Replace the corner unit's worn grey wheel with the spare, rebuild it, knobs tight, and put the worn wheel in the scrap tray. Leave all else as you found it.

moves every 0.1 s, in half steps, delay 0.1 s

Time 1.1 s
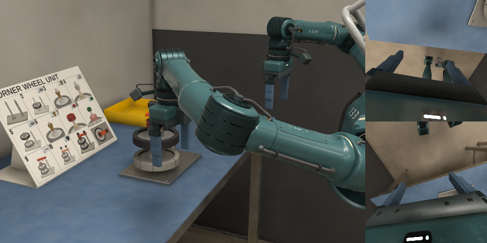C519 R571597570500600500447500415110e636555607 L496605495500600501553499585110e519562423

hold
R500496500 L500496500
R500486500e500486500 L500486500e500486500
R500472500e500470500 L500472500e500470500
R500460500e500460500 L500460500e500460500
R500452500e499456498 L500450500e501456502
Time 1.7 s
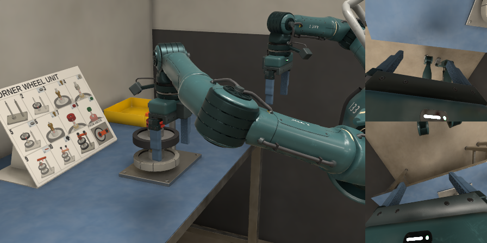C519 R571592570500600500447500415110e636551607 L496600495500600501553499585110e520559424

R500450500e499456498 L500450500e501456502
R500456500e500460500 L500458500e500460500
R500462500e500462500 L500462500e500462500
R500462500e500462500 L500460500e500462500
R500460500e500460500 L500460500e500460500
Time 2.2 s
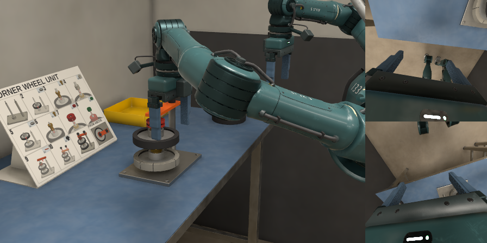C519 R570580570500600500447500415110e636540607 L496588495500600501553499585110e520547424

R500460500e500460500 L500462500e500460500
R500464500e500462500 L500464500e500462500
R500464500e500462500 L500462500e500462500
R500462500e500462500 L500462500e500462500
R500462500e500462500 L500462500e500462500
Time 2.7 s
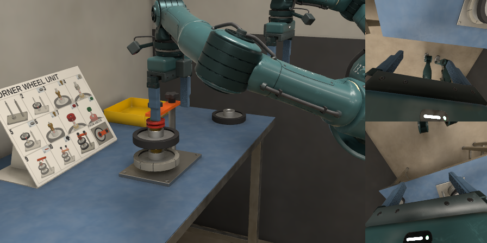C519 R570568570500600500447500415110e636527607 L496576495500600501553499585110e520535424

R500468500e501464502 L500468500e499464498
R500478500e499470503 L500478500e499470498
Re501484502
L500500500
hold
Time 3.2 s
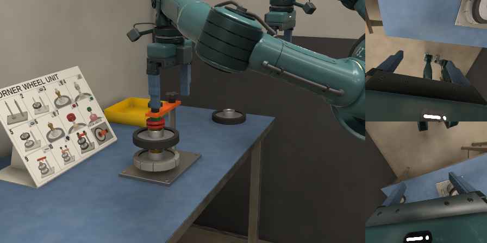C519 R571563570500600500447500415110e636521607 L496571495500600501553499585110e519528423

hold
hold
B501500499
B508502494
B520505484
B534508473
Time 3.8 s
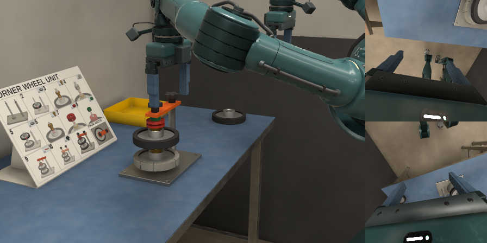C519 R570563572499600500446500416110e636521608 L494571497500600501554499584110e518529425

B546510465
B554512459
B558513455
B558512455
B555512457
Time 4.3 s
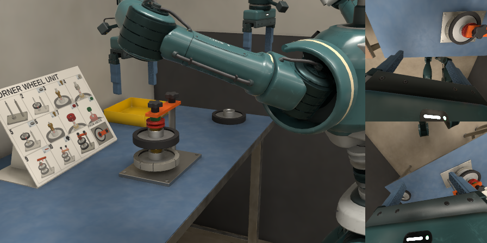C519 R557563590500600500434500425110e628521615 L471571527501600501566499575110e487529450

B550511461
B541509468
B528506478
B514503488
hold
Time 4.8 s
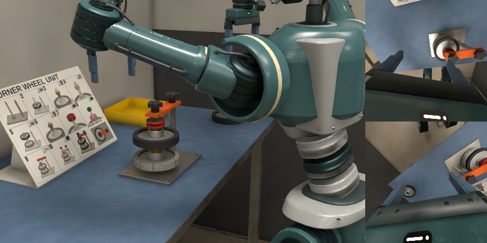C519 R548564607500600500425500433110e622521623 L455572555501600500575499567110e460529479

hold
hold
hold
hold
hold
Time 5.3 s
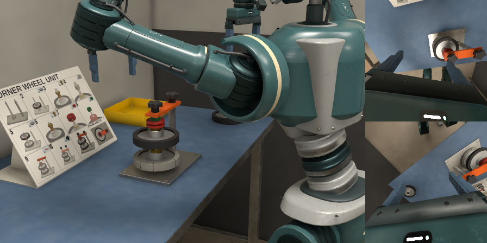C519 R549563607500600500425500434110e622521623 L456571555501600501575499567110e459529480

hold
R493512495500512506460 L515508508500504500460
R486528491497528511500 L532518517500508500460
R477546483495548518500 L555528531500514500460
R467562476492566527500 L573538541500518500464
R460576471483580532500e518522508 L580542546499520501500
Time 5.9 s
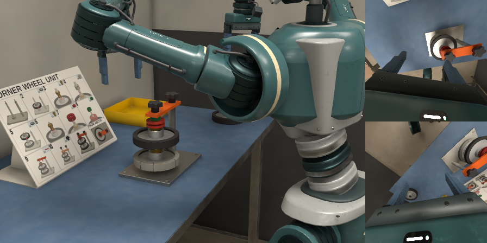C519 R546569604492600499413492451089e623523624 L463575558501600501578499562092e459529483

R456584470477588534500e514524509 L577542543500520500500
R455584468472586534500e508528512 L560532532500516500500
R455580468466582534500 L539520521500512500500
R456576470462578532500 L521510511
R460574471461572531500e489562521
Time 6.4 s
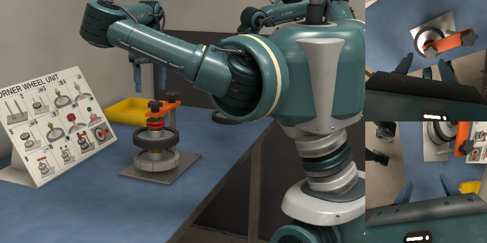C519 R534591596460592497412463529070e625530627 L480584568499600500587501549065e460530495

R460572471455568531500e489584524 L500500500
R460574471449568530500e486600521
R460574471446566530500
R461570473445560529500 L500500500
R466560477448550526500
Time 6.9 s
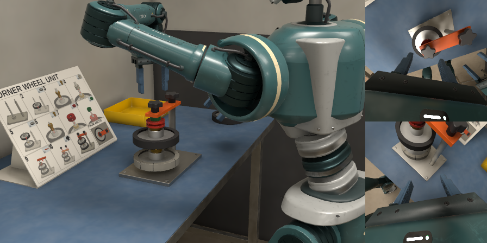C519 R523612588434575494462473588070e621553632 L481585568500600500588500548065e461530496

R477546486461536520500
R485528492475522512500
R492512497490510507500
R497504500497504503500
hold
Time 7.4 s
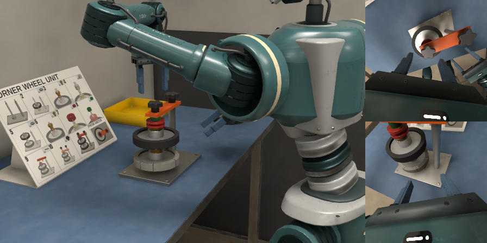C519 R518622584422562493492500600070e622575630 L481585569500600500588500548065e461530496

hold
L501506501500516500500
L503512503500536500500e500504503
L504520504500560500500e498510507
L505526506500574500500e494520505
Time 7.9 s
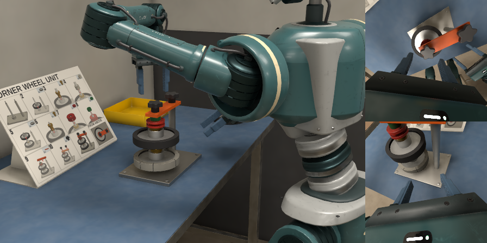C519 R518622584421562494492500600070e622575630 L482586569500600500593500536065e460531496

L504532504500566500500e494522508
L503536503500546500500e495520507
L503538503500524500500
L501538501500508500460
L500524500500502500460
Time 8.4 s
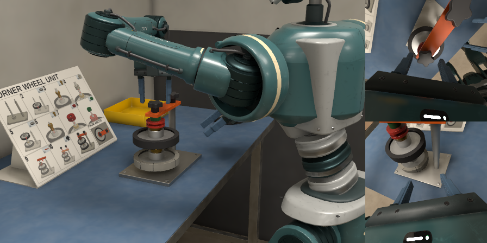C519 R518622584421562494492500600070e622575630 L483596570500600500599500487065e459537499

L499508499500500500460
L500500500500498500460
L500500500500498500460
L500500500500500500490
L500500500500496500490
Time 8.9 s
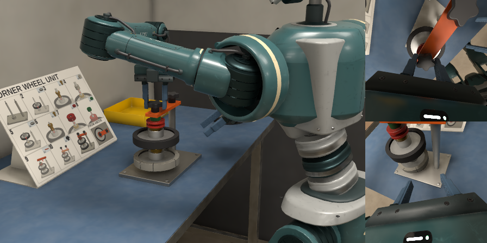C519 R518622584421562494492500600070e622575630 L482598570500600500599500487042e459537499

L500500500500472500490
L500498500500442500500
L501498501501414499500e504484499
L501498501501396499500
L501498501500390500500
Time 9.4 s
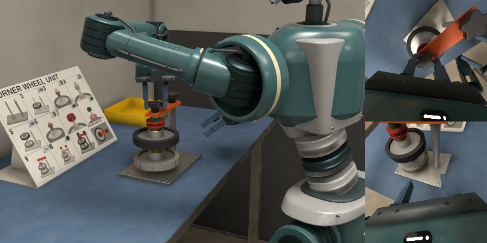C519 R518622584421562494492500600070e622575630 L482598570500600500593500537042e460535499

L501498501500388500500
L501498501501386501500e506482500
L501498501501386501500
L500498500501388501500e507478499
L500498500501388501500
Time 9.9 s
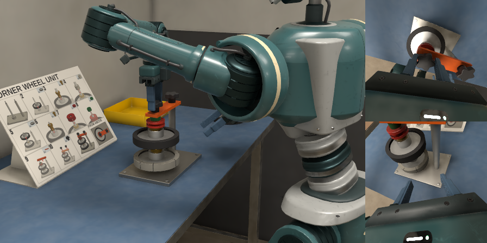C519 R518622584421562494492500600070e622575630 L482598570500600500523500597042e461532499

L501498501501386501500
L503498500501388501500e510478502
L503498500501388501500
L503498500501386501500
L503498500501388501500e513474502
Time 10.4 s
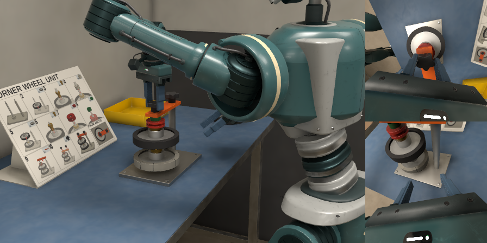C519 R518622584421562494492500600070e622575630 L482598570500600500426500567042e463527499

L503498500499388501500
L503498500499386501500
L503498500499388501500e515474505
L504498499499388501500
L504496499499388501500e511482503
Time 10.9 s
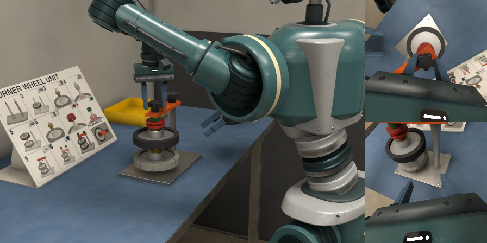C519 R518622584421562494492500600070e622575630 L481598570501600500406501467042e466521500

L504496499499388501500
L503496500499386501500e504494504
L503496500499386501500e503498503
L503496500499386501500e499504501
L503496500499386501500
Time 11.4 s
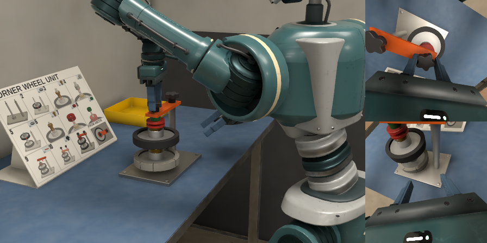C519 R518622584421562494492500600070e622575630 L482598570501600501484501401042e467518500

L504496499499390501500
L504496499497406500500
L504496499497428500500
L504496499497460500500
hold
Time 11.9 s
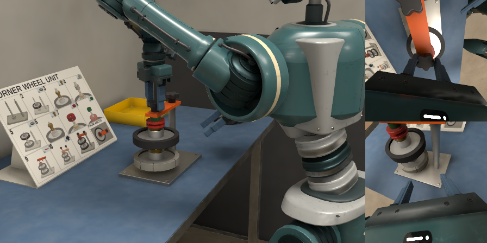C519 R518622584421562494492500600070e622575630 L482598570500600501569501427042e470515501

L504496499497498500500
hold
hold
L504496499499502499512
hold
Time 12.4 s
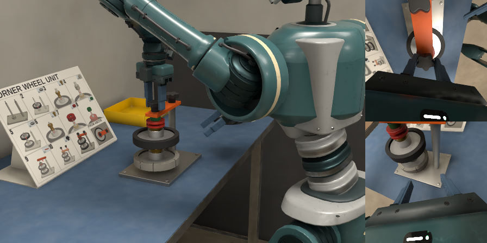C519 R518622584421562494492500600070e622575630 L482598570500600501573501432042e470514501

hold
hold
L497502500500504500500
L499500499500530500500
L499500499500560500500
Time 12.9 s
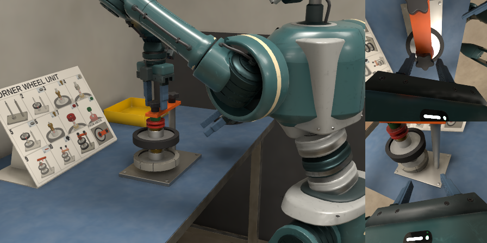C519 R518622584421562494492500600070e622575630 L482597570500600500572500431054e470515501

L499500499500588500500
L497502500500608500500
L499500501500618500500
L499500501500618500500
L497500500500618500500
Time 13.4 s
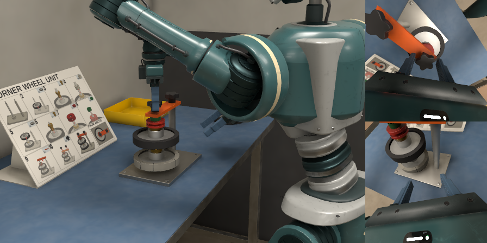C519 R518622584421562494492500600070e622575630 L482597570500600500495500400054e466521499

L497500500500618500500e489520497
L499500501500618500500
L500500503500618500500
L499502501500618500500
L499500501500618500500e493518498
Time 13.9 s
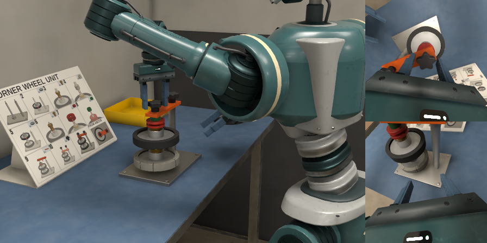C519 R518622584421562494492500600070e622575630 L482597570500600500408500461054e462527499

L500500500499618499500
L501500501499618499500
L500500503500620500500e494516500
L501502501500620500500
L500500500500618500500
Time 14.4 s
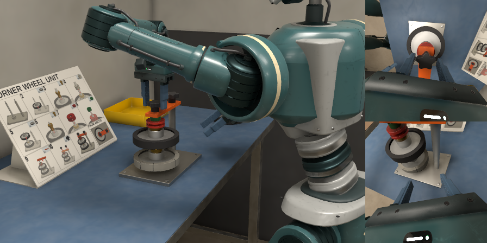C519 R518622584421562494492500600070e622575630 L482597570500600500425500566054e460533499

L500500500499618499500e494514500
L501500501500618500500
L503502500500618500500
L501502499500618500500
L500500500500614500500e499508501
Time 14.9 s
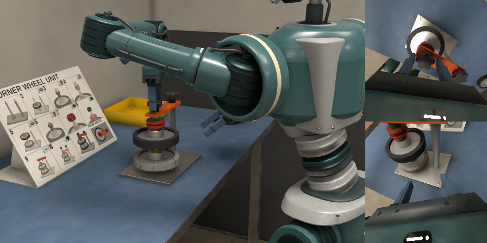C519 R518622584421562494492500600070e622575630 L482598570500600500527500596054e459537499

L500500500500598500500
L500500500499576501460
L501500499499542501460
L500500500500514500460
L500500500500502500460
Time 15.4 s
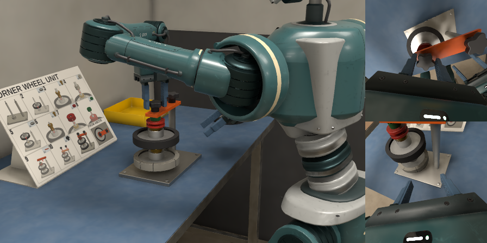C519 R518622584421562494492500600070e622575630 L482598570500600500587500549043e458539499

L500500500500496500490
L500500500500470500490
L500500500500440500490
L500500500501410499500e504488502
L500500500501392499500
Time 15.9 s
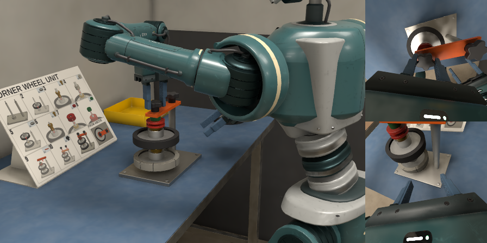C519 R518622584421562494492500600070e622575630 L482598570500600500575500567042e458539499

L500500500501384499500
L500498500501382499500e504484499
L500498500501380499500
L500498500503382500500
L500498500501382501500e504482496
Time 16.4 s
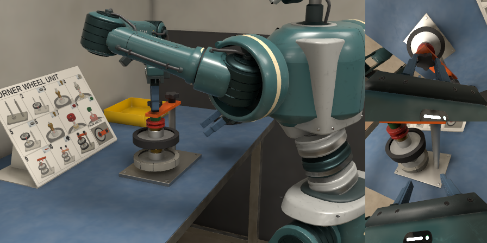C519 R518622584421562494492500600070e622575630 L482598570500600499476501597042e460535499

L500498500501382501500
L500498500501382501500
L500498500501382501500e508478500
L500498500501380501500
L503498500500382503500
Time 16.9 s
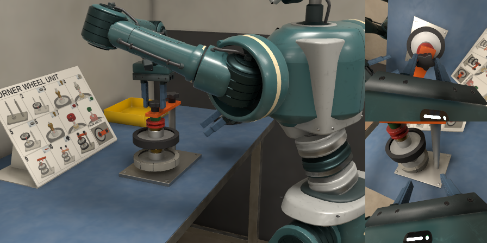C519 R518622584421562494492500600070e622575630 L482598570501600500402501521042e461531498

L503498500500382503500e511476503
L503498500500382503500
L503498500499382501500
L503498500499382501500e514472506
L503498500499382501500
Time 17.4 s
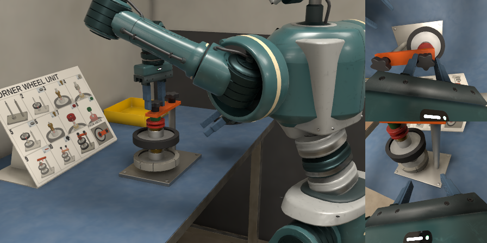C519 R518622584421562494492500600070e622575630 L482597570501600501439501421042e463525498

L503498500499382501500
L503498500499382501500e519472509
L503498500497384500500
L503498500497400500500
L503498500497424500500
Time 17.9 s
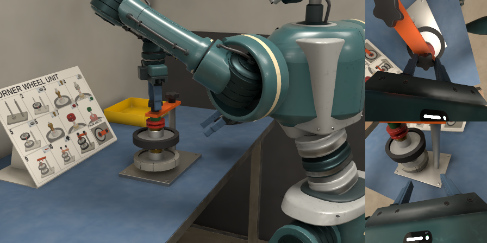C519 R518622584421562494492500600070e622575630 L482597570500600501544501410042e467518499

L503498500497458500500
L501498499497486500500
hold
hold
L501498499497500500512
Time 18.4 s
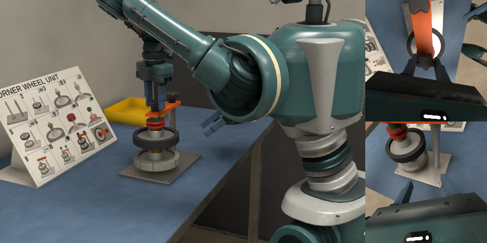C519 R518622584421562494492500600070e622575630 L482597570500600501573501431042e469516500

hold
hold
L500500500
L500500500500516500500
L500500500500544500500
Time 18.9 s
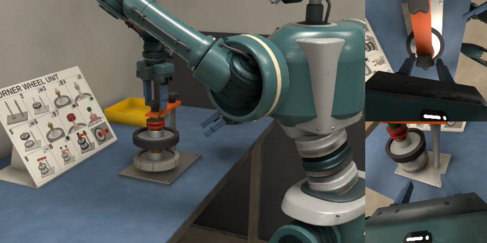C519 R518622584421562494492500600070e622575630 L482597570500600500570500428054e469516501

L499500499499576499500
L497500500500600497500e486520494
L497502500501612499500
L499500499500618500500
L499500501500620500500
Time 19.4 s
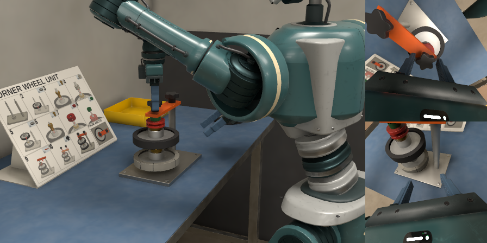C519 R518622584421562494492500600070e622575630 L482597570500600500496500400054e466520499

L497500503500618500500
L499500501500618500500
L500500500501618499500e490518495
L499502501501618499500
L499500501500618500500
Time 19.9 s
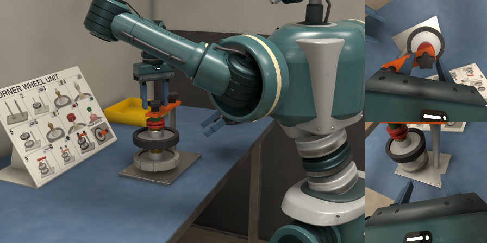C519 R518622584421562494492500600070e622575630 L482597570500600500408500461054e462527499

L499500501500618500500
L500500503500618500500e494516500
L500502500500618500500
L501500501500618500500
L501500501500618500500
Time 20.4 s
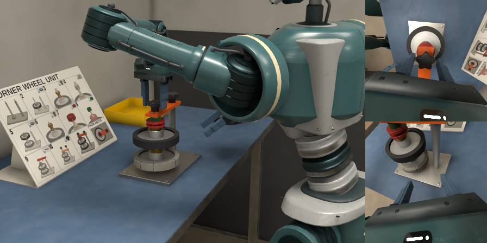C519 R518622584421562494492500600070e622575630 L482597570500600500425500566054e460532498

L501500501500618500500e497510503
L500500500500618500500
L500500500499618501500
L501502499499618501500
L501502499499618499500
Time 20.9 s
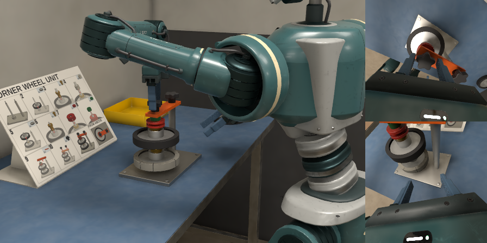C519 R518622584421562494492500600070e622575630 L482597570500600500526500596054e459537498

L501500499499608499500e499508501
L500500500500588500500
L500500500500560500460
L500500500500526500460
L500500500500506500460
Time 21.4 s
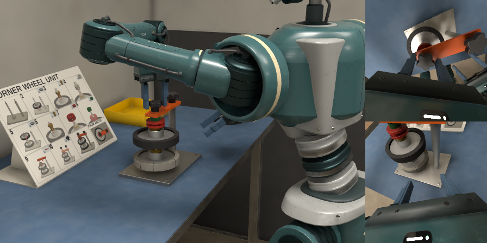C519 R518622584421562494492500600070e622575630 L482597570500600500587500549045e458540498

L500500500500500500460
L500500500500500500490
L500500500500500500490
L500500500500484500490
L500500500500454500500
L500500500500424500500
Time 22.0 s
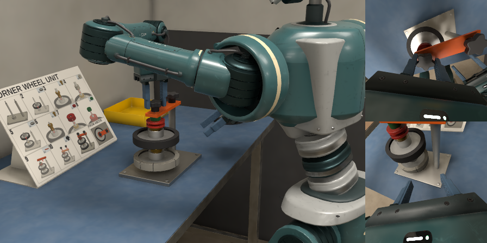C519 R518622584421562494492500600070e622575630 L482597570500600500579500561042e458539498

L499500501500400500500e504484502
L500500500500386500500
L500500500500382500500
L500498500500382500500e506484500
L500498500500382500500
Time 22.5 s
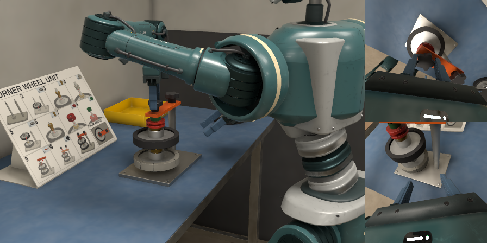C519 R518622584421562494492500600070e622575630 L482597570500600500498500600042e459537498

L500498500500382500500
L500498500500382500500e506480500
L500498500500382500500
L500498500500382500500
L500498500500382500500e508480500
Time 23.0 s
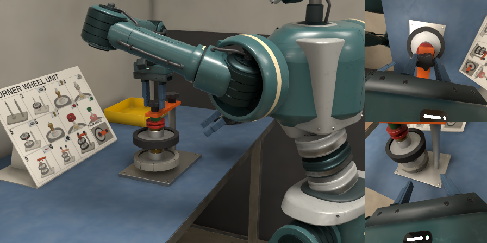C519 R518622584421562494492500600070e622575630 L482597570500600500409500542042e460532498

L501498501500382500500
L501498501500382500500
L501498501500380500500e510476502
L501498501499382501500
L501498501499382501500
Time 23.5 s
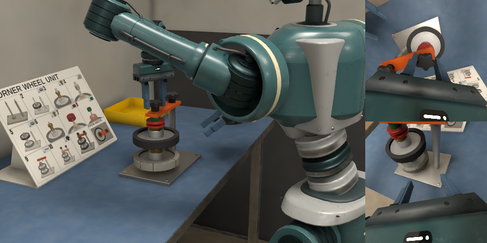C519 R518622584421562494492500600070e622575630 L482597570500600500423500437042e463527498

L501498501499382501500
L501498501499382501500e517472506
L503498500499382501500
L503498500499382501500
L503498500499392501500
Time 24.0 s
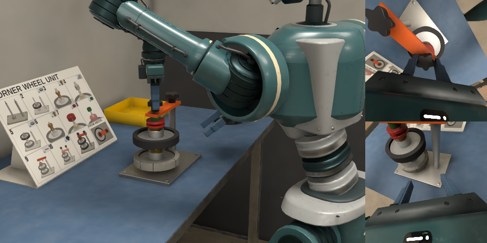C519 R518622584421562494492500600070e622575630 L482597570500600501523501403042e466520499

L501498499499410501500e518474508
L501498499497440500500
L501498499497474500500
hold
hold
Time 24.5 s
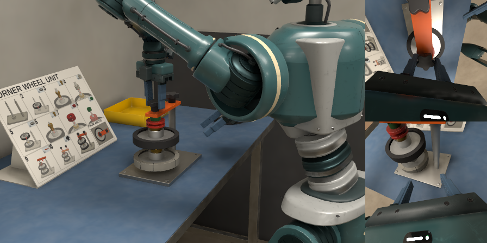C519 R518622584421562494492500600070e622575630 L482597570500600501573500431042e469515500

L501498499499500499512
hold
hold
hold
L500500500499506501500
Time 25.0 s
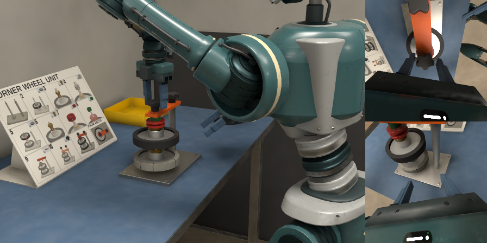C519 R518622584421562494492500600070e622575630 L482597570500600500573500431054e469516500

L500500500500530500500
L499500499500560500500
L497500500500588500500
L497500500500608500500
L497500500501616499500
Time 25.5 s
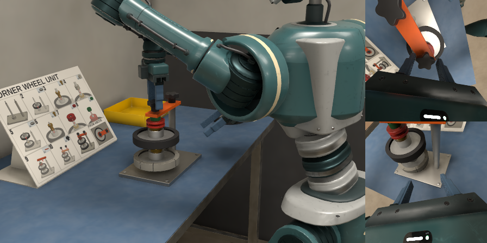C519 R518622584421562494492500600070e622575630 L482597570500600500528500404054e467519500

L500502500501618499500e487522495
L499502501500618500500
L499500501500618500500
L497500500500618500500
L497500500500618500500
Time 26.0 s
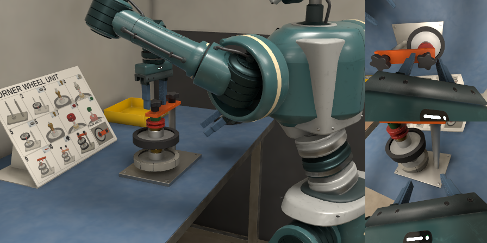C519 R518622584421562494492500600070e622575630 L482597570500600500426500433054e463525499

L500500503500618500500e493516501
L500500503500618500500
L501500501500618500500
L500502500500618500500
L499500501499618499500e494514497
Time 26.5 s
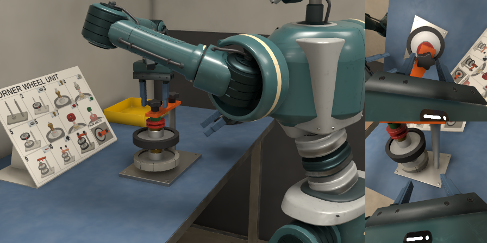C519 R518622584421562494492500600070e622575630 L482597570500600500407500537054e461531498

L500500500499618499500
L501500501500618500500
L501502501500618500500
L501500501500618500500e497510500
L500500500500618500500
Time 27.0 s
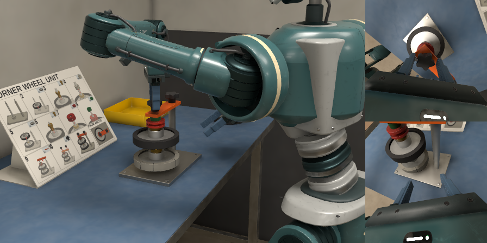C519 R518622584421562494492500600070e622575630 L482597570500600500493500600054e459536499

L501500499500620500500
L501500499500616500500
L500500500499598501500
L500500500499576501460e500502503
L500502500500542500460
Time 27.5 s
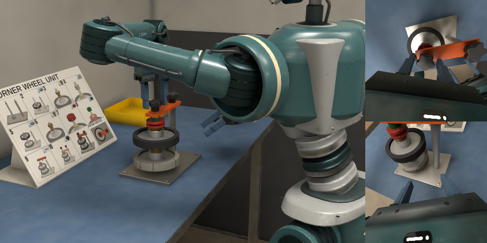C519 R518622584421562494492500600070e622575630 L482597570500600500581500558054e458540498

L500500500500514500460
L499500499499502499460
L500500497500494500490
L499500499500468500490
L499500499500440500490
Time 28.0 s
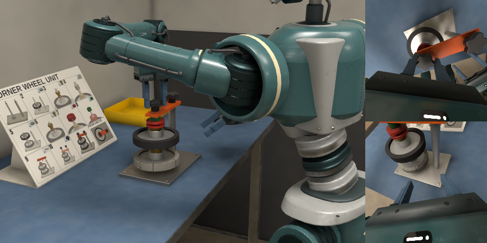C519 R518622584421562494492500600070e622575630 L482597570500600501586500551042e458539498

L499500499500410500500
L499500499500390500500e504486502
L500500500500382500500
L500500500500382500500e506482500
L500500500500382500500
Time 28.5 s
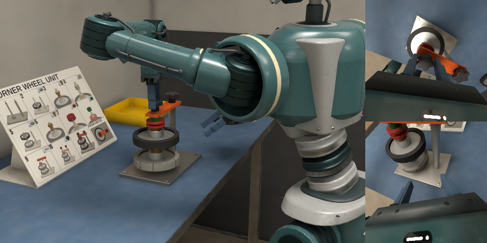C519 R518622584421562494492500600070e622575630 L482597570500600500510500600042e459537498

L500500500500382500500
L501500501500382500500e506482500
L501500501500382500500
L501498501501382501500
L501498501501380501500e507478499
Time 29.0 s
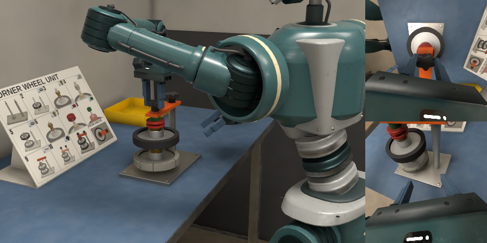C519 R518622584421562494492500600070e622575630 L481597570500600500410500543042e460532498

L501498501501380501500
L500498503501382501500
L500498503501382501500e510478502
L500498503501382501500
L500498503500382503500
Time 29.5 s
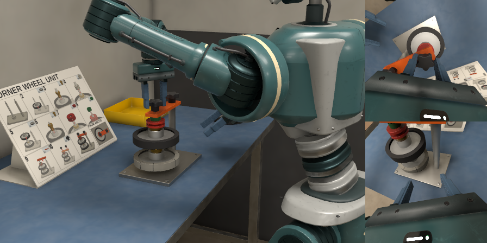C519 R518622584421562494492500600070e622575630 L482597569501600500416501446042e462528498

L500498503500380503500e514474506
L500498503499380501500
L499498501499382501500e517470506
L499498501499382501500
L500498500499384501500
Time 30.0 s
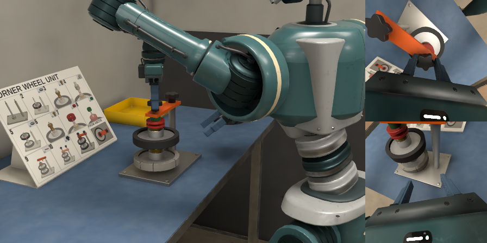C519 R518622584421562494492500600070e622575630 L482597570501600501512501401042e465521499

L500498500499402501500
L499498499497424500500
L499498499497456500500
hold
hold
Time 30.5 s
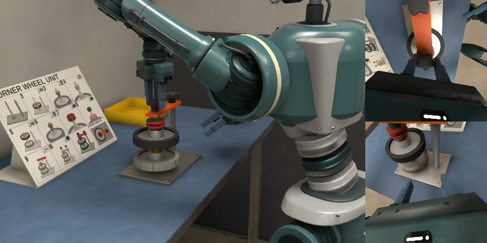C519 R518622584421562494492500600070e622575630 L482596570500600501573501431042e468516500

hold
L500498497497500500512
hold
L499498499
hold
L500500500500518500500
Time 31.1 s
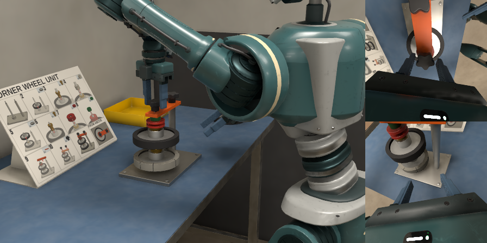C519 R518622584421562494492500600070e622575630 L482596570500600500573500432054e469516500

L500500500500546500500
L499502499500576500500e492514497
L497502500500600500500
R500500500 L500500500500614500500
L499500501500616500500
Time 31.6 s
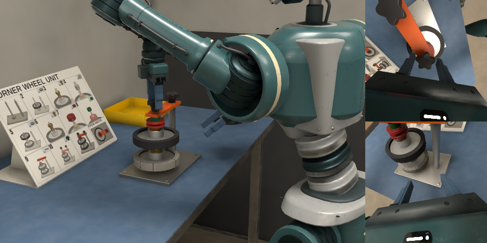C519 R518622584421562494492500600070e622575630 L482596570500600500518500402054e466521499

L497500500500618500500
L497500500501618499500
L499500501501618499500e490518498
L499500501500618500500
L500500503500620500500
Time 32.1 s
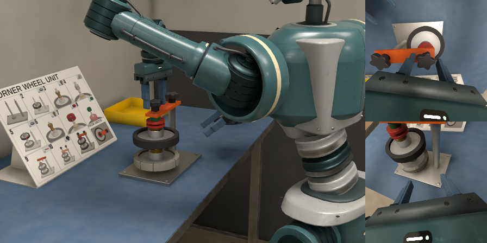C519 R518622584421562494492500600070e622575630 L481596570500600500426500432054e463526498

L499500501500618500500
L499500501500618500500
L500502500500618500500e496514501
L501502501500618500500
L501500501500618500500
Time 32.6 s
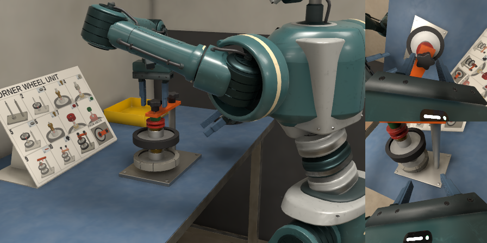C519 R518622584421562494492500600070e622575630 L481597570500600500407500537054e460532498

L501500501500618500500
L500500500500618500500
L500500500499618501500e498510504
L501500501499618501500
L501500501499618499500
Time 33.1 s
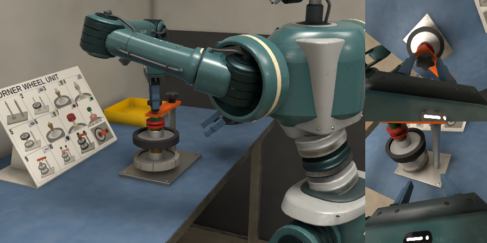C519 R518622584421562494492500600070e622575630 L482597570500600500493500600054e459536498

L501502499499618499500
L500502497500608500500e499508501
L501500499500588500500
L500500500500558500460
L500500500500526500460
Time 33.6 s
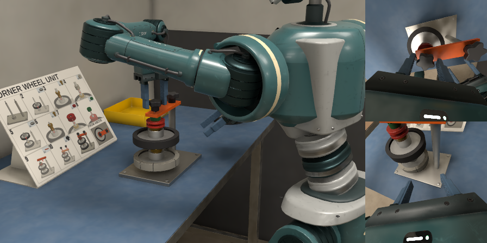C519 R518622584421562494492500600070e622575630 L482597570500600500581500558054e458539498

L500500500500506500460
L499498499500500500460
L499498499500500500490
L499498499500500500490
L499498499500484500490
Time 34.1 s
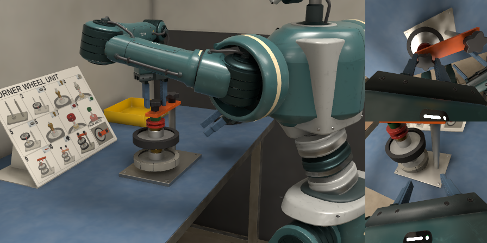C519 R518622584421562494492500600070e622575630 L482597570500600500588500548042e458540498

L499498499500454500500
L497498500500424500500
L497498500500398500500e504484502
L497498500500384500500
L499498499500380500500
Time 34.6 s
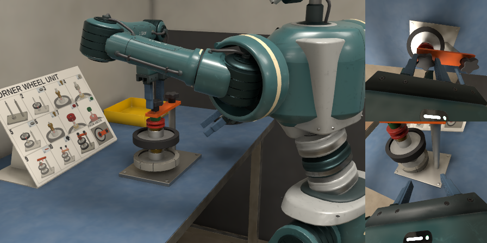C519 R518622584421562494492500600070e622575630 L482597570500600500532500595042e459538498

L500498500500382500500e506482500
L500498500500382500500
L500498500501382501500
L500498500500382500500e506482500
L499498501500382500500
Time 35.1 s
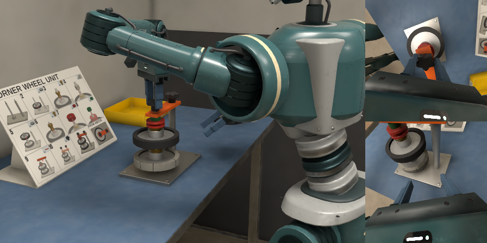C519 R518622584421562494492500600070e622575630 L482597570500600500437500577042e460535498

L499498501501382501500
L500498503501380501500e508478500
L500498503500380500500
L500498503501382501500
L500496503500382503500e510476502
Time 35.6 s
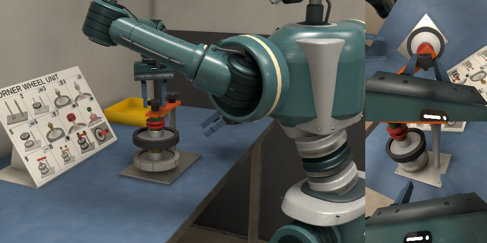C519 R518622584421562494492500600070e622575630 L482597569501600500403501476042e461529498

L500496503499382501500
L499496501499382501500
L499496501500382503500e515472505
L499496501500382503500
L499496501499382501500
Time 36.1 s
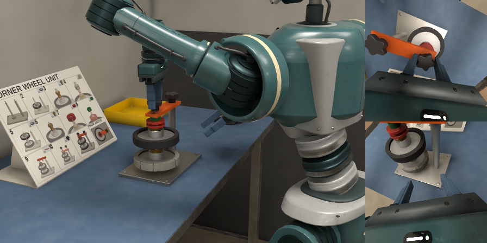C519 R518622584421562494492500600070e622575630 L482597570501600501490501401042e465522499

L499496501499380501500e519470509
L499496501499392501500
L500498500499410501500
L499500499499440501500
L500500500500474500500
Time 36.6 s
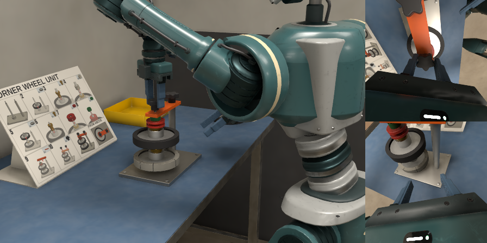C519 R518622584421562494492500600070e622575630 L482596570500600500568500427042e468517500

hold
L499500499
hold
L499488499
L499468499
L496454493499506501500
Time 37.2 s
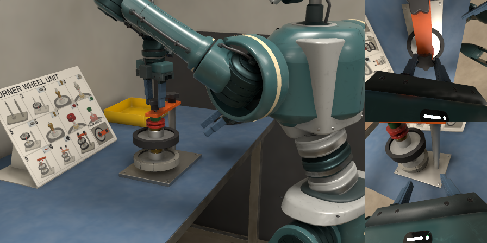C519 R518622584421562494492500600070e622575630 L482595570500600500573500431042e469516500

L491454484500518500500
L483468470500536500500
L472488449500558500500
L467514438500578500500
L467542438499592499500e470540441
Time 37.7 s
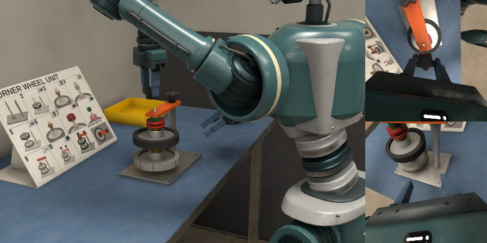C519 R518622584421562494492500600070e622575630 L478586563500600500551500414042e467515490

L470564444499600499500e472546449
L474578451500602500500e471560453
L475584452500602500500e469574455
L475584452500600500500
L475584452501600501500
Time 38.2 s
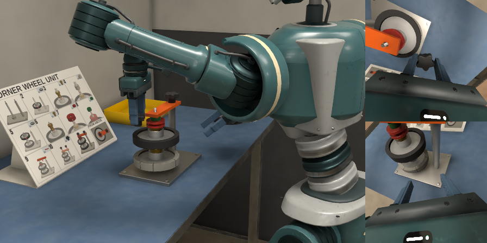C519 R518622584421562494492500600070e622575630 L470604548501600500462500407042e458531476

L475586452501602501500e489564453
L476584454500602500500
L475584452500600500500e499558463
L476576457500592500500e501550466
L480566464500580500500
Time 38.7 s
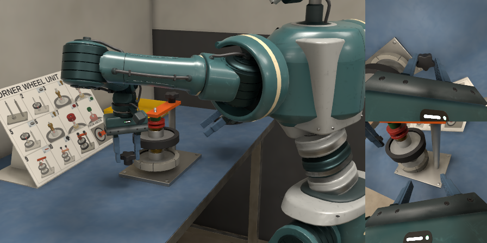C519 R518622584421562494492500600070e622575630 L463627535500600500403500477042e456547464

L487556474500558500500
L494550484500532500500e499526493
L497544494500514500500e499528501
L499536499e497520506
L500522500e500508508
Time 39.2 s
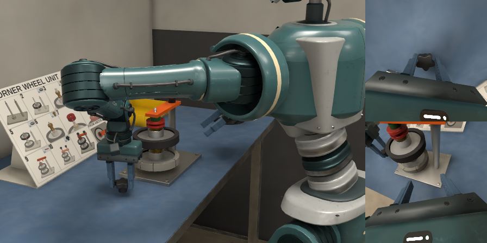C519 R518622584421562494492500600070e622575630 L460643528500600500403500523042e456556461

hold
L500502500
hold
hold
L500500500500500500519
hold
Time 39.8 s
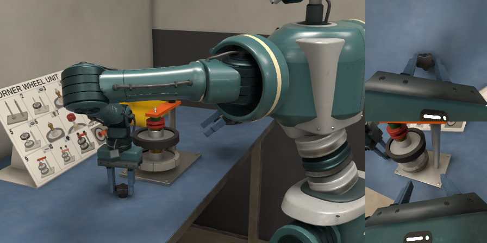C519 R518622584421562494492500600070e622575630 L460646528500600500403500523042e456557461

hold
hold
hold
hold
L500488500
L500464500
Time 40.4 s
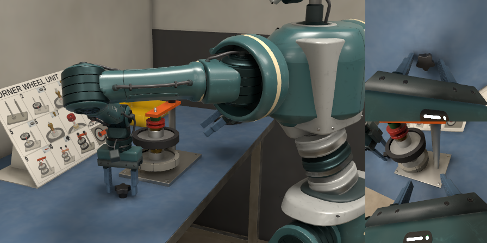C519 R518622584421562494492500600070e622575630 L460646528500600500403500523061e456556461

L503440506500510500503
L508424517500528500500
L513412532500554500500
L524406546500580500500
L527402556499596501500e495458551
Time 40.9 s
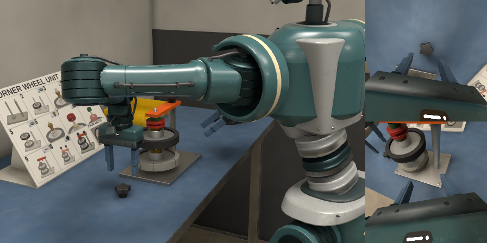C519 R518622584421562494492500600070e622575630 L461629532500600501410500544064e456552460

L529400561497604500500e496452558
L529398561499608499500e500454559
L530398562500608500500
L531402564500608500500
L531408566499606499500
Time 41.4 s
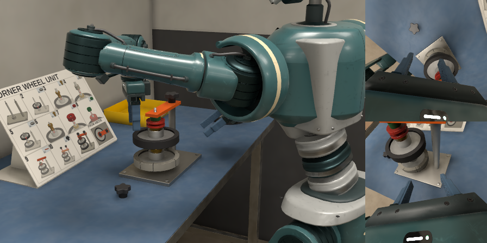C519 R518622584421562494492500600070e622575630 L470601548500600500486500599064e456540474

L537428575499606499500
L544454590500608500500e519476597
L550480601500608500500e525486607
L554494608500608500500
L552500604500602500500
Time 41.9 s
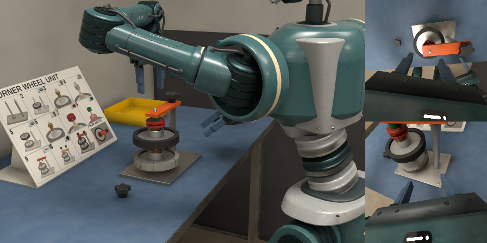C519 R518622584421562494492500600070e622575630 L483584574500600500583500555064e462533505

L547502595500590500500
L538502577501572499500
L526502552503550500500
L513502529501530501500
L502502511
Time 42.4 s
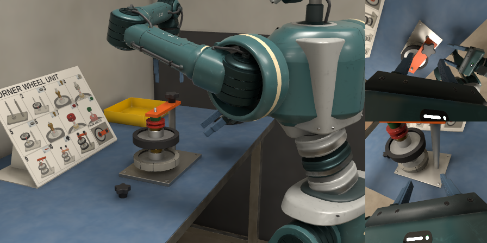C519 R518622584421562494492500600070e622575630 L493584593500600500600499493064e470536522

hold
hold
hold
L503518500501500499500
L504538499
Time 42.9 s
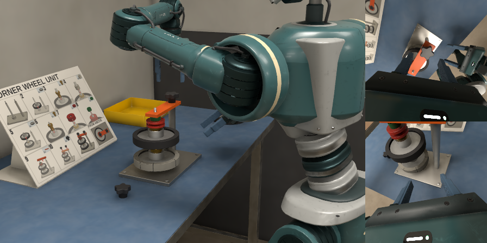C519 R518622584421562494492500600070e622575630 L494584595500600500599500487064e471536523

L503548497
L501548499
L503542500500502500500
L500534500500502500460e499510501
L500520500500500500460
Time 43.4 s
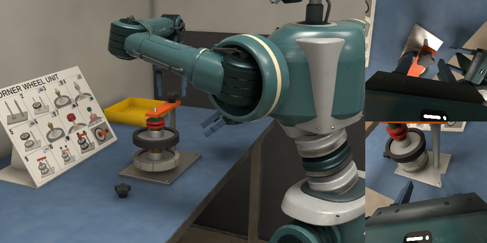C519 R518622584421562494492500600070e622575630 L494597595500600500599500487064e470542523

L500506500500500500460
L500500500500500500460
L500500500501500501460
L500500500501500501490
L500500500500494500490
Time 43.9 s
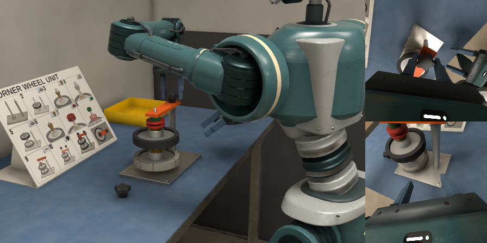C519 R518622584421562494492500600070e622575630 L494598595500600500599500487042e469542523

L499500501500472500490
L499500501500444500500
L499500501500416500500
L499500501500396500500
L499500501500388500500e506480500
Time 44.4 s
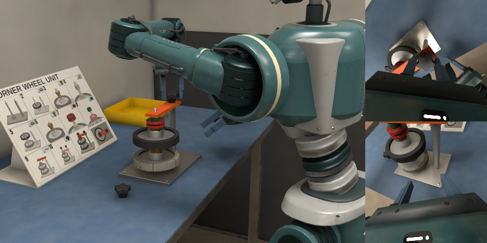C519 R518622584421562494492500600070e622575630 L494598595500600500593500536042e470542523

L499500501500386500500
L499500501500386500500
L500498500500388500500
L500498500500388500500
L500498500500386500500
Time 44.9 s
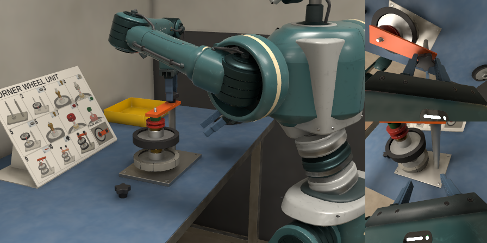C519 R518622584421562494492500600070e622575630 L494598595500600500513500599042e471538523

L500498500500386500500e508480503
L500498500500386500500
L500498500500388500500
L500498500500388500500
L500498500500386500500e510478502
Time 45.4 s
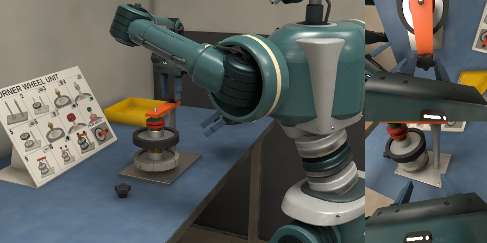C519 R518622584421562494492500600070e622575630 L493598595500600500419500559042e472534523

L501498499500386500500
L501498499500386500500
L501498499500388500500
L501498499499388501500e515476502
L503498500499386501500
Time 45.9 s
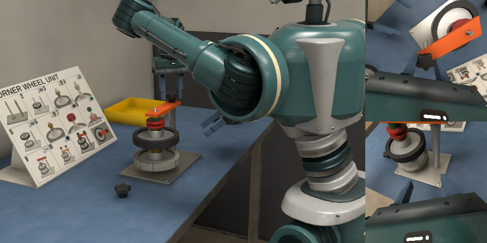C519 R518622584421562494492500600070e622575630 L493598595500600501410500457042e474528523

L503498500499386501500
L503498500499388501500
L501498499499388501500e521472505
L501498499497388500500
L504498499497386500500
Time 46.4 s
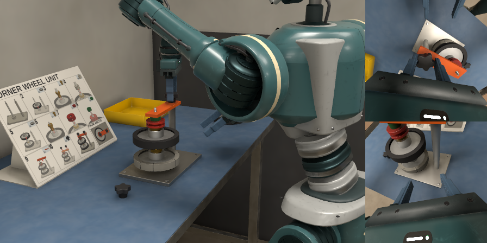C519 R518622584421562494492500600070e622575630 L494598595500600501494501400042e479522524

L504498499497390500500
L503498497497406500500
L503498497497428500500
L503498497497458500500
hold
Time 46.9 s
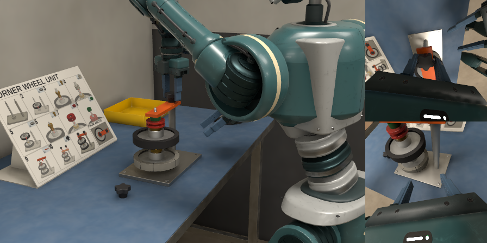C519 R518622584421562494492500600070e622575630 L494597595500600501571501430042e484516525

hold
hold
L503498497497502500512
hold
hold
hold
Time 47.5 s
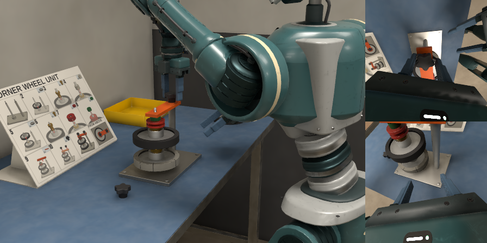C519 R518622584421562494492500600070e622575630 L494597595500600501573501431052e484516525

L499502499500516500500
L499500499500544500500
L499500499499576499500
L497500500500600500500
L497502500501614499500e480520496
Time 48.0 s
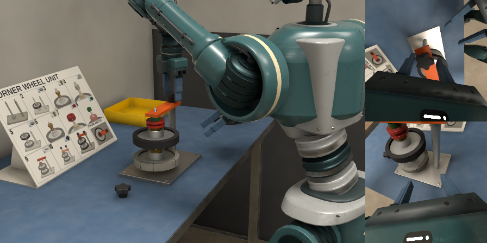C519 R518622584421562494492500600070e622575630 L494597594500600500547500412054e482518524

L499500501501618499500
L499500501500618500500
L499500501500618500500
L499500501500618500500
L499500501501618499500
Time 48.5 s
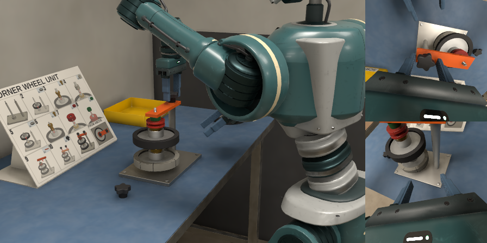C519 R518622584421562494492500600070e622575630 L494597595500600500443500418054e477524523

L499500501501618499500
L499500501500618500500
L499500501500618500500e494516503
L500500503500618500500
L501500501500618500500
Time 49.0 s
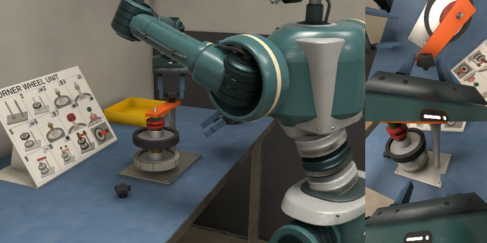C519 R518622584421562494492500600070e622575630 L493597595500600500404500527054e473532523

L499500501500618500500
L500502500500618500500
L501500501500618500500
L501500501500618500500e497512503
L501500501500618500500
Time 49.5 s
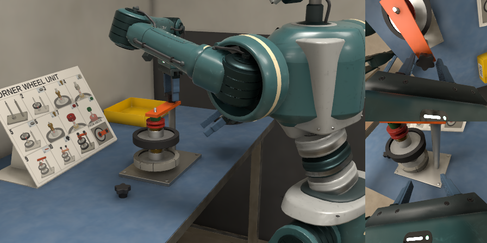C519 R518622584421562494492500600070e622575630 L494598595500600500471500596054e471536523

L503500500499620499500
L501502499499618499500
L500502500500606500500
L500500500500588500500
L499500499500560500460
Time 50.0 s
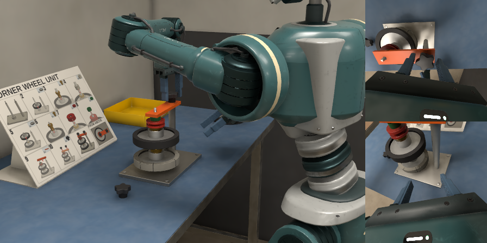C519 R518622584421562494492500600070e622575630 L494598595500600500577500564054e470541523

L500500500500528500460
L500500500500506500460
L500500500500500500460
L500500500500498500490
L500500500500498500490
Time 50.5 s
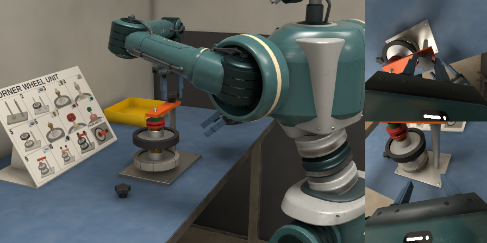C519 R518622584421562494492500600070e622575630 L494598595500600500588500547042e470541523

L500500500500484500490
L500498500500456500500e503488500
L500498500500424500500
L500498500500400500500
L500498500500388500500
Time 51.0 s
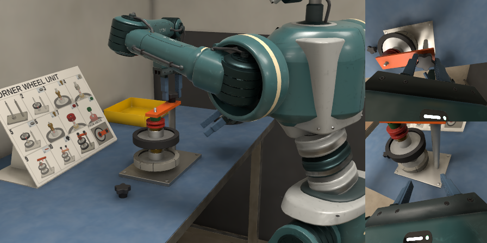C519 R518622584421562494492500600070e622575630 L494598595500600500568500573042e470540523

L500498500500382500500e507480502
L500498500500380500500
L500498500500382500500
L500498500500382500500
L500498500499382501500e508480500
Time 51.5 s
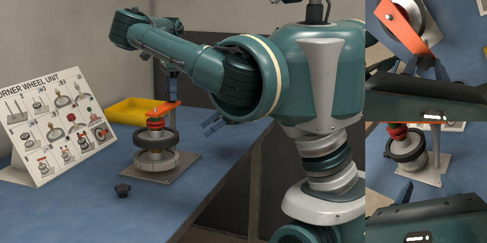C519 R518622584421562494492500600070e622575630 L494598595500600500466500594042e471536523

L500498500499382501500
L500498500500382500500
L500498500500382500500e511478503
L500498500500382500500
L501498501500380500500
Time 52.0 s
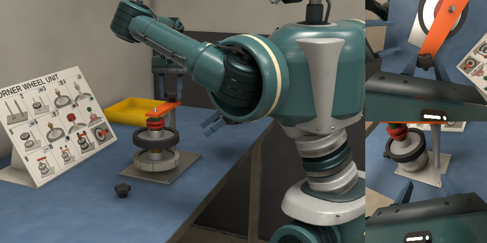C519 R518622584421562494492500600070e622575630 L493598595500600500401500511042e473530523

L501498501500380500500
L503498500499382501500e517474504
L501498499499382501500
L501498499499382501500
L501498499499382501500e521474505
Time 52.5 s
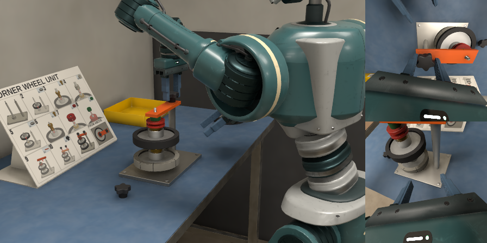C519 R518622584421562494492500600070e622575630 L494597594500600501448501415042e477524523

L501498499497382500500
L501498499497382500500
L501498499497392500500
L501498499497410500500
L501498499497440500500e520484506
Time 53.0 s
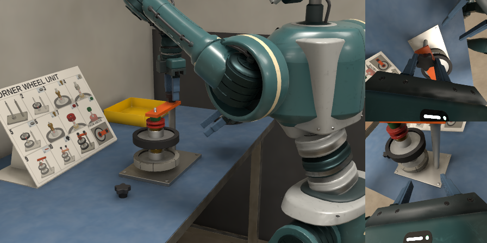C519 R518622584421562494492500600070e622575630 L494597595500600501551501414042e482518524

L500498497497474500500
hold
hold
L500498497497500500512
hold
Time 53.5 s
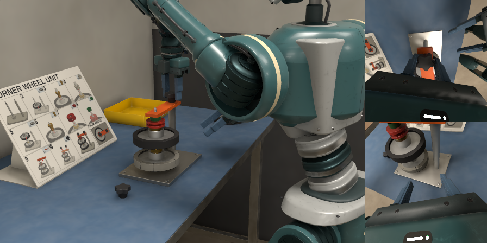C519 R518622584421562494492500600070e622575630 L494597595500600501572501431042e484516525

hold
hold
L501502499500506500500
L501500499500530500500
L500500500500560500500
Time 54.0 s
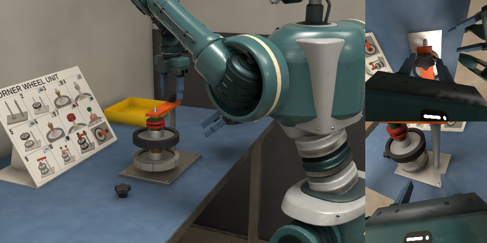C519 R518622584421562494492500600070e622575630 L494597595500600500571500430054e484516525

L497500500501588499500
L497500500501608499500
L497500500500616500500
L499500501500618500500
L499500501500618500500
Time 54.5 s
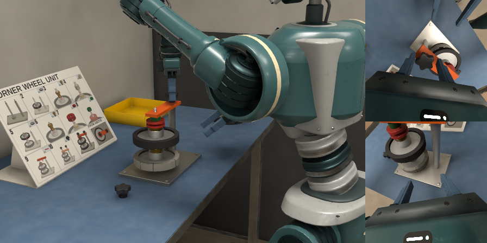C519 R518622584421562494492500600070e622575630 L494597594500600500495500400054e479521524

L499500501501618499500
L499500501501618499500e487520498
L499500501500618500500
L499500501500618500500
L500500503500618500500
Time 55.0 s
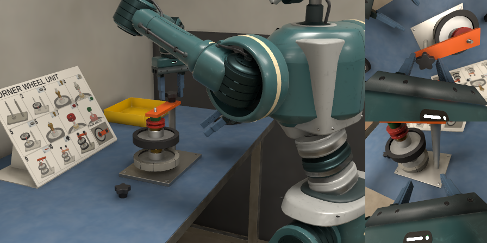C519 R518622584421562494492500600070e622575630 L494597595500600500404500471054e474529523

L500500503500618500500
L499502501500618500500
L499500501500618500500e493514498
L500500500500618500500
L503500500500618500500
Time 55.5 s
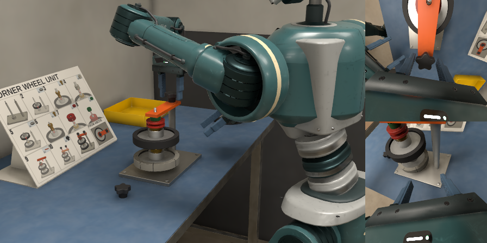C519 R518622584421562494492500600070e622575630 L493597595500600500425500566054e472534523

L501502501499618499500
L501500501499618499500
L501500501500618500500e497510500
L501500499500620500500
L501500499500616500500
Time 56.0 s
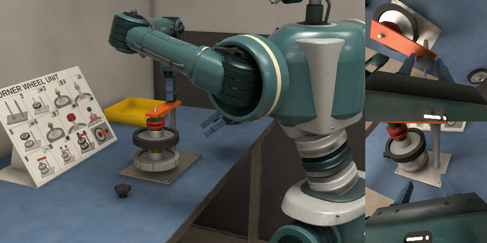C519 R518622584421562494492500600070e622575630 L494597595500600500527500596054e471538523

L500502500500598500500
L500500500500576500460
L500500500500542500460
L500500500500514500460
L500500500500502500460
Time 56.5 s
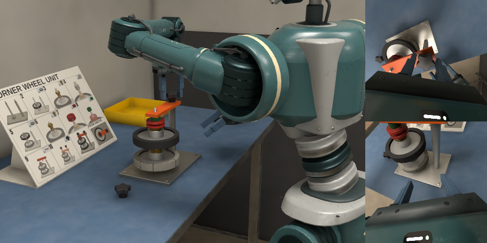C519 R518622584421562494492500600070e622575630 L494597595500600500588500548044e470541523

L499500499500494500490
L499500499500468500490
L499500499500440500490
L499500499500412500500e504486502
L500500500500390500500
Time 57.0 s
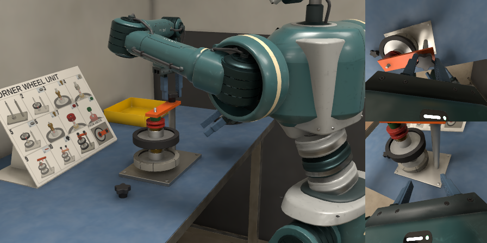C519 R518622584421562494492500600070e622575630 L494597595500600501575500566042e470541523

L500500500500382500500
L500500500500382500500e506482500
L500500500500382500500
L500500500500382500500
L500500500500382500500
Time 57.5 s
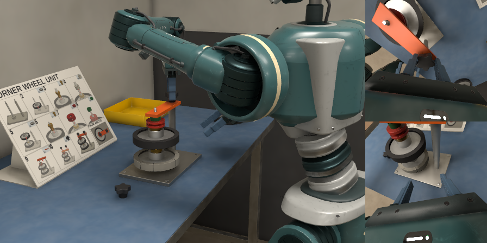C519 R518622584421562494492500600070e622575630 L494597595500600500477500597042e471536523

L500500500500380500500e508478500
L500498500500380500500
L500498500500382500500
L500498500500382500500
L501498501500382500500e513476502
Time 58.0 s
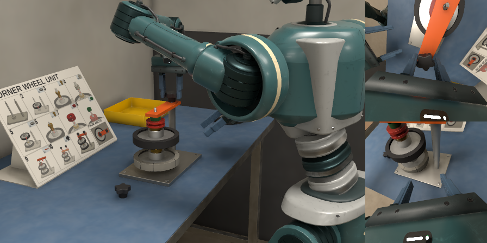C519 R518622584421562494492500600070e622575630 L493597595500600500402500521042e473531523

L501498501500382500500
L500498500500380500500
L500498500499380501500
L500498500499382501500
L500498500499382501500e521472505
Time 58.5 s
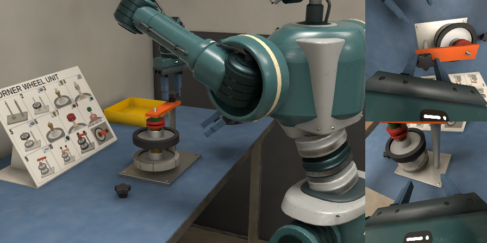C519 R518622584421562494492500600070e622575630 L494597594500600500439500421042e476526523

L500498500499382501500
L500498500499382501500
L500498500499384501500
L500498497497400500500
L500498497497424500500
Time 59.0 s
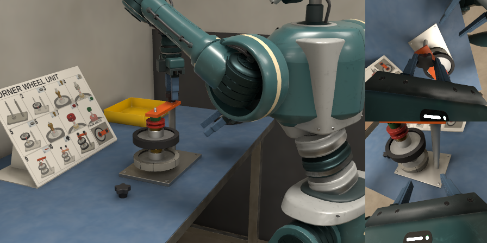C519 R518622584421562494492500600070e622575630 L494597595500600501544501410042e481519524

L500498497497458500500
L500500497497486500500
hold
hold
L500500497497502500512
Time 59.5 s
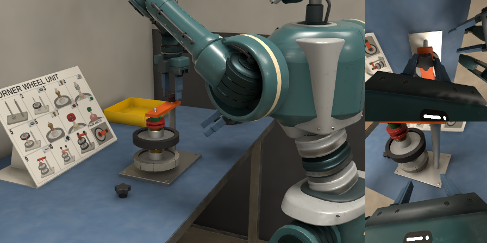C519 R518622584421562494492500600070e622575630 L494597595500600501573501432042e483517524

hold
hold
hold
L500500500500516500500
L499500499500544500500
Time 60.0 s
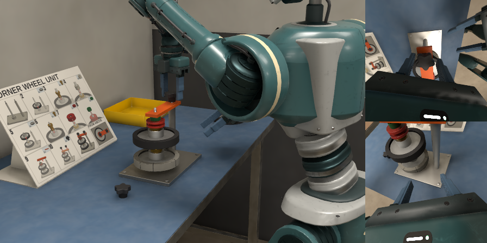C519 R518622584421562494492500600070e622575630 L494597595500600500571500430054e483517525

L499500499500574500500
L500500500500600500500e483518496
L499500501501614499500
L497500500501618499500
L497500500500618500500
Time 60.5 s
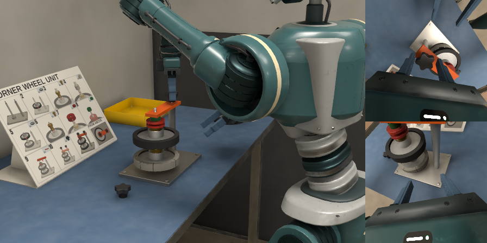C519 R518622584421562494492500600070e622575630 L494597595500600500495500400054e479521524

L499500501500618500500
L500500503500618500500
L499500501500618500500e490518498
L499500501500618500500
L499500501501618499500
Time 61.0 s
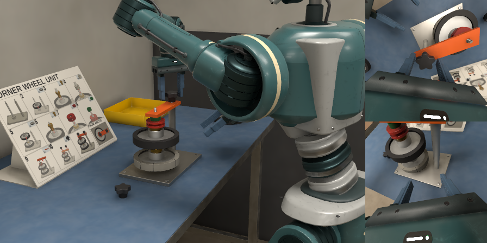C519 R518622584421562494492500600070e622575630 L493597595500600500408500461054e475528523

L499500501501618499500
L499500501500618500500
L500500503500618500500e496516504
L501502501500618500500
L501500501500618500500
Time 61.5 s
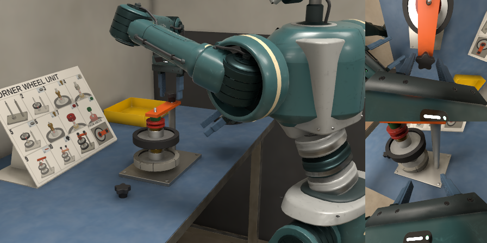C519 R518622584421562494492500600070e622575630 L493597595500600500425500566054e472533523

L501502501500618500500
L501500501500618500500
L500500500500618500500e497510500
L501500499500618500500
L501500499500618500500
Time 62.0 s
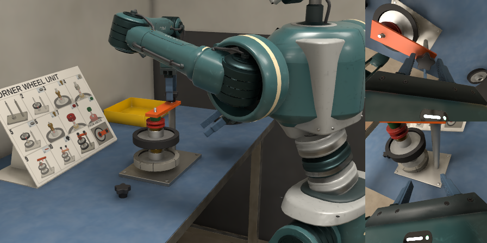C519 R518622584421562494492500600070e622575630 L494597595500600500527500596054e471538523

L500500500500608500500
L500500500500590500500
L500500500499560501460
L501502499500526500460
L500500500500506500460
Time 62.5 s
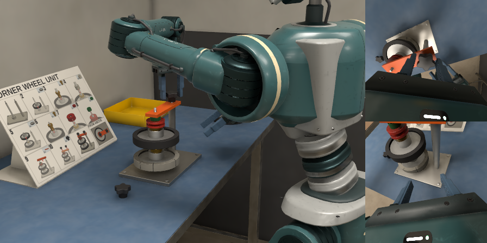C519 R518622584421562494492500600070e622575630 L494597595500600501588500548043e470541523

L499500499500500500460
L499500499500498500490
L499500499499498501490
L499500499500484500490
L499500499500456500500
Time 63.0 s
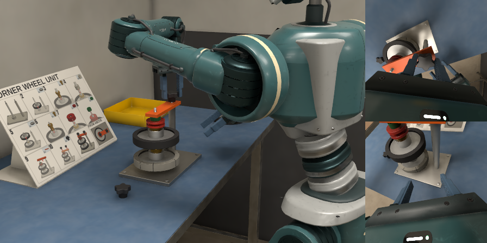C519 R518622584421562494492500600070e622575630 L494597595500600501587500549042e470541523

L497500500500424500500e504486502
L497500500500398500500
L497500500500386500500
L499500499500382500500
L500500500500380500500e506482500
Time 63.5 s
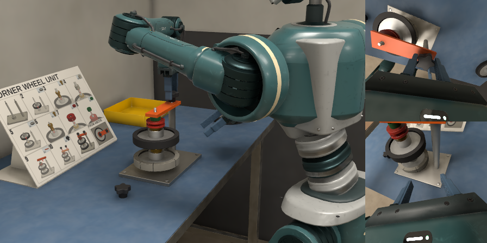C519 R518622584421562494492500600070e622575630 L494597595500600500521500598042e470539523

L500500500500382500500
L500500500500382500500
L500500500500382500500e507480499
L500500500500382500500
L500500500500382500500
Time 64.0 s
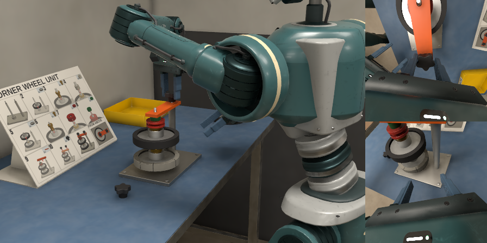C519 R518622584421562494492500600070e622575630 L493597595500600500421500561042e472534523

L500500500500382500500
L500500500500382500500e511476500
L500500500500382500500
L500500500500380500500
L500498500499380501500
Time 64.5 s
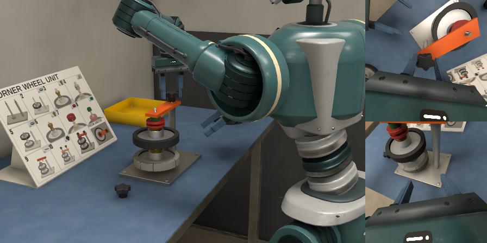C519 R518622584421562494492500600070e622575630 L494597594500600500410500456042e474528523

L500498500499382501500
L500498500499382501500
L500500500499382501500e521472505
L500500500499382501500
L500500500499382501500
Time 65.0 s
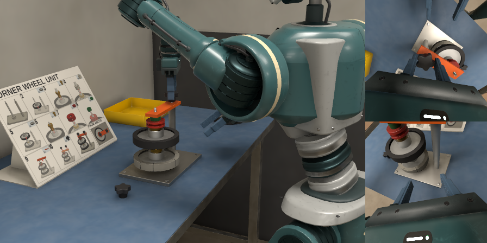C519 R518622584421562494492500600070e622575630 L494597595500600501501501400042e478522523

L499500499499392501500
L499500499497410500500
L499500499497440500500
L500500497497474500500
hold
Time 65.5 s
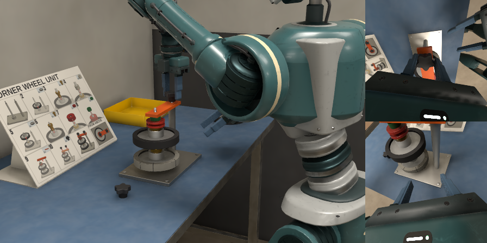C519 R518622584421562494492500600070e622575630 L494596595500600501572501431042e483517524

L499500496497500500500
hold
L499500496497500500512
hold
hold
hold
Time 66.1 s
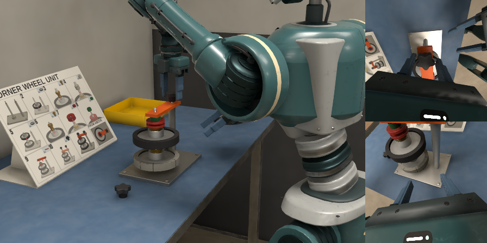C519 R518622584421562494492500600070e622575630 L494596594500600501573500432054e483517524

L501500501500518500500
L500500500500546500500
L499500499500576500500
L497500500500600500500
L499500501500614500500
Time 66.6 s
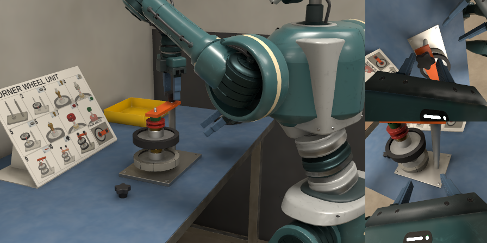C519 R518622584421562494492500600070e622575630 L494596594500600500528500404054e480520524

L499500501500618500500e485520498
L497500500501618499500
L497500500501618499500
L499502501500618500500
L500500503500618500500
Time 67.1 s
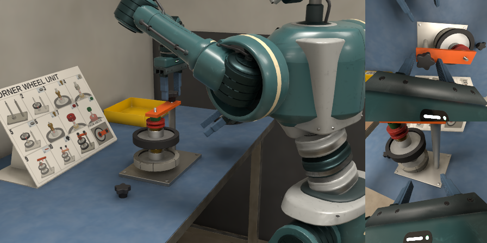C519 R518622584421562494492500600070e622575630 L493596595500600501434501425054e476525523

L499500501500618500500
L499500501500618500500
L499500501500618500500e494514500
L500500503500618500500
L500500503500618500500
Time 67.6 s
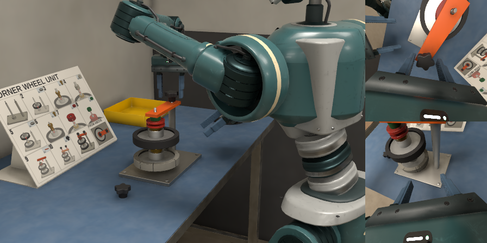C519 R518622584421562494492500600070e622575630 L493597595500600500404500527054e473531523

L500500500500618500500
L500500500500618500500
L503502500499618499500
L501500501499618499500
L501500501500618500500e497510500
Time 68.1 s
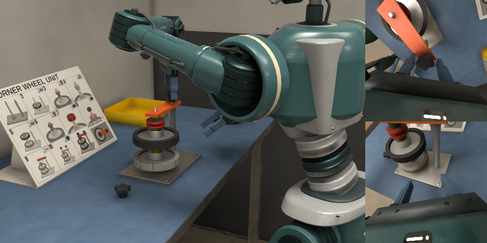C519 R518622584421562494492500600070e622575630 L494597595500600500482500598054e471537523

L501500501500618500500
L501500499500618500500
L501502499500608500500
L500500500500590500500
L500500500500560500460
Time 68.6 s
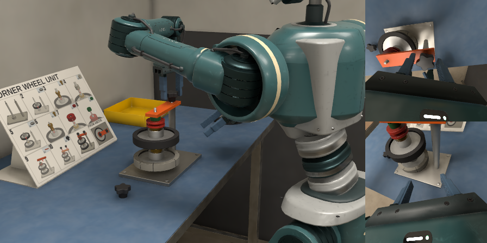C519 R518622584421562494492500600070e622575630 L494597595500600500577500563054e470540523

L500500500500526500460
L500500500500506500460
L499500499500500500460
L499500499500498500490
L499500499499498501490
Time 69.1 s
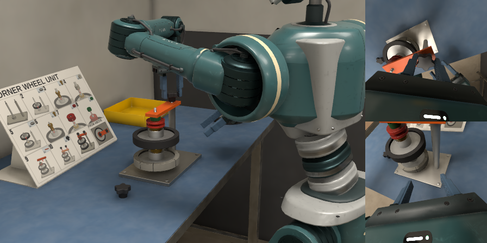C519 R518622584421562494492500600070e622575630 L494597595500600501588499547042e470541523

L499500499499484501490
L499500499500456500500e501488499
L497500500500424500500
L497500500500398500500
L497500500500386500500
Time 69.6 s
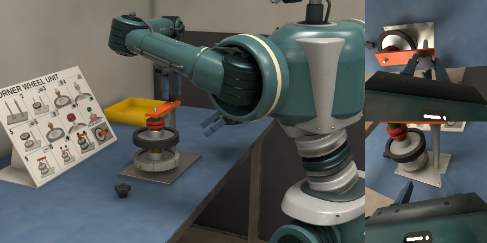C519 R518622584421562494492500600070e622575630 L494597595500600501561499579042e470540523

L499500499500382500500
L499500499500382500500e507480502
L500500500500382500500
L500500500500382500500
L500498500500382500500
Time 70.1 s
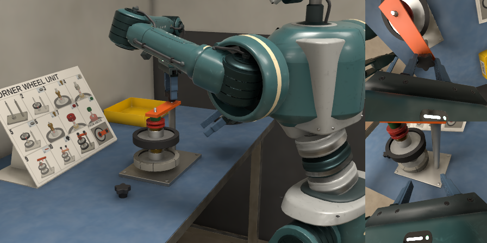C519 R518622584421562494492500600070e622575630 L493597595500600500456500590042e471536523

L500498500500382500500e508478500
L499498501500380500500
L499498501500380500500
L499498501500382500500
L499498501500382500500
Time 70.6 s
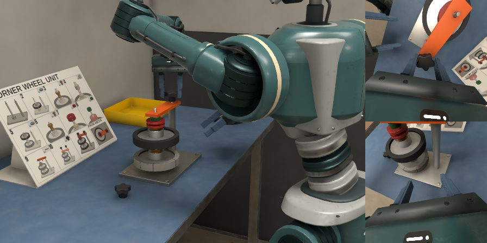C519 R518622584421562494492500600070e622575630 L493597594500600500400500499042e473531523

L499498501500382500500e514474503
L499498501500382500500
L499498501499380501500
L499498501499380501500
L499498501499382501500
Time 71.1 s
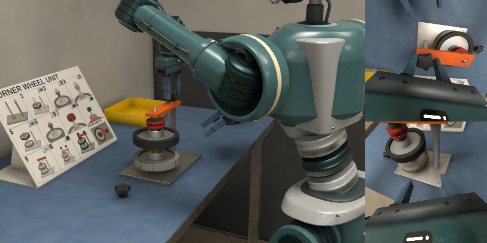C519 R518622584421562494492500600070e622575630 L494596594501600500458501409042e476525523

L497498500499382501500e522472504
L497498500499380501500
L497498500499390501500
L499500499499412501500
L499500499499442501500
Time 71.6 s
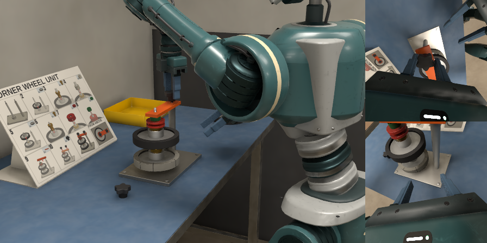C519 R518622584421562494492500600070e622575630 L494596595500600501564500423042e482518524

L497500497499474501500
hold
hold
L497478497
L496460496
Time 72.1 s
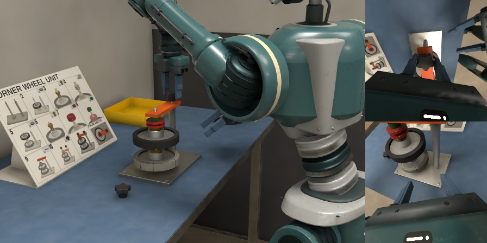C519 R518622584421562494492500600070e622575630 L494594595500600501573500431042e483516524

L489456494499506501500
L480470494500514500500
L464502490500528500500
L444534481499540499500
L425556474499554499500
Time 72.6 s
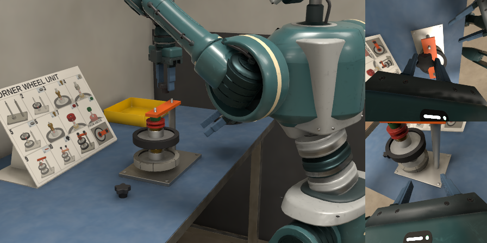C519 R518622584421562494492500600070e622575630 L488590593500600500561500421042e481515521

L409568469500564500500
L404572466500568500500e442566466
L402574462501570499500e445568461
L409576451503572500500e452560454
L422574439501572501500
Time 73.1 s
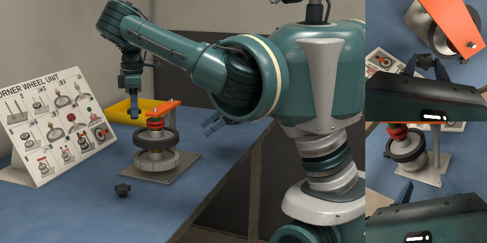C519 R518622584421562494492500600070e622575630 L460611582501600500497500400042e464534510

L434574425500572500500
L440572417500572500500
L444572413500570500500e469552422
L447568416500568500500
L453560429500558500500
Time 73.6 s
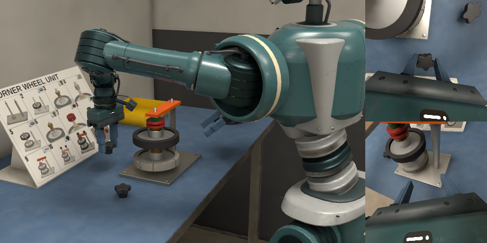C519 R518622584421562494492500600070e622575630 L445630562500600500441500419042e456545495

L465550445500544500500
L479544465500528500500
L491544484500514500500
L496538496
L500530500
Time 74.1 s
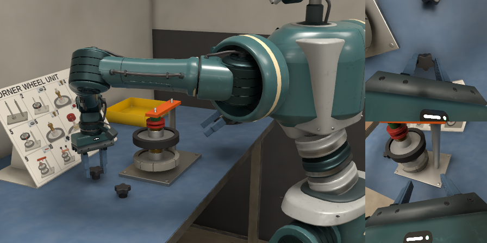C519 R518622584421562494492500600070e622575630 L438643551500600500419500441042e454553486

L501516501
hold
hold
L500502500
L500500500500500500519
hold
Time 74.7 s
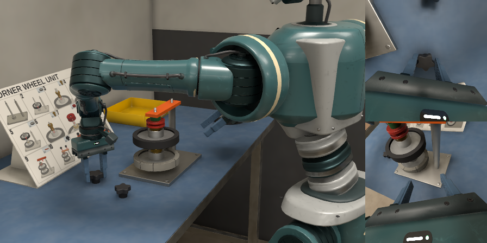C519 R518622584421562494492500600070e622575630 L438645551500600500419500441042e454555487

hold
hold
L501496501
L501476501
L501452501
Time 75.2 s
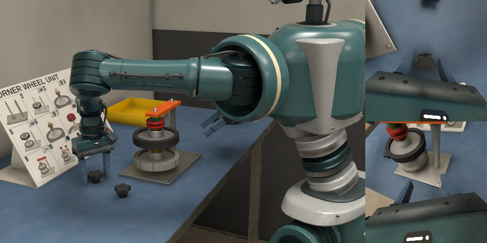C519 R518622584421562494492500600070e622575630 L438645551500600500419500441061e454555487

L512428508500510500500
L523408517500522500500
L540394529500536500500e507446499
L555390536500546500500
L561388539500550500500
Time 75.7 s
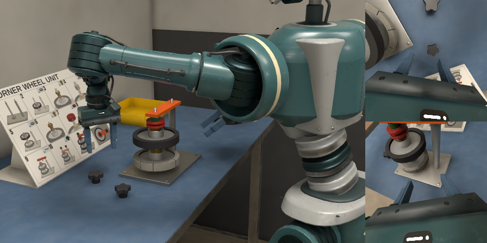C519 R518622584421562494492500600070e622575630 L446618557500600501407500463061e455542485

L562390541499552499500
L570404547499554499500
L583422554500554500500
L596450563500554500500
L605476567499552499500e527480576
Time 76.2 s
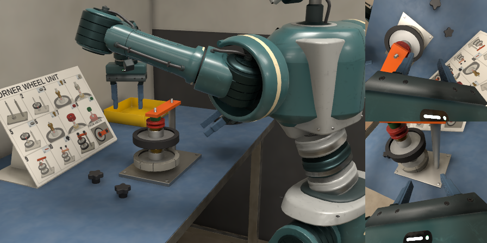C519 R518622584421562494492500600070e622575630 L468595571499600500401499513061e460532496

L598494562499546499500e528486575
L581502553501538499500
L554518535501524499500
L528534518501512499500
L512540508
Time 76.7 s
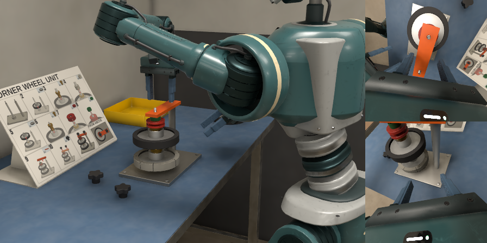C519 R518622584421562494492500600070e622575630 L487598582500600500409500542061e465532511

L504538502500502500460
L500522500500500500460
L500508500500500500460
L499500499500500500460
L499500499500500500460
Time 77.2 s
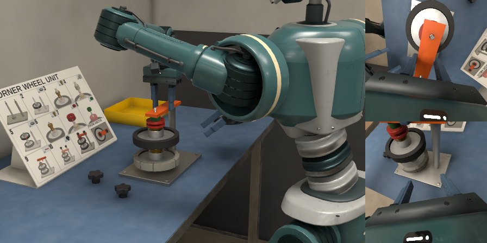C519 R518622584421562494492500600070e622575630 L488603583500600500410500543040e465534512

L497500500500500500490
L499500501500500500490
L499500501501500501490
hold
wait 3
L496478501
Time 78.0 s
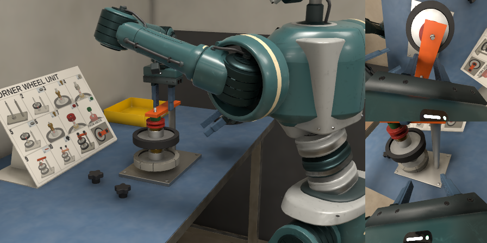C519 R518622584421562494492500600070e622575630 L488603582500600500410500543040e465534512

L497454500
L494434497
L493430487
L489452458
L485476427e482482430
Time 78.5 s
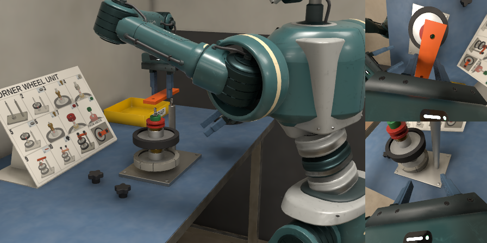C519 R518622584421562494492500600070e622575630 L487591581500600501410500543040e465529509

L474492398
L471496380
L470502373
L470506373
L471526377e497538372
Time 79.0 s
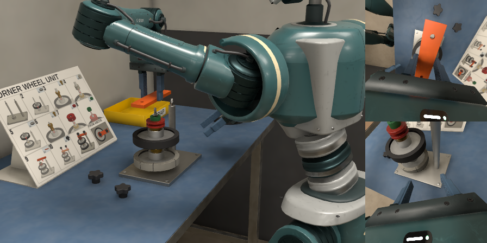C519 R518622584421562494492500600070e622575630 L480588554500600501410499543040e459530481

L472548384e506550380
L476574397e511564394
L478592411e517566409
L481600420
L483604423
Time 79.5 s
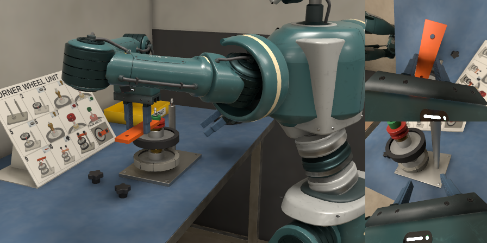C519 R518622584421562494492500600070e622575630 L473604524500600501410500543040e460544450

L483604423
L483600423
L485594427
L486588434
L489574456
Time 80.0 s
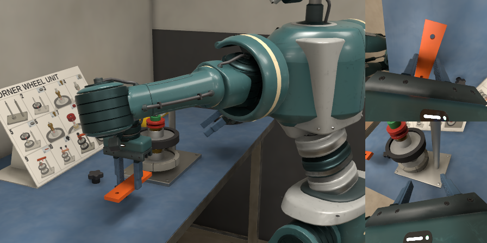C519 R518622584421562494492500600070e622575630 L468632503500600501410500543040e471559430

L495558480
L497542494
L501530499
L500514500
hold
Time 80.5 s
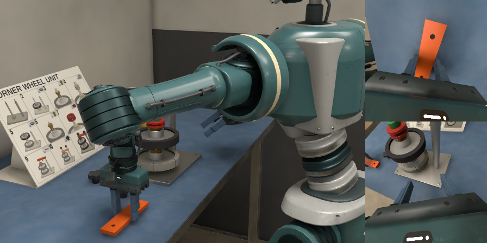C519 R518622584421562494492500600070e622575630 L466648497500600500410500543040e471560429

hold
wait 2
L501500501500500500519
hold
L500500500
hold
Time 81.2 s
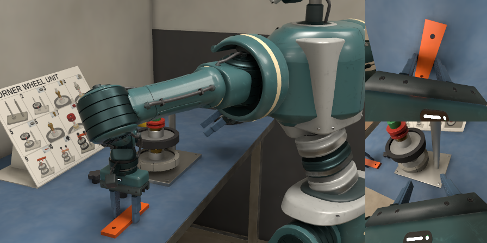C519 R518622584421562494492500600070e622575630 L466648497500600500410500543054e471560430

hold
hold
L500488500
L500464503
L505444523500498500518
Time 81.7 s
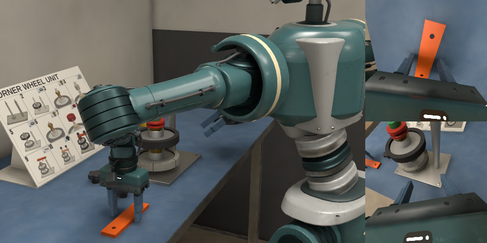C519 R518622584421562494492500600070e622575630 L466646497500600500410500543059e471560429

L511432553
L516426583
L520424601
L522426610
L524426614
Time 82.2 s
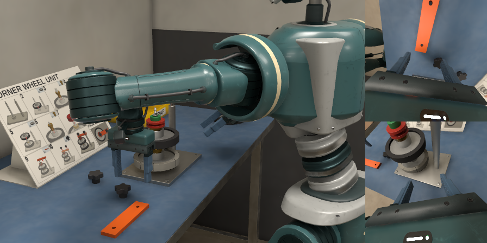C519 R518622584421562494492500600070e622575630 L470627517500600500409500542077e463555441

L524426614
L524426614
L522426613
L522424613
L521428608
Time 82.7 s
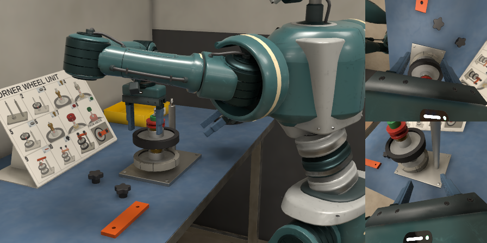C519 R518622584421562494492500600070e622575630 L477606548500600500409500542077e455543474

L520436598
L515460578
L511496553
L504536528e504508528
L501570510e498522515
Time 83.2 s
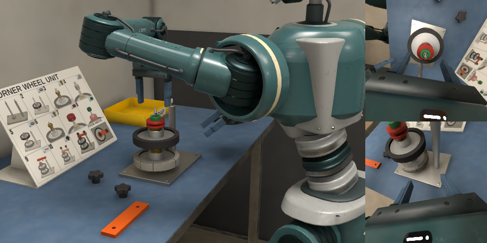C519 R518622584421562494492500600070e622575630 L481596570500600500409500542077e459536497

L501576501
L501560499
L500536500500500500460
L500514500500500500460
L500502500500500500460
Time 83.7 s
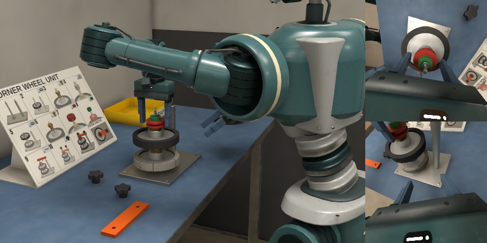C519 R518622584421562494492500600070e622575630 L481611570500600500409500542068e458542500

L499500499500500500460
L497500500501500501460
L497500500500500500490
L497500500500500500490
L497500500500500500490
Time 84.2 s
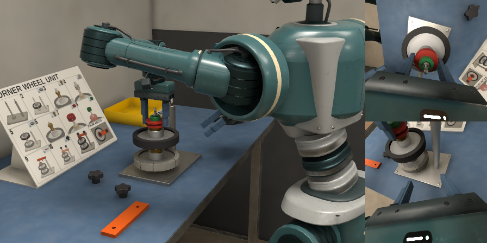C519 R518622584421562494492500600070e622575630 L482611570500600500409500543055e458543500

hold
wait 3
L497478500
L496452501
L496426501
L494412500
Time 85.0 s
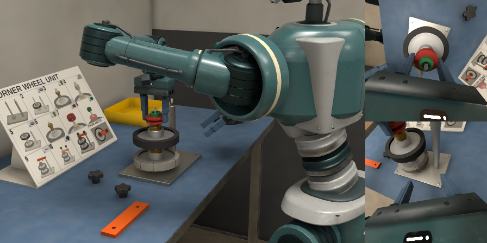C519 R518622584421562494492500600070e622575630 L482606570501600500410501543055e458541499

L489416494
L482434484
L459464462e495486453
L435494441e487504430
L424530432500500500500e483524420
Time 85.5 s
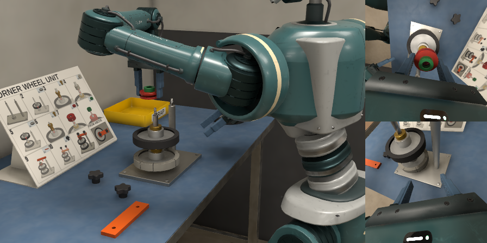C519 R518622584421562494492500600070e622575630 L477588566500600500410500543055e458534492

L424560429
L429582435
L436596439
L439600442
L440600444
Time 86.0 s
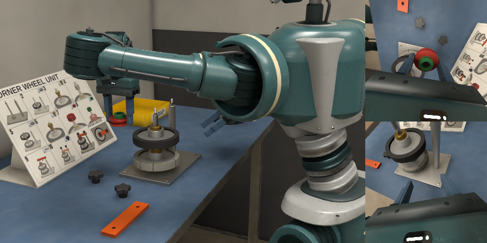C519 R518622584421562494492500600070e622575630 L457605548501600500410500543055e455544473

L440600444e503534459
L439600445e503532470
L441594448e502530479
L450586451
L467572468
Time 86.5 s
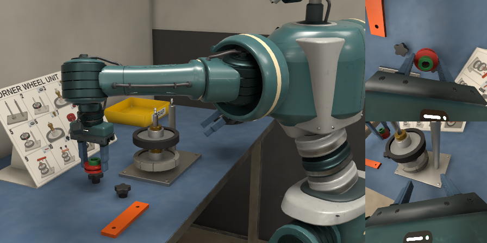C519 R518622584421562494492500600070e622575630 L438635531500600500409500542055e455556462

L485558484
L494542497
L499530501
L501516501
hold
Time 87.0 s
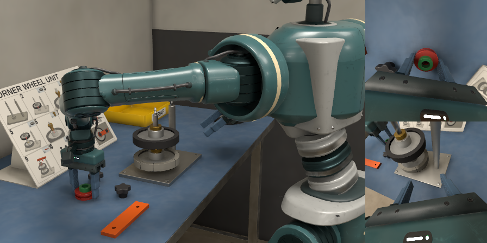C519 R518622584421562494492500600070e622575630 L435648528500600500409500542055e455559463

hold
L500500500499500499519
hold
L500500500500500500500
hold
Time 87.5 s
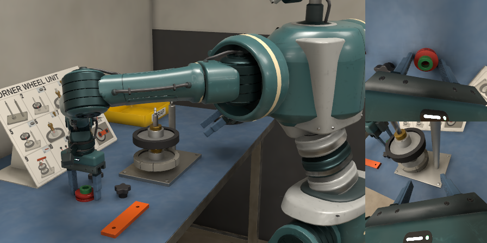C519 R518622584421562494492500600070e622575630 L435648528500600500410500543070e455560464

hold
hold
L500488500
L500468500
L504446504500500500494
L511428512
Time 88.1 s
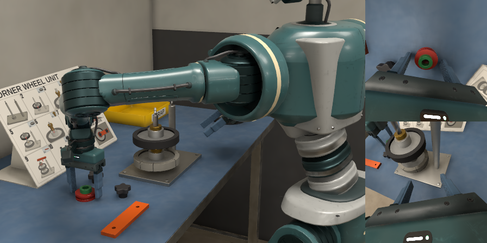C519 R518622584421562494492500600070e622575630 L435645528500600500409500542074e455558463

L529420528
L553422549e496470522
L570428564500500500500e494466538
L575428570
L576428571500500500500
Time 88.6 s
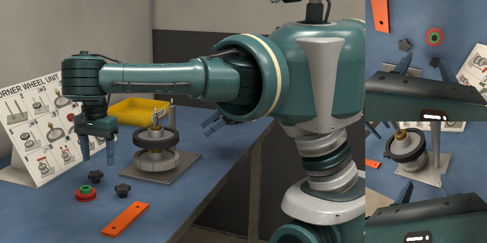C519 R518622584421562494492500600070e622575630 L448623540500600500410500543068e455550468

L576426571
L576426571
L578428570e508458574
L575430567
L568434562
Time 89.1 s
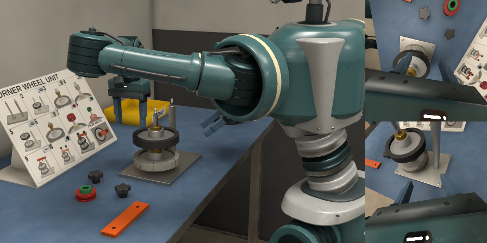C519 R518622584421562494492500600070e622575630 L467604558500600500410500543068e455542483

L556454552
L541484538
L523520522
L511558509
L503580503
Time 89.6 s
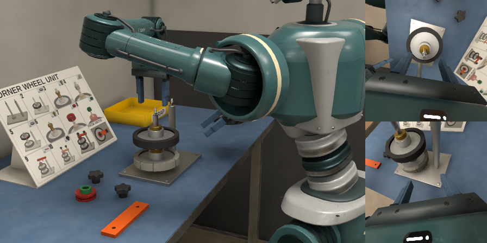C519 R518622584421562494492500600070e622575630 L481596570500600500410500543068e459537498

L500584500e495530507
L501572499
L500552500
L500532500501500499460
L500514500500500500460
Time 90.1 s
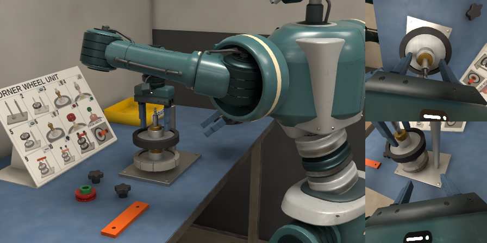C519 R518622584421562494492500600070e622575630 L481616570500600500410500543068e458545500

L500502500500500500460
L500498500500500500460
L499498501501500501460
L499498501501500501490
L499498501501500501490
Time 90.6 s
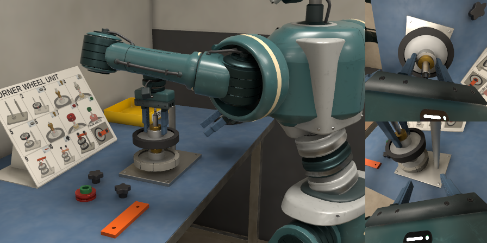C519 R518622584421562494492500600070e622575630 L482617570500600500410500543048e458546501

L499498501500500500490
hold
hold
hold
hold
L499478501
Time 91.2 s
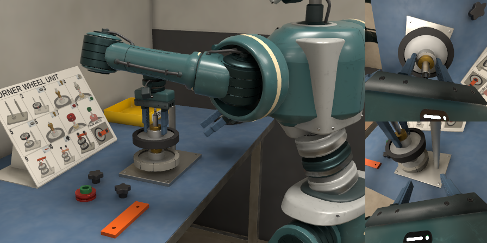C519 R518622584421562494492500600070e622575630 L482617570500600500410501543048e458546501

L497454503
L499426501
L497404500
L496396501
R499500499 L496400501
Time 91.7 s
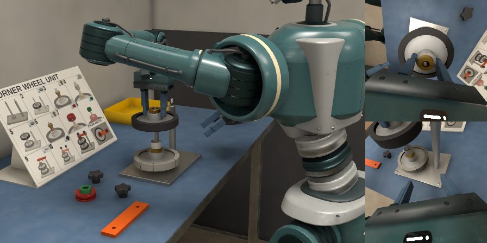C519 R518622584421562494492500600070e622575630 L482601570501600500410501543048e458540499

R485502492 L496408498e510458491
R467504484 L496420490e508462485
R442506472 L483446470e499480466
R422508463 L465472445e490496442
R413510455 L450488419e484512412
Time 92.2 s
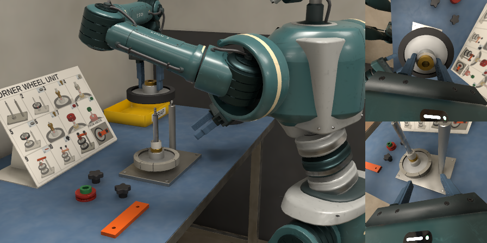C519 R506624578421562494492500600070e607579629 L477582564500600500410500543048e459532490

R417510457 L439494398e487518392
R438508468 L437496393e495522385
R460504480 L438496391499498501500
R481500491 L437494393
R494500497 L435496391
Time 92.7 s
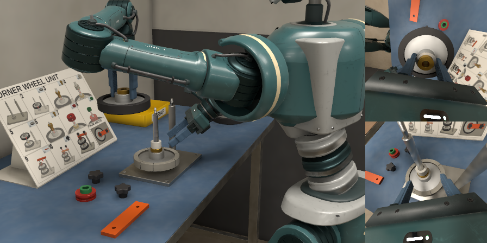C519 R491625571422562494492500600070e591582624 L462582538500600500409500542048e457537466

L435496391
L435496391
L436494395
L442496404
L456496426
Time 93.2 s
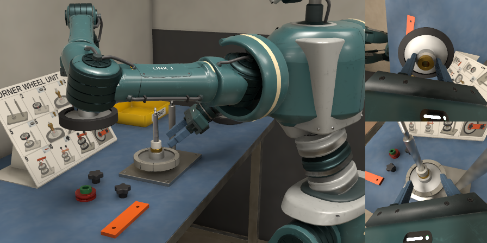C519 R490625571421562494492500600070e591582624 L444582509500600501410500543048e464548441

L471496451
L487494477
hold
hold
hold
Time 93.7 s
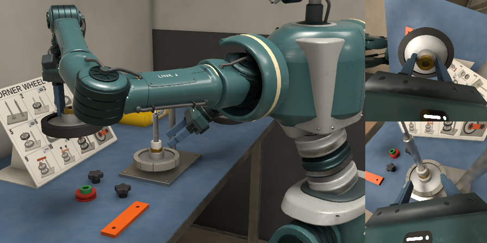C519 R490625571421562494492500600070e591582624 L439582499500600501410500543048e468553434

L500496500
R492504497
R473512492
R459522488
R454530488
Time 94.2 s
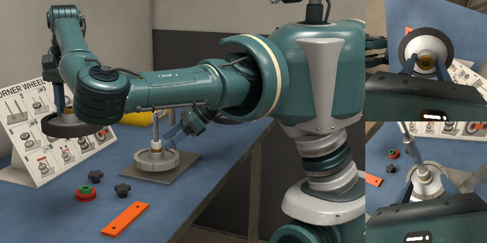C519 R487627570421562494492500600070e588583622 L438582499500600501410500543048e468552434

R461534490
R471532495e475510482
R483524499500500500460e485506489
R494510500500500500460
R500502500500500500460
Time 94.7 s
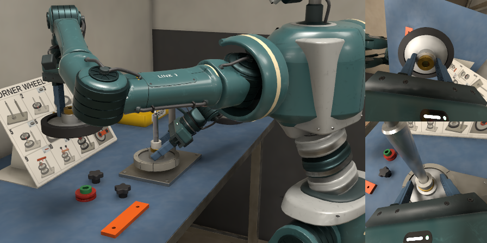C519 R478635568422562494492500600064e581587617 L438582499500600501410500543048e468553434

R503498500500500500460
R503500500500500500460
R501500499500500500490
R501500499500500500490
R501500499500500500490
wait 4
R501478499
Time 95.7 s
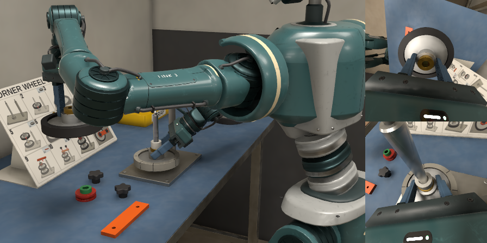C519 R478635568422562494492500600048e581587617 L438582500500600501410500543048e468553434

R501452499
R500418500e494450517
R501400501e492438518
R500394500e492438515
R501396499e492438512
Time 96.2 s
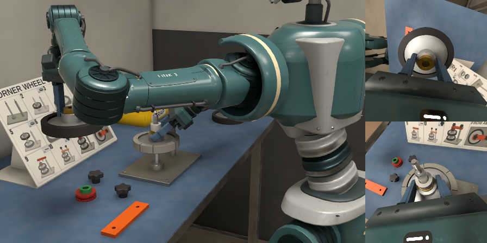C519 R478618568422562494492500600048e579579620 L438582500500600501410500543048e468552434

R501396499e494436511
R501398499e493436507
R501398499e496440504 Le500496503
R501402501e498442504
R502422517
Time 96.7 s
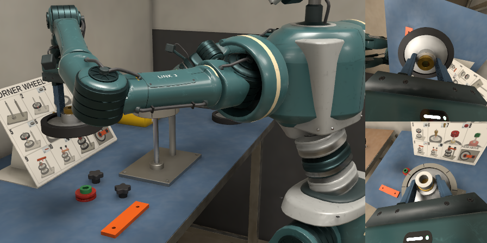C519 R478591568422562494492500600048e578562622 L438582500500600501410500543048e468553434

R507450540501504501500
R510472575501512501500
R515488605500516500500
R517496625499518499500e563496527
R519498632500518500500e563498524
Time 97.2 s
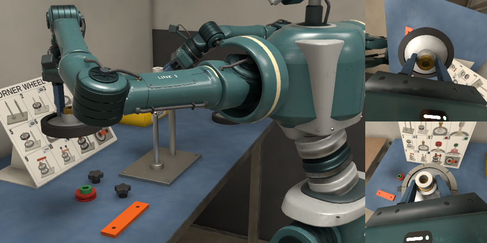C519 R481582586422563501501500600048e586555626 L438582500500600501410500543048e468553434

R521502633501520501500e559506519
R527516627500520500500e556510516
R532544609500520500500e552520512
R539572587500522500500
R544596563500522500500
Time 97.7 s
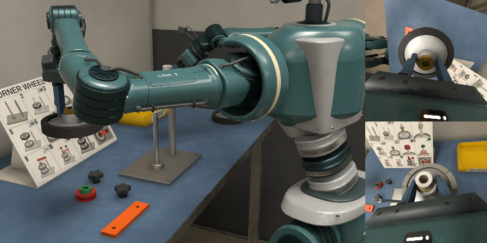C519 R487590620424563515520500598048e601557631 L438582500500600501410500543048e468552434

R546608544501520501500
R548616535501518501500
R547614536501518501500e536560492
R547612536501518501500e532558487
R544606533501518501500e526558484
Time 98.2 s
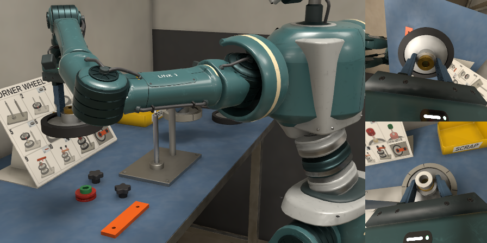C519 R499621633427562530538500593048e612574631 L438582500500600501410500543048e468552434

R530586521500512503500e516548485
R516564512
R506544503500502500500
R503528500
R501510499
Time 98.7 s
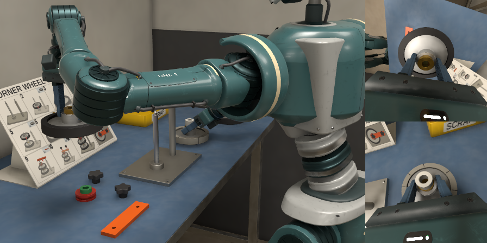C519 R505641637429562535545500590048e616586627 L438582500500600501410500543048e468552434

hold
hold
R501502499500500500514
hold
hold
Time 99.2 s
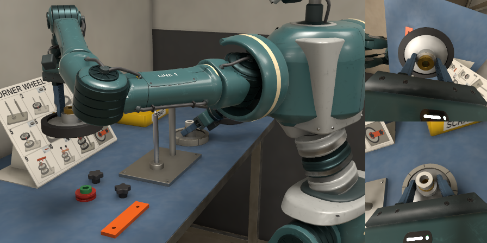C519 R505642637429561535545500589058e616587627 L438582499500600501410500543048e468552434

hold
R501496499
R503484497
R504476499
R504474499
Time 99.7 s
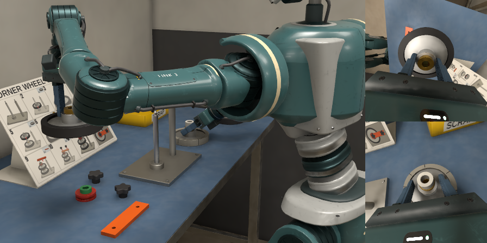C519 R505640636429562535545500590062e616587627 L438582499500600501410500543048e468552434

R503482500500500500460
R501492499500498500460
R500498500500500500460
R500498500500500500460
R500500500500500500460
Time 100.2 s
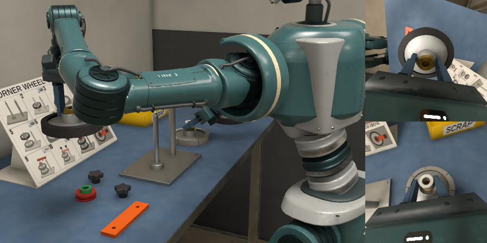C519 R505637636430562535545500589036e617585627 L438582500500600501410500543048e468552434

hold
hold
hold
R501480499e500484506
R501458499e502476509
R503436503e508466512
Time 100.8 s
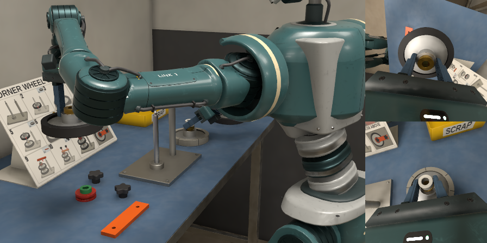C519 R506633636430562535544500590035e618582628 L438582500500600501410500543048e468552434

R510430507500502500500e511462512
R527446524500508500500e527468508
R546470542500512500500e541478503
R570488564500518500500e558484498
R587496577500524500500e567486493
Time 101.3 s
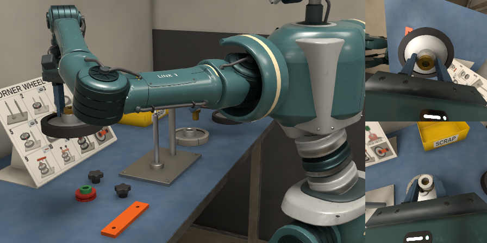C519 R513622643432562540550500586035e623575630 L438582500500600501410500543048e468552434

R596502583499526499500e571486489
R597502585500526500500e567482487
R596502586500526500500
R594500585500524500500
R592500579501524501500
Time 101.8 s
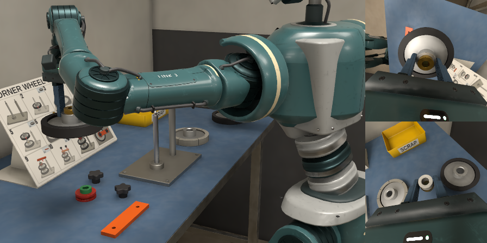C519 R539622666444563554570500572035e642571627 L438582499500600501410500543048e468553434

R586500573503522500500
R564498555503516500500
R541498536501512501500
R519500518
hold
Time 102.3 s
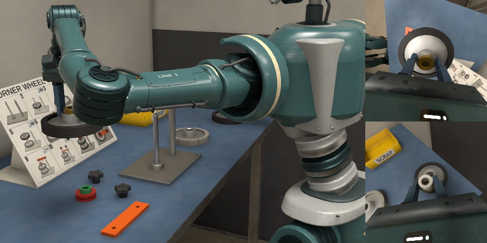C519 R556622682453561563580500560035e652569623 L438582500500600501410500543048e468553434

hold
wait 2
R488502519e481498509
R474506540e464502517
R464508555
R462512556
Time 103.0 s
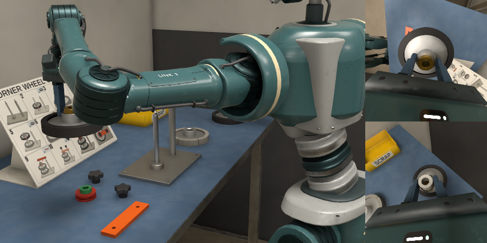C519 R554623686453561563580500560035e648569625 L439582499500600501410500543048e468552434

R473516541
R488520522
R497524508
R499526501
R500528500
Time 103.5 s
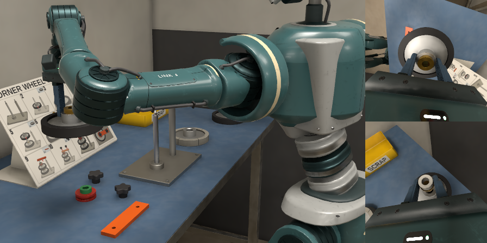C519 R548628695453561563580500560035e638573628 L438582500500600501410500543048e468552434

R503528500
R501538499
R501548499
R499532501499500499500
hold
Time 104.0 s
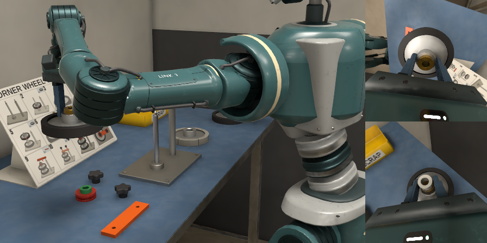C519 R548637696453561563580500560035e637577627 L438582500500600501410500543048e468553434

hold
hold
R500500500500500500535
hold
hold
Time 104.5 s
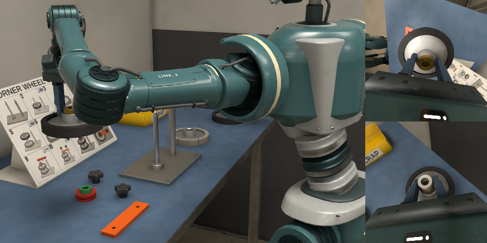C519 R547637695453562563580500560040e636577627 L438582500500600501410500543048e468552434

hold
hold
hold
R500502500
R500510503
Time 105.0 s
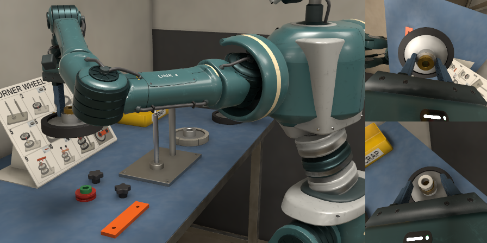C519 R547637695453562563580500560070e636577627 L438582499500600501410500543048e468552434

R500518503
R499522501
R497522503500500500460
R500514503500500500460
R500504500500500500460
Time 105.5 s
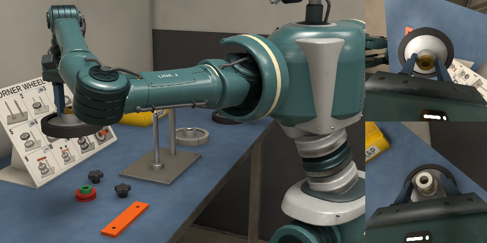C519 R547642696453562563580499560065e634579627 L438582499500600501410500543048e468552434

R500498500501500501460
R499498499500500503460e497496503
R499498499499500501490
R499498499500500500490
R499498499500500500490
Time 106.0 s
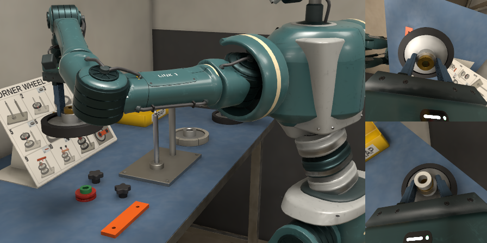C519 R547643696453562564580500560048e634579627 L438582500500600501410500543048e468552434

hold
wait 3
R499478499
R496454493500498500500
R487428477500494500500
R474416451499488499500
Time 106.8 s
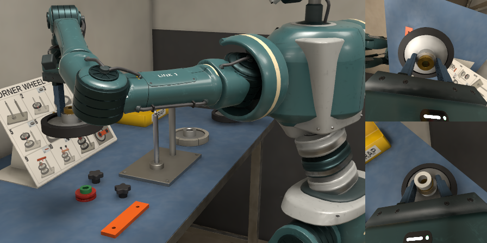C519 R547639695453562563580500560048e635577628 L438582500500600501410500543048e468552434

R461414428499480499500e515460505
R453416413499476499500e510462505
R449418406497476497500e506472503
R446416403497476497500e494474505
R447416404499476499500e490472507
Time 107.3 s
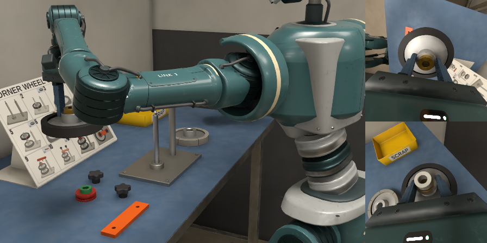C519 R536618676445565553569499573048e639568629 L438582500500600501410500543048e468552434

R447418404500474500500e483472508
R449418403499474501500e477476508
R447418402499474501500e470476509
R445424399500474500500e458472511
R442436393500474500500e450476511
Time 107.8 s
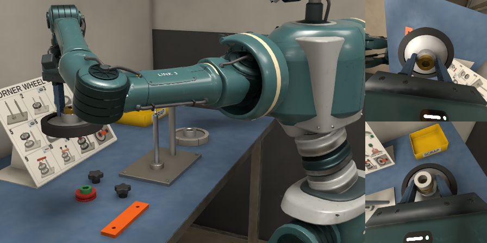C519 R522596650435567537550500587048e634561631 L438582500500600501410500543048e468552434

R441456389499476501500e440482509
R438472386500476503500
R438486383500474503500
R437492381500474503500
R438496383500476503500e415500494
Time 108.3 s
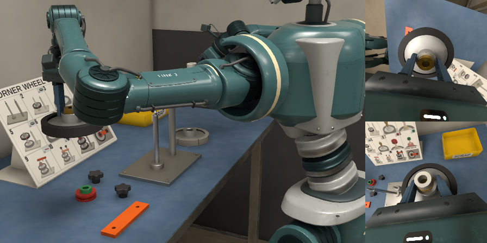C519 R503586616428566519525500597048e611558633 L438582500500600501410500543048e468552434

R440496381501476504500e411498486
R441496383501476504500e413500482
R441494383500476506500e412502475
R442494387500476506500e416502471
R446494397500478506500e422500468
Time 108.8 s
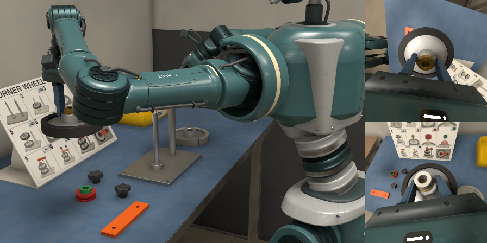C519 R488586587423564504505500600048e591558629 L438582500500600501410500543048e468552434

R461496422501484504500 Le501496501
R477496451501490504500
R490494477
hold
hold
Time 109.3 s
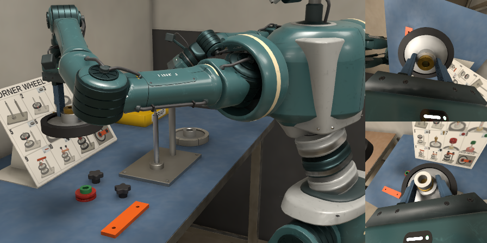C519 R478586568422562494492500600048e577558622 L438582500500600501410500543048e468552434

hold
hold
hold
R503496500
R504494499
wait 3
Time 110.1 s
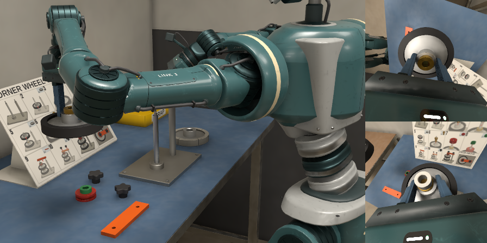C519 R478586568422562494492500600048e577558622 L438582500500600501410500543048e468552434

R501510501
R503526503
R503532503
R503532500
R503532497
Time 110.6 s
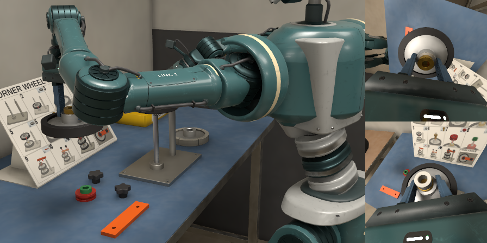C519 R478592568421562494492500600048e578561622 L438582500500600501410500543048e468552434

R501532499
R503532500
R503532500
R503534500
R501532499
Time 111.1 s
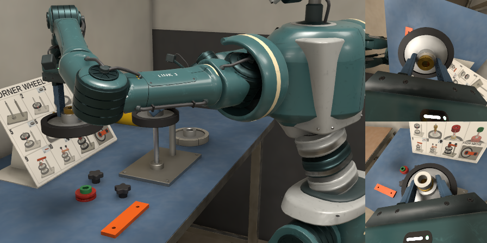C519 R478603568421562494492499600048e579569622 L438582500500600501410500543048e468552434

R503532500
R503532500e504516499
R503540500e503518497
R503548497
R503566500
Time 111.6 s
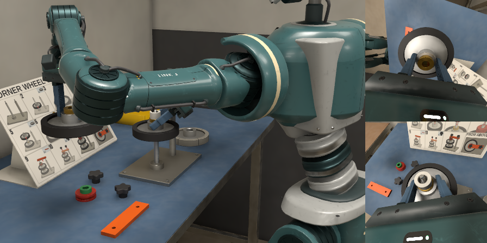C519 R478613568421562494492500600048e579574621 L438582500500600501410500543048e468552434

R503576500
R503574500
R503562500e506534489
R503544500
R504528499
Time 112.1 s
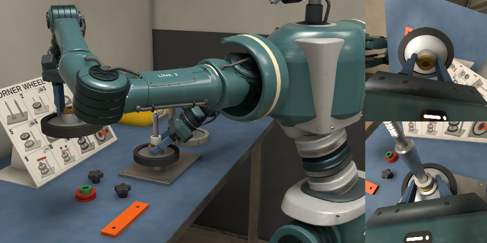C519 R478633568421562494492500600048e581586617 L438582500500600501410500543048e468552434

R503510497
R503500500
hold
hold
R500502500500500500519
hold
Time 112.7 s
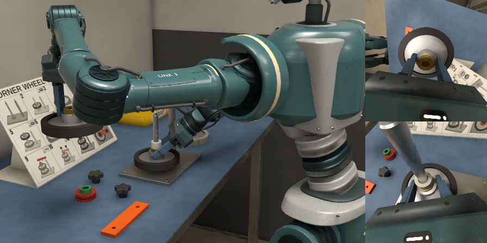C519 R478635568421561494492500600048e582589617 L438582500500600501410500543048e468552434

hold
hold
hold
hold
R511492500 L508496512
R528476501 L518496532
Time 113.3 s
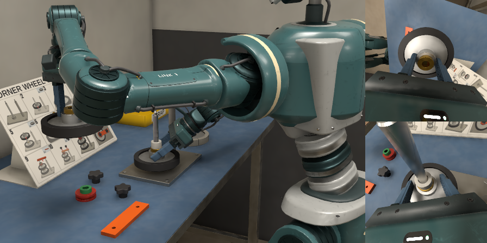C519 R478635568421561494492500600067e581589616 L439582500500600501410500543048e468552434

R548462510499502499503 L536496560
R567456523497504497500e549470536 L554496589
R580466546497510494500e566468540 L566498610
R586488576499520490500e583474537 L570500618
R588506598498526486500e592474532 L572500619
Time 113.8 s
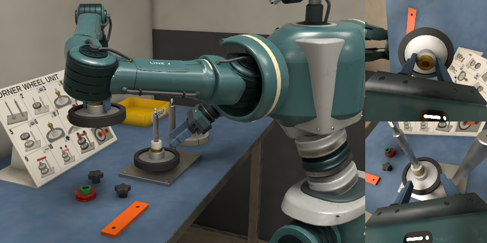C519 R495626576423564498498501600070e593583624 L452583521500600500409500543048e462546446

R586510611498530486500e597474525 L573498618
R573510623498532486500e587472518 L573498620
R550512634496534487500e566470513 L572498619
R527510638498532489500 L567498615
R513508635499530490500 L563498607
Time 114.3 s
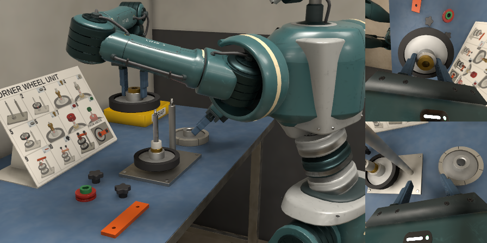C519 R513629609434573517527502596070e616576630 L471584554500600499409500542048e457535477

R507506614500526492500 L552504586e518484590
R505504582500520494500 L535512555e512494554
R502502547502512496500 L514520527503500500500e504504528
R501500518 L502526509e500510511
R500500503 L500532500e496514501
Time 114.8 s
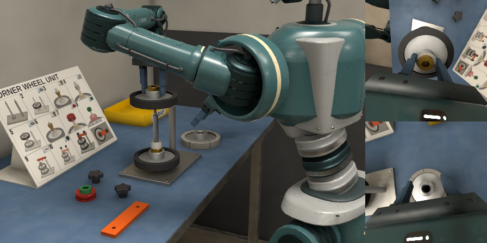C519 R514631632443577528544500590070e619572631 L481589570500600500409500542048e460533498

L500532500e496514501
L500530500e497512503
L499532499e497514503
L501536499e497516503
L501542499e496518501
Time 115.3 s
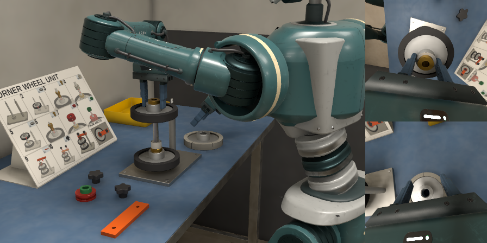C519 R514631632443577529544500590070e619573631 L481599570500600500409500542048e459537498

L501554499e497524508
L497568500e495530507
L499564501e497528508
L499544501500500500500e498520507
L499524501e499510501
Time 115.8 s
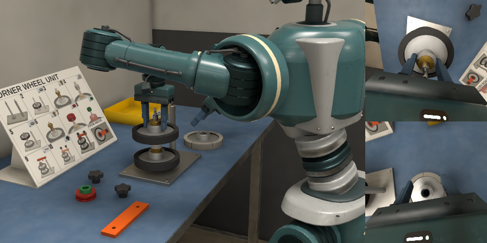C519 R514631632443577529544500590070e619573631 L482615570500600500409500542048e458544500

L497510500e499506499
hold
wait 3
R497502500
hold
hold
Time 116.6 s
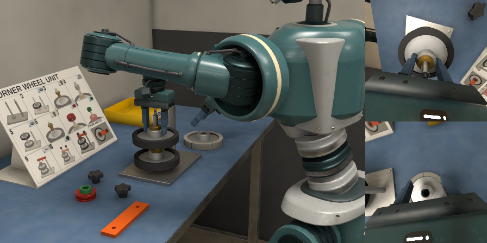C519 R514631632443577529544500590070e619573631 L481617570500600500409500542048e458546500

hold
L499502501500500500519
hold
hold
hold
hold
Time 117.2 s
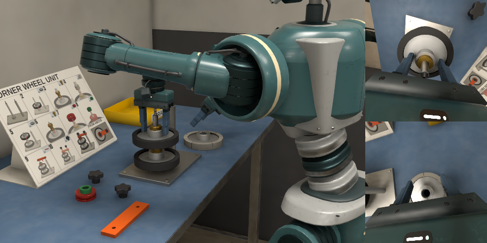C519 R514631632443577529544500590070e618573631 L481618570500600500409500542066e458546501

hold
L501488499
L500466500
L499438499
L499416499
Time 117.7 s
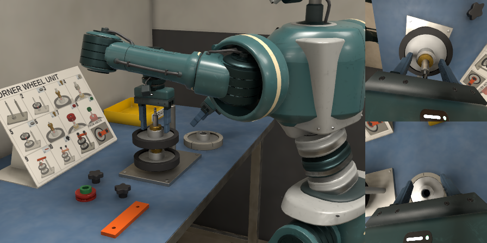C519 R514631632443577529544500590070e618573631 L481613570500600500409500542067e458543499

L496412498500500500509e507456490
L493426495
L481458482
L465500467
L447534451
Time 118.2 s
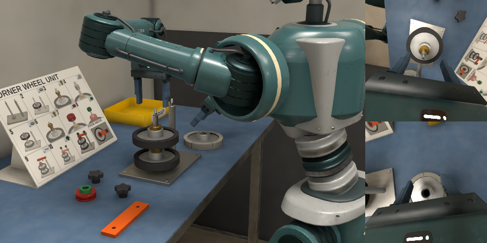C519 R514631632443577529544500590070e618573631 L478595567500600500410500543076e458537493

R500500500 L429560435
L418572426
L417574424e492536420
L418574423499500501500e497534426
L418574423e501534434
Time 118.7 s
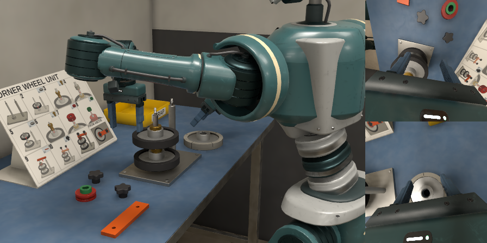C519 R514631632443577529544500590070e619573631 L460610551501600500409500543076e455545476

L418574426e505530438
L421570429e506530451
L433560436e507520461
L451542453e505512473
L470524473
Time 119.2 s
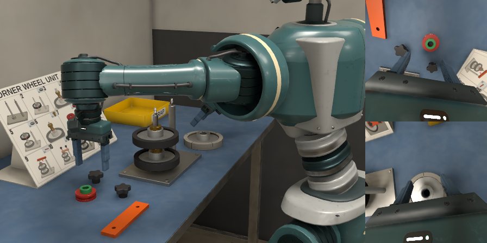C519 R514631632443577529544500590070e619573631 L439630531500600500409500543076e456553461

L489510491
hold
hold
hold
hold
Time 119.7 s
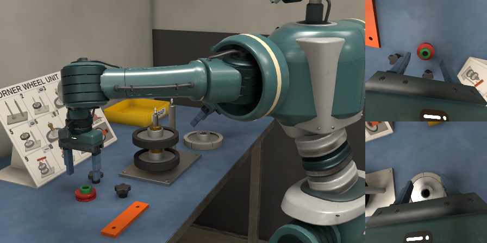C519 R514631632443577529544500590070e619573631 L435633528500600500409500542076e456554459

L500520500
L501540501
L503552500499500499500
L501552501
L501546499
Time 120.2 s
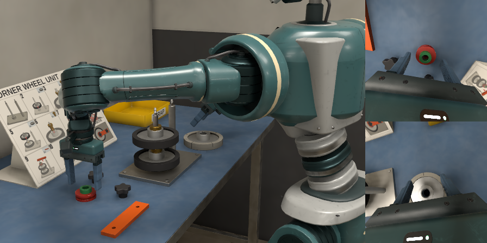C519 R514631632443577529544500590070e618573631 L435642528500600500409500542076e456557462

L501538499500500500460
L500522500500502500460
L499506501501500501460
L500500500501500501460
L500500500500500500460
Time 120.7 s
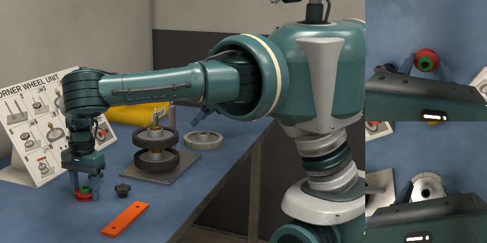C519 R514631632443577529544500590070e618573631 L435648528500600500410500543056e455560464

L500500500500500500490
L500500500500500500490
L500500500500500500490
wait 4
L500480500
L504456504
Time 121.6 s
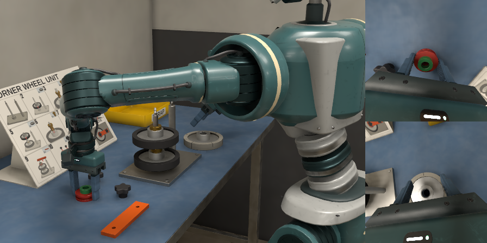C519 R514631632443577529544500590070e618573631 L435648528500600500410500543055e455560464

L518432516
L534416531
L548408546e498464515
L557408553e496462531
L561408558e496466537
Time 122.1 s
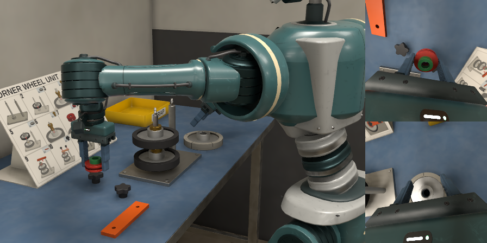C519 R514631632443577529544500590070e618573631 L444627536500600500410500543055e455553463

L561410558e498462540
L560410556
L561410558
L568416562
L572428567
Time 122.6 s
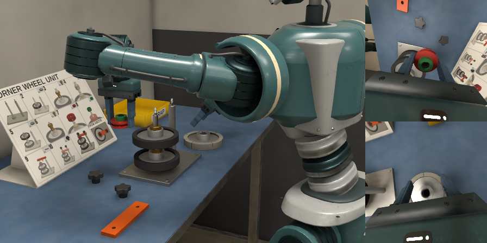C519 R514631632443577529544500590070e619573631 L461602552500600500410500543055e455543475

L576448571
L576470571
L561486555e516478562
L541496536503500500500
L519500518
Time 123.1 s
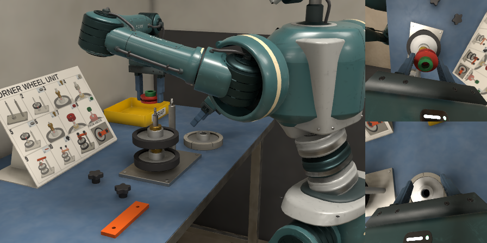C519 R514631632443577529544500590070e619573631 L480592569500600499410500543055e459535495

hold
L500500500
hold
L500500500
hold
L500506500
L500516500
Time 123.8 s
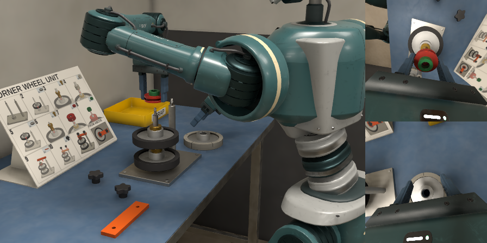C519 R514631632443577529544500590070e619573631 L481592570500600500410500543055e459534498

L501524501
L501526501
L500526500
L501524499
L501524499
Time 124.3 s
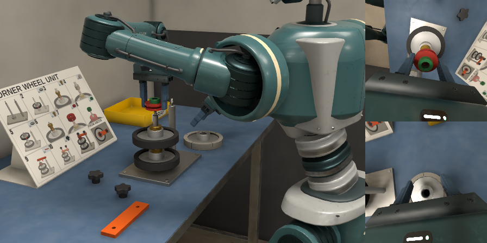C519 R514631632443577529544500590070e619573631 L482599570500600500410500543055e459537498

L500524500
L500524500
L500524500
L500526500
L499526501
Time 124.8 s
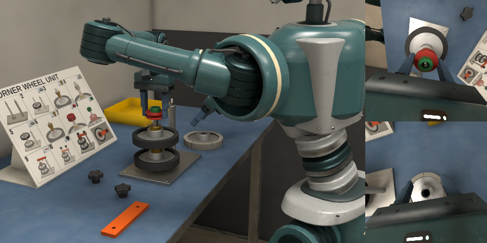C519 R514631632443577529544500590070e619573631 L482606570500600500410500543055e458540499

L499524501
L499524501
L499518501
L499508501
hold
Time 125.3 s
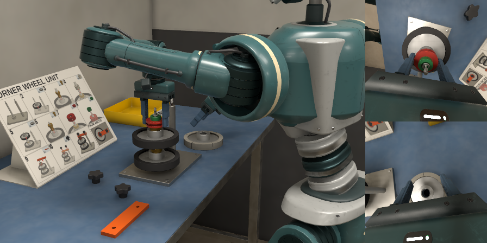C519 R514631632443577529544500590070e619573631 L482611570500600500410500543055e458543500

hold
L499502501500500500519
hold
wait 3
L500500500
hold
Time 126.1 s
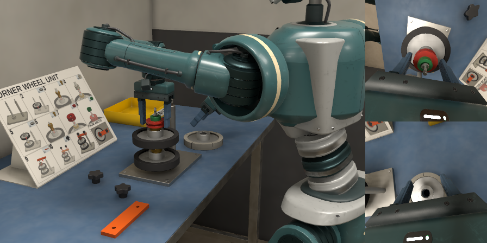C519 R514631632443577529544500590070e619573631 L481612570500600500410500543074e458543500

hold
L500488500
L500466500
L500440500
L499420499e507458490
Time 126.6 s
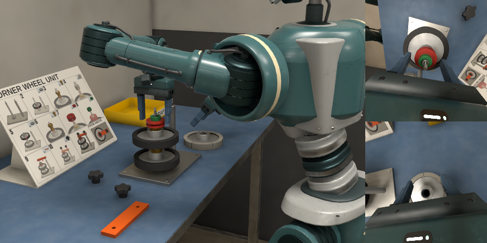C519 R514631632443577529544500590070e619573631 L482606570500600500410500543074e458542499

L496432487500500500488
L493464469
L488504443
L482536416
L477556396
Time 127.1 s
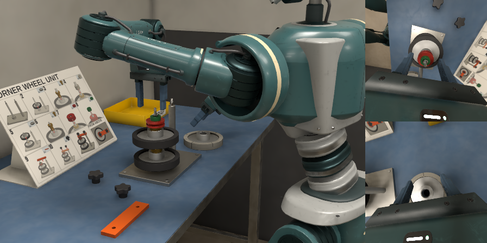C519 R514631632443577528544500590070e619573631 L480597561500600500410500543062e457536491

L476564386
L477566383
L478566382
L477564383
L477564383
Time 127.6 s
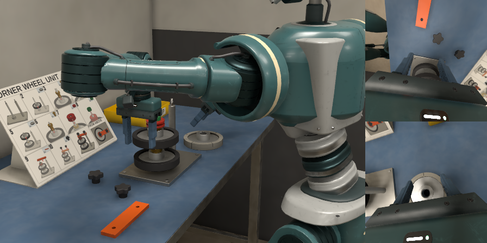C519 R514631632443577528544500590070e619573631 L473615529500600500410500543062e457548459

L478564384
L478562387
L480552404
L485538430
L490522460499498501500
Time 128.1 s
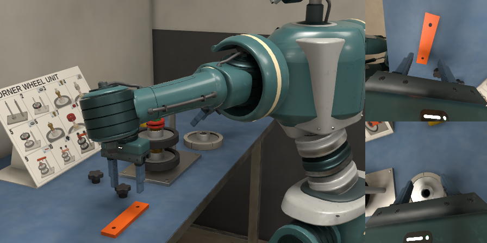C519 R514631632443577529544500590070e619573631 L467631500501600501410500543062e472559428

L496510484
L500502497
hold
hold
L501520501
L501542501500502500500
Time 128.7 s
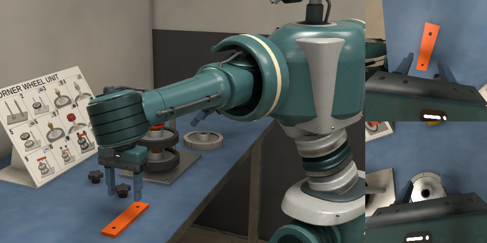C519 R514631632443577529544500590070e619573631 L466633497500600500409500542062e476560424

L501552501
L501554501
L501548501
L500538500500500500460
L500520500500500500460
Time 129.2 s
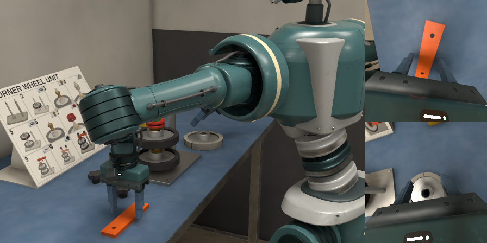C519 R514631632443577529544500590070e619573631 L467646497500600500410500543062e471559429

L500506500501500499460
L500500500500500500460
L500500500500500500460
hold
hold
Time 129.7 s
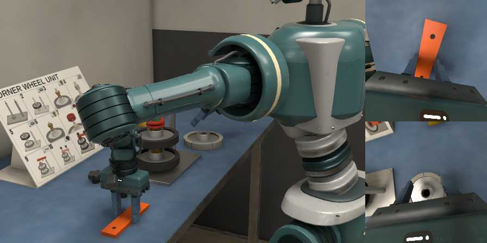C519 R514631632443577529544500590070e619573631 L467649497500600500410500543040e471560430

hold
L499476501
L500448506
L506422527
L512404551
L518396573
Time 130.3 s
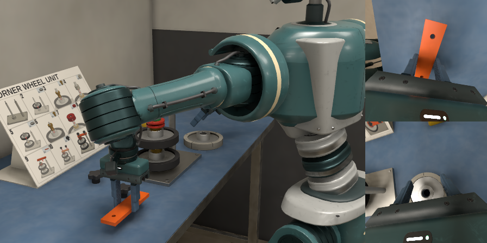C519 R514631632443577529544500590070e619573631 L467639500500600500410500543040e472559428

L521394582
L520394587
L520394587e455456590
L522398591e462444598
L521406597e471438608
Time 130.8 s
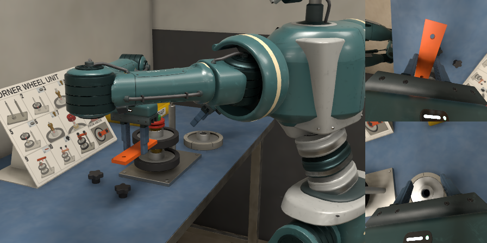C519 R514631632443577529544500590070e618573631 L473607524501600500410501543040e458548453

L525428610
L529450623
L533476633
L534494634
L533500630
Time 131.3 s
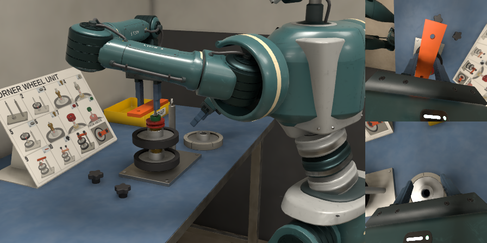C519 R514631632443577529544500590070e618573631 L480592553501600499410501543040e456539482

L529502623
L523502599
L514502566e524498559
L507502531e513494526
L500500508
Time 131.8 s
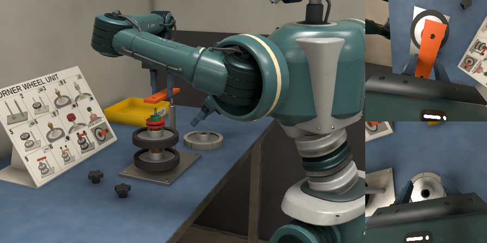C519 R514631632443577529544500590070e618573631 L488592582500600499410501543040e463537510

hold
hold
hold
hold
L501512499
L501522499500498500500
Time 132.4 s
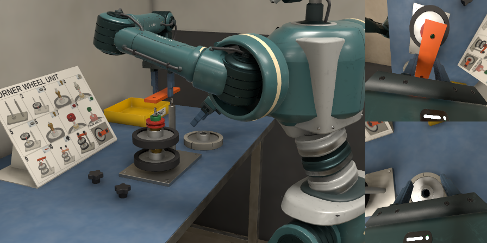C519 R514631632443577529544500590070e618573631 L488592583500600500410500543040e464537511

L500526497
L500524500
L500526500
L500526500
L500528497
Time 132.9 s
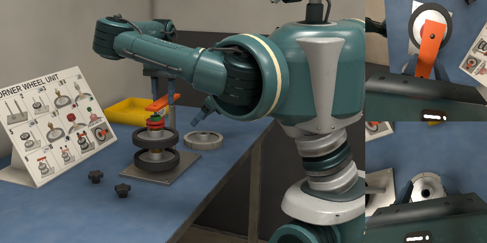C519 R514631632443577529544500590070e618573631 L488599582500600500409500542040e463541511

L500522500
L500514500
hold
hold
L500504500501500499519
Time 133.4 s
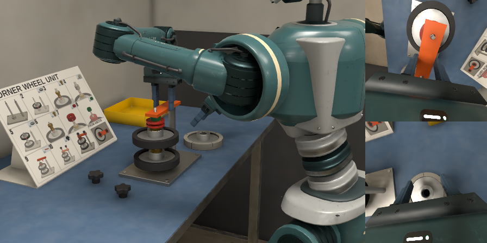C519 R514631632443577529544500590070e618573631 L488603583500600499409500542040e463542512

hold
hold
hold
L500496500
L499478499
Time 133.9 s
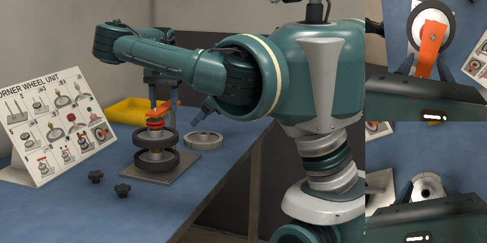C519 R514631632443577529544500590070e618573631 L488604583500600500409500542059e462542512

L494460497500498500505
L481458488499486501500
L461466479499472501500
L438482462500454500500
L416496447500436500500
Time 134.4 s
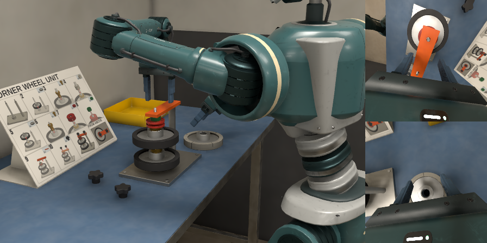C519 R514631632443577529544500590070e618573631 L484595580500600500405500533064e462539508

L402510438500424500500e478504425
L399522438500418500500e482506427
L407550444500416500500
L419576450499414501500
L428596455499416501500
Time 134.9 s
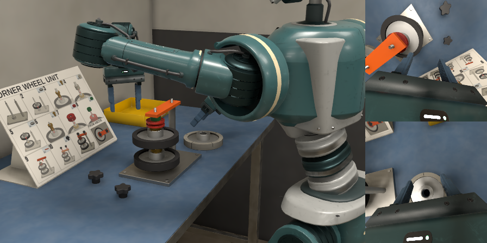C519 R514631632443577529544500590070e619573631 L458600565501600500407501463064e456541489

L434600458500420503500
L442592461501426501500
L452578468500436500500
L466558477499454501500e499518496
L477538486499470501500e500508497
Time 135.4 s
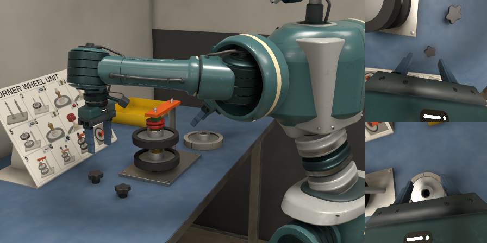C519 R514631632443577529544500590070e619573631 L441625554501600500456500410064e454552482

L489516494501486501500
L497504497
L500500500500500500500
L500500500
L500504500
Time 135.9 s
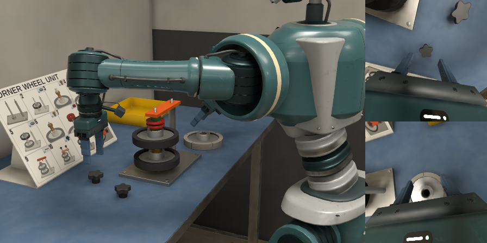C519 R514631632443577529544500590070e618573631 L438630552500600500469500405064e454553481

L500520500
L501538501
L503548500
L503552500
L501546501
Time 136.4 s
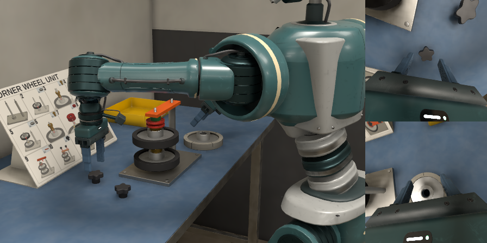C519 R514631632443577529544500590070e618573631 L438637552500600500469500405064e454556483

L500538500500500500460
L500522500500500500460
L500506500500500500460
hold
L500500500500500500460
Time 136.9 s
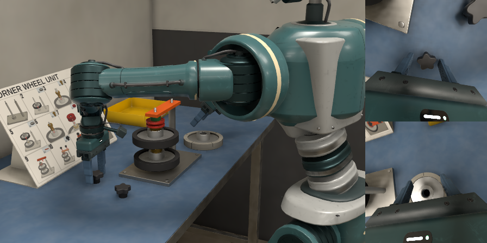C519 R514631632443577529544500590070e618573631 L438645552500600500469500405062e454560485

L500500500500498500460
L500500500500500500460
L500500500500500500490
L500500500500500500490
L500500500500500500490
hold
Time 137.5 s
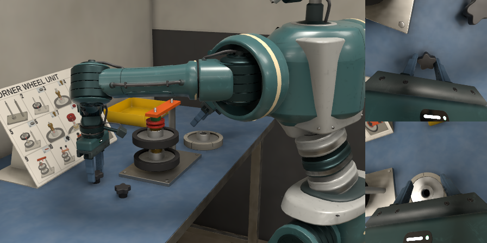C519 R514631632443577529544500590070e618573631 L438645552500600500469500405042e454560485

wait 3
L501476501
L505450506500496500500
L525428521500482500500
L547418539500468500500e502458517
L563410554500458500500e506450533
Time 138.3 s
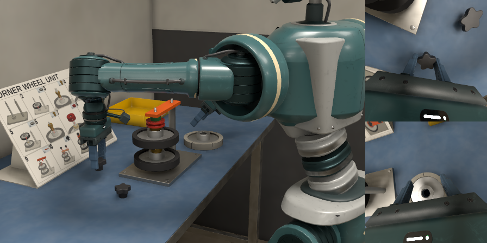C519 R514631632443577529544500590070e618573631 L442634555500600500478500402042e454556484

L574406560500450500500
L577406563500448500500
L578406564500448500500
L577408563500448500500
L578408564500446500500
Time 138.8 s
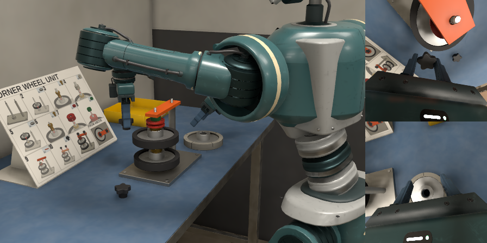C519 R514631632443577529544500590070e619573631 L462608571500600500524500403042e457543495

L582418569500446500500
L588432572500446500500
L589456573500448500500e551466579
L586478570500454500500e553478579
L568492557501466499500e544490563
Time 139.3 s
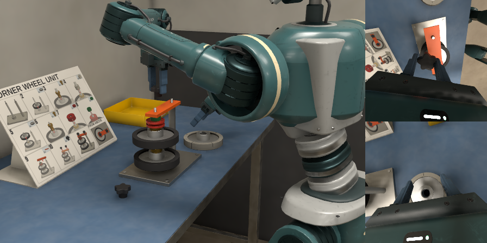C519 R514631632443577529544500590070e618573631 L488590592500600499571500429042e471531519

L545498537501476499500
L522500518
hold
hold
hold
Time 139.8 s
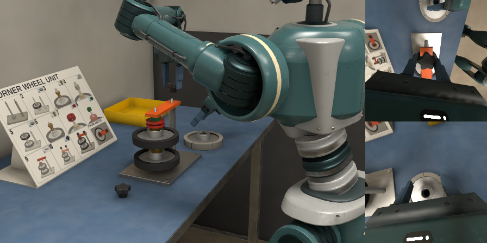C519 R514631632443577529544500590070e619573631 L495589597500600500578500437042e475530525

hold
L496508490
L494516484
L495522488
L499524496
L500524500
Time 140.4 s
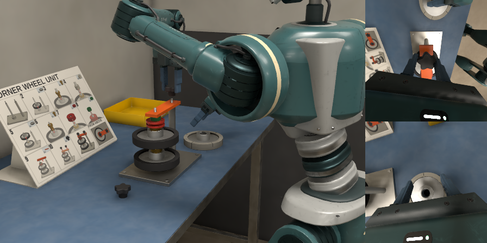C519 R514631632443577529544500590070e619573631 L494593595500600500578500437042e473531523

L500522500
hold
L500506500
hold
hold
L500506500500528500500
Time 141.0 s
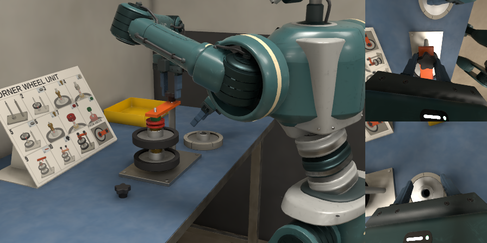C519 R514631632443577529544500590070e619573631 L494596595500600500578500437042e472533523

L501506501500560500500
L501506501500586500500
L500506503500604500500
L500506503501612499500
L500506503501614499500
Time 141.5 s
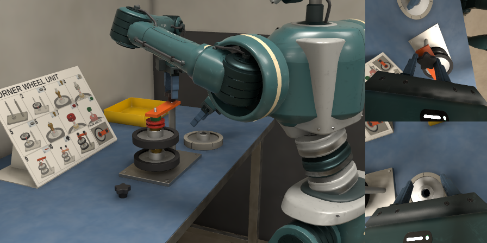C519 R514631632443577529544500590070e619573631 L494596595500600499529500404042e472535524

L499506501500614500500
L499506501500614500500
L499506501499614499500
L499506501499614499500
L499506501499614499500
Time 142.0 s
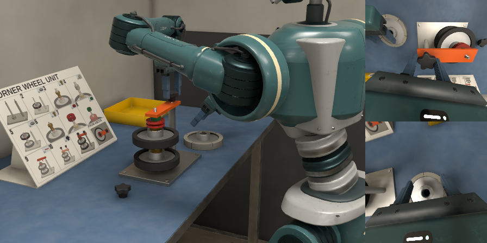C519 R514631632443577529544500590070e619573631 L494596595500600500430500429042e470539524

L499504501500614500500
L499504501500616500500
L499504501499616499500
L499504501499614499500
L497504503499614499500
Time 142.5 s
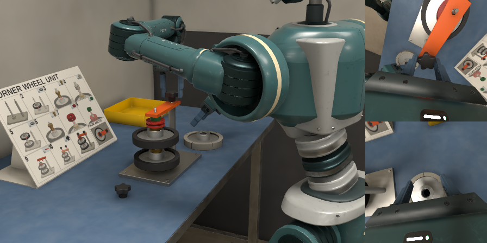C519 R514631632443577529544500590070e619573631 L494597595500600500407500537042e469543523

L497504503499614499500e500502500
L497504503499614499500
L497504503499614499500
L497504503499616499500
L497504503499616499500
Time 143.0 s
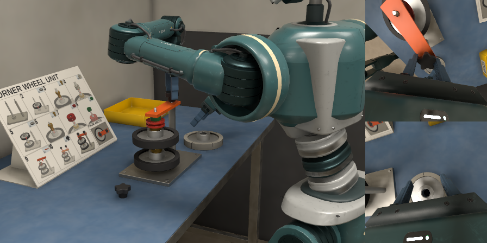C519 R514631632443577529544500590070e619573631 L494597594500600500478500597042e469544523

L497504503497614500500
L498504504499614501500
L498504504499614501500
L498504504499614501500
L497504503499612501500
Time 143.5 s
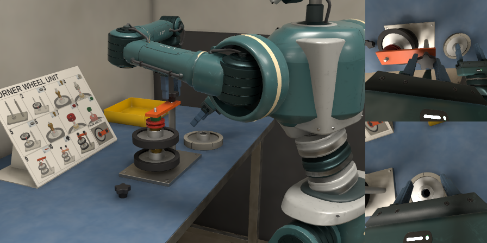C519 R514631632443577529544500590070e619573631 L494597594500600500575499566042e468547523

L497504503499596501500
L497504503499574501500
L499504501499542501500
hold
L499504501
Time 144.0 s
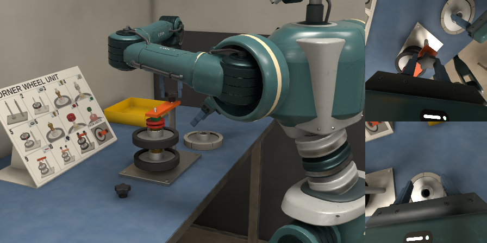C519 R514631632443577529544500590070e619573631 L494597595501600500600499497042e468548523

hold
L499504501499502501512
hold
hold
hold
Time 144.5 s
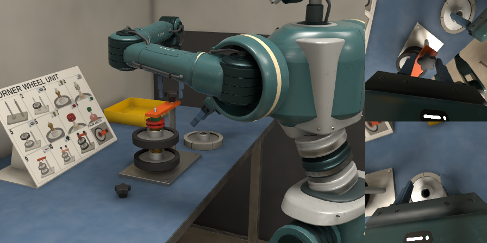C519 R514631632443577529544500590070e619573631 L494597595500600500600500495054e469549524

L500500500500494500500
L500500500500470500500
L500500500500440500500
L500500500501412501500
L501500499501392501500
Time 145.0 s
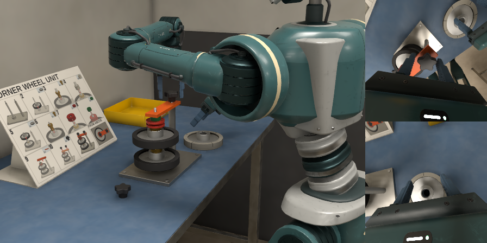C519 R514631632443577529544500590070e619573631 L494597595500600499598500518054e469548524

L501498499500382500500e500488497
L501498499500380500500
L501500501500382500500
L501502501501382499500
L500500500501382501500
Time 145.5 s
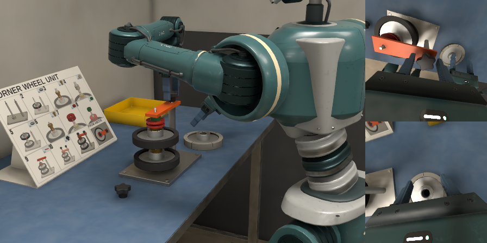C519 R514631632443577529544500590070e619573631 L494597595500600499531501595054e469546524

L501500499500382500500e501486499
L503500500500382500500
L501500501501382501500
L501500501500382500500
L499498501500382500500
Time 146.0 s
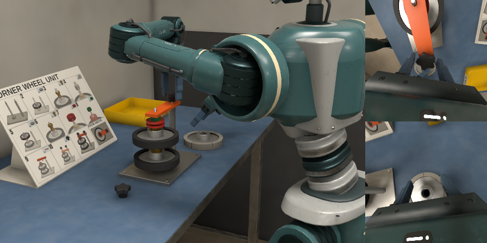C519 R514631632443577529544500590070e619573631 L494597595500600500428500569054e469544524

L499500501501380501500
L500500500501380501500
L500500500500382500500e503484497
L499500501500382500500
L499500501500382500500
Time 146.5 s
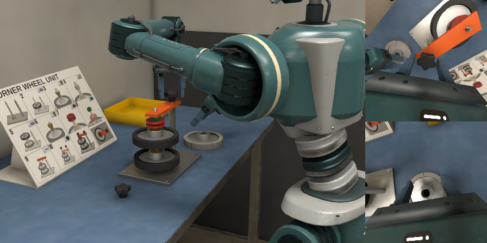C519 R514631632443577529544500590070e619573631 L494597595500600500407500465054e470541524

L500500500500382500500
L500500500500382500500
L500500500500386500500
L499500499500402500500e504482499
L499500499500424500460
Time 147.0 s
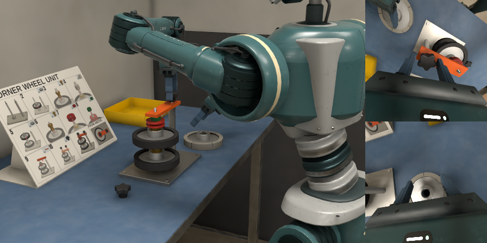C519 R514631632443577529544500590070e619573631 L494597595500600500490500401054e471538523

L500498500500456500460
L501500501500486500460
L501500501500498500490
L501500501500506500490
L501500501500530500490
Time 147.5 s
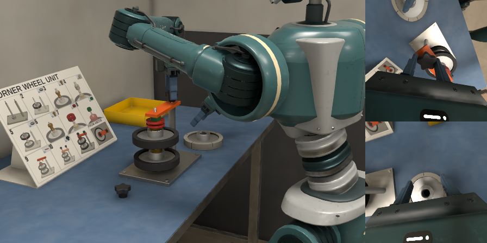C519 R514631632443577529544500590070e619573631 L494597595500600500527500404042e471536523

L501500501500560500500
L501500501500590500500
L501500501500610500500
L501500501500618500500
L501500501500620500500
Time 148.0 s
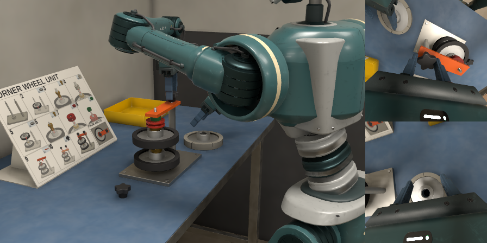C519 R514631632443577529544500590070e619573631 L494597595500600500464500407042e471538523

L500500500500620500500
L500500500500618500500
L500500500500618500500
L499500501500618500500
L499500501500618500500
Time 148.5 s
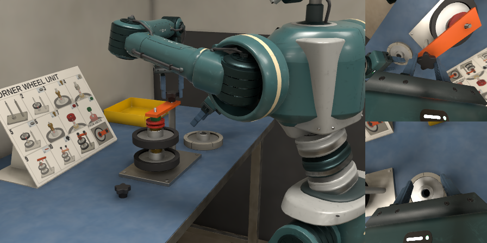C519 R514631632443577529544500590070e619573631 L494597595500600500400500492042e470542524

L497500500500618500500
L497500500500618500500
L497500500500618500500
L496500501500618500500
L496500501499618501500
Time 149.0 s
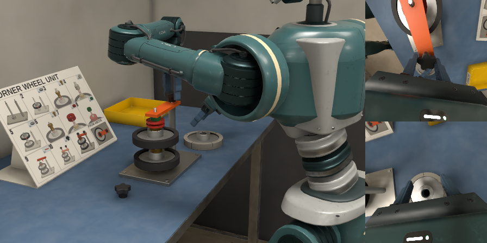C519 R514631632443577529544500590070e619573631 L494597594500600500449500586042e469545523

L497500503499618501500
L497500503499618501500
L497500503499620501500
L496500504499620501500
L496500504499618501500
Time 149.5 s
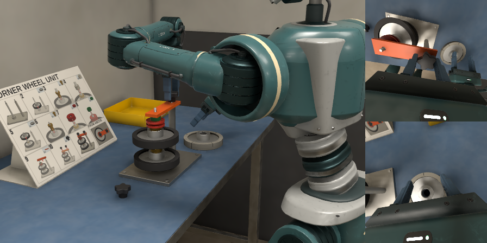C519 R514631632443577529544500590070e618573631 L494597594500600500556500583042e468548523

L496500504499614501500
L498500504499598501500
L498500504500576500500
L498500504501544501500
hold
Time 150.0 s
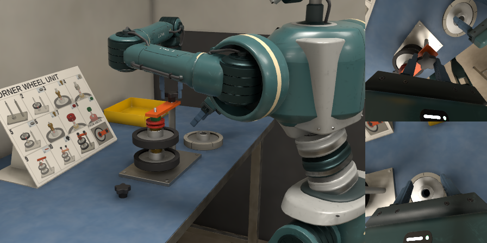C519 R514631632443577529544500590070e619573631 L494597594501600500600499498042e468549524

hold
L498500504501500501512
hold
hold
hold
hold
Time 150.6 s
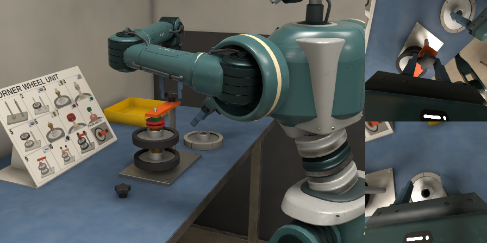C519 R514631632443577529544500590070e619573631 L494597594500600500600500494042e468549524

hold
L500500500500498500500
hold
L500500500500494500500
L500500500500470500500e500488497
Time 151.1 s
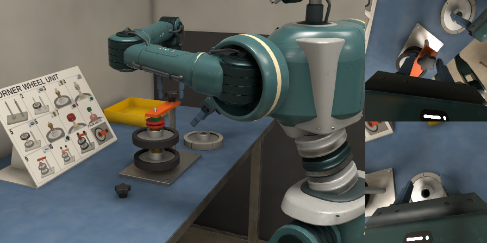C519 R514631632443577529544500590070e619573631 L494597595500600500600500495054e468549524

L501500499500440500500
L501500499500412500500
L500500500500392500500
L500500500500384500500
L501500499500382500500
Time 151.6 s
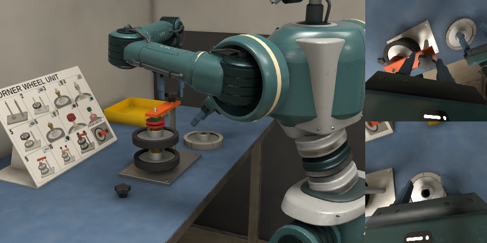C519 R514631632443577529544500590070e619573631 L494597595500600500583500555054e469547524

L501500499500382500500
L503500500500382500500
L501500501500380500500
L501500501500380500500e501488499
L500500500501382501500
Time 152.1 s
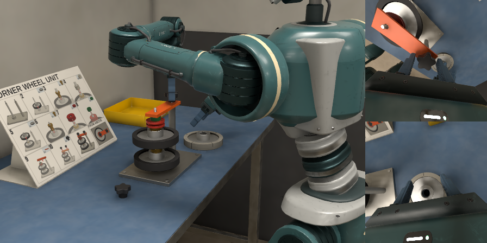C519 R514631632443577529544500590070e619573631 L494597595500600500475501597054e469545524

L500500500501382501500
L500500500500382500500
L500500500500382500500
L501500501500382500500e504486502
L501500501500382500500
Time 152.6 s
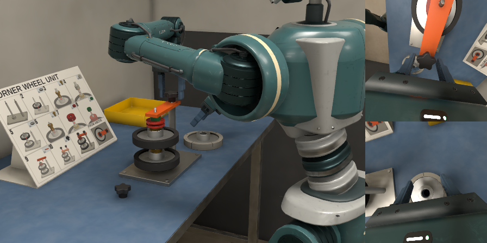C519 R514631632443577529544500590070e619573631 L494597595500600500405500531054e469544524

L499500501501382501500
L499500501501380501500
L500500500500380500500
L500500500500382500500
L497500500500382500500e504482499
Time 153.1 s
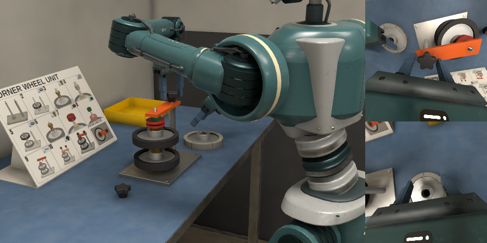C519 R514631632443577529544500590070e619573631 L494597595500600500431500427054e470540524

L497500500500386500500
L500498500500402500500
L501500499500424500460
L500500500500458500460
L500500500500486500460
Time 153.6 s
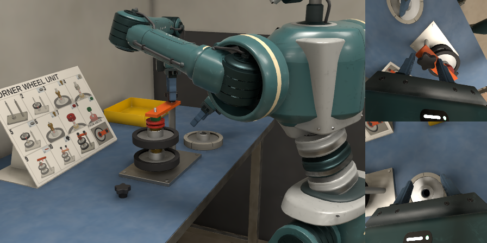C519 R514631632443577529544500590070e619573631 L494597595500600500524500403048e471537523

L500500500500498500460
L500500500500506500490
L500500500500530500490
L501500501500560500490
L501500501500588500500
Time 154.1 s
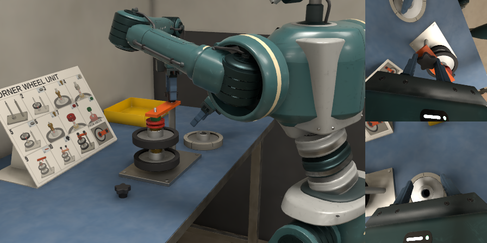C519 R514631632443577529544500590070e619573631 L494597595500600500511500401042e471537523

L501500501500608500500
L500500500500618500500
L500500500500618500500
L500500500500618500500
L500500500500618500500
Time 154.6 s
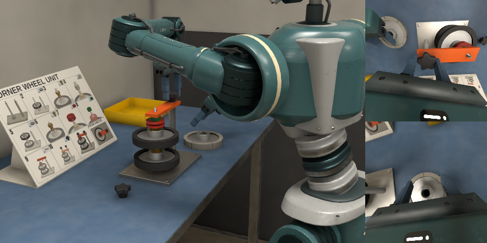C519 R514631632443577529544500590070e619573631 L494597595500600500427500432042e470541523

L499500501500618500500
L499500501500618500500
L499500501500618500500
L499500501500618500500
L497500500500620500500
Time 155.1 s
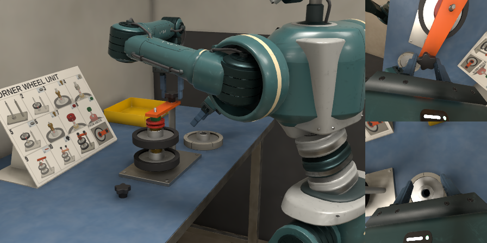C519 R514631632443577529544500590070e619573631 L494598595500600500407500536042e469544523

L497500500500620500500
L497500503499618501500
L497500503499618501500e501502501
L497500503500618500500
L497500503499618499500
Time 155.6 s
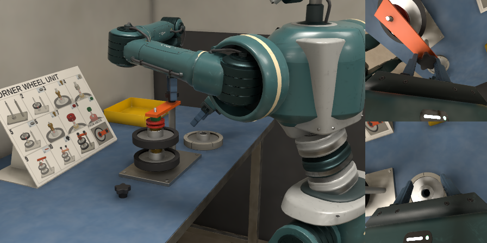C519 R514631632443577529544500590070e619573631 L494598594500600500492500600042e469546523

L497500503499618501500
L497500503499618501500
L497500503499618501500
L497500503499616501500
L498500504499600501500
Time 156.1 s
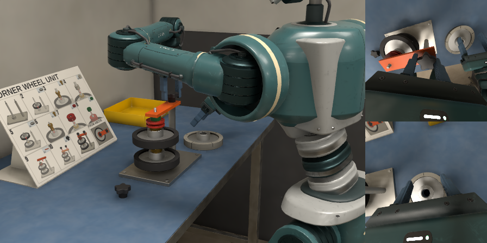C519 R514631632443577529544500590070e619573631 L494598594501600500586499551042e468548523

L498500504499576501500
L498500504500542500500
L497500503501514501500
hold
hold
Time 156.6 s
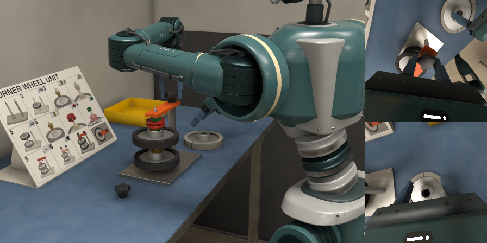C519 R514631632443577529544500590070e619573631 L494598594500600500600500495042e468549524

L500500503501500501512
hold
hold
L500500500500498500500
L500500500500494500500
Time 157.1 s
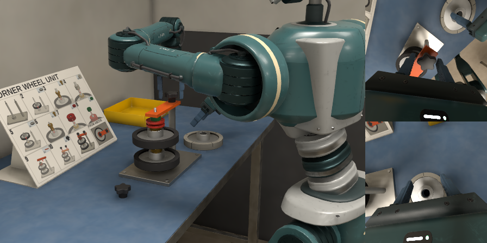C519 R514631632443577529544500590070e619573631 L494598595500600500600500495054e468549524

L500500500500470500500
L500500500500440500500
L501500499500412500500e501490501
L501500499500392500500
L501500499500382500500
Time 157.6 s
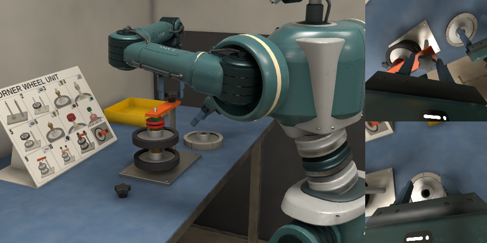C519 R514631632443577529544500590070e619573631 L494598595500600500583500555054e469548524

L500500500500380500500
L500500500500382500500
L503500500501382501500
L503500500501382501500e501486499
L501500501500382500500
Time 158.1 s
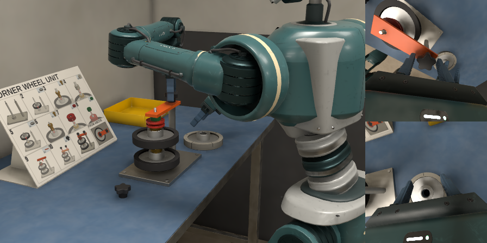C519 R514631632443577529544500590070e618573631 L494598595500600500497500600054e469547524

L500500500500382500500
L500500500500382500500
L500500500500382500500
L500500503501382501500
L500500503501382501500e503482497
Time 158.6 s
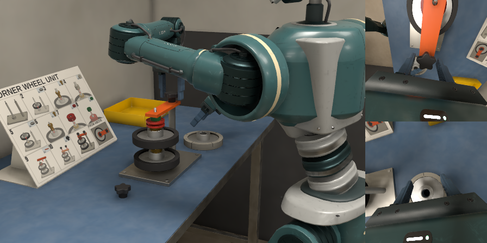C519 R514631632443577529544500590070e618573631 L494598595500600500405500531054e469544524

L500500500500382500500
L500500500500380500500
L499500501501382501500
L499500501501382501500
L500500500500382500500
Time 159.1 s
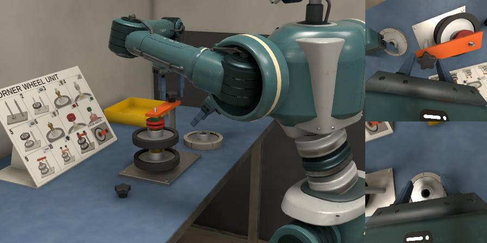C519 R514631632443577529544500590070e619573631 L494598595500600500423500436054e470541524

L499500499500382500500
L499500499500384500500
L500500500500400500500
L500500500500424500460e506484500
L500500500500458500460
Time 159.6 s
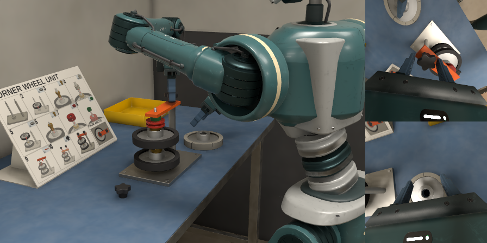C519 R514631632443577529544500590070e619573631 L494598595500600500514500401054e471538523

L500500500500486500460
L501500501500498500460
L501500501500506500490
L501500501500532500490
L501500501500560500490
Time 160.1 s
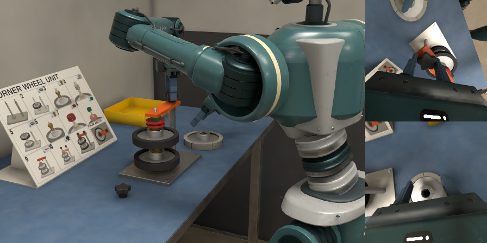C519 R514631632443577529544500590070e619573631 L494598595500600500517500401042e471537523

L501500501500588500500
L501500501500610500500
L501500501500618500500
L500500500499618499500
L500500500499618499500
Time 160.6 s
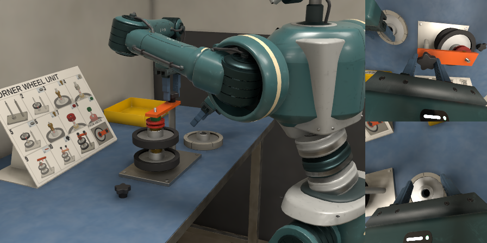C519 R514631632443577529544500590070e619573631 L494598595500600500435500424042e470540524

L500500500500618500500
L500498500500618500500
L500498500500618500500
L497498500500618500500
L497498500499620499500
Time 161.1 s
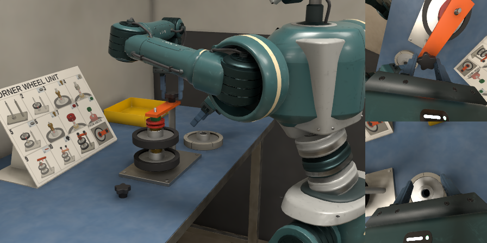C519 R514631632443577529544500590070e619573631 L494598595500600500403500525042e469543524

L497498500499620499500
L497498500499618499500
L496498501499618499500
L496498501499618499500
L496498501499618499500
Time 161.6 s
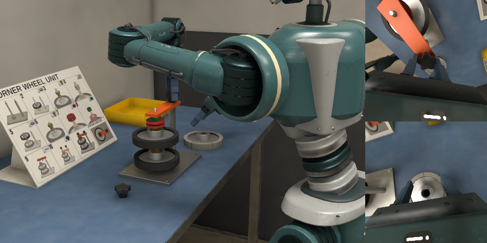C519 R514631632443577529544500590070e619573631 L494598594500600500481500598042e469546523

L496498501499618501500
L497498503499618501500e501500501
L496498504499618501500
L496498504499618501500
L496498504499616501500
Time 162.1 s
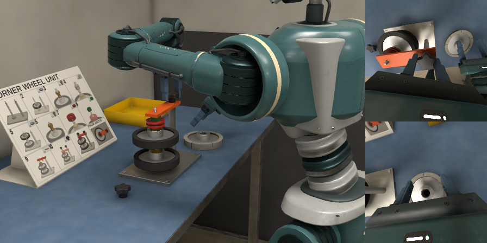C519 R514631632443577529544500590070e619573631 L494598594501600500580500560042e468548523

L497498503500598500500
L498498504500576500500
L498498504501542501500
L498498504501514501500
hold
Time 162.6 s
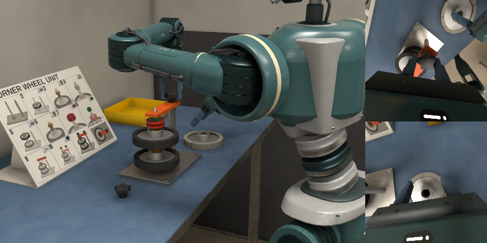C519 R514631632443577529544500590070e619573631 L494598594500600499600500495042e468549524

hold
L498498504501500501512
hold
hold
L501500499500498500500
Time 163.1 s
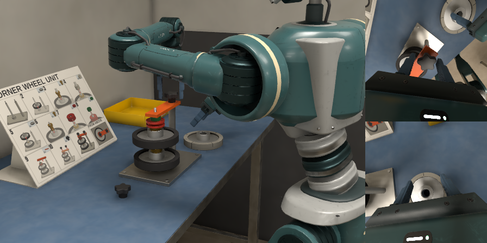C519 R514631632443577529544500590070e619573631 L494598595500600500600500495054e469549524

L500500497500494500500
L499500499500470500500
L500502500500440500500
L501502499500412500500
L501500499500392500500e500488497
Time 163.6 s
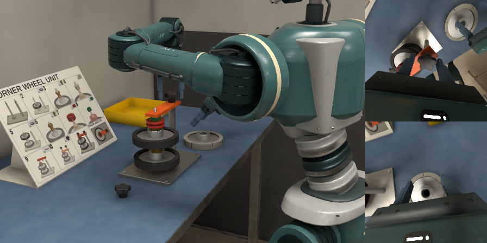C519 R514631632443577529544500590070e619573631 L494598595500600500596500527054e468549524

L500498500500384500500
L501498501500380500500
L503500500500382500500
L501500499501382501500
L500500500501382501500
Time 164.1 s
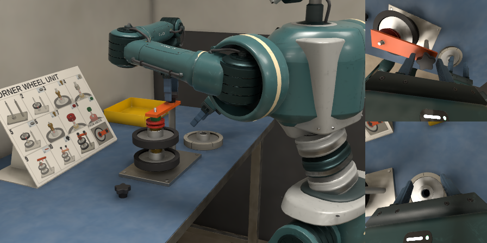C519 R514631632443577529544500590070e619573631 L494598595500600499520501598054e469547524

L501500501501382499500
L501502501501380499500
L500500500500380500500e503484500
L500500500500382500500
L501500501500382500500
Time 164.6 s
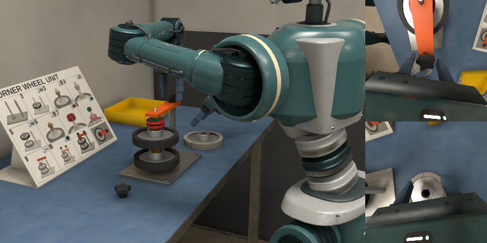C519 R514631632443577529544500590070e619573631 L494598595500600500420500560054e469545523

L500500500500382500500
L499500501501382501500
L499500501501382501500
L501500501500382500500
L500500500500382500500e504486502
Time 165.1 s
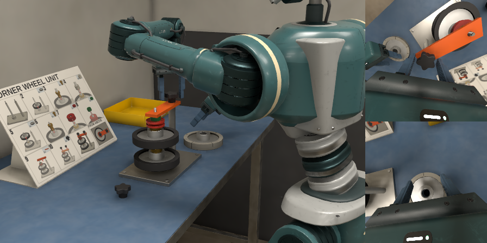C519 R514631632443577529544500590070e619573631 L494598595500600500411500454054e469542523

L499500499500382500500
L500498500500382500500
L500500500500384500500
L499500501500402500500
L499500499500424500460e503486497
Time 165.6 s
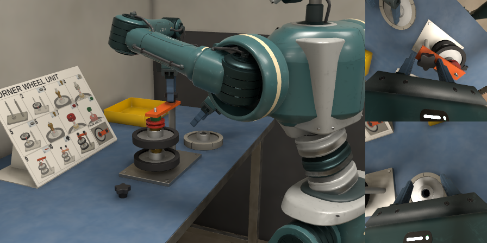C519 R514631632443577529544500590070e619573631 L494598595500600500500500400054e470539523

L500500500500458500460
L500500500500486500460
L500500500500498500460
L500500500500506500490
L501500501500528500490
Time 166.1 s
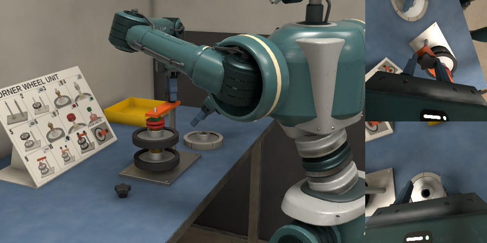C519 R514631632443577529544500590070e619573631 L494598595500600500526500403042e471537523

L501500501500554500490
L501500501500582500500
L501500501500600500500
L501500501499606499500
L500500500499608499500
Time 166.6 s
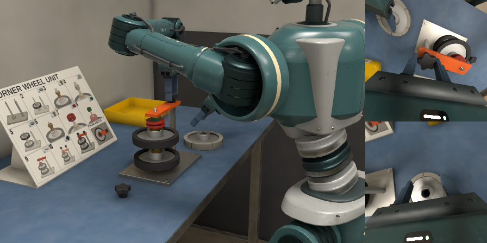C519 R514631632443577529544500590070e619573631 L494598595500600500451500413042e470540523

L500500500500608500500
L500500500500608500500
L500500500500608500500
L500500500500608500500
L500500500500608500500
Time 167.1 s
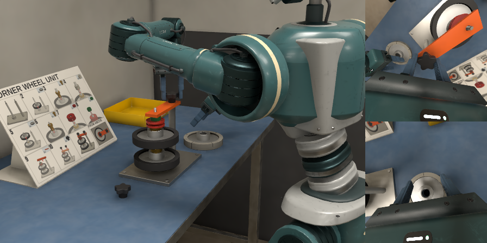C519 R514631632443577529544500590070e619573631 L494598595500600500400500497042e469543524

L499500499500608500500
L497500500500608500500
L497500500500608500500
L497500500500608500500
L497500500500608500500
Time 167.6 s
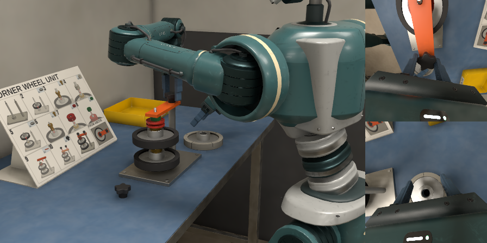C519 R514631632443577529544500590070e619573631 L494598595500600500438500578042e469546523

L496500501500608500500
L496500501500608500500
L496500501499608501500
L496500501499608501500
L497500503499608501500e501498501
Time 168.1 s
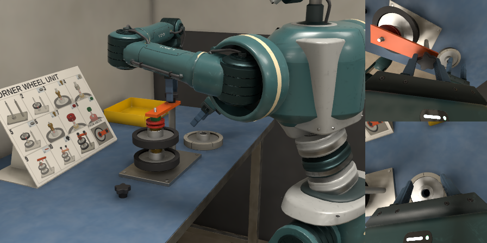C519 R514631632443577529544500590070e619573631 L494598594500600500534499594042e468548523

L497500503499604501500
L497500503499586501500
L497500503499566501500
L497500503499556501500
L497500503499554501500
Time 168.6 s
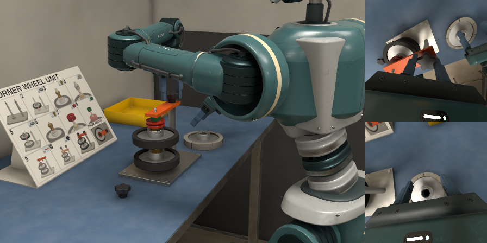C519 R514631632443577529544500590070e618573631 L494598594501600500592499540042e468548523

L497500503499554501500
L497500503501550501500
L497500503501532501500
hold
hold
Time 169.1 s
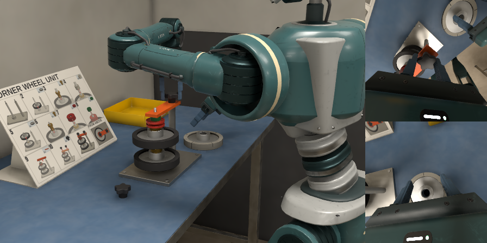C519 R514631632443577529544500590070e618573631 L494598594501600500600499504042e468549523

L499500501500504500519
hold
hold
hold
L500496500
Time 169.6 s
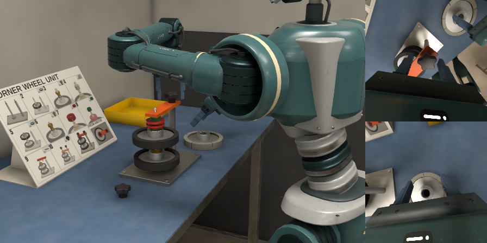C519 R514631632443577529544500590070e618573631 L494598595501600500600499502061e468549523

L500476500
L499456499500496500503
L492452486500484500500
L483460467499470501500
L470476444500446500500
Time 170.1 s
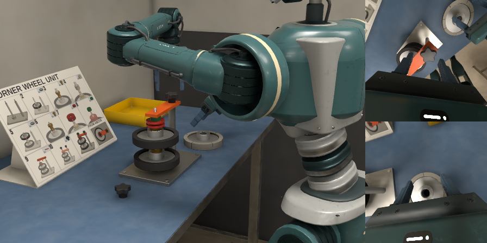C519 R514631632443577529544500590070e618573631 L492590592500600500599500510064e468545522

L461490422500424500500
L452500406500410500500e456496402
L448502396500400500500e461496392
L448508396500396500500e468502388
L450522399500394500500e478508393
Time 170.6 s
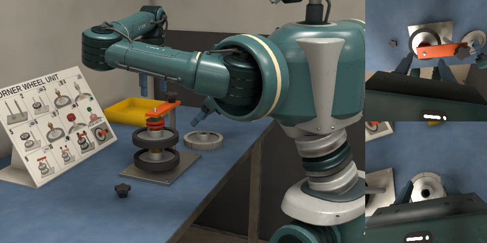C519 R514631632443577528544500590070e619573631 L480588569500600501563499578064e458543500

L456548410500394500500e486516402
L461570422500394500500
L465586429499396499500
L467592432499396499500
L469594434500394500500
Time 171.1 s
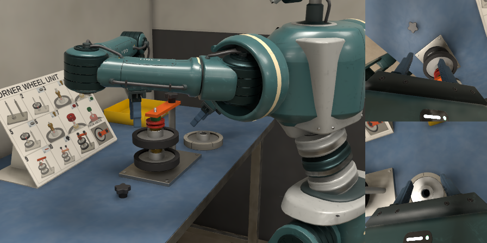C519 R514631632443577529544500590070e619573631 L469605546500600500468500595064e454550474

L469592436500396500500
L471584442500408500500
L475572449500422500500
L482550462501442501500e510510466
L488532475500462503500e505500482
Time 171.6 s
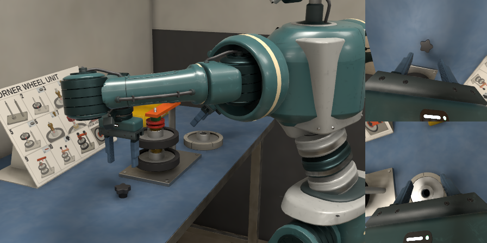C519 R514631632443577529544500590070e619573631 L461628531501600500407501538064e457559457

L495516488500480500500
hold
hold
hold
L503518503
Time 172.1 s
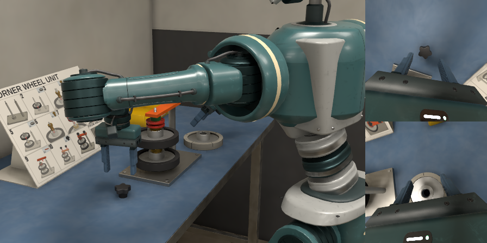C519 R514631632443577529544500590070e619573631 L460631528500600500403500525064e457559455

L504538504
L503550503
L503550503
L501544501
L500536500500500500460
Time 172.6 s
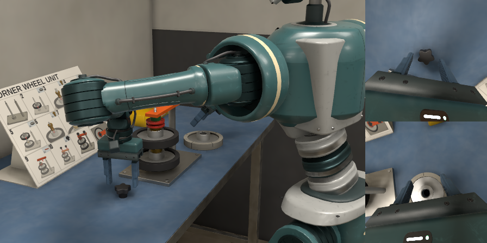C519 R514631632443577529544500590070e619573631 L460642529500600500403500526064e457562458

L500520500500500500460
L500506500501500501460
L500500500501500501460
L500500500500500500460
L500500500500500500490
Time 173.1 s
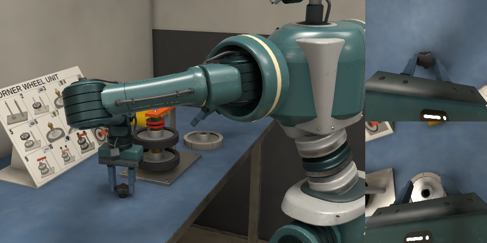C519 R514631632443577529544500590070e619573631 L460645529500600500403500525042e457564458

L500500500500500500490
L500500500500500500490
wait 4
L500478500500498500500
L501454504500492500500
L508438514500472500500
L513430526500446500500
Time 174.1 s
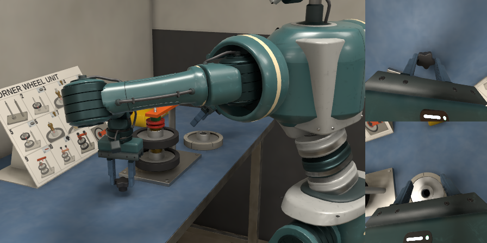C519 R514631632443577529544500590070e619573631 L461639530500600500402500520042e457562458

L520424539500422500500e490474528
L524422546500406500500
L526420549500398500500
L526422549500394500500
L525422551500394500500
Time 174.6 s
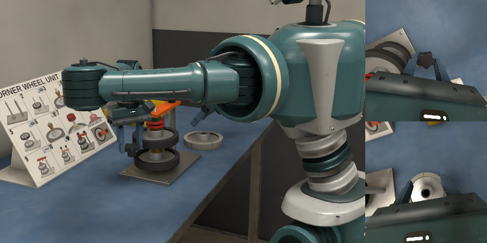C519 R514631632443577529544500590070e619573631 L468615543500600500424500435042e454555468

L525422551500394500500
L525422551501396501500e499460552
L526422552501396501500e503454557
L529432555501394499500e507458561
L531446561501396499500
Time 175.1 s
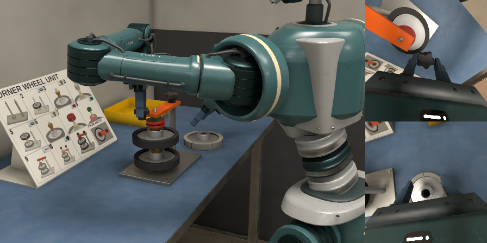C519 R514631632443577529544500590070e618573631 L475594557500600500513500401042e455545484

L533466562500404500500
L533482562500414500500
L526494549501436501500
L517500533503458500500
L509502516501480499500
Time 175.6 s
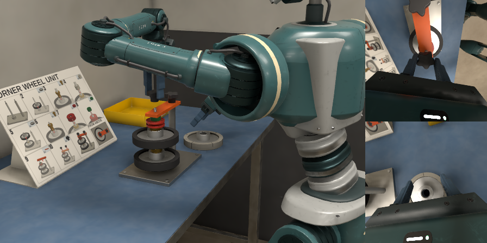C519 R514631632443577529544500590070e619573631 L483589570500600499571500430042e458540498

L501500504500494500500
L500500500
hold
hold
hold
L496506490
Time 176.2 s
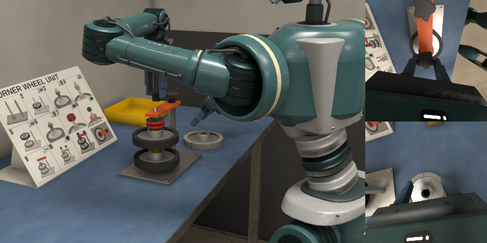C519 R514631632443577529544500590070e619573631 L483589572500600500575500434042e459540500

L494514484
L495520488
L497522494
L500524500
L500522500
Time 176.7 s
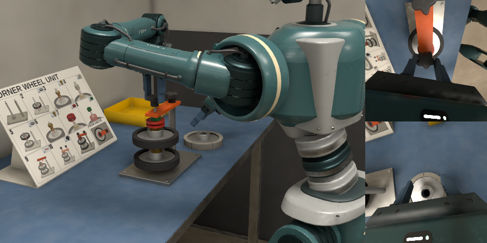C519 R514631632443577529544500590070e619573631 L482593569500600500575500434042e458542498

L500512500
hold
hold
L500502500500500500514
hold
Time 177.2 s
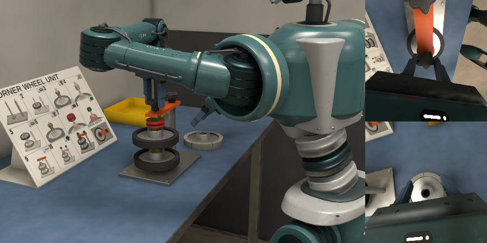C519 R514631632443577529544500590070e619573631 L482596569500600500575500434042e457543498

hold
hold
L500500500
L501502504
L501504504500500500460
L501502501500500500460
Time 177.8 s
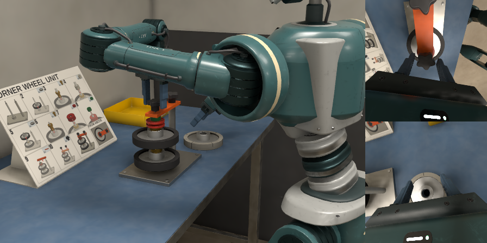C519 R514631632443577529544500590070e619573631 L482597570500600500575500434056e457544498

L500500500500500500460
L500500500500500500460
L499500501500500500490
L500500500500500500490
L499500501500516500490
L499500501500544500500
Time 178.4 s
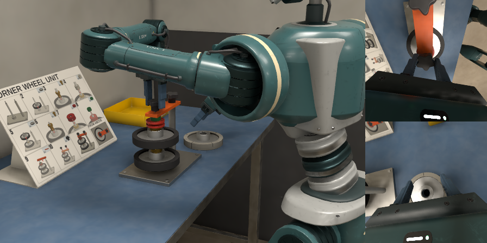C519 R514631632443577529544500590070e619573631 L483597570500600499575500434042e457544499

L499500501500574500500
L497500500500600500500
L497500500500614500500e500500500
L497500500500618500500
L499500501499618499500
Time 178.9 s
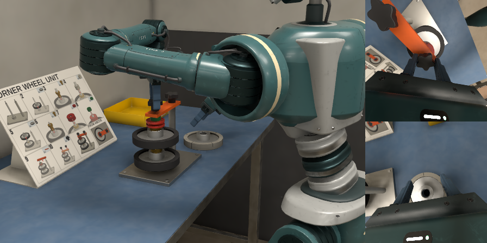C519 R514631632443577529544500590070e619573631 L482597569500600500511500401042e457545498

L499500501499620499500
L497500503499620501500
L497500503499618501500
L497500503499618501500
L499500501499618501500
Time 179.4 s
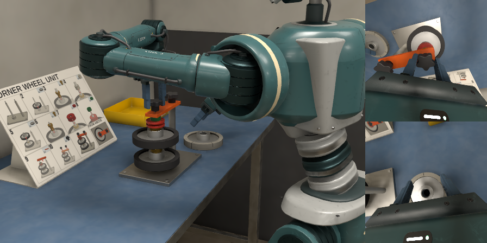C519 R514631632443577529544500590070e618573631 L482597570500600500415500447042e457548498

L499500501499618501500
L500500503499618501500
L500500503499618501500
L500500503499618501500e501498504
L500500503499620501500
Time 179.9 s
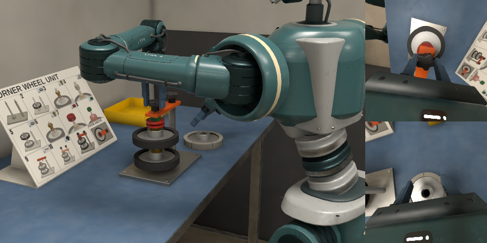C519 R514631632443577529544500590070e618573631 L482597570501600500415501553042e457550499

L500500503499620501500
L500500500500618503500
L500500500500618503500
L500500500499618501500
L500500500499618501500
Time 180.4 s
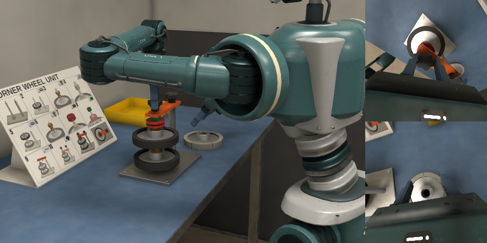C519 R514631632443577529544500590070e619573631 L482597570501600500511500599042e457551499

L500500500499608501500
L500500500499590501500
L500500500499560501500
L499500501499528501500
hold
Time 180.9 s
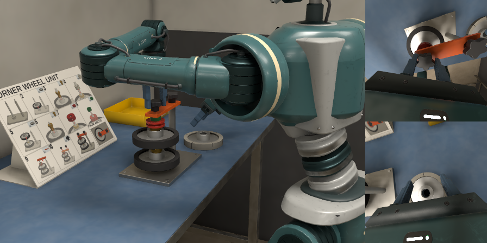C519 R514631632443577529544500590070e618573631 L483597570501600500584499554042e457553500

hold
L497500500500498503512
hold
L500500500
L501500501500500500500
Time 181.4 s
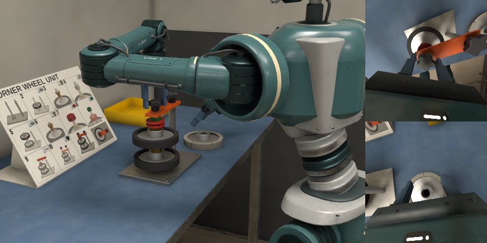C519 R514631632443577529544500590070e618573631 L482597570500600500586500551053e457553499

L500500500500496500500
L500500500500470500500
L500500500500440500500e501488501
L500500500500412500500
L500500500501392499500
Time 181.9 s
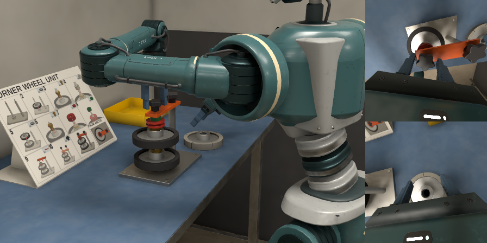C519 R514631632443577529544500590070e618573631 L482597570500600500565500576054e457551500

L499500501501382499500
L497500500500382500500
L500500500500382500500
L500500500501382501500e500490497
L499500499501382501500
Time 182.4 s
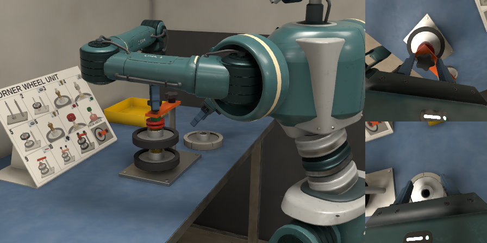C519 R514631632443577529544500590070e619573631 L482597570500600500473500596054e457551500

L499500499500382500500
L499500499501380499500
L499500499503382500500
L501500499501382501500e500488497
L501500499500382500500
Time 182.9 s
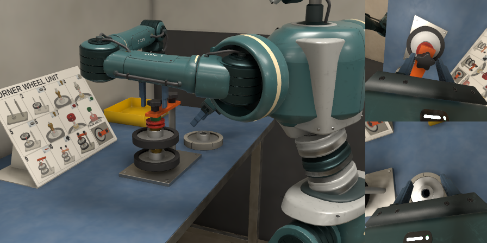C519 R514631632443577529544500590070e619573631 L482597570500600500400500506054e457549499

L500500500500382500500
L499500499500382500500
L501500499500382500500e501488499
L501500499500380500500
L503498500501382501500
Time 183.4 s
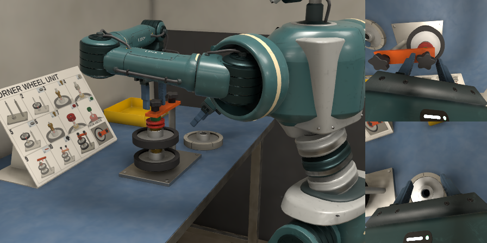C519 R514631632443577529544500590070e618573631 L482597570500600499442500419054e457547499

L503500500501382501500
L500500500501382499500
L500500500501384499500
L500500500500400500500e501488499
L501500501500424500460
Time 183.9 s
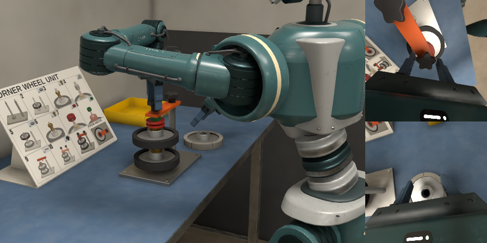C519 R514631632443577529544500590070e619573631 L482597570500600500547500412054e457545498

L501500501500458500460
L500500500500486500460
L499500501500498500460
L499500501500506500490
L499500501500532500490
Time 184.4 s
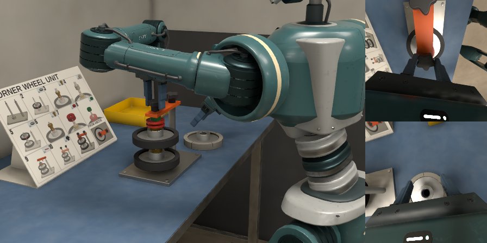C519 R514631632443577529544500590070e619573631 L482597570500600500576499435042e457544498

L499500501500560500490
L497500500500588500500
L497500500500610500500
L497500500500618500500
L496500501500618500500
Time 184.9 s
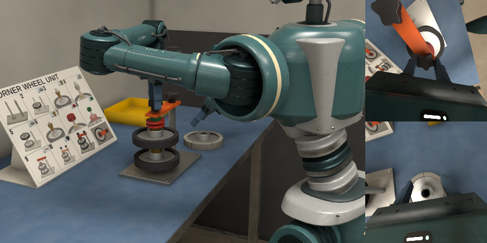C519 R514631632443577529544500590070e619573631 L482597570500600500522500402042e457546498

L497500503499618501500e500504503
L497500503499618501500
L497500503499620501500
L497500503499620501500
L497500503499618501500
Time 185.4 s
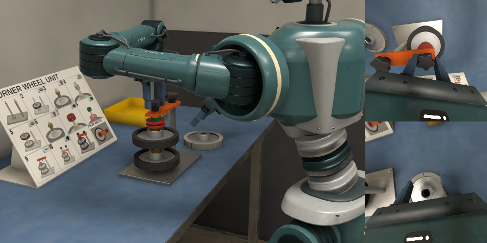C519 R514631632443577529544500590070e618573631 L482597570500600500422500438042e457548498

L497500503499618501500
L497500503499618501500e501500504
L499500501499618501500
L499500501499620501500
L499500501499620501500
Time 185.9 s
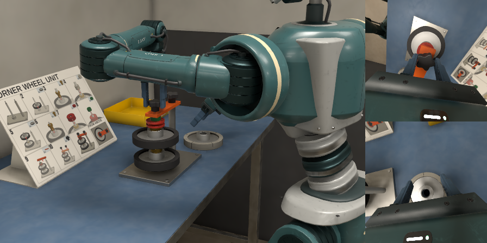C519 R514631632443577529544500590070e619573631 L482597570501600500415500553042e457550499

L499500501499618501500
L499500501499618501500
L499500501499620501500
L499500501499618501500
L499500501499618501500e500498500
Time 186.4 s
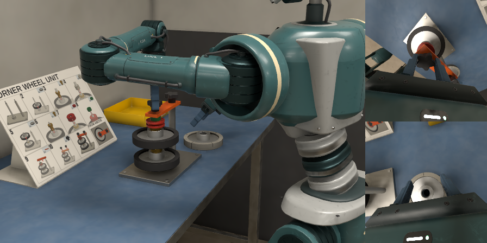C519 R514631632443577529544500590070e619573631 L482597570501600500500500600042e457552499

L499500501499616501500
L497500500499598501500
L497500500500576503500
L497500500500544503500
hold
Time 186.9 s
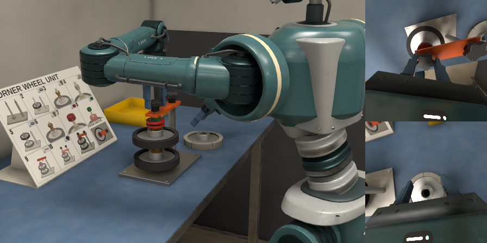C519 R514631632443577529544500590070e619573631 L483598570501600500582499557042e457552499

hold
hold
L497500500499498501512
hold
hold
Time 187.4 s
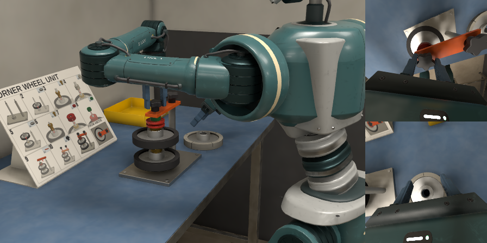C519 R514631632443577529544500590070e619573631 L482598570501600500586499552047e457552499

L500500500501500501500
L501500501501484501500
L500500500500456500500
L500500500500426500500
L499500501500400500500
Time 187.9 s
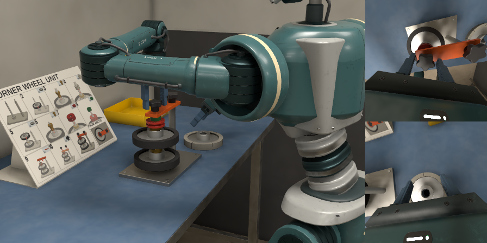C519 R514631632443577529544500590070e619573631 L482598570500600500565500576054e457552500

L499500501500386500500e501488501
L500500500500382500500
L500500500503382500500
L499500499503382500500
L497500500500382500500
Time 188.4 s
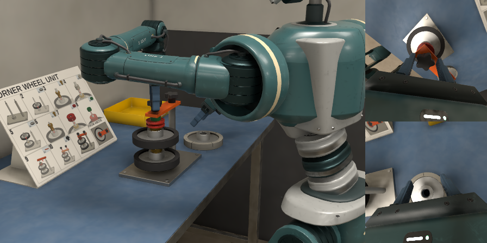C519 R514631632443577529544500590070e619573631 L482598570500600500462500592054e457551499

L500500500500382500500
L500500500500382500500e500490497
L499500499501382501500
L499500499501382501500
L501500499503382500500
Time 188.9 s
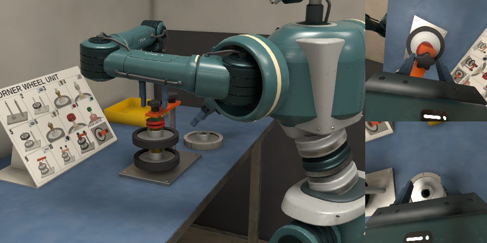C519 R514631632443577529544500590070e619573631 L482598570500600500402500517054e457549499

L501500499501380499500
L500500497500380500500e500490497
L499500499500382500500
L501500499500382500500
L501500499500382500500
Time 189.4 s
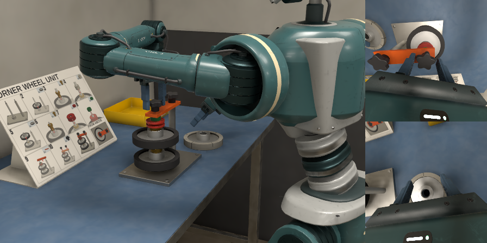C519 R514631632443577529544500590070e619573631 L482598570500600500442500419054e457548498

L503500500501382501500e501486499
L501500501501382501500
L501500501500382500500
L501500501501392499500
L500500500500410500500
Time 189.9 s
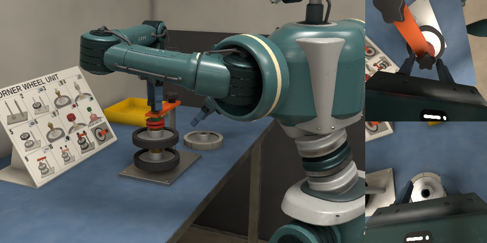C519 R514631632443577529544500590070e619573631 L482598570500600500555500416054e457545498

L500500500500440500460
L500500500500474500460
L500500500500494500460
L500500500500500500460
L499500501500500500490
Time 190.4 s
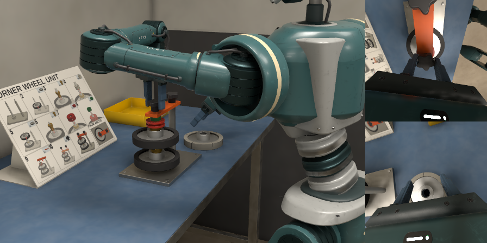C519 R514631632443577529544500590070e619573631 L482598570500600500576500435042e457545499

L499500501500500500490
L499500501500516500490
L499500501500546500500
L497500500500576500500e499500496
L497500500500602500500
L496500501500616500500
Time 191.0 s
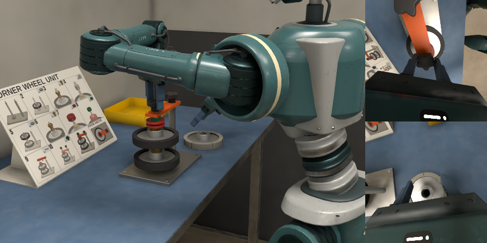C519 R514631632443577529544500590070e618573631 L482598570500600500552500414042e457545498

L496500501500618500500
L496500501500618500500
L496500501500618500500
L497500503499618501500
L497500503499618501500
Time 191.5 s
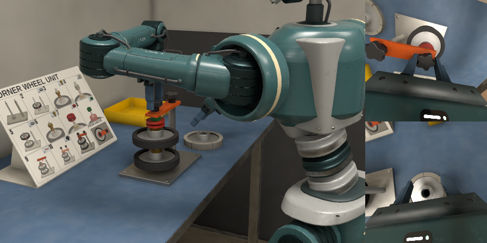C519 R514631632443577529544500590070e619573631 L482598570500600500446500416042e457548498

L497500503499618501500e501500504
L497500503499618501500
L497500503499618501500
L497500503499618501500
L497500503499618501500
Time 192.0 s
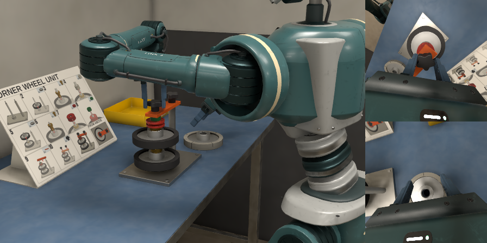C519 R514631632443577529544500590070e619573631 L482598570501600500401501511042e457549499

L499500501499618501500
L499500501499620501500
L499500501499620501500
L499500501499618501500e500498500
L499500501499618501500
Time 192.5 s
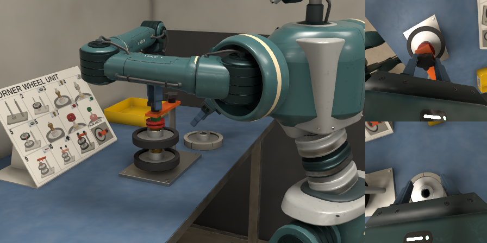C519 R514631632443577529544500590070e619573631 L482598570501600500468500595042e457551499

L499500501500620503500
L497500500500618503500
L497500500499606501500
L497500500499590501500
L497500500499560501500
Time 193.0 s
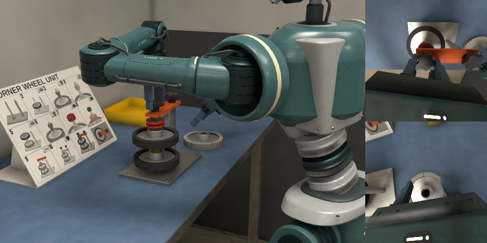C519 R514631632443577529544500590070e619573631 L483598570501600500568499573042e457552499

L496500501499526501500
hold
hold
L496500501500500503512
hold
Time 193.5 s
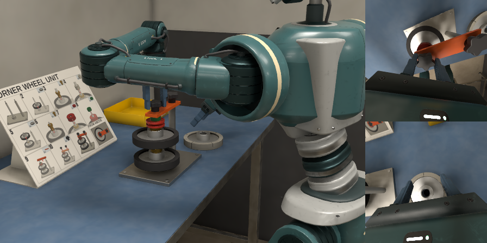C519 R514631632443577529544500590070e619573631 L483598570501600500586499551042e457553499

hold
hold
L501498499500494500500
L500500500500470500500
L500500500500440500500
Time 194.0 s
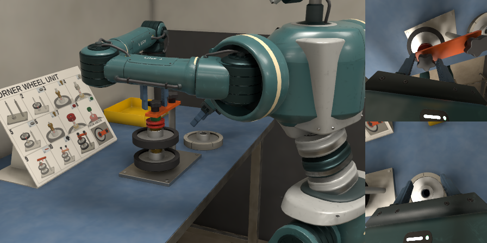C519 R514631632443577529544500590070e619573631 L482598570500600500585500553054e457553499

L500500500500412500500e501490501
L499500501500392500500
L499500501501382499500
L500500500503380500500
L500500500501382501500
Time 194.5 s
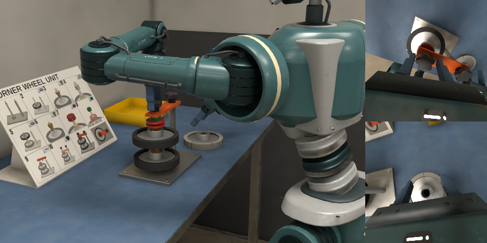C519 R514631632443577529544500590070e619573631 L482598570500600500517500599054e457551499

L499500501500382500500
L497500500501382499500e500488497
L499500499501382499500
L500500497500382500500
L501502499500382500500
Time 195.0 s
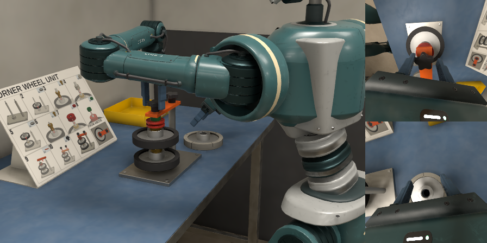C519 R514631632443577529544500590070e619573631 L482598570500600500419500558054e457550499

L500500500501382501500
L499498499501380501500
L500500497500380500500e500490497
L501500499501382499500
L501500499500382500500
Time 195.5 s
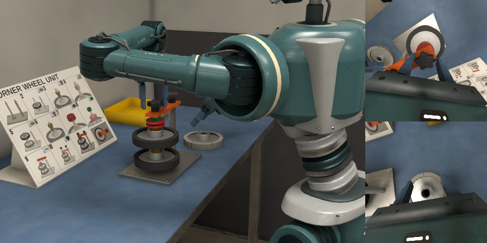C519 R514631632443577529544500590070e619573631 L482598570500600500413500451054e457548499

L501500499500382500500
L500500500500382500500e501488499
L500500500500382500500
L503500500501382501500
L503500500501386501500
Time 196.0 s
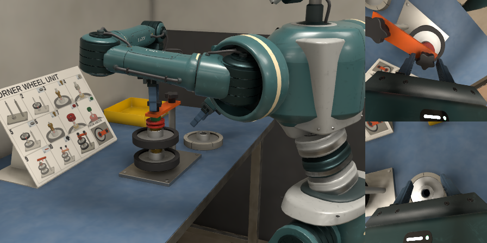C519 R514631632443577529544500590070e619573631 L482598570500600500517500401054e457546498

L501500501500402500500
L501500501500424500460
L500500500500456500460
L500500500500486500460
L499500501500498500460
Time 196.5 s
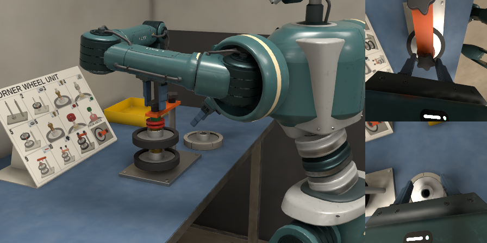C519 R514631632443577529544500590070e619573631 L482598570500600500575500434045e457545499

L499500501500500500490
L499500501500500500490
L499500501500506500490
L499500501500530500500
L497500500500560500500e499498496
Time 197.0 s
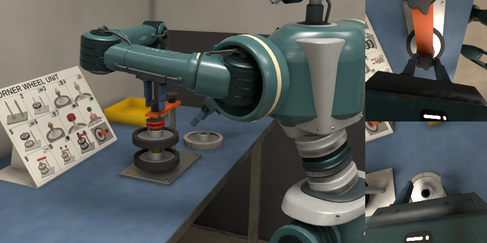C519 R514631632443577529544500590070e619573631 L482598570500600500573500432042e457545499

L496500501500590500500
L496500501500610500500
L496500501500618500500
L496500501499620499500
L496500501499620499500
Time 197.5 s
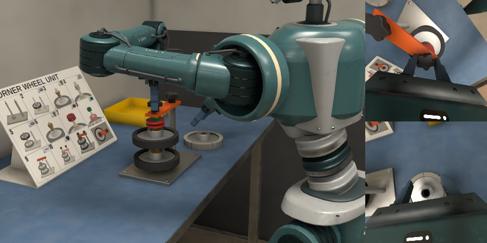C519 R514631632443577529544500590070e619573631 L482598570500600500489500401042e457546498

L496500501499620501500
L496500501499620501500
L496500501499620501500
L496500501499620501500e500500500
L497500503499620501500
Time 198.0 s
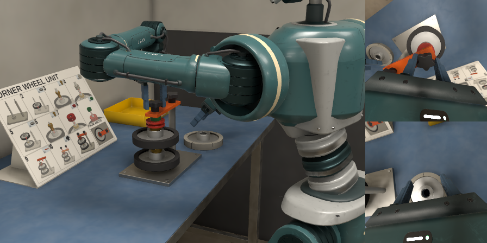C519 R514631632443577529544500590070e619573631 L482598570501600500403501478042e457549498

L497500503499620501500
L497500503499620501500
L497500503499620501500
L497500503500620500500
L497500503500620500500
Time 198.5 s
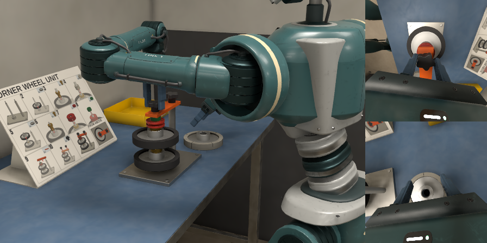C519 R514631632443577529544500590070e619573631 L482598570500600500429500571042e457550499

L496500501500620500500
L497500500500620500500e500500500
L497500500499618501500
L497500500499618501500
L497500500499616501500
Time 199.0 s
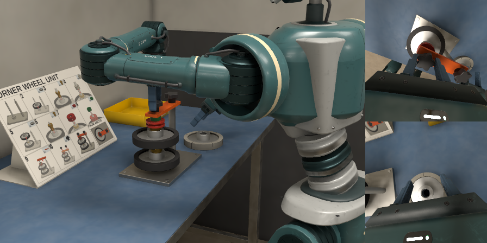C519 R514631632443577529544500590070e619573631 L483598570500600500533500595042e457552499

L496500501499600501500
L496500501499578501500
L496500501499544501500
L496500501499516501500
hold
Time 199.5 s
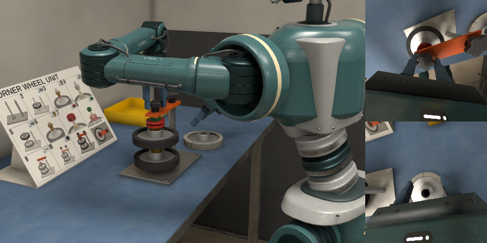C519 R514631632443577529544500590070e618573631 L483598570501600500586499552042e457553499

hold
L496500501500500503512
hold
hold
L500498500500500500500
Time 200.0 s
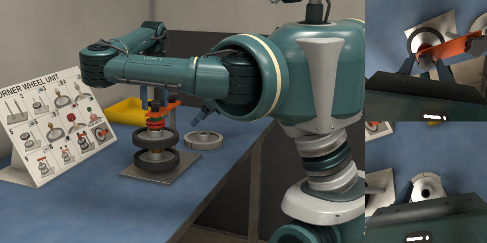C519 R514631632443577529544500590070e618573631 L482598570500600500586500552054e457553499

L500500500500494500500
L500500500500470500500
L500500500500442500500
L500500500500412500500e501490501
L499500501500392500500
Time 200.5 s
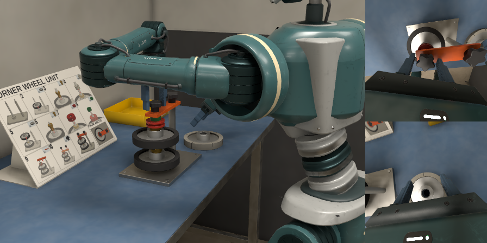C519 R514631632443577529544500590070e618573631 L482598570500600500565500576054e457553500

L499500501501384499500
L500500500503382500500
L499500499501382501500
L497500500500382500500e500488497
L500500500501380499500
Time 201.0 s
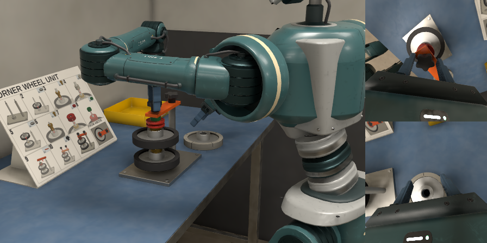C519 R514631632443577529544500590070e619573631 L482598570500600500462500593054e457551499

L500500500503380500500
L499500499500382500500
L499500499500382500500
L501500499500382500500
L501500499501382501500
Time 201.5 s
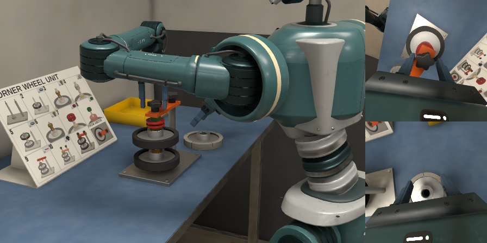C519 R514631632443577529544500590070e619573631 L481598570500600500400500506054e457550499

L501500499501382501500e500488497
L500500500501382499500
L499500499501382499500
L500502497500380500500
L501500499500380500500
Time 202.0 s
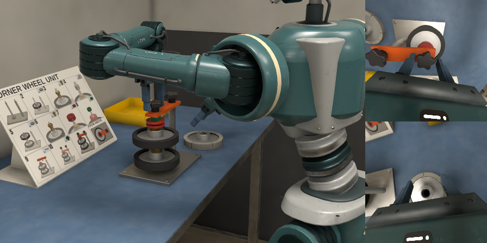C519 R514631632443577529544500590070e619573631 L482598570500600500451500413054e457548498

L503498500500382500500e501486499
L501500501500382500500
L501500501500384500500
L501500501500402500500
L500500500501426501460
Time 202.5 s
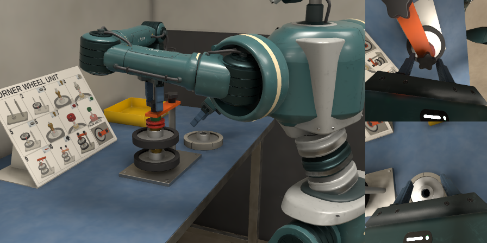C519 R514631632443577529544500590070e619573631 L482598570500600500556500417054e457546498

L500500500500458500460
L500500500500486500460
L499500501500498500460
L497500503501506501490
L497500503501530501490
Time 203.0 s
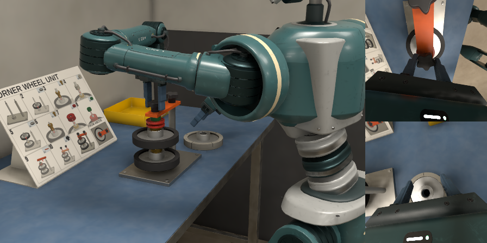C519 R514631632443577529544500590070e619573631 L482598569500600500575500433042e457545498

L497500503500560500490
L497500503500590500500
L497500503500610500500
L496500501500618500500e500502500
L496500501500620500500
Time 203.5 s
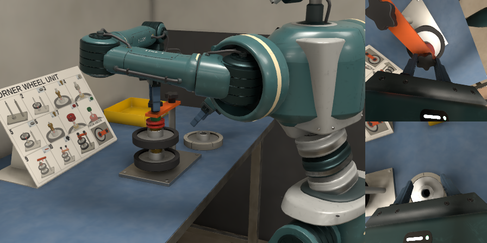C519 R514631632443577529544500590070e619573631 L482598569500600500512500401042e457547498

L496500501500620500500
L496500501499620501500
L496500501499622501500
L496500501499622501500
L496500501499620501500
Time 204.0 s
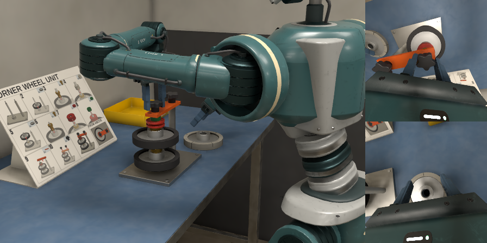C519 R514631632443577529544500590070e619573631 L482598570500600500415501447042e457549498

L496500501499618501500
L496500501499620501500
L496500501499620501500e501498504
L496500501499620501500
L496500501499620501500
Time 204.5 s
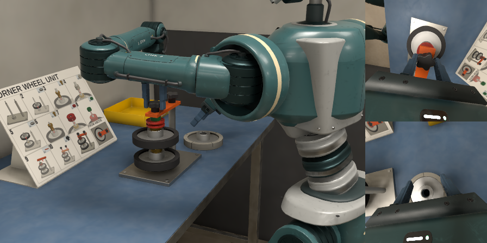C519 R514631632443577529544500590070e619573631 L482598570501600500415501553042e457550499

L496500501499620501500
L496500501499620501500
L496500501499620501500
L496500501499620501500
L494500500499620501500
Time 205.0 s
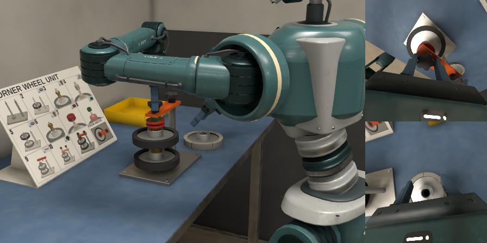C519 R514631632443577529544500590070e618573631 L483598570501600500511500599042e457552499

L496498501499618501500
L494498503500600503500
L494498503500576503500
L494498503500544503500
hold
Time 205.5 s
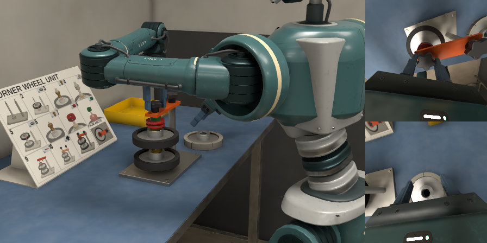C519 R514631632443577529544500590070e618573631 L483599570501600500584499554042e457553499

hold
hold
L494498503500502503512
hold
hold
L500500500500500500500
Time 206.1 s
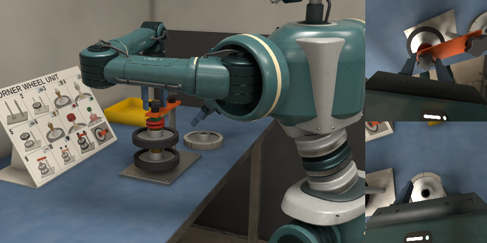C519 R514631632443577529544500590070e618573631 L482598570500600500586500551053e457553499

L500500500500486500500e501490501
L500502500500460500500
L500500500500434500500
L500500500500414500500
L499500501501402501500
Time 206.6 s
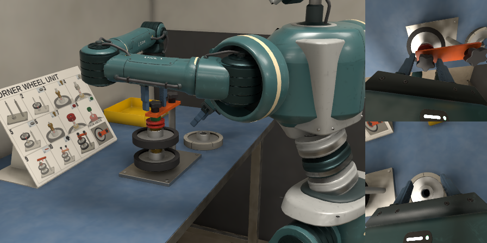C519 R514631632443577529544500590070e619573631 L482598570500600500568500573054e457552499

L499500501501396501500
L500500500501406499500
L500500500501422499500
L500500500500448500460
L500500500500476500460
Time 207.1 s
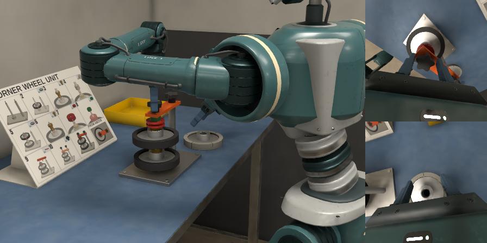C519 R514631632443577529544500590070e619573631 L482598570500600500488500599054e457552499

L500500500500494500460
L500500503500500500460
L500500503500502500490
L500500503500502500490
L500500503500502500490
L500500503500504500500
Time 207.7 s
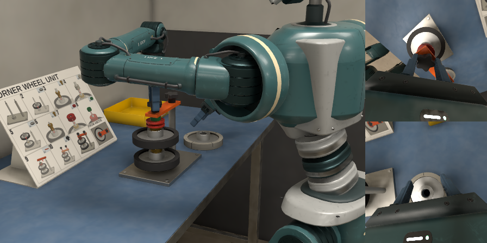C519 R514631632443577529544500590070e619573631 L482598570500600500477500597042e457552499

L500500503500516500500
L500500503500532500500e500496500
L500500503500544500500
L500500503500550500500
L501500501500550500500
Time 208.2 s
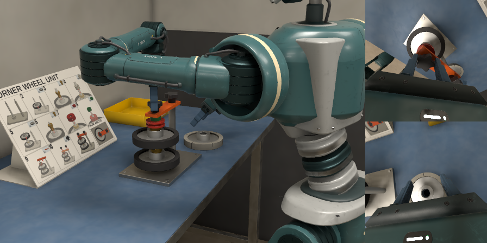C519 R514631632443577529544500590070e619573631 L482598570500600500506500600042e457552499

L501500501500550500500
L500500500500540500500
L500500500500522500500
hold
hold
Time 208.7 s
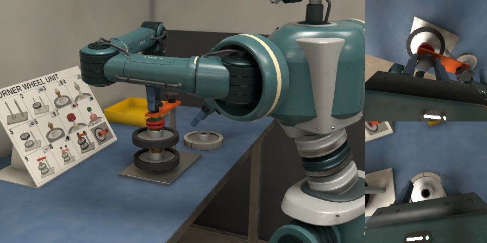C519 R514631632443577529544500590070e619573631 L482598570500600500531500595042e457552499

L500500500500504500519
hold
hold
hold
R501500499 L500496500
R512500492 L500474500
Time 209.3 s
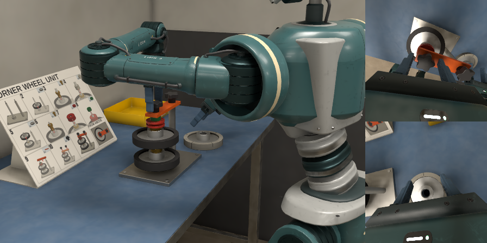C519 R514631632443577529544500590070e619573631 L482598570500600500532500595061e457552499

R525500480 L500450494500498500514
R538498468 L498438472500488500500
R547498462 L498434445500478500500
R542500466 L498438415500466500500
R531500474e523496498 L497446397500460500500e492474409
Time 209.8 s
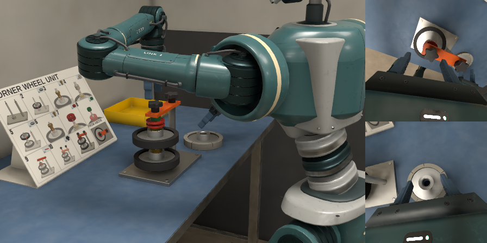C519 R523631625442577529544500590070e627574630 L482584562500600500521500598075e455546490

R515500486 L497460411499466501500
L498472439499476501500
L498488472499488499500
L499496493499496499500
L500500500
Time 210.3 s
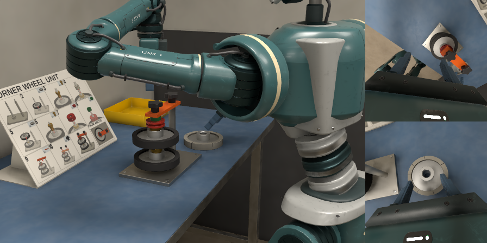C519 R526631623443577529544500590070e628573630 L481576545500600501499499600075e455543477

hold
R499502501
R486512508
R473524514
R467534517
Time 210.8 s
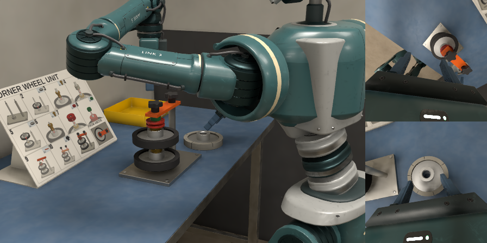C519 R525632623443577528544500590070e627574630 L481576545500600500498500600075e455543478

R468540516
R475540512
R484532509499500501460
R493518504499500501460
R499506501501500501460
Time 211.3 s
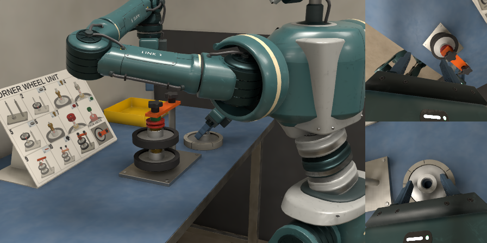C519 R517642627442577528544500590065e620579629 L481576545500600500498500600075e455543478

R500500500501502501460
R501500499500500500460
R500500497500500500490
R499500499500500500490
R499500499500500500490
hold
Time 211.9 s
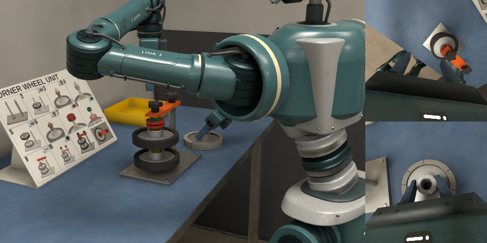C519 R517643627442576529544500590048e620580629 L481576545500600500498500600075e455543478

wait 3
R500480500e500482506
R500460506
R497446532500504500500
R498450559500508500500 L501500499
R496458593500512500500
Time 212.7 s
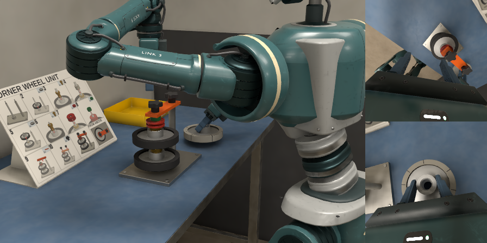C519 R517635632443577529546500589048e620575630 L481576545500600500498500600075e455543478

R495466616500514500500
R496468626501516501500e488474505
R495468627501518501500
R495468627501518501500
R495470624501516501500
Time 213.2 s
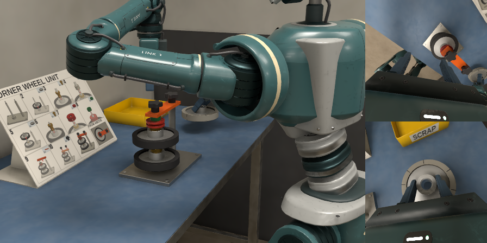C519 R516626667449577538560501580048e617568632 L481576545500600500498500600075e455543478

R496470620501514501500
R495472610503514500500
R496476585503512500500
R496482555501508501500
R500488527
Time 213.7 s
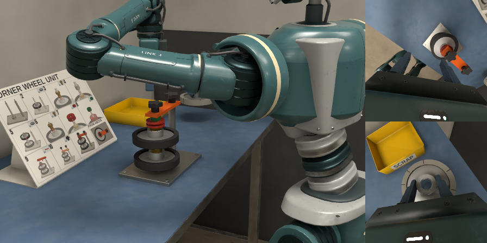C519 R515621692453577543568500573048e607567631 L481576545500600500498500600075e455543478

hold
hold
R499498499
hold
hold
hold
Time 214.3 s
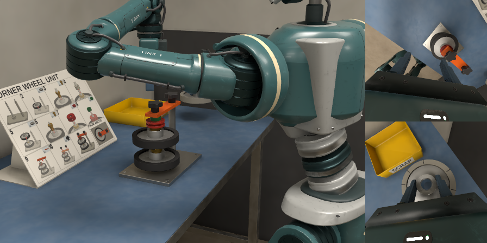C519 R515621695453576544569500573048e604567631 L481576545500600500498500600075e455543478

hold
hold
R499494499
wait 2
R501496499
hold
B500498502
B503495507
B507489514
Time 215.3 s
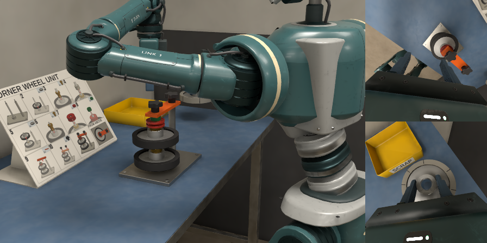C519 R514620694453576544569500573048e604567631 L481576545500600500498500600075e455543477

B511483521
B514478528
B517474534
B519471538
B521468542
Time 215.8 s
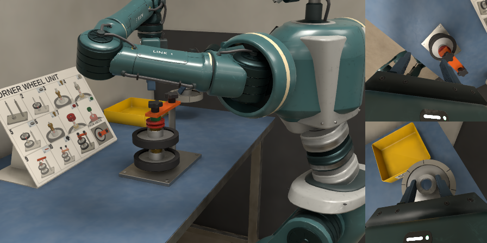C519 R501620699449576540562500579048e596567644 L481576547500600500489500599075e461543478

B522466544
B522466545
B522466544
B522467543
B520470540
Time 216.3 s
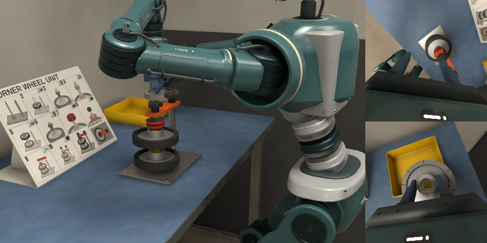C519 R472620704443576530547500589048e574567670 L481576552500600500471500596075e475543480

B518473536
B515477531
B512481525
B509486517
B505492510
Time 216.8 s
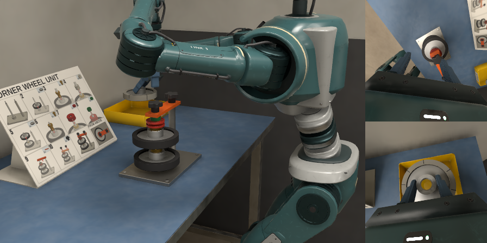C519 R454620705440577523536500593048e561567680 L480576554500600500461500592075e481543482

hold
hold
hold
hold
R499516504500502500500
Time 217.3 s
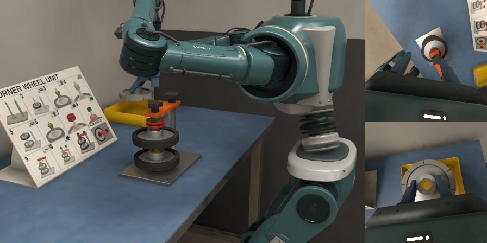C519 R451620705439576522535500594048e559567682 L480576554500600500459500591075e482543482

R498536507500504500500
R498556505
R499566504
R501562502
R503550501
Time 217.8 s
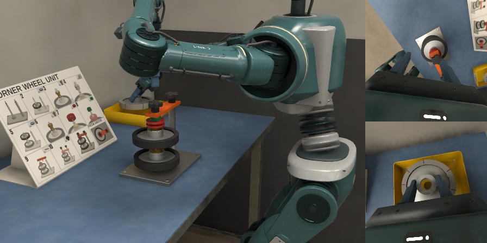C519 R451632706440577523536500593048e556573679 L480576555500600500459500591075e482543482

R502534499
R502524499
R499510498
hold
R502500499500500500500
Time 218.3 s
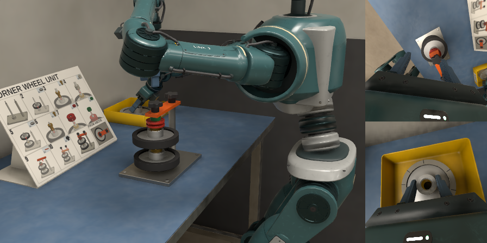C519 R451642706440576523536500593048e554578676 L480576555500600500459500591075e482543482

hold
hold
R500502500500502500517
hold
R500502500500500500500
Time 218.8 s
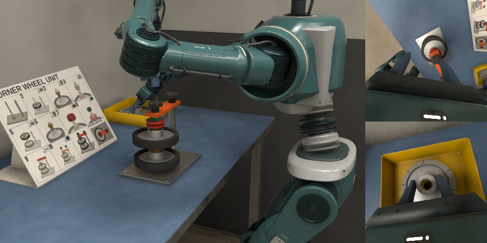C519 R451642706440576524537500593062e554578676 L480576555500600500459500591075e482543482

hold
R502498499
R502478499
R504452499
R518426490
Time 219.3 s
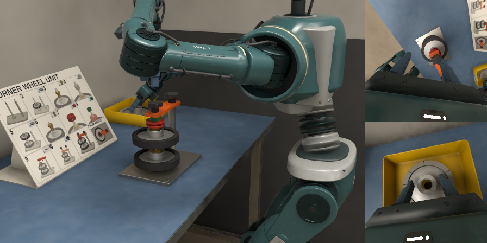C519 R451639706440576524537500593065e555577677 L480576555500600500459500591075e482543482

R535410479
R553400469
R559404464
R551426469
R535450479
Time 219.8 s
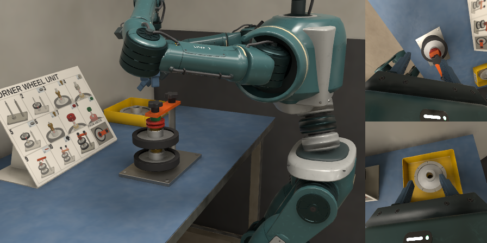C519 R463614699440576524537500593065e570565688 L480576555500600500459500591075e482543482

R517476488
hold
R500500500
hold
hold
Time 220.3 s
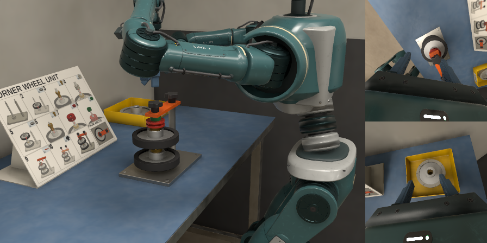C519 R466610697440576524537500593065e575562690 L480576555500600500459500591075e482543482

hold
hold
hold
hold
hold
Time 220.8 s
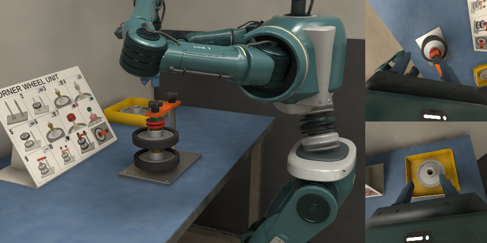C519 R466610697440576524537500593065e575562690 L480576555500600500459500591075e482543482

done
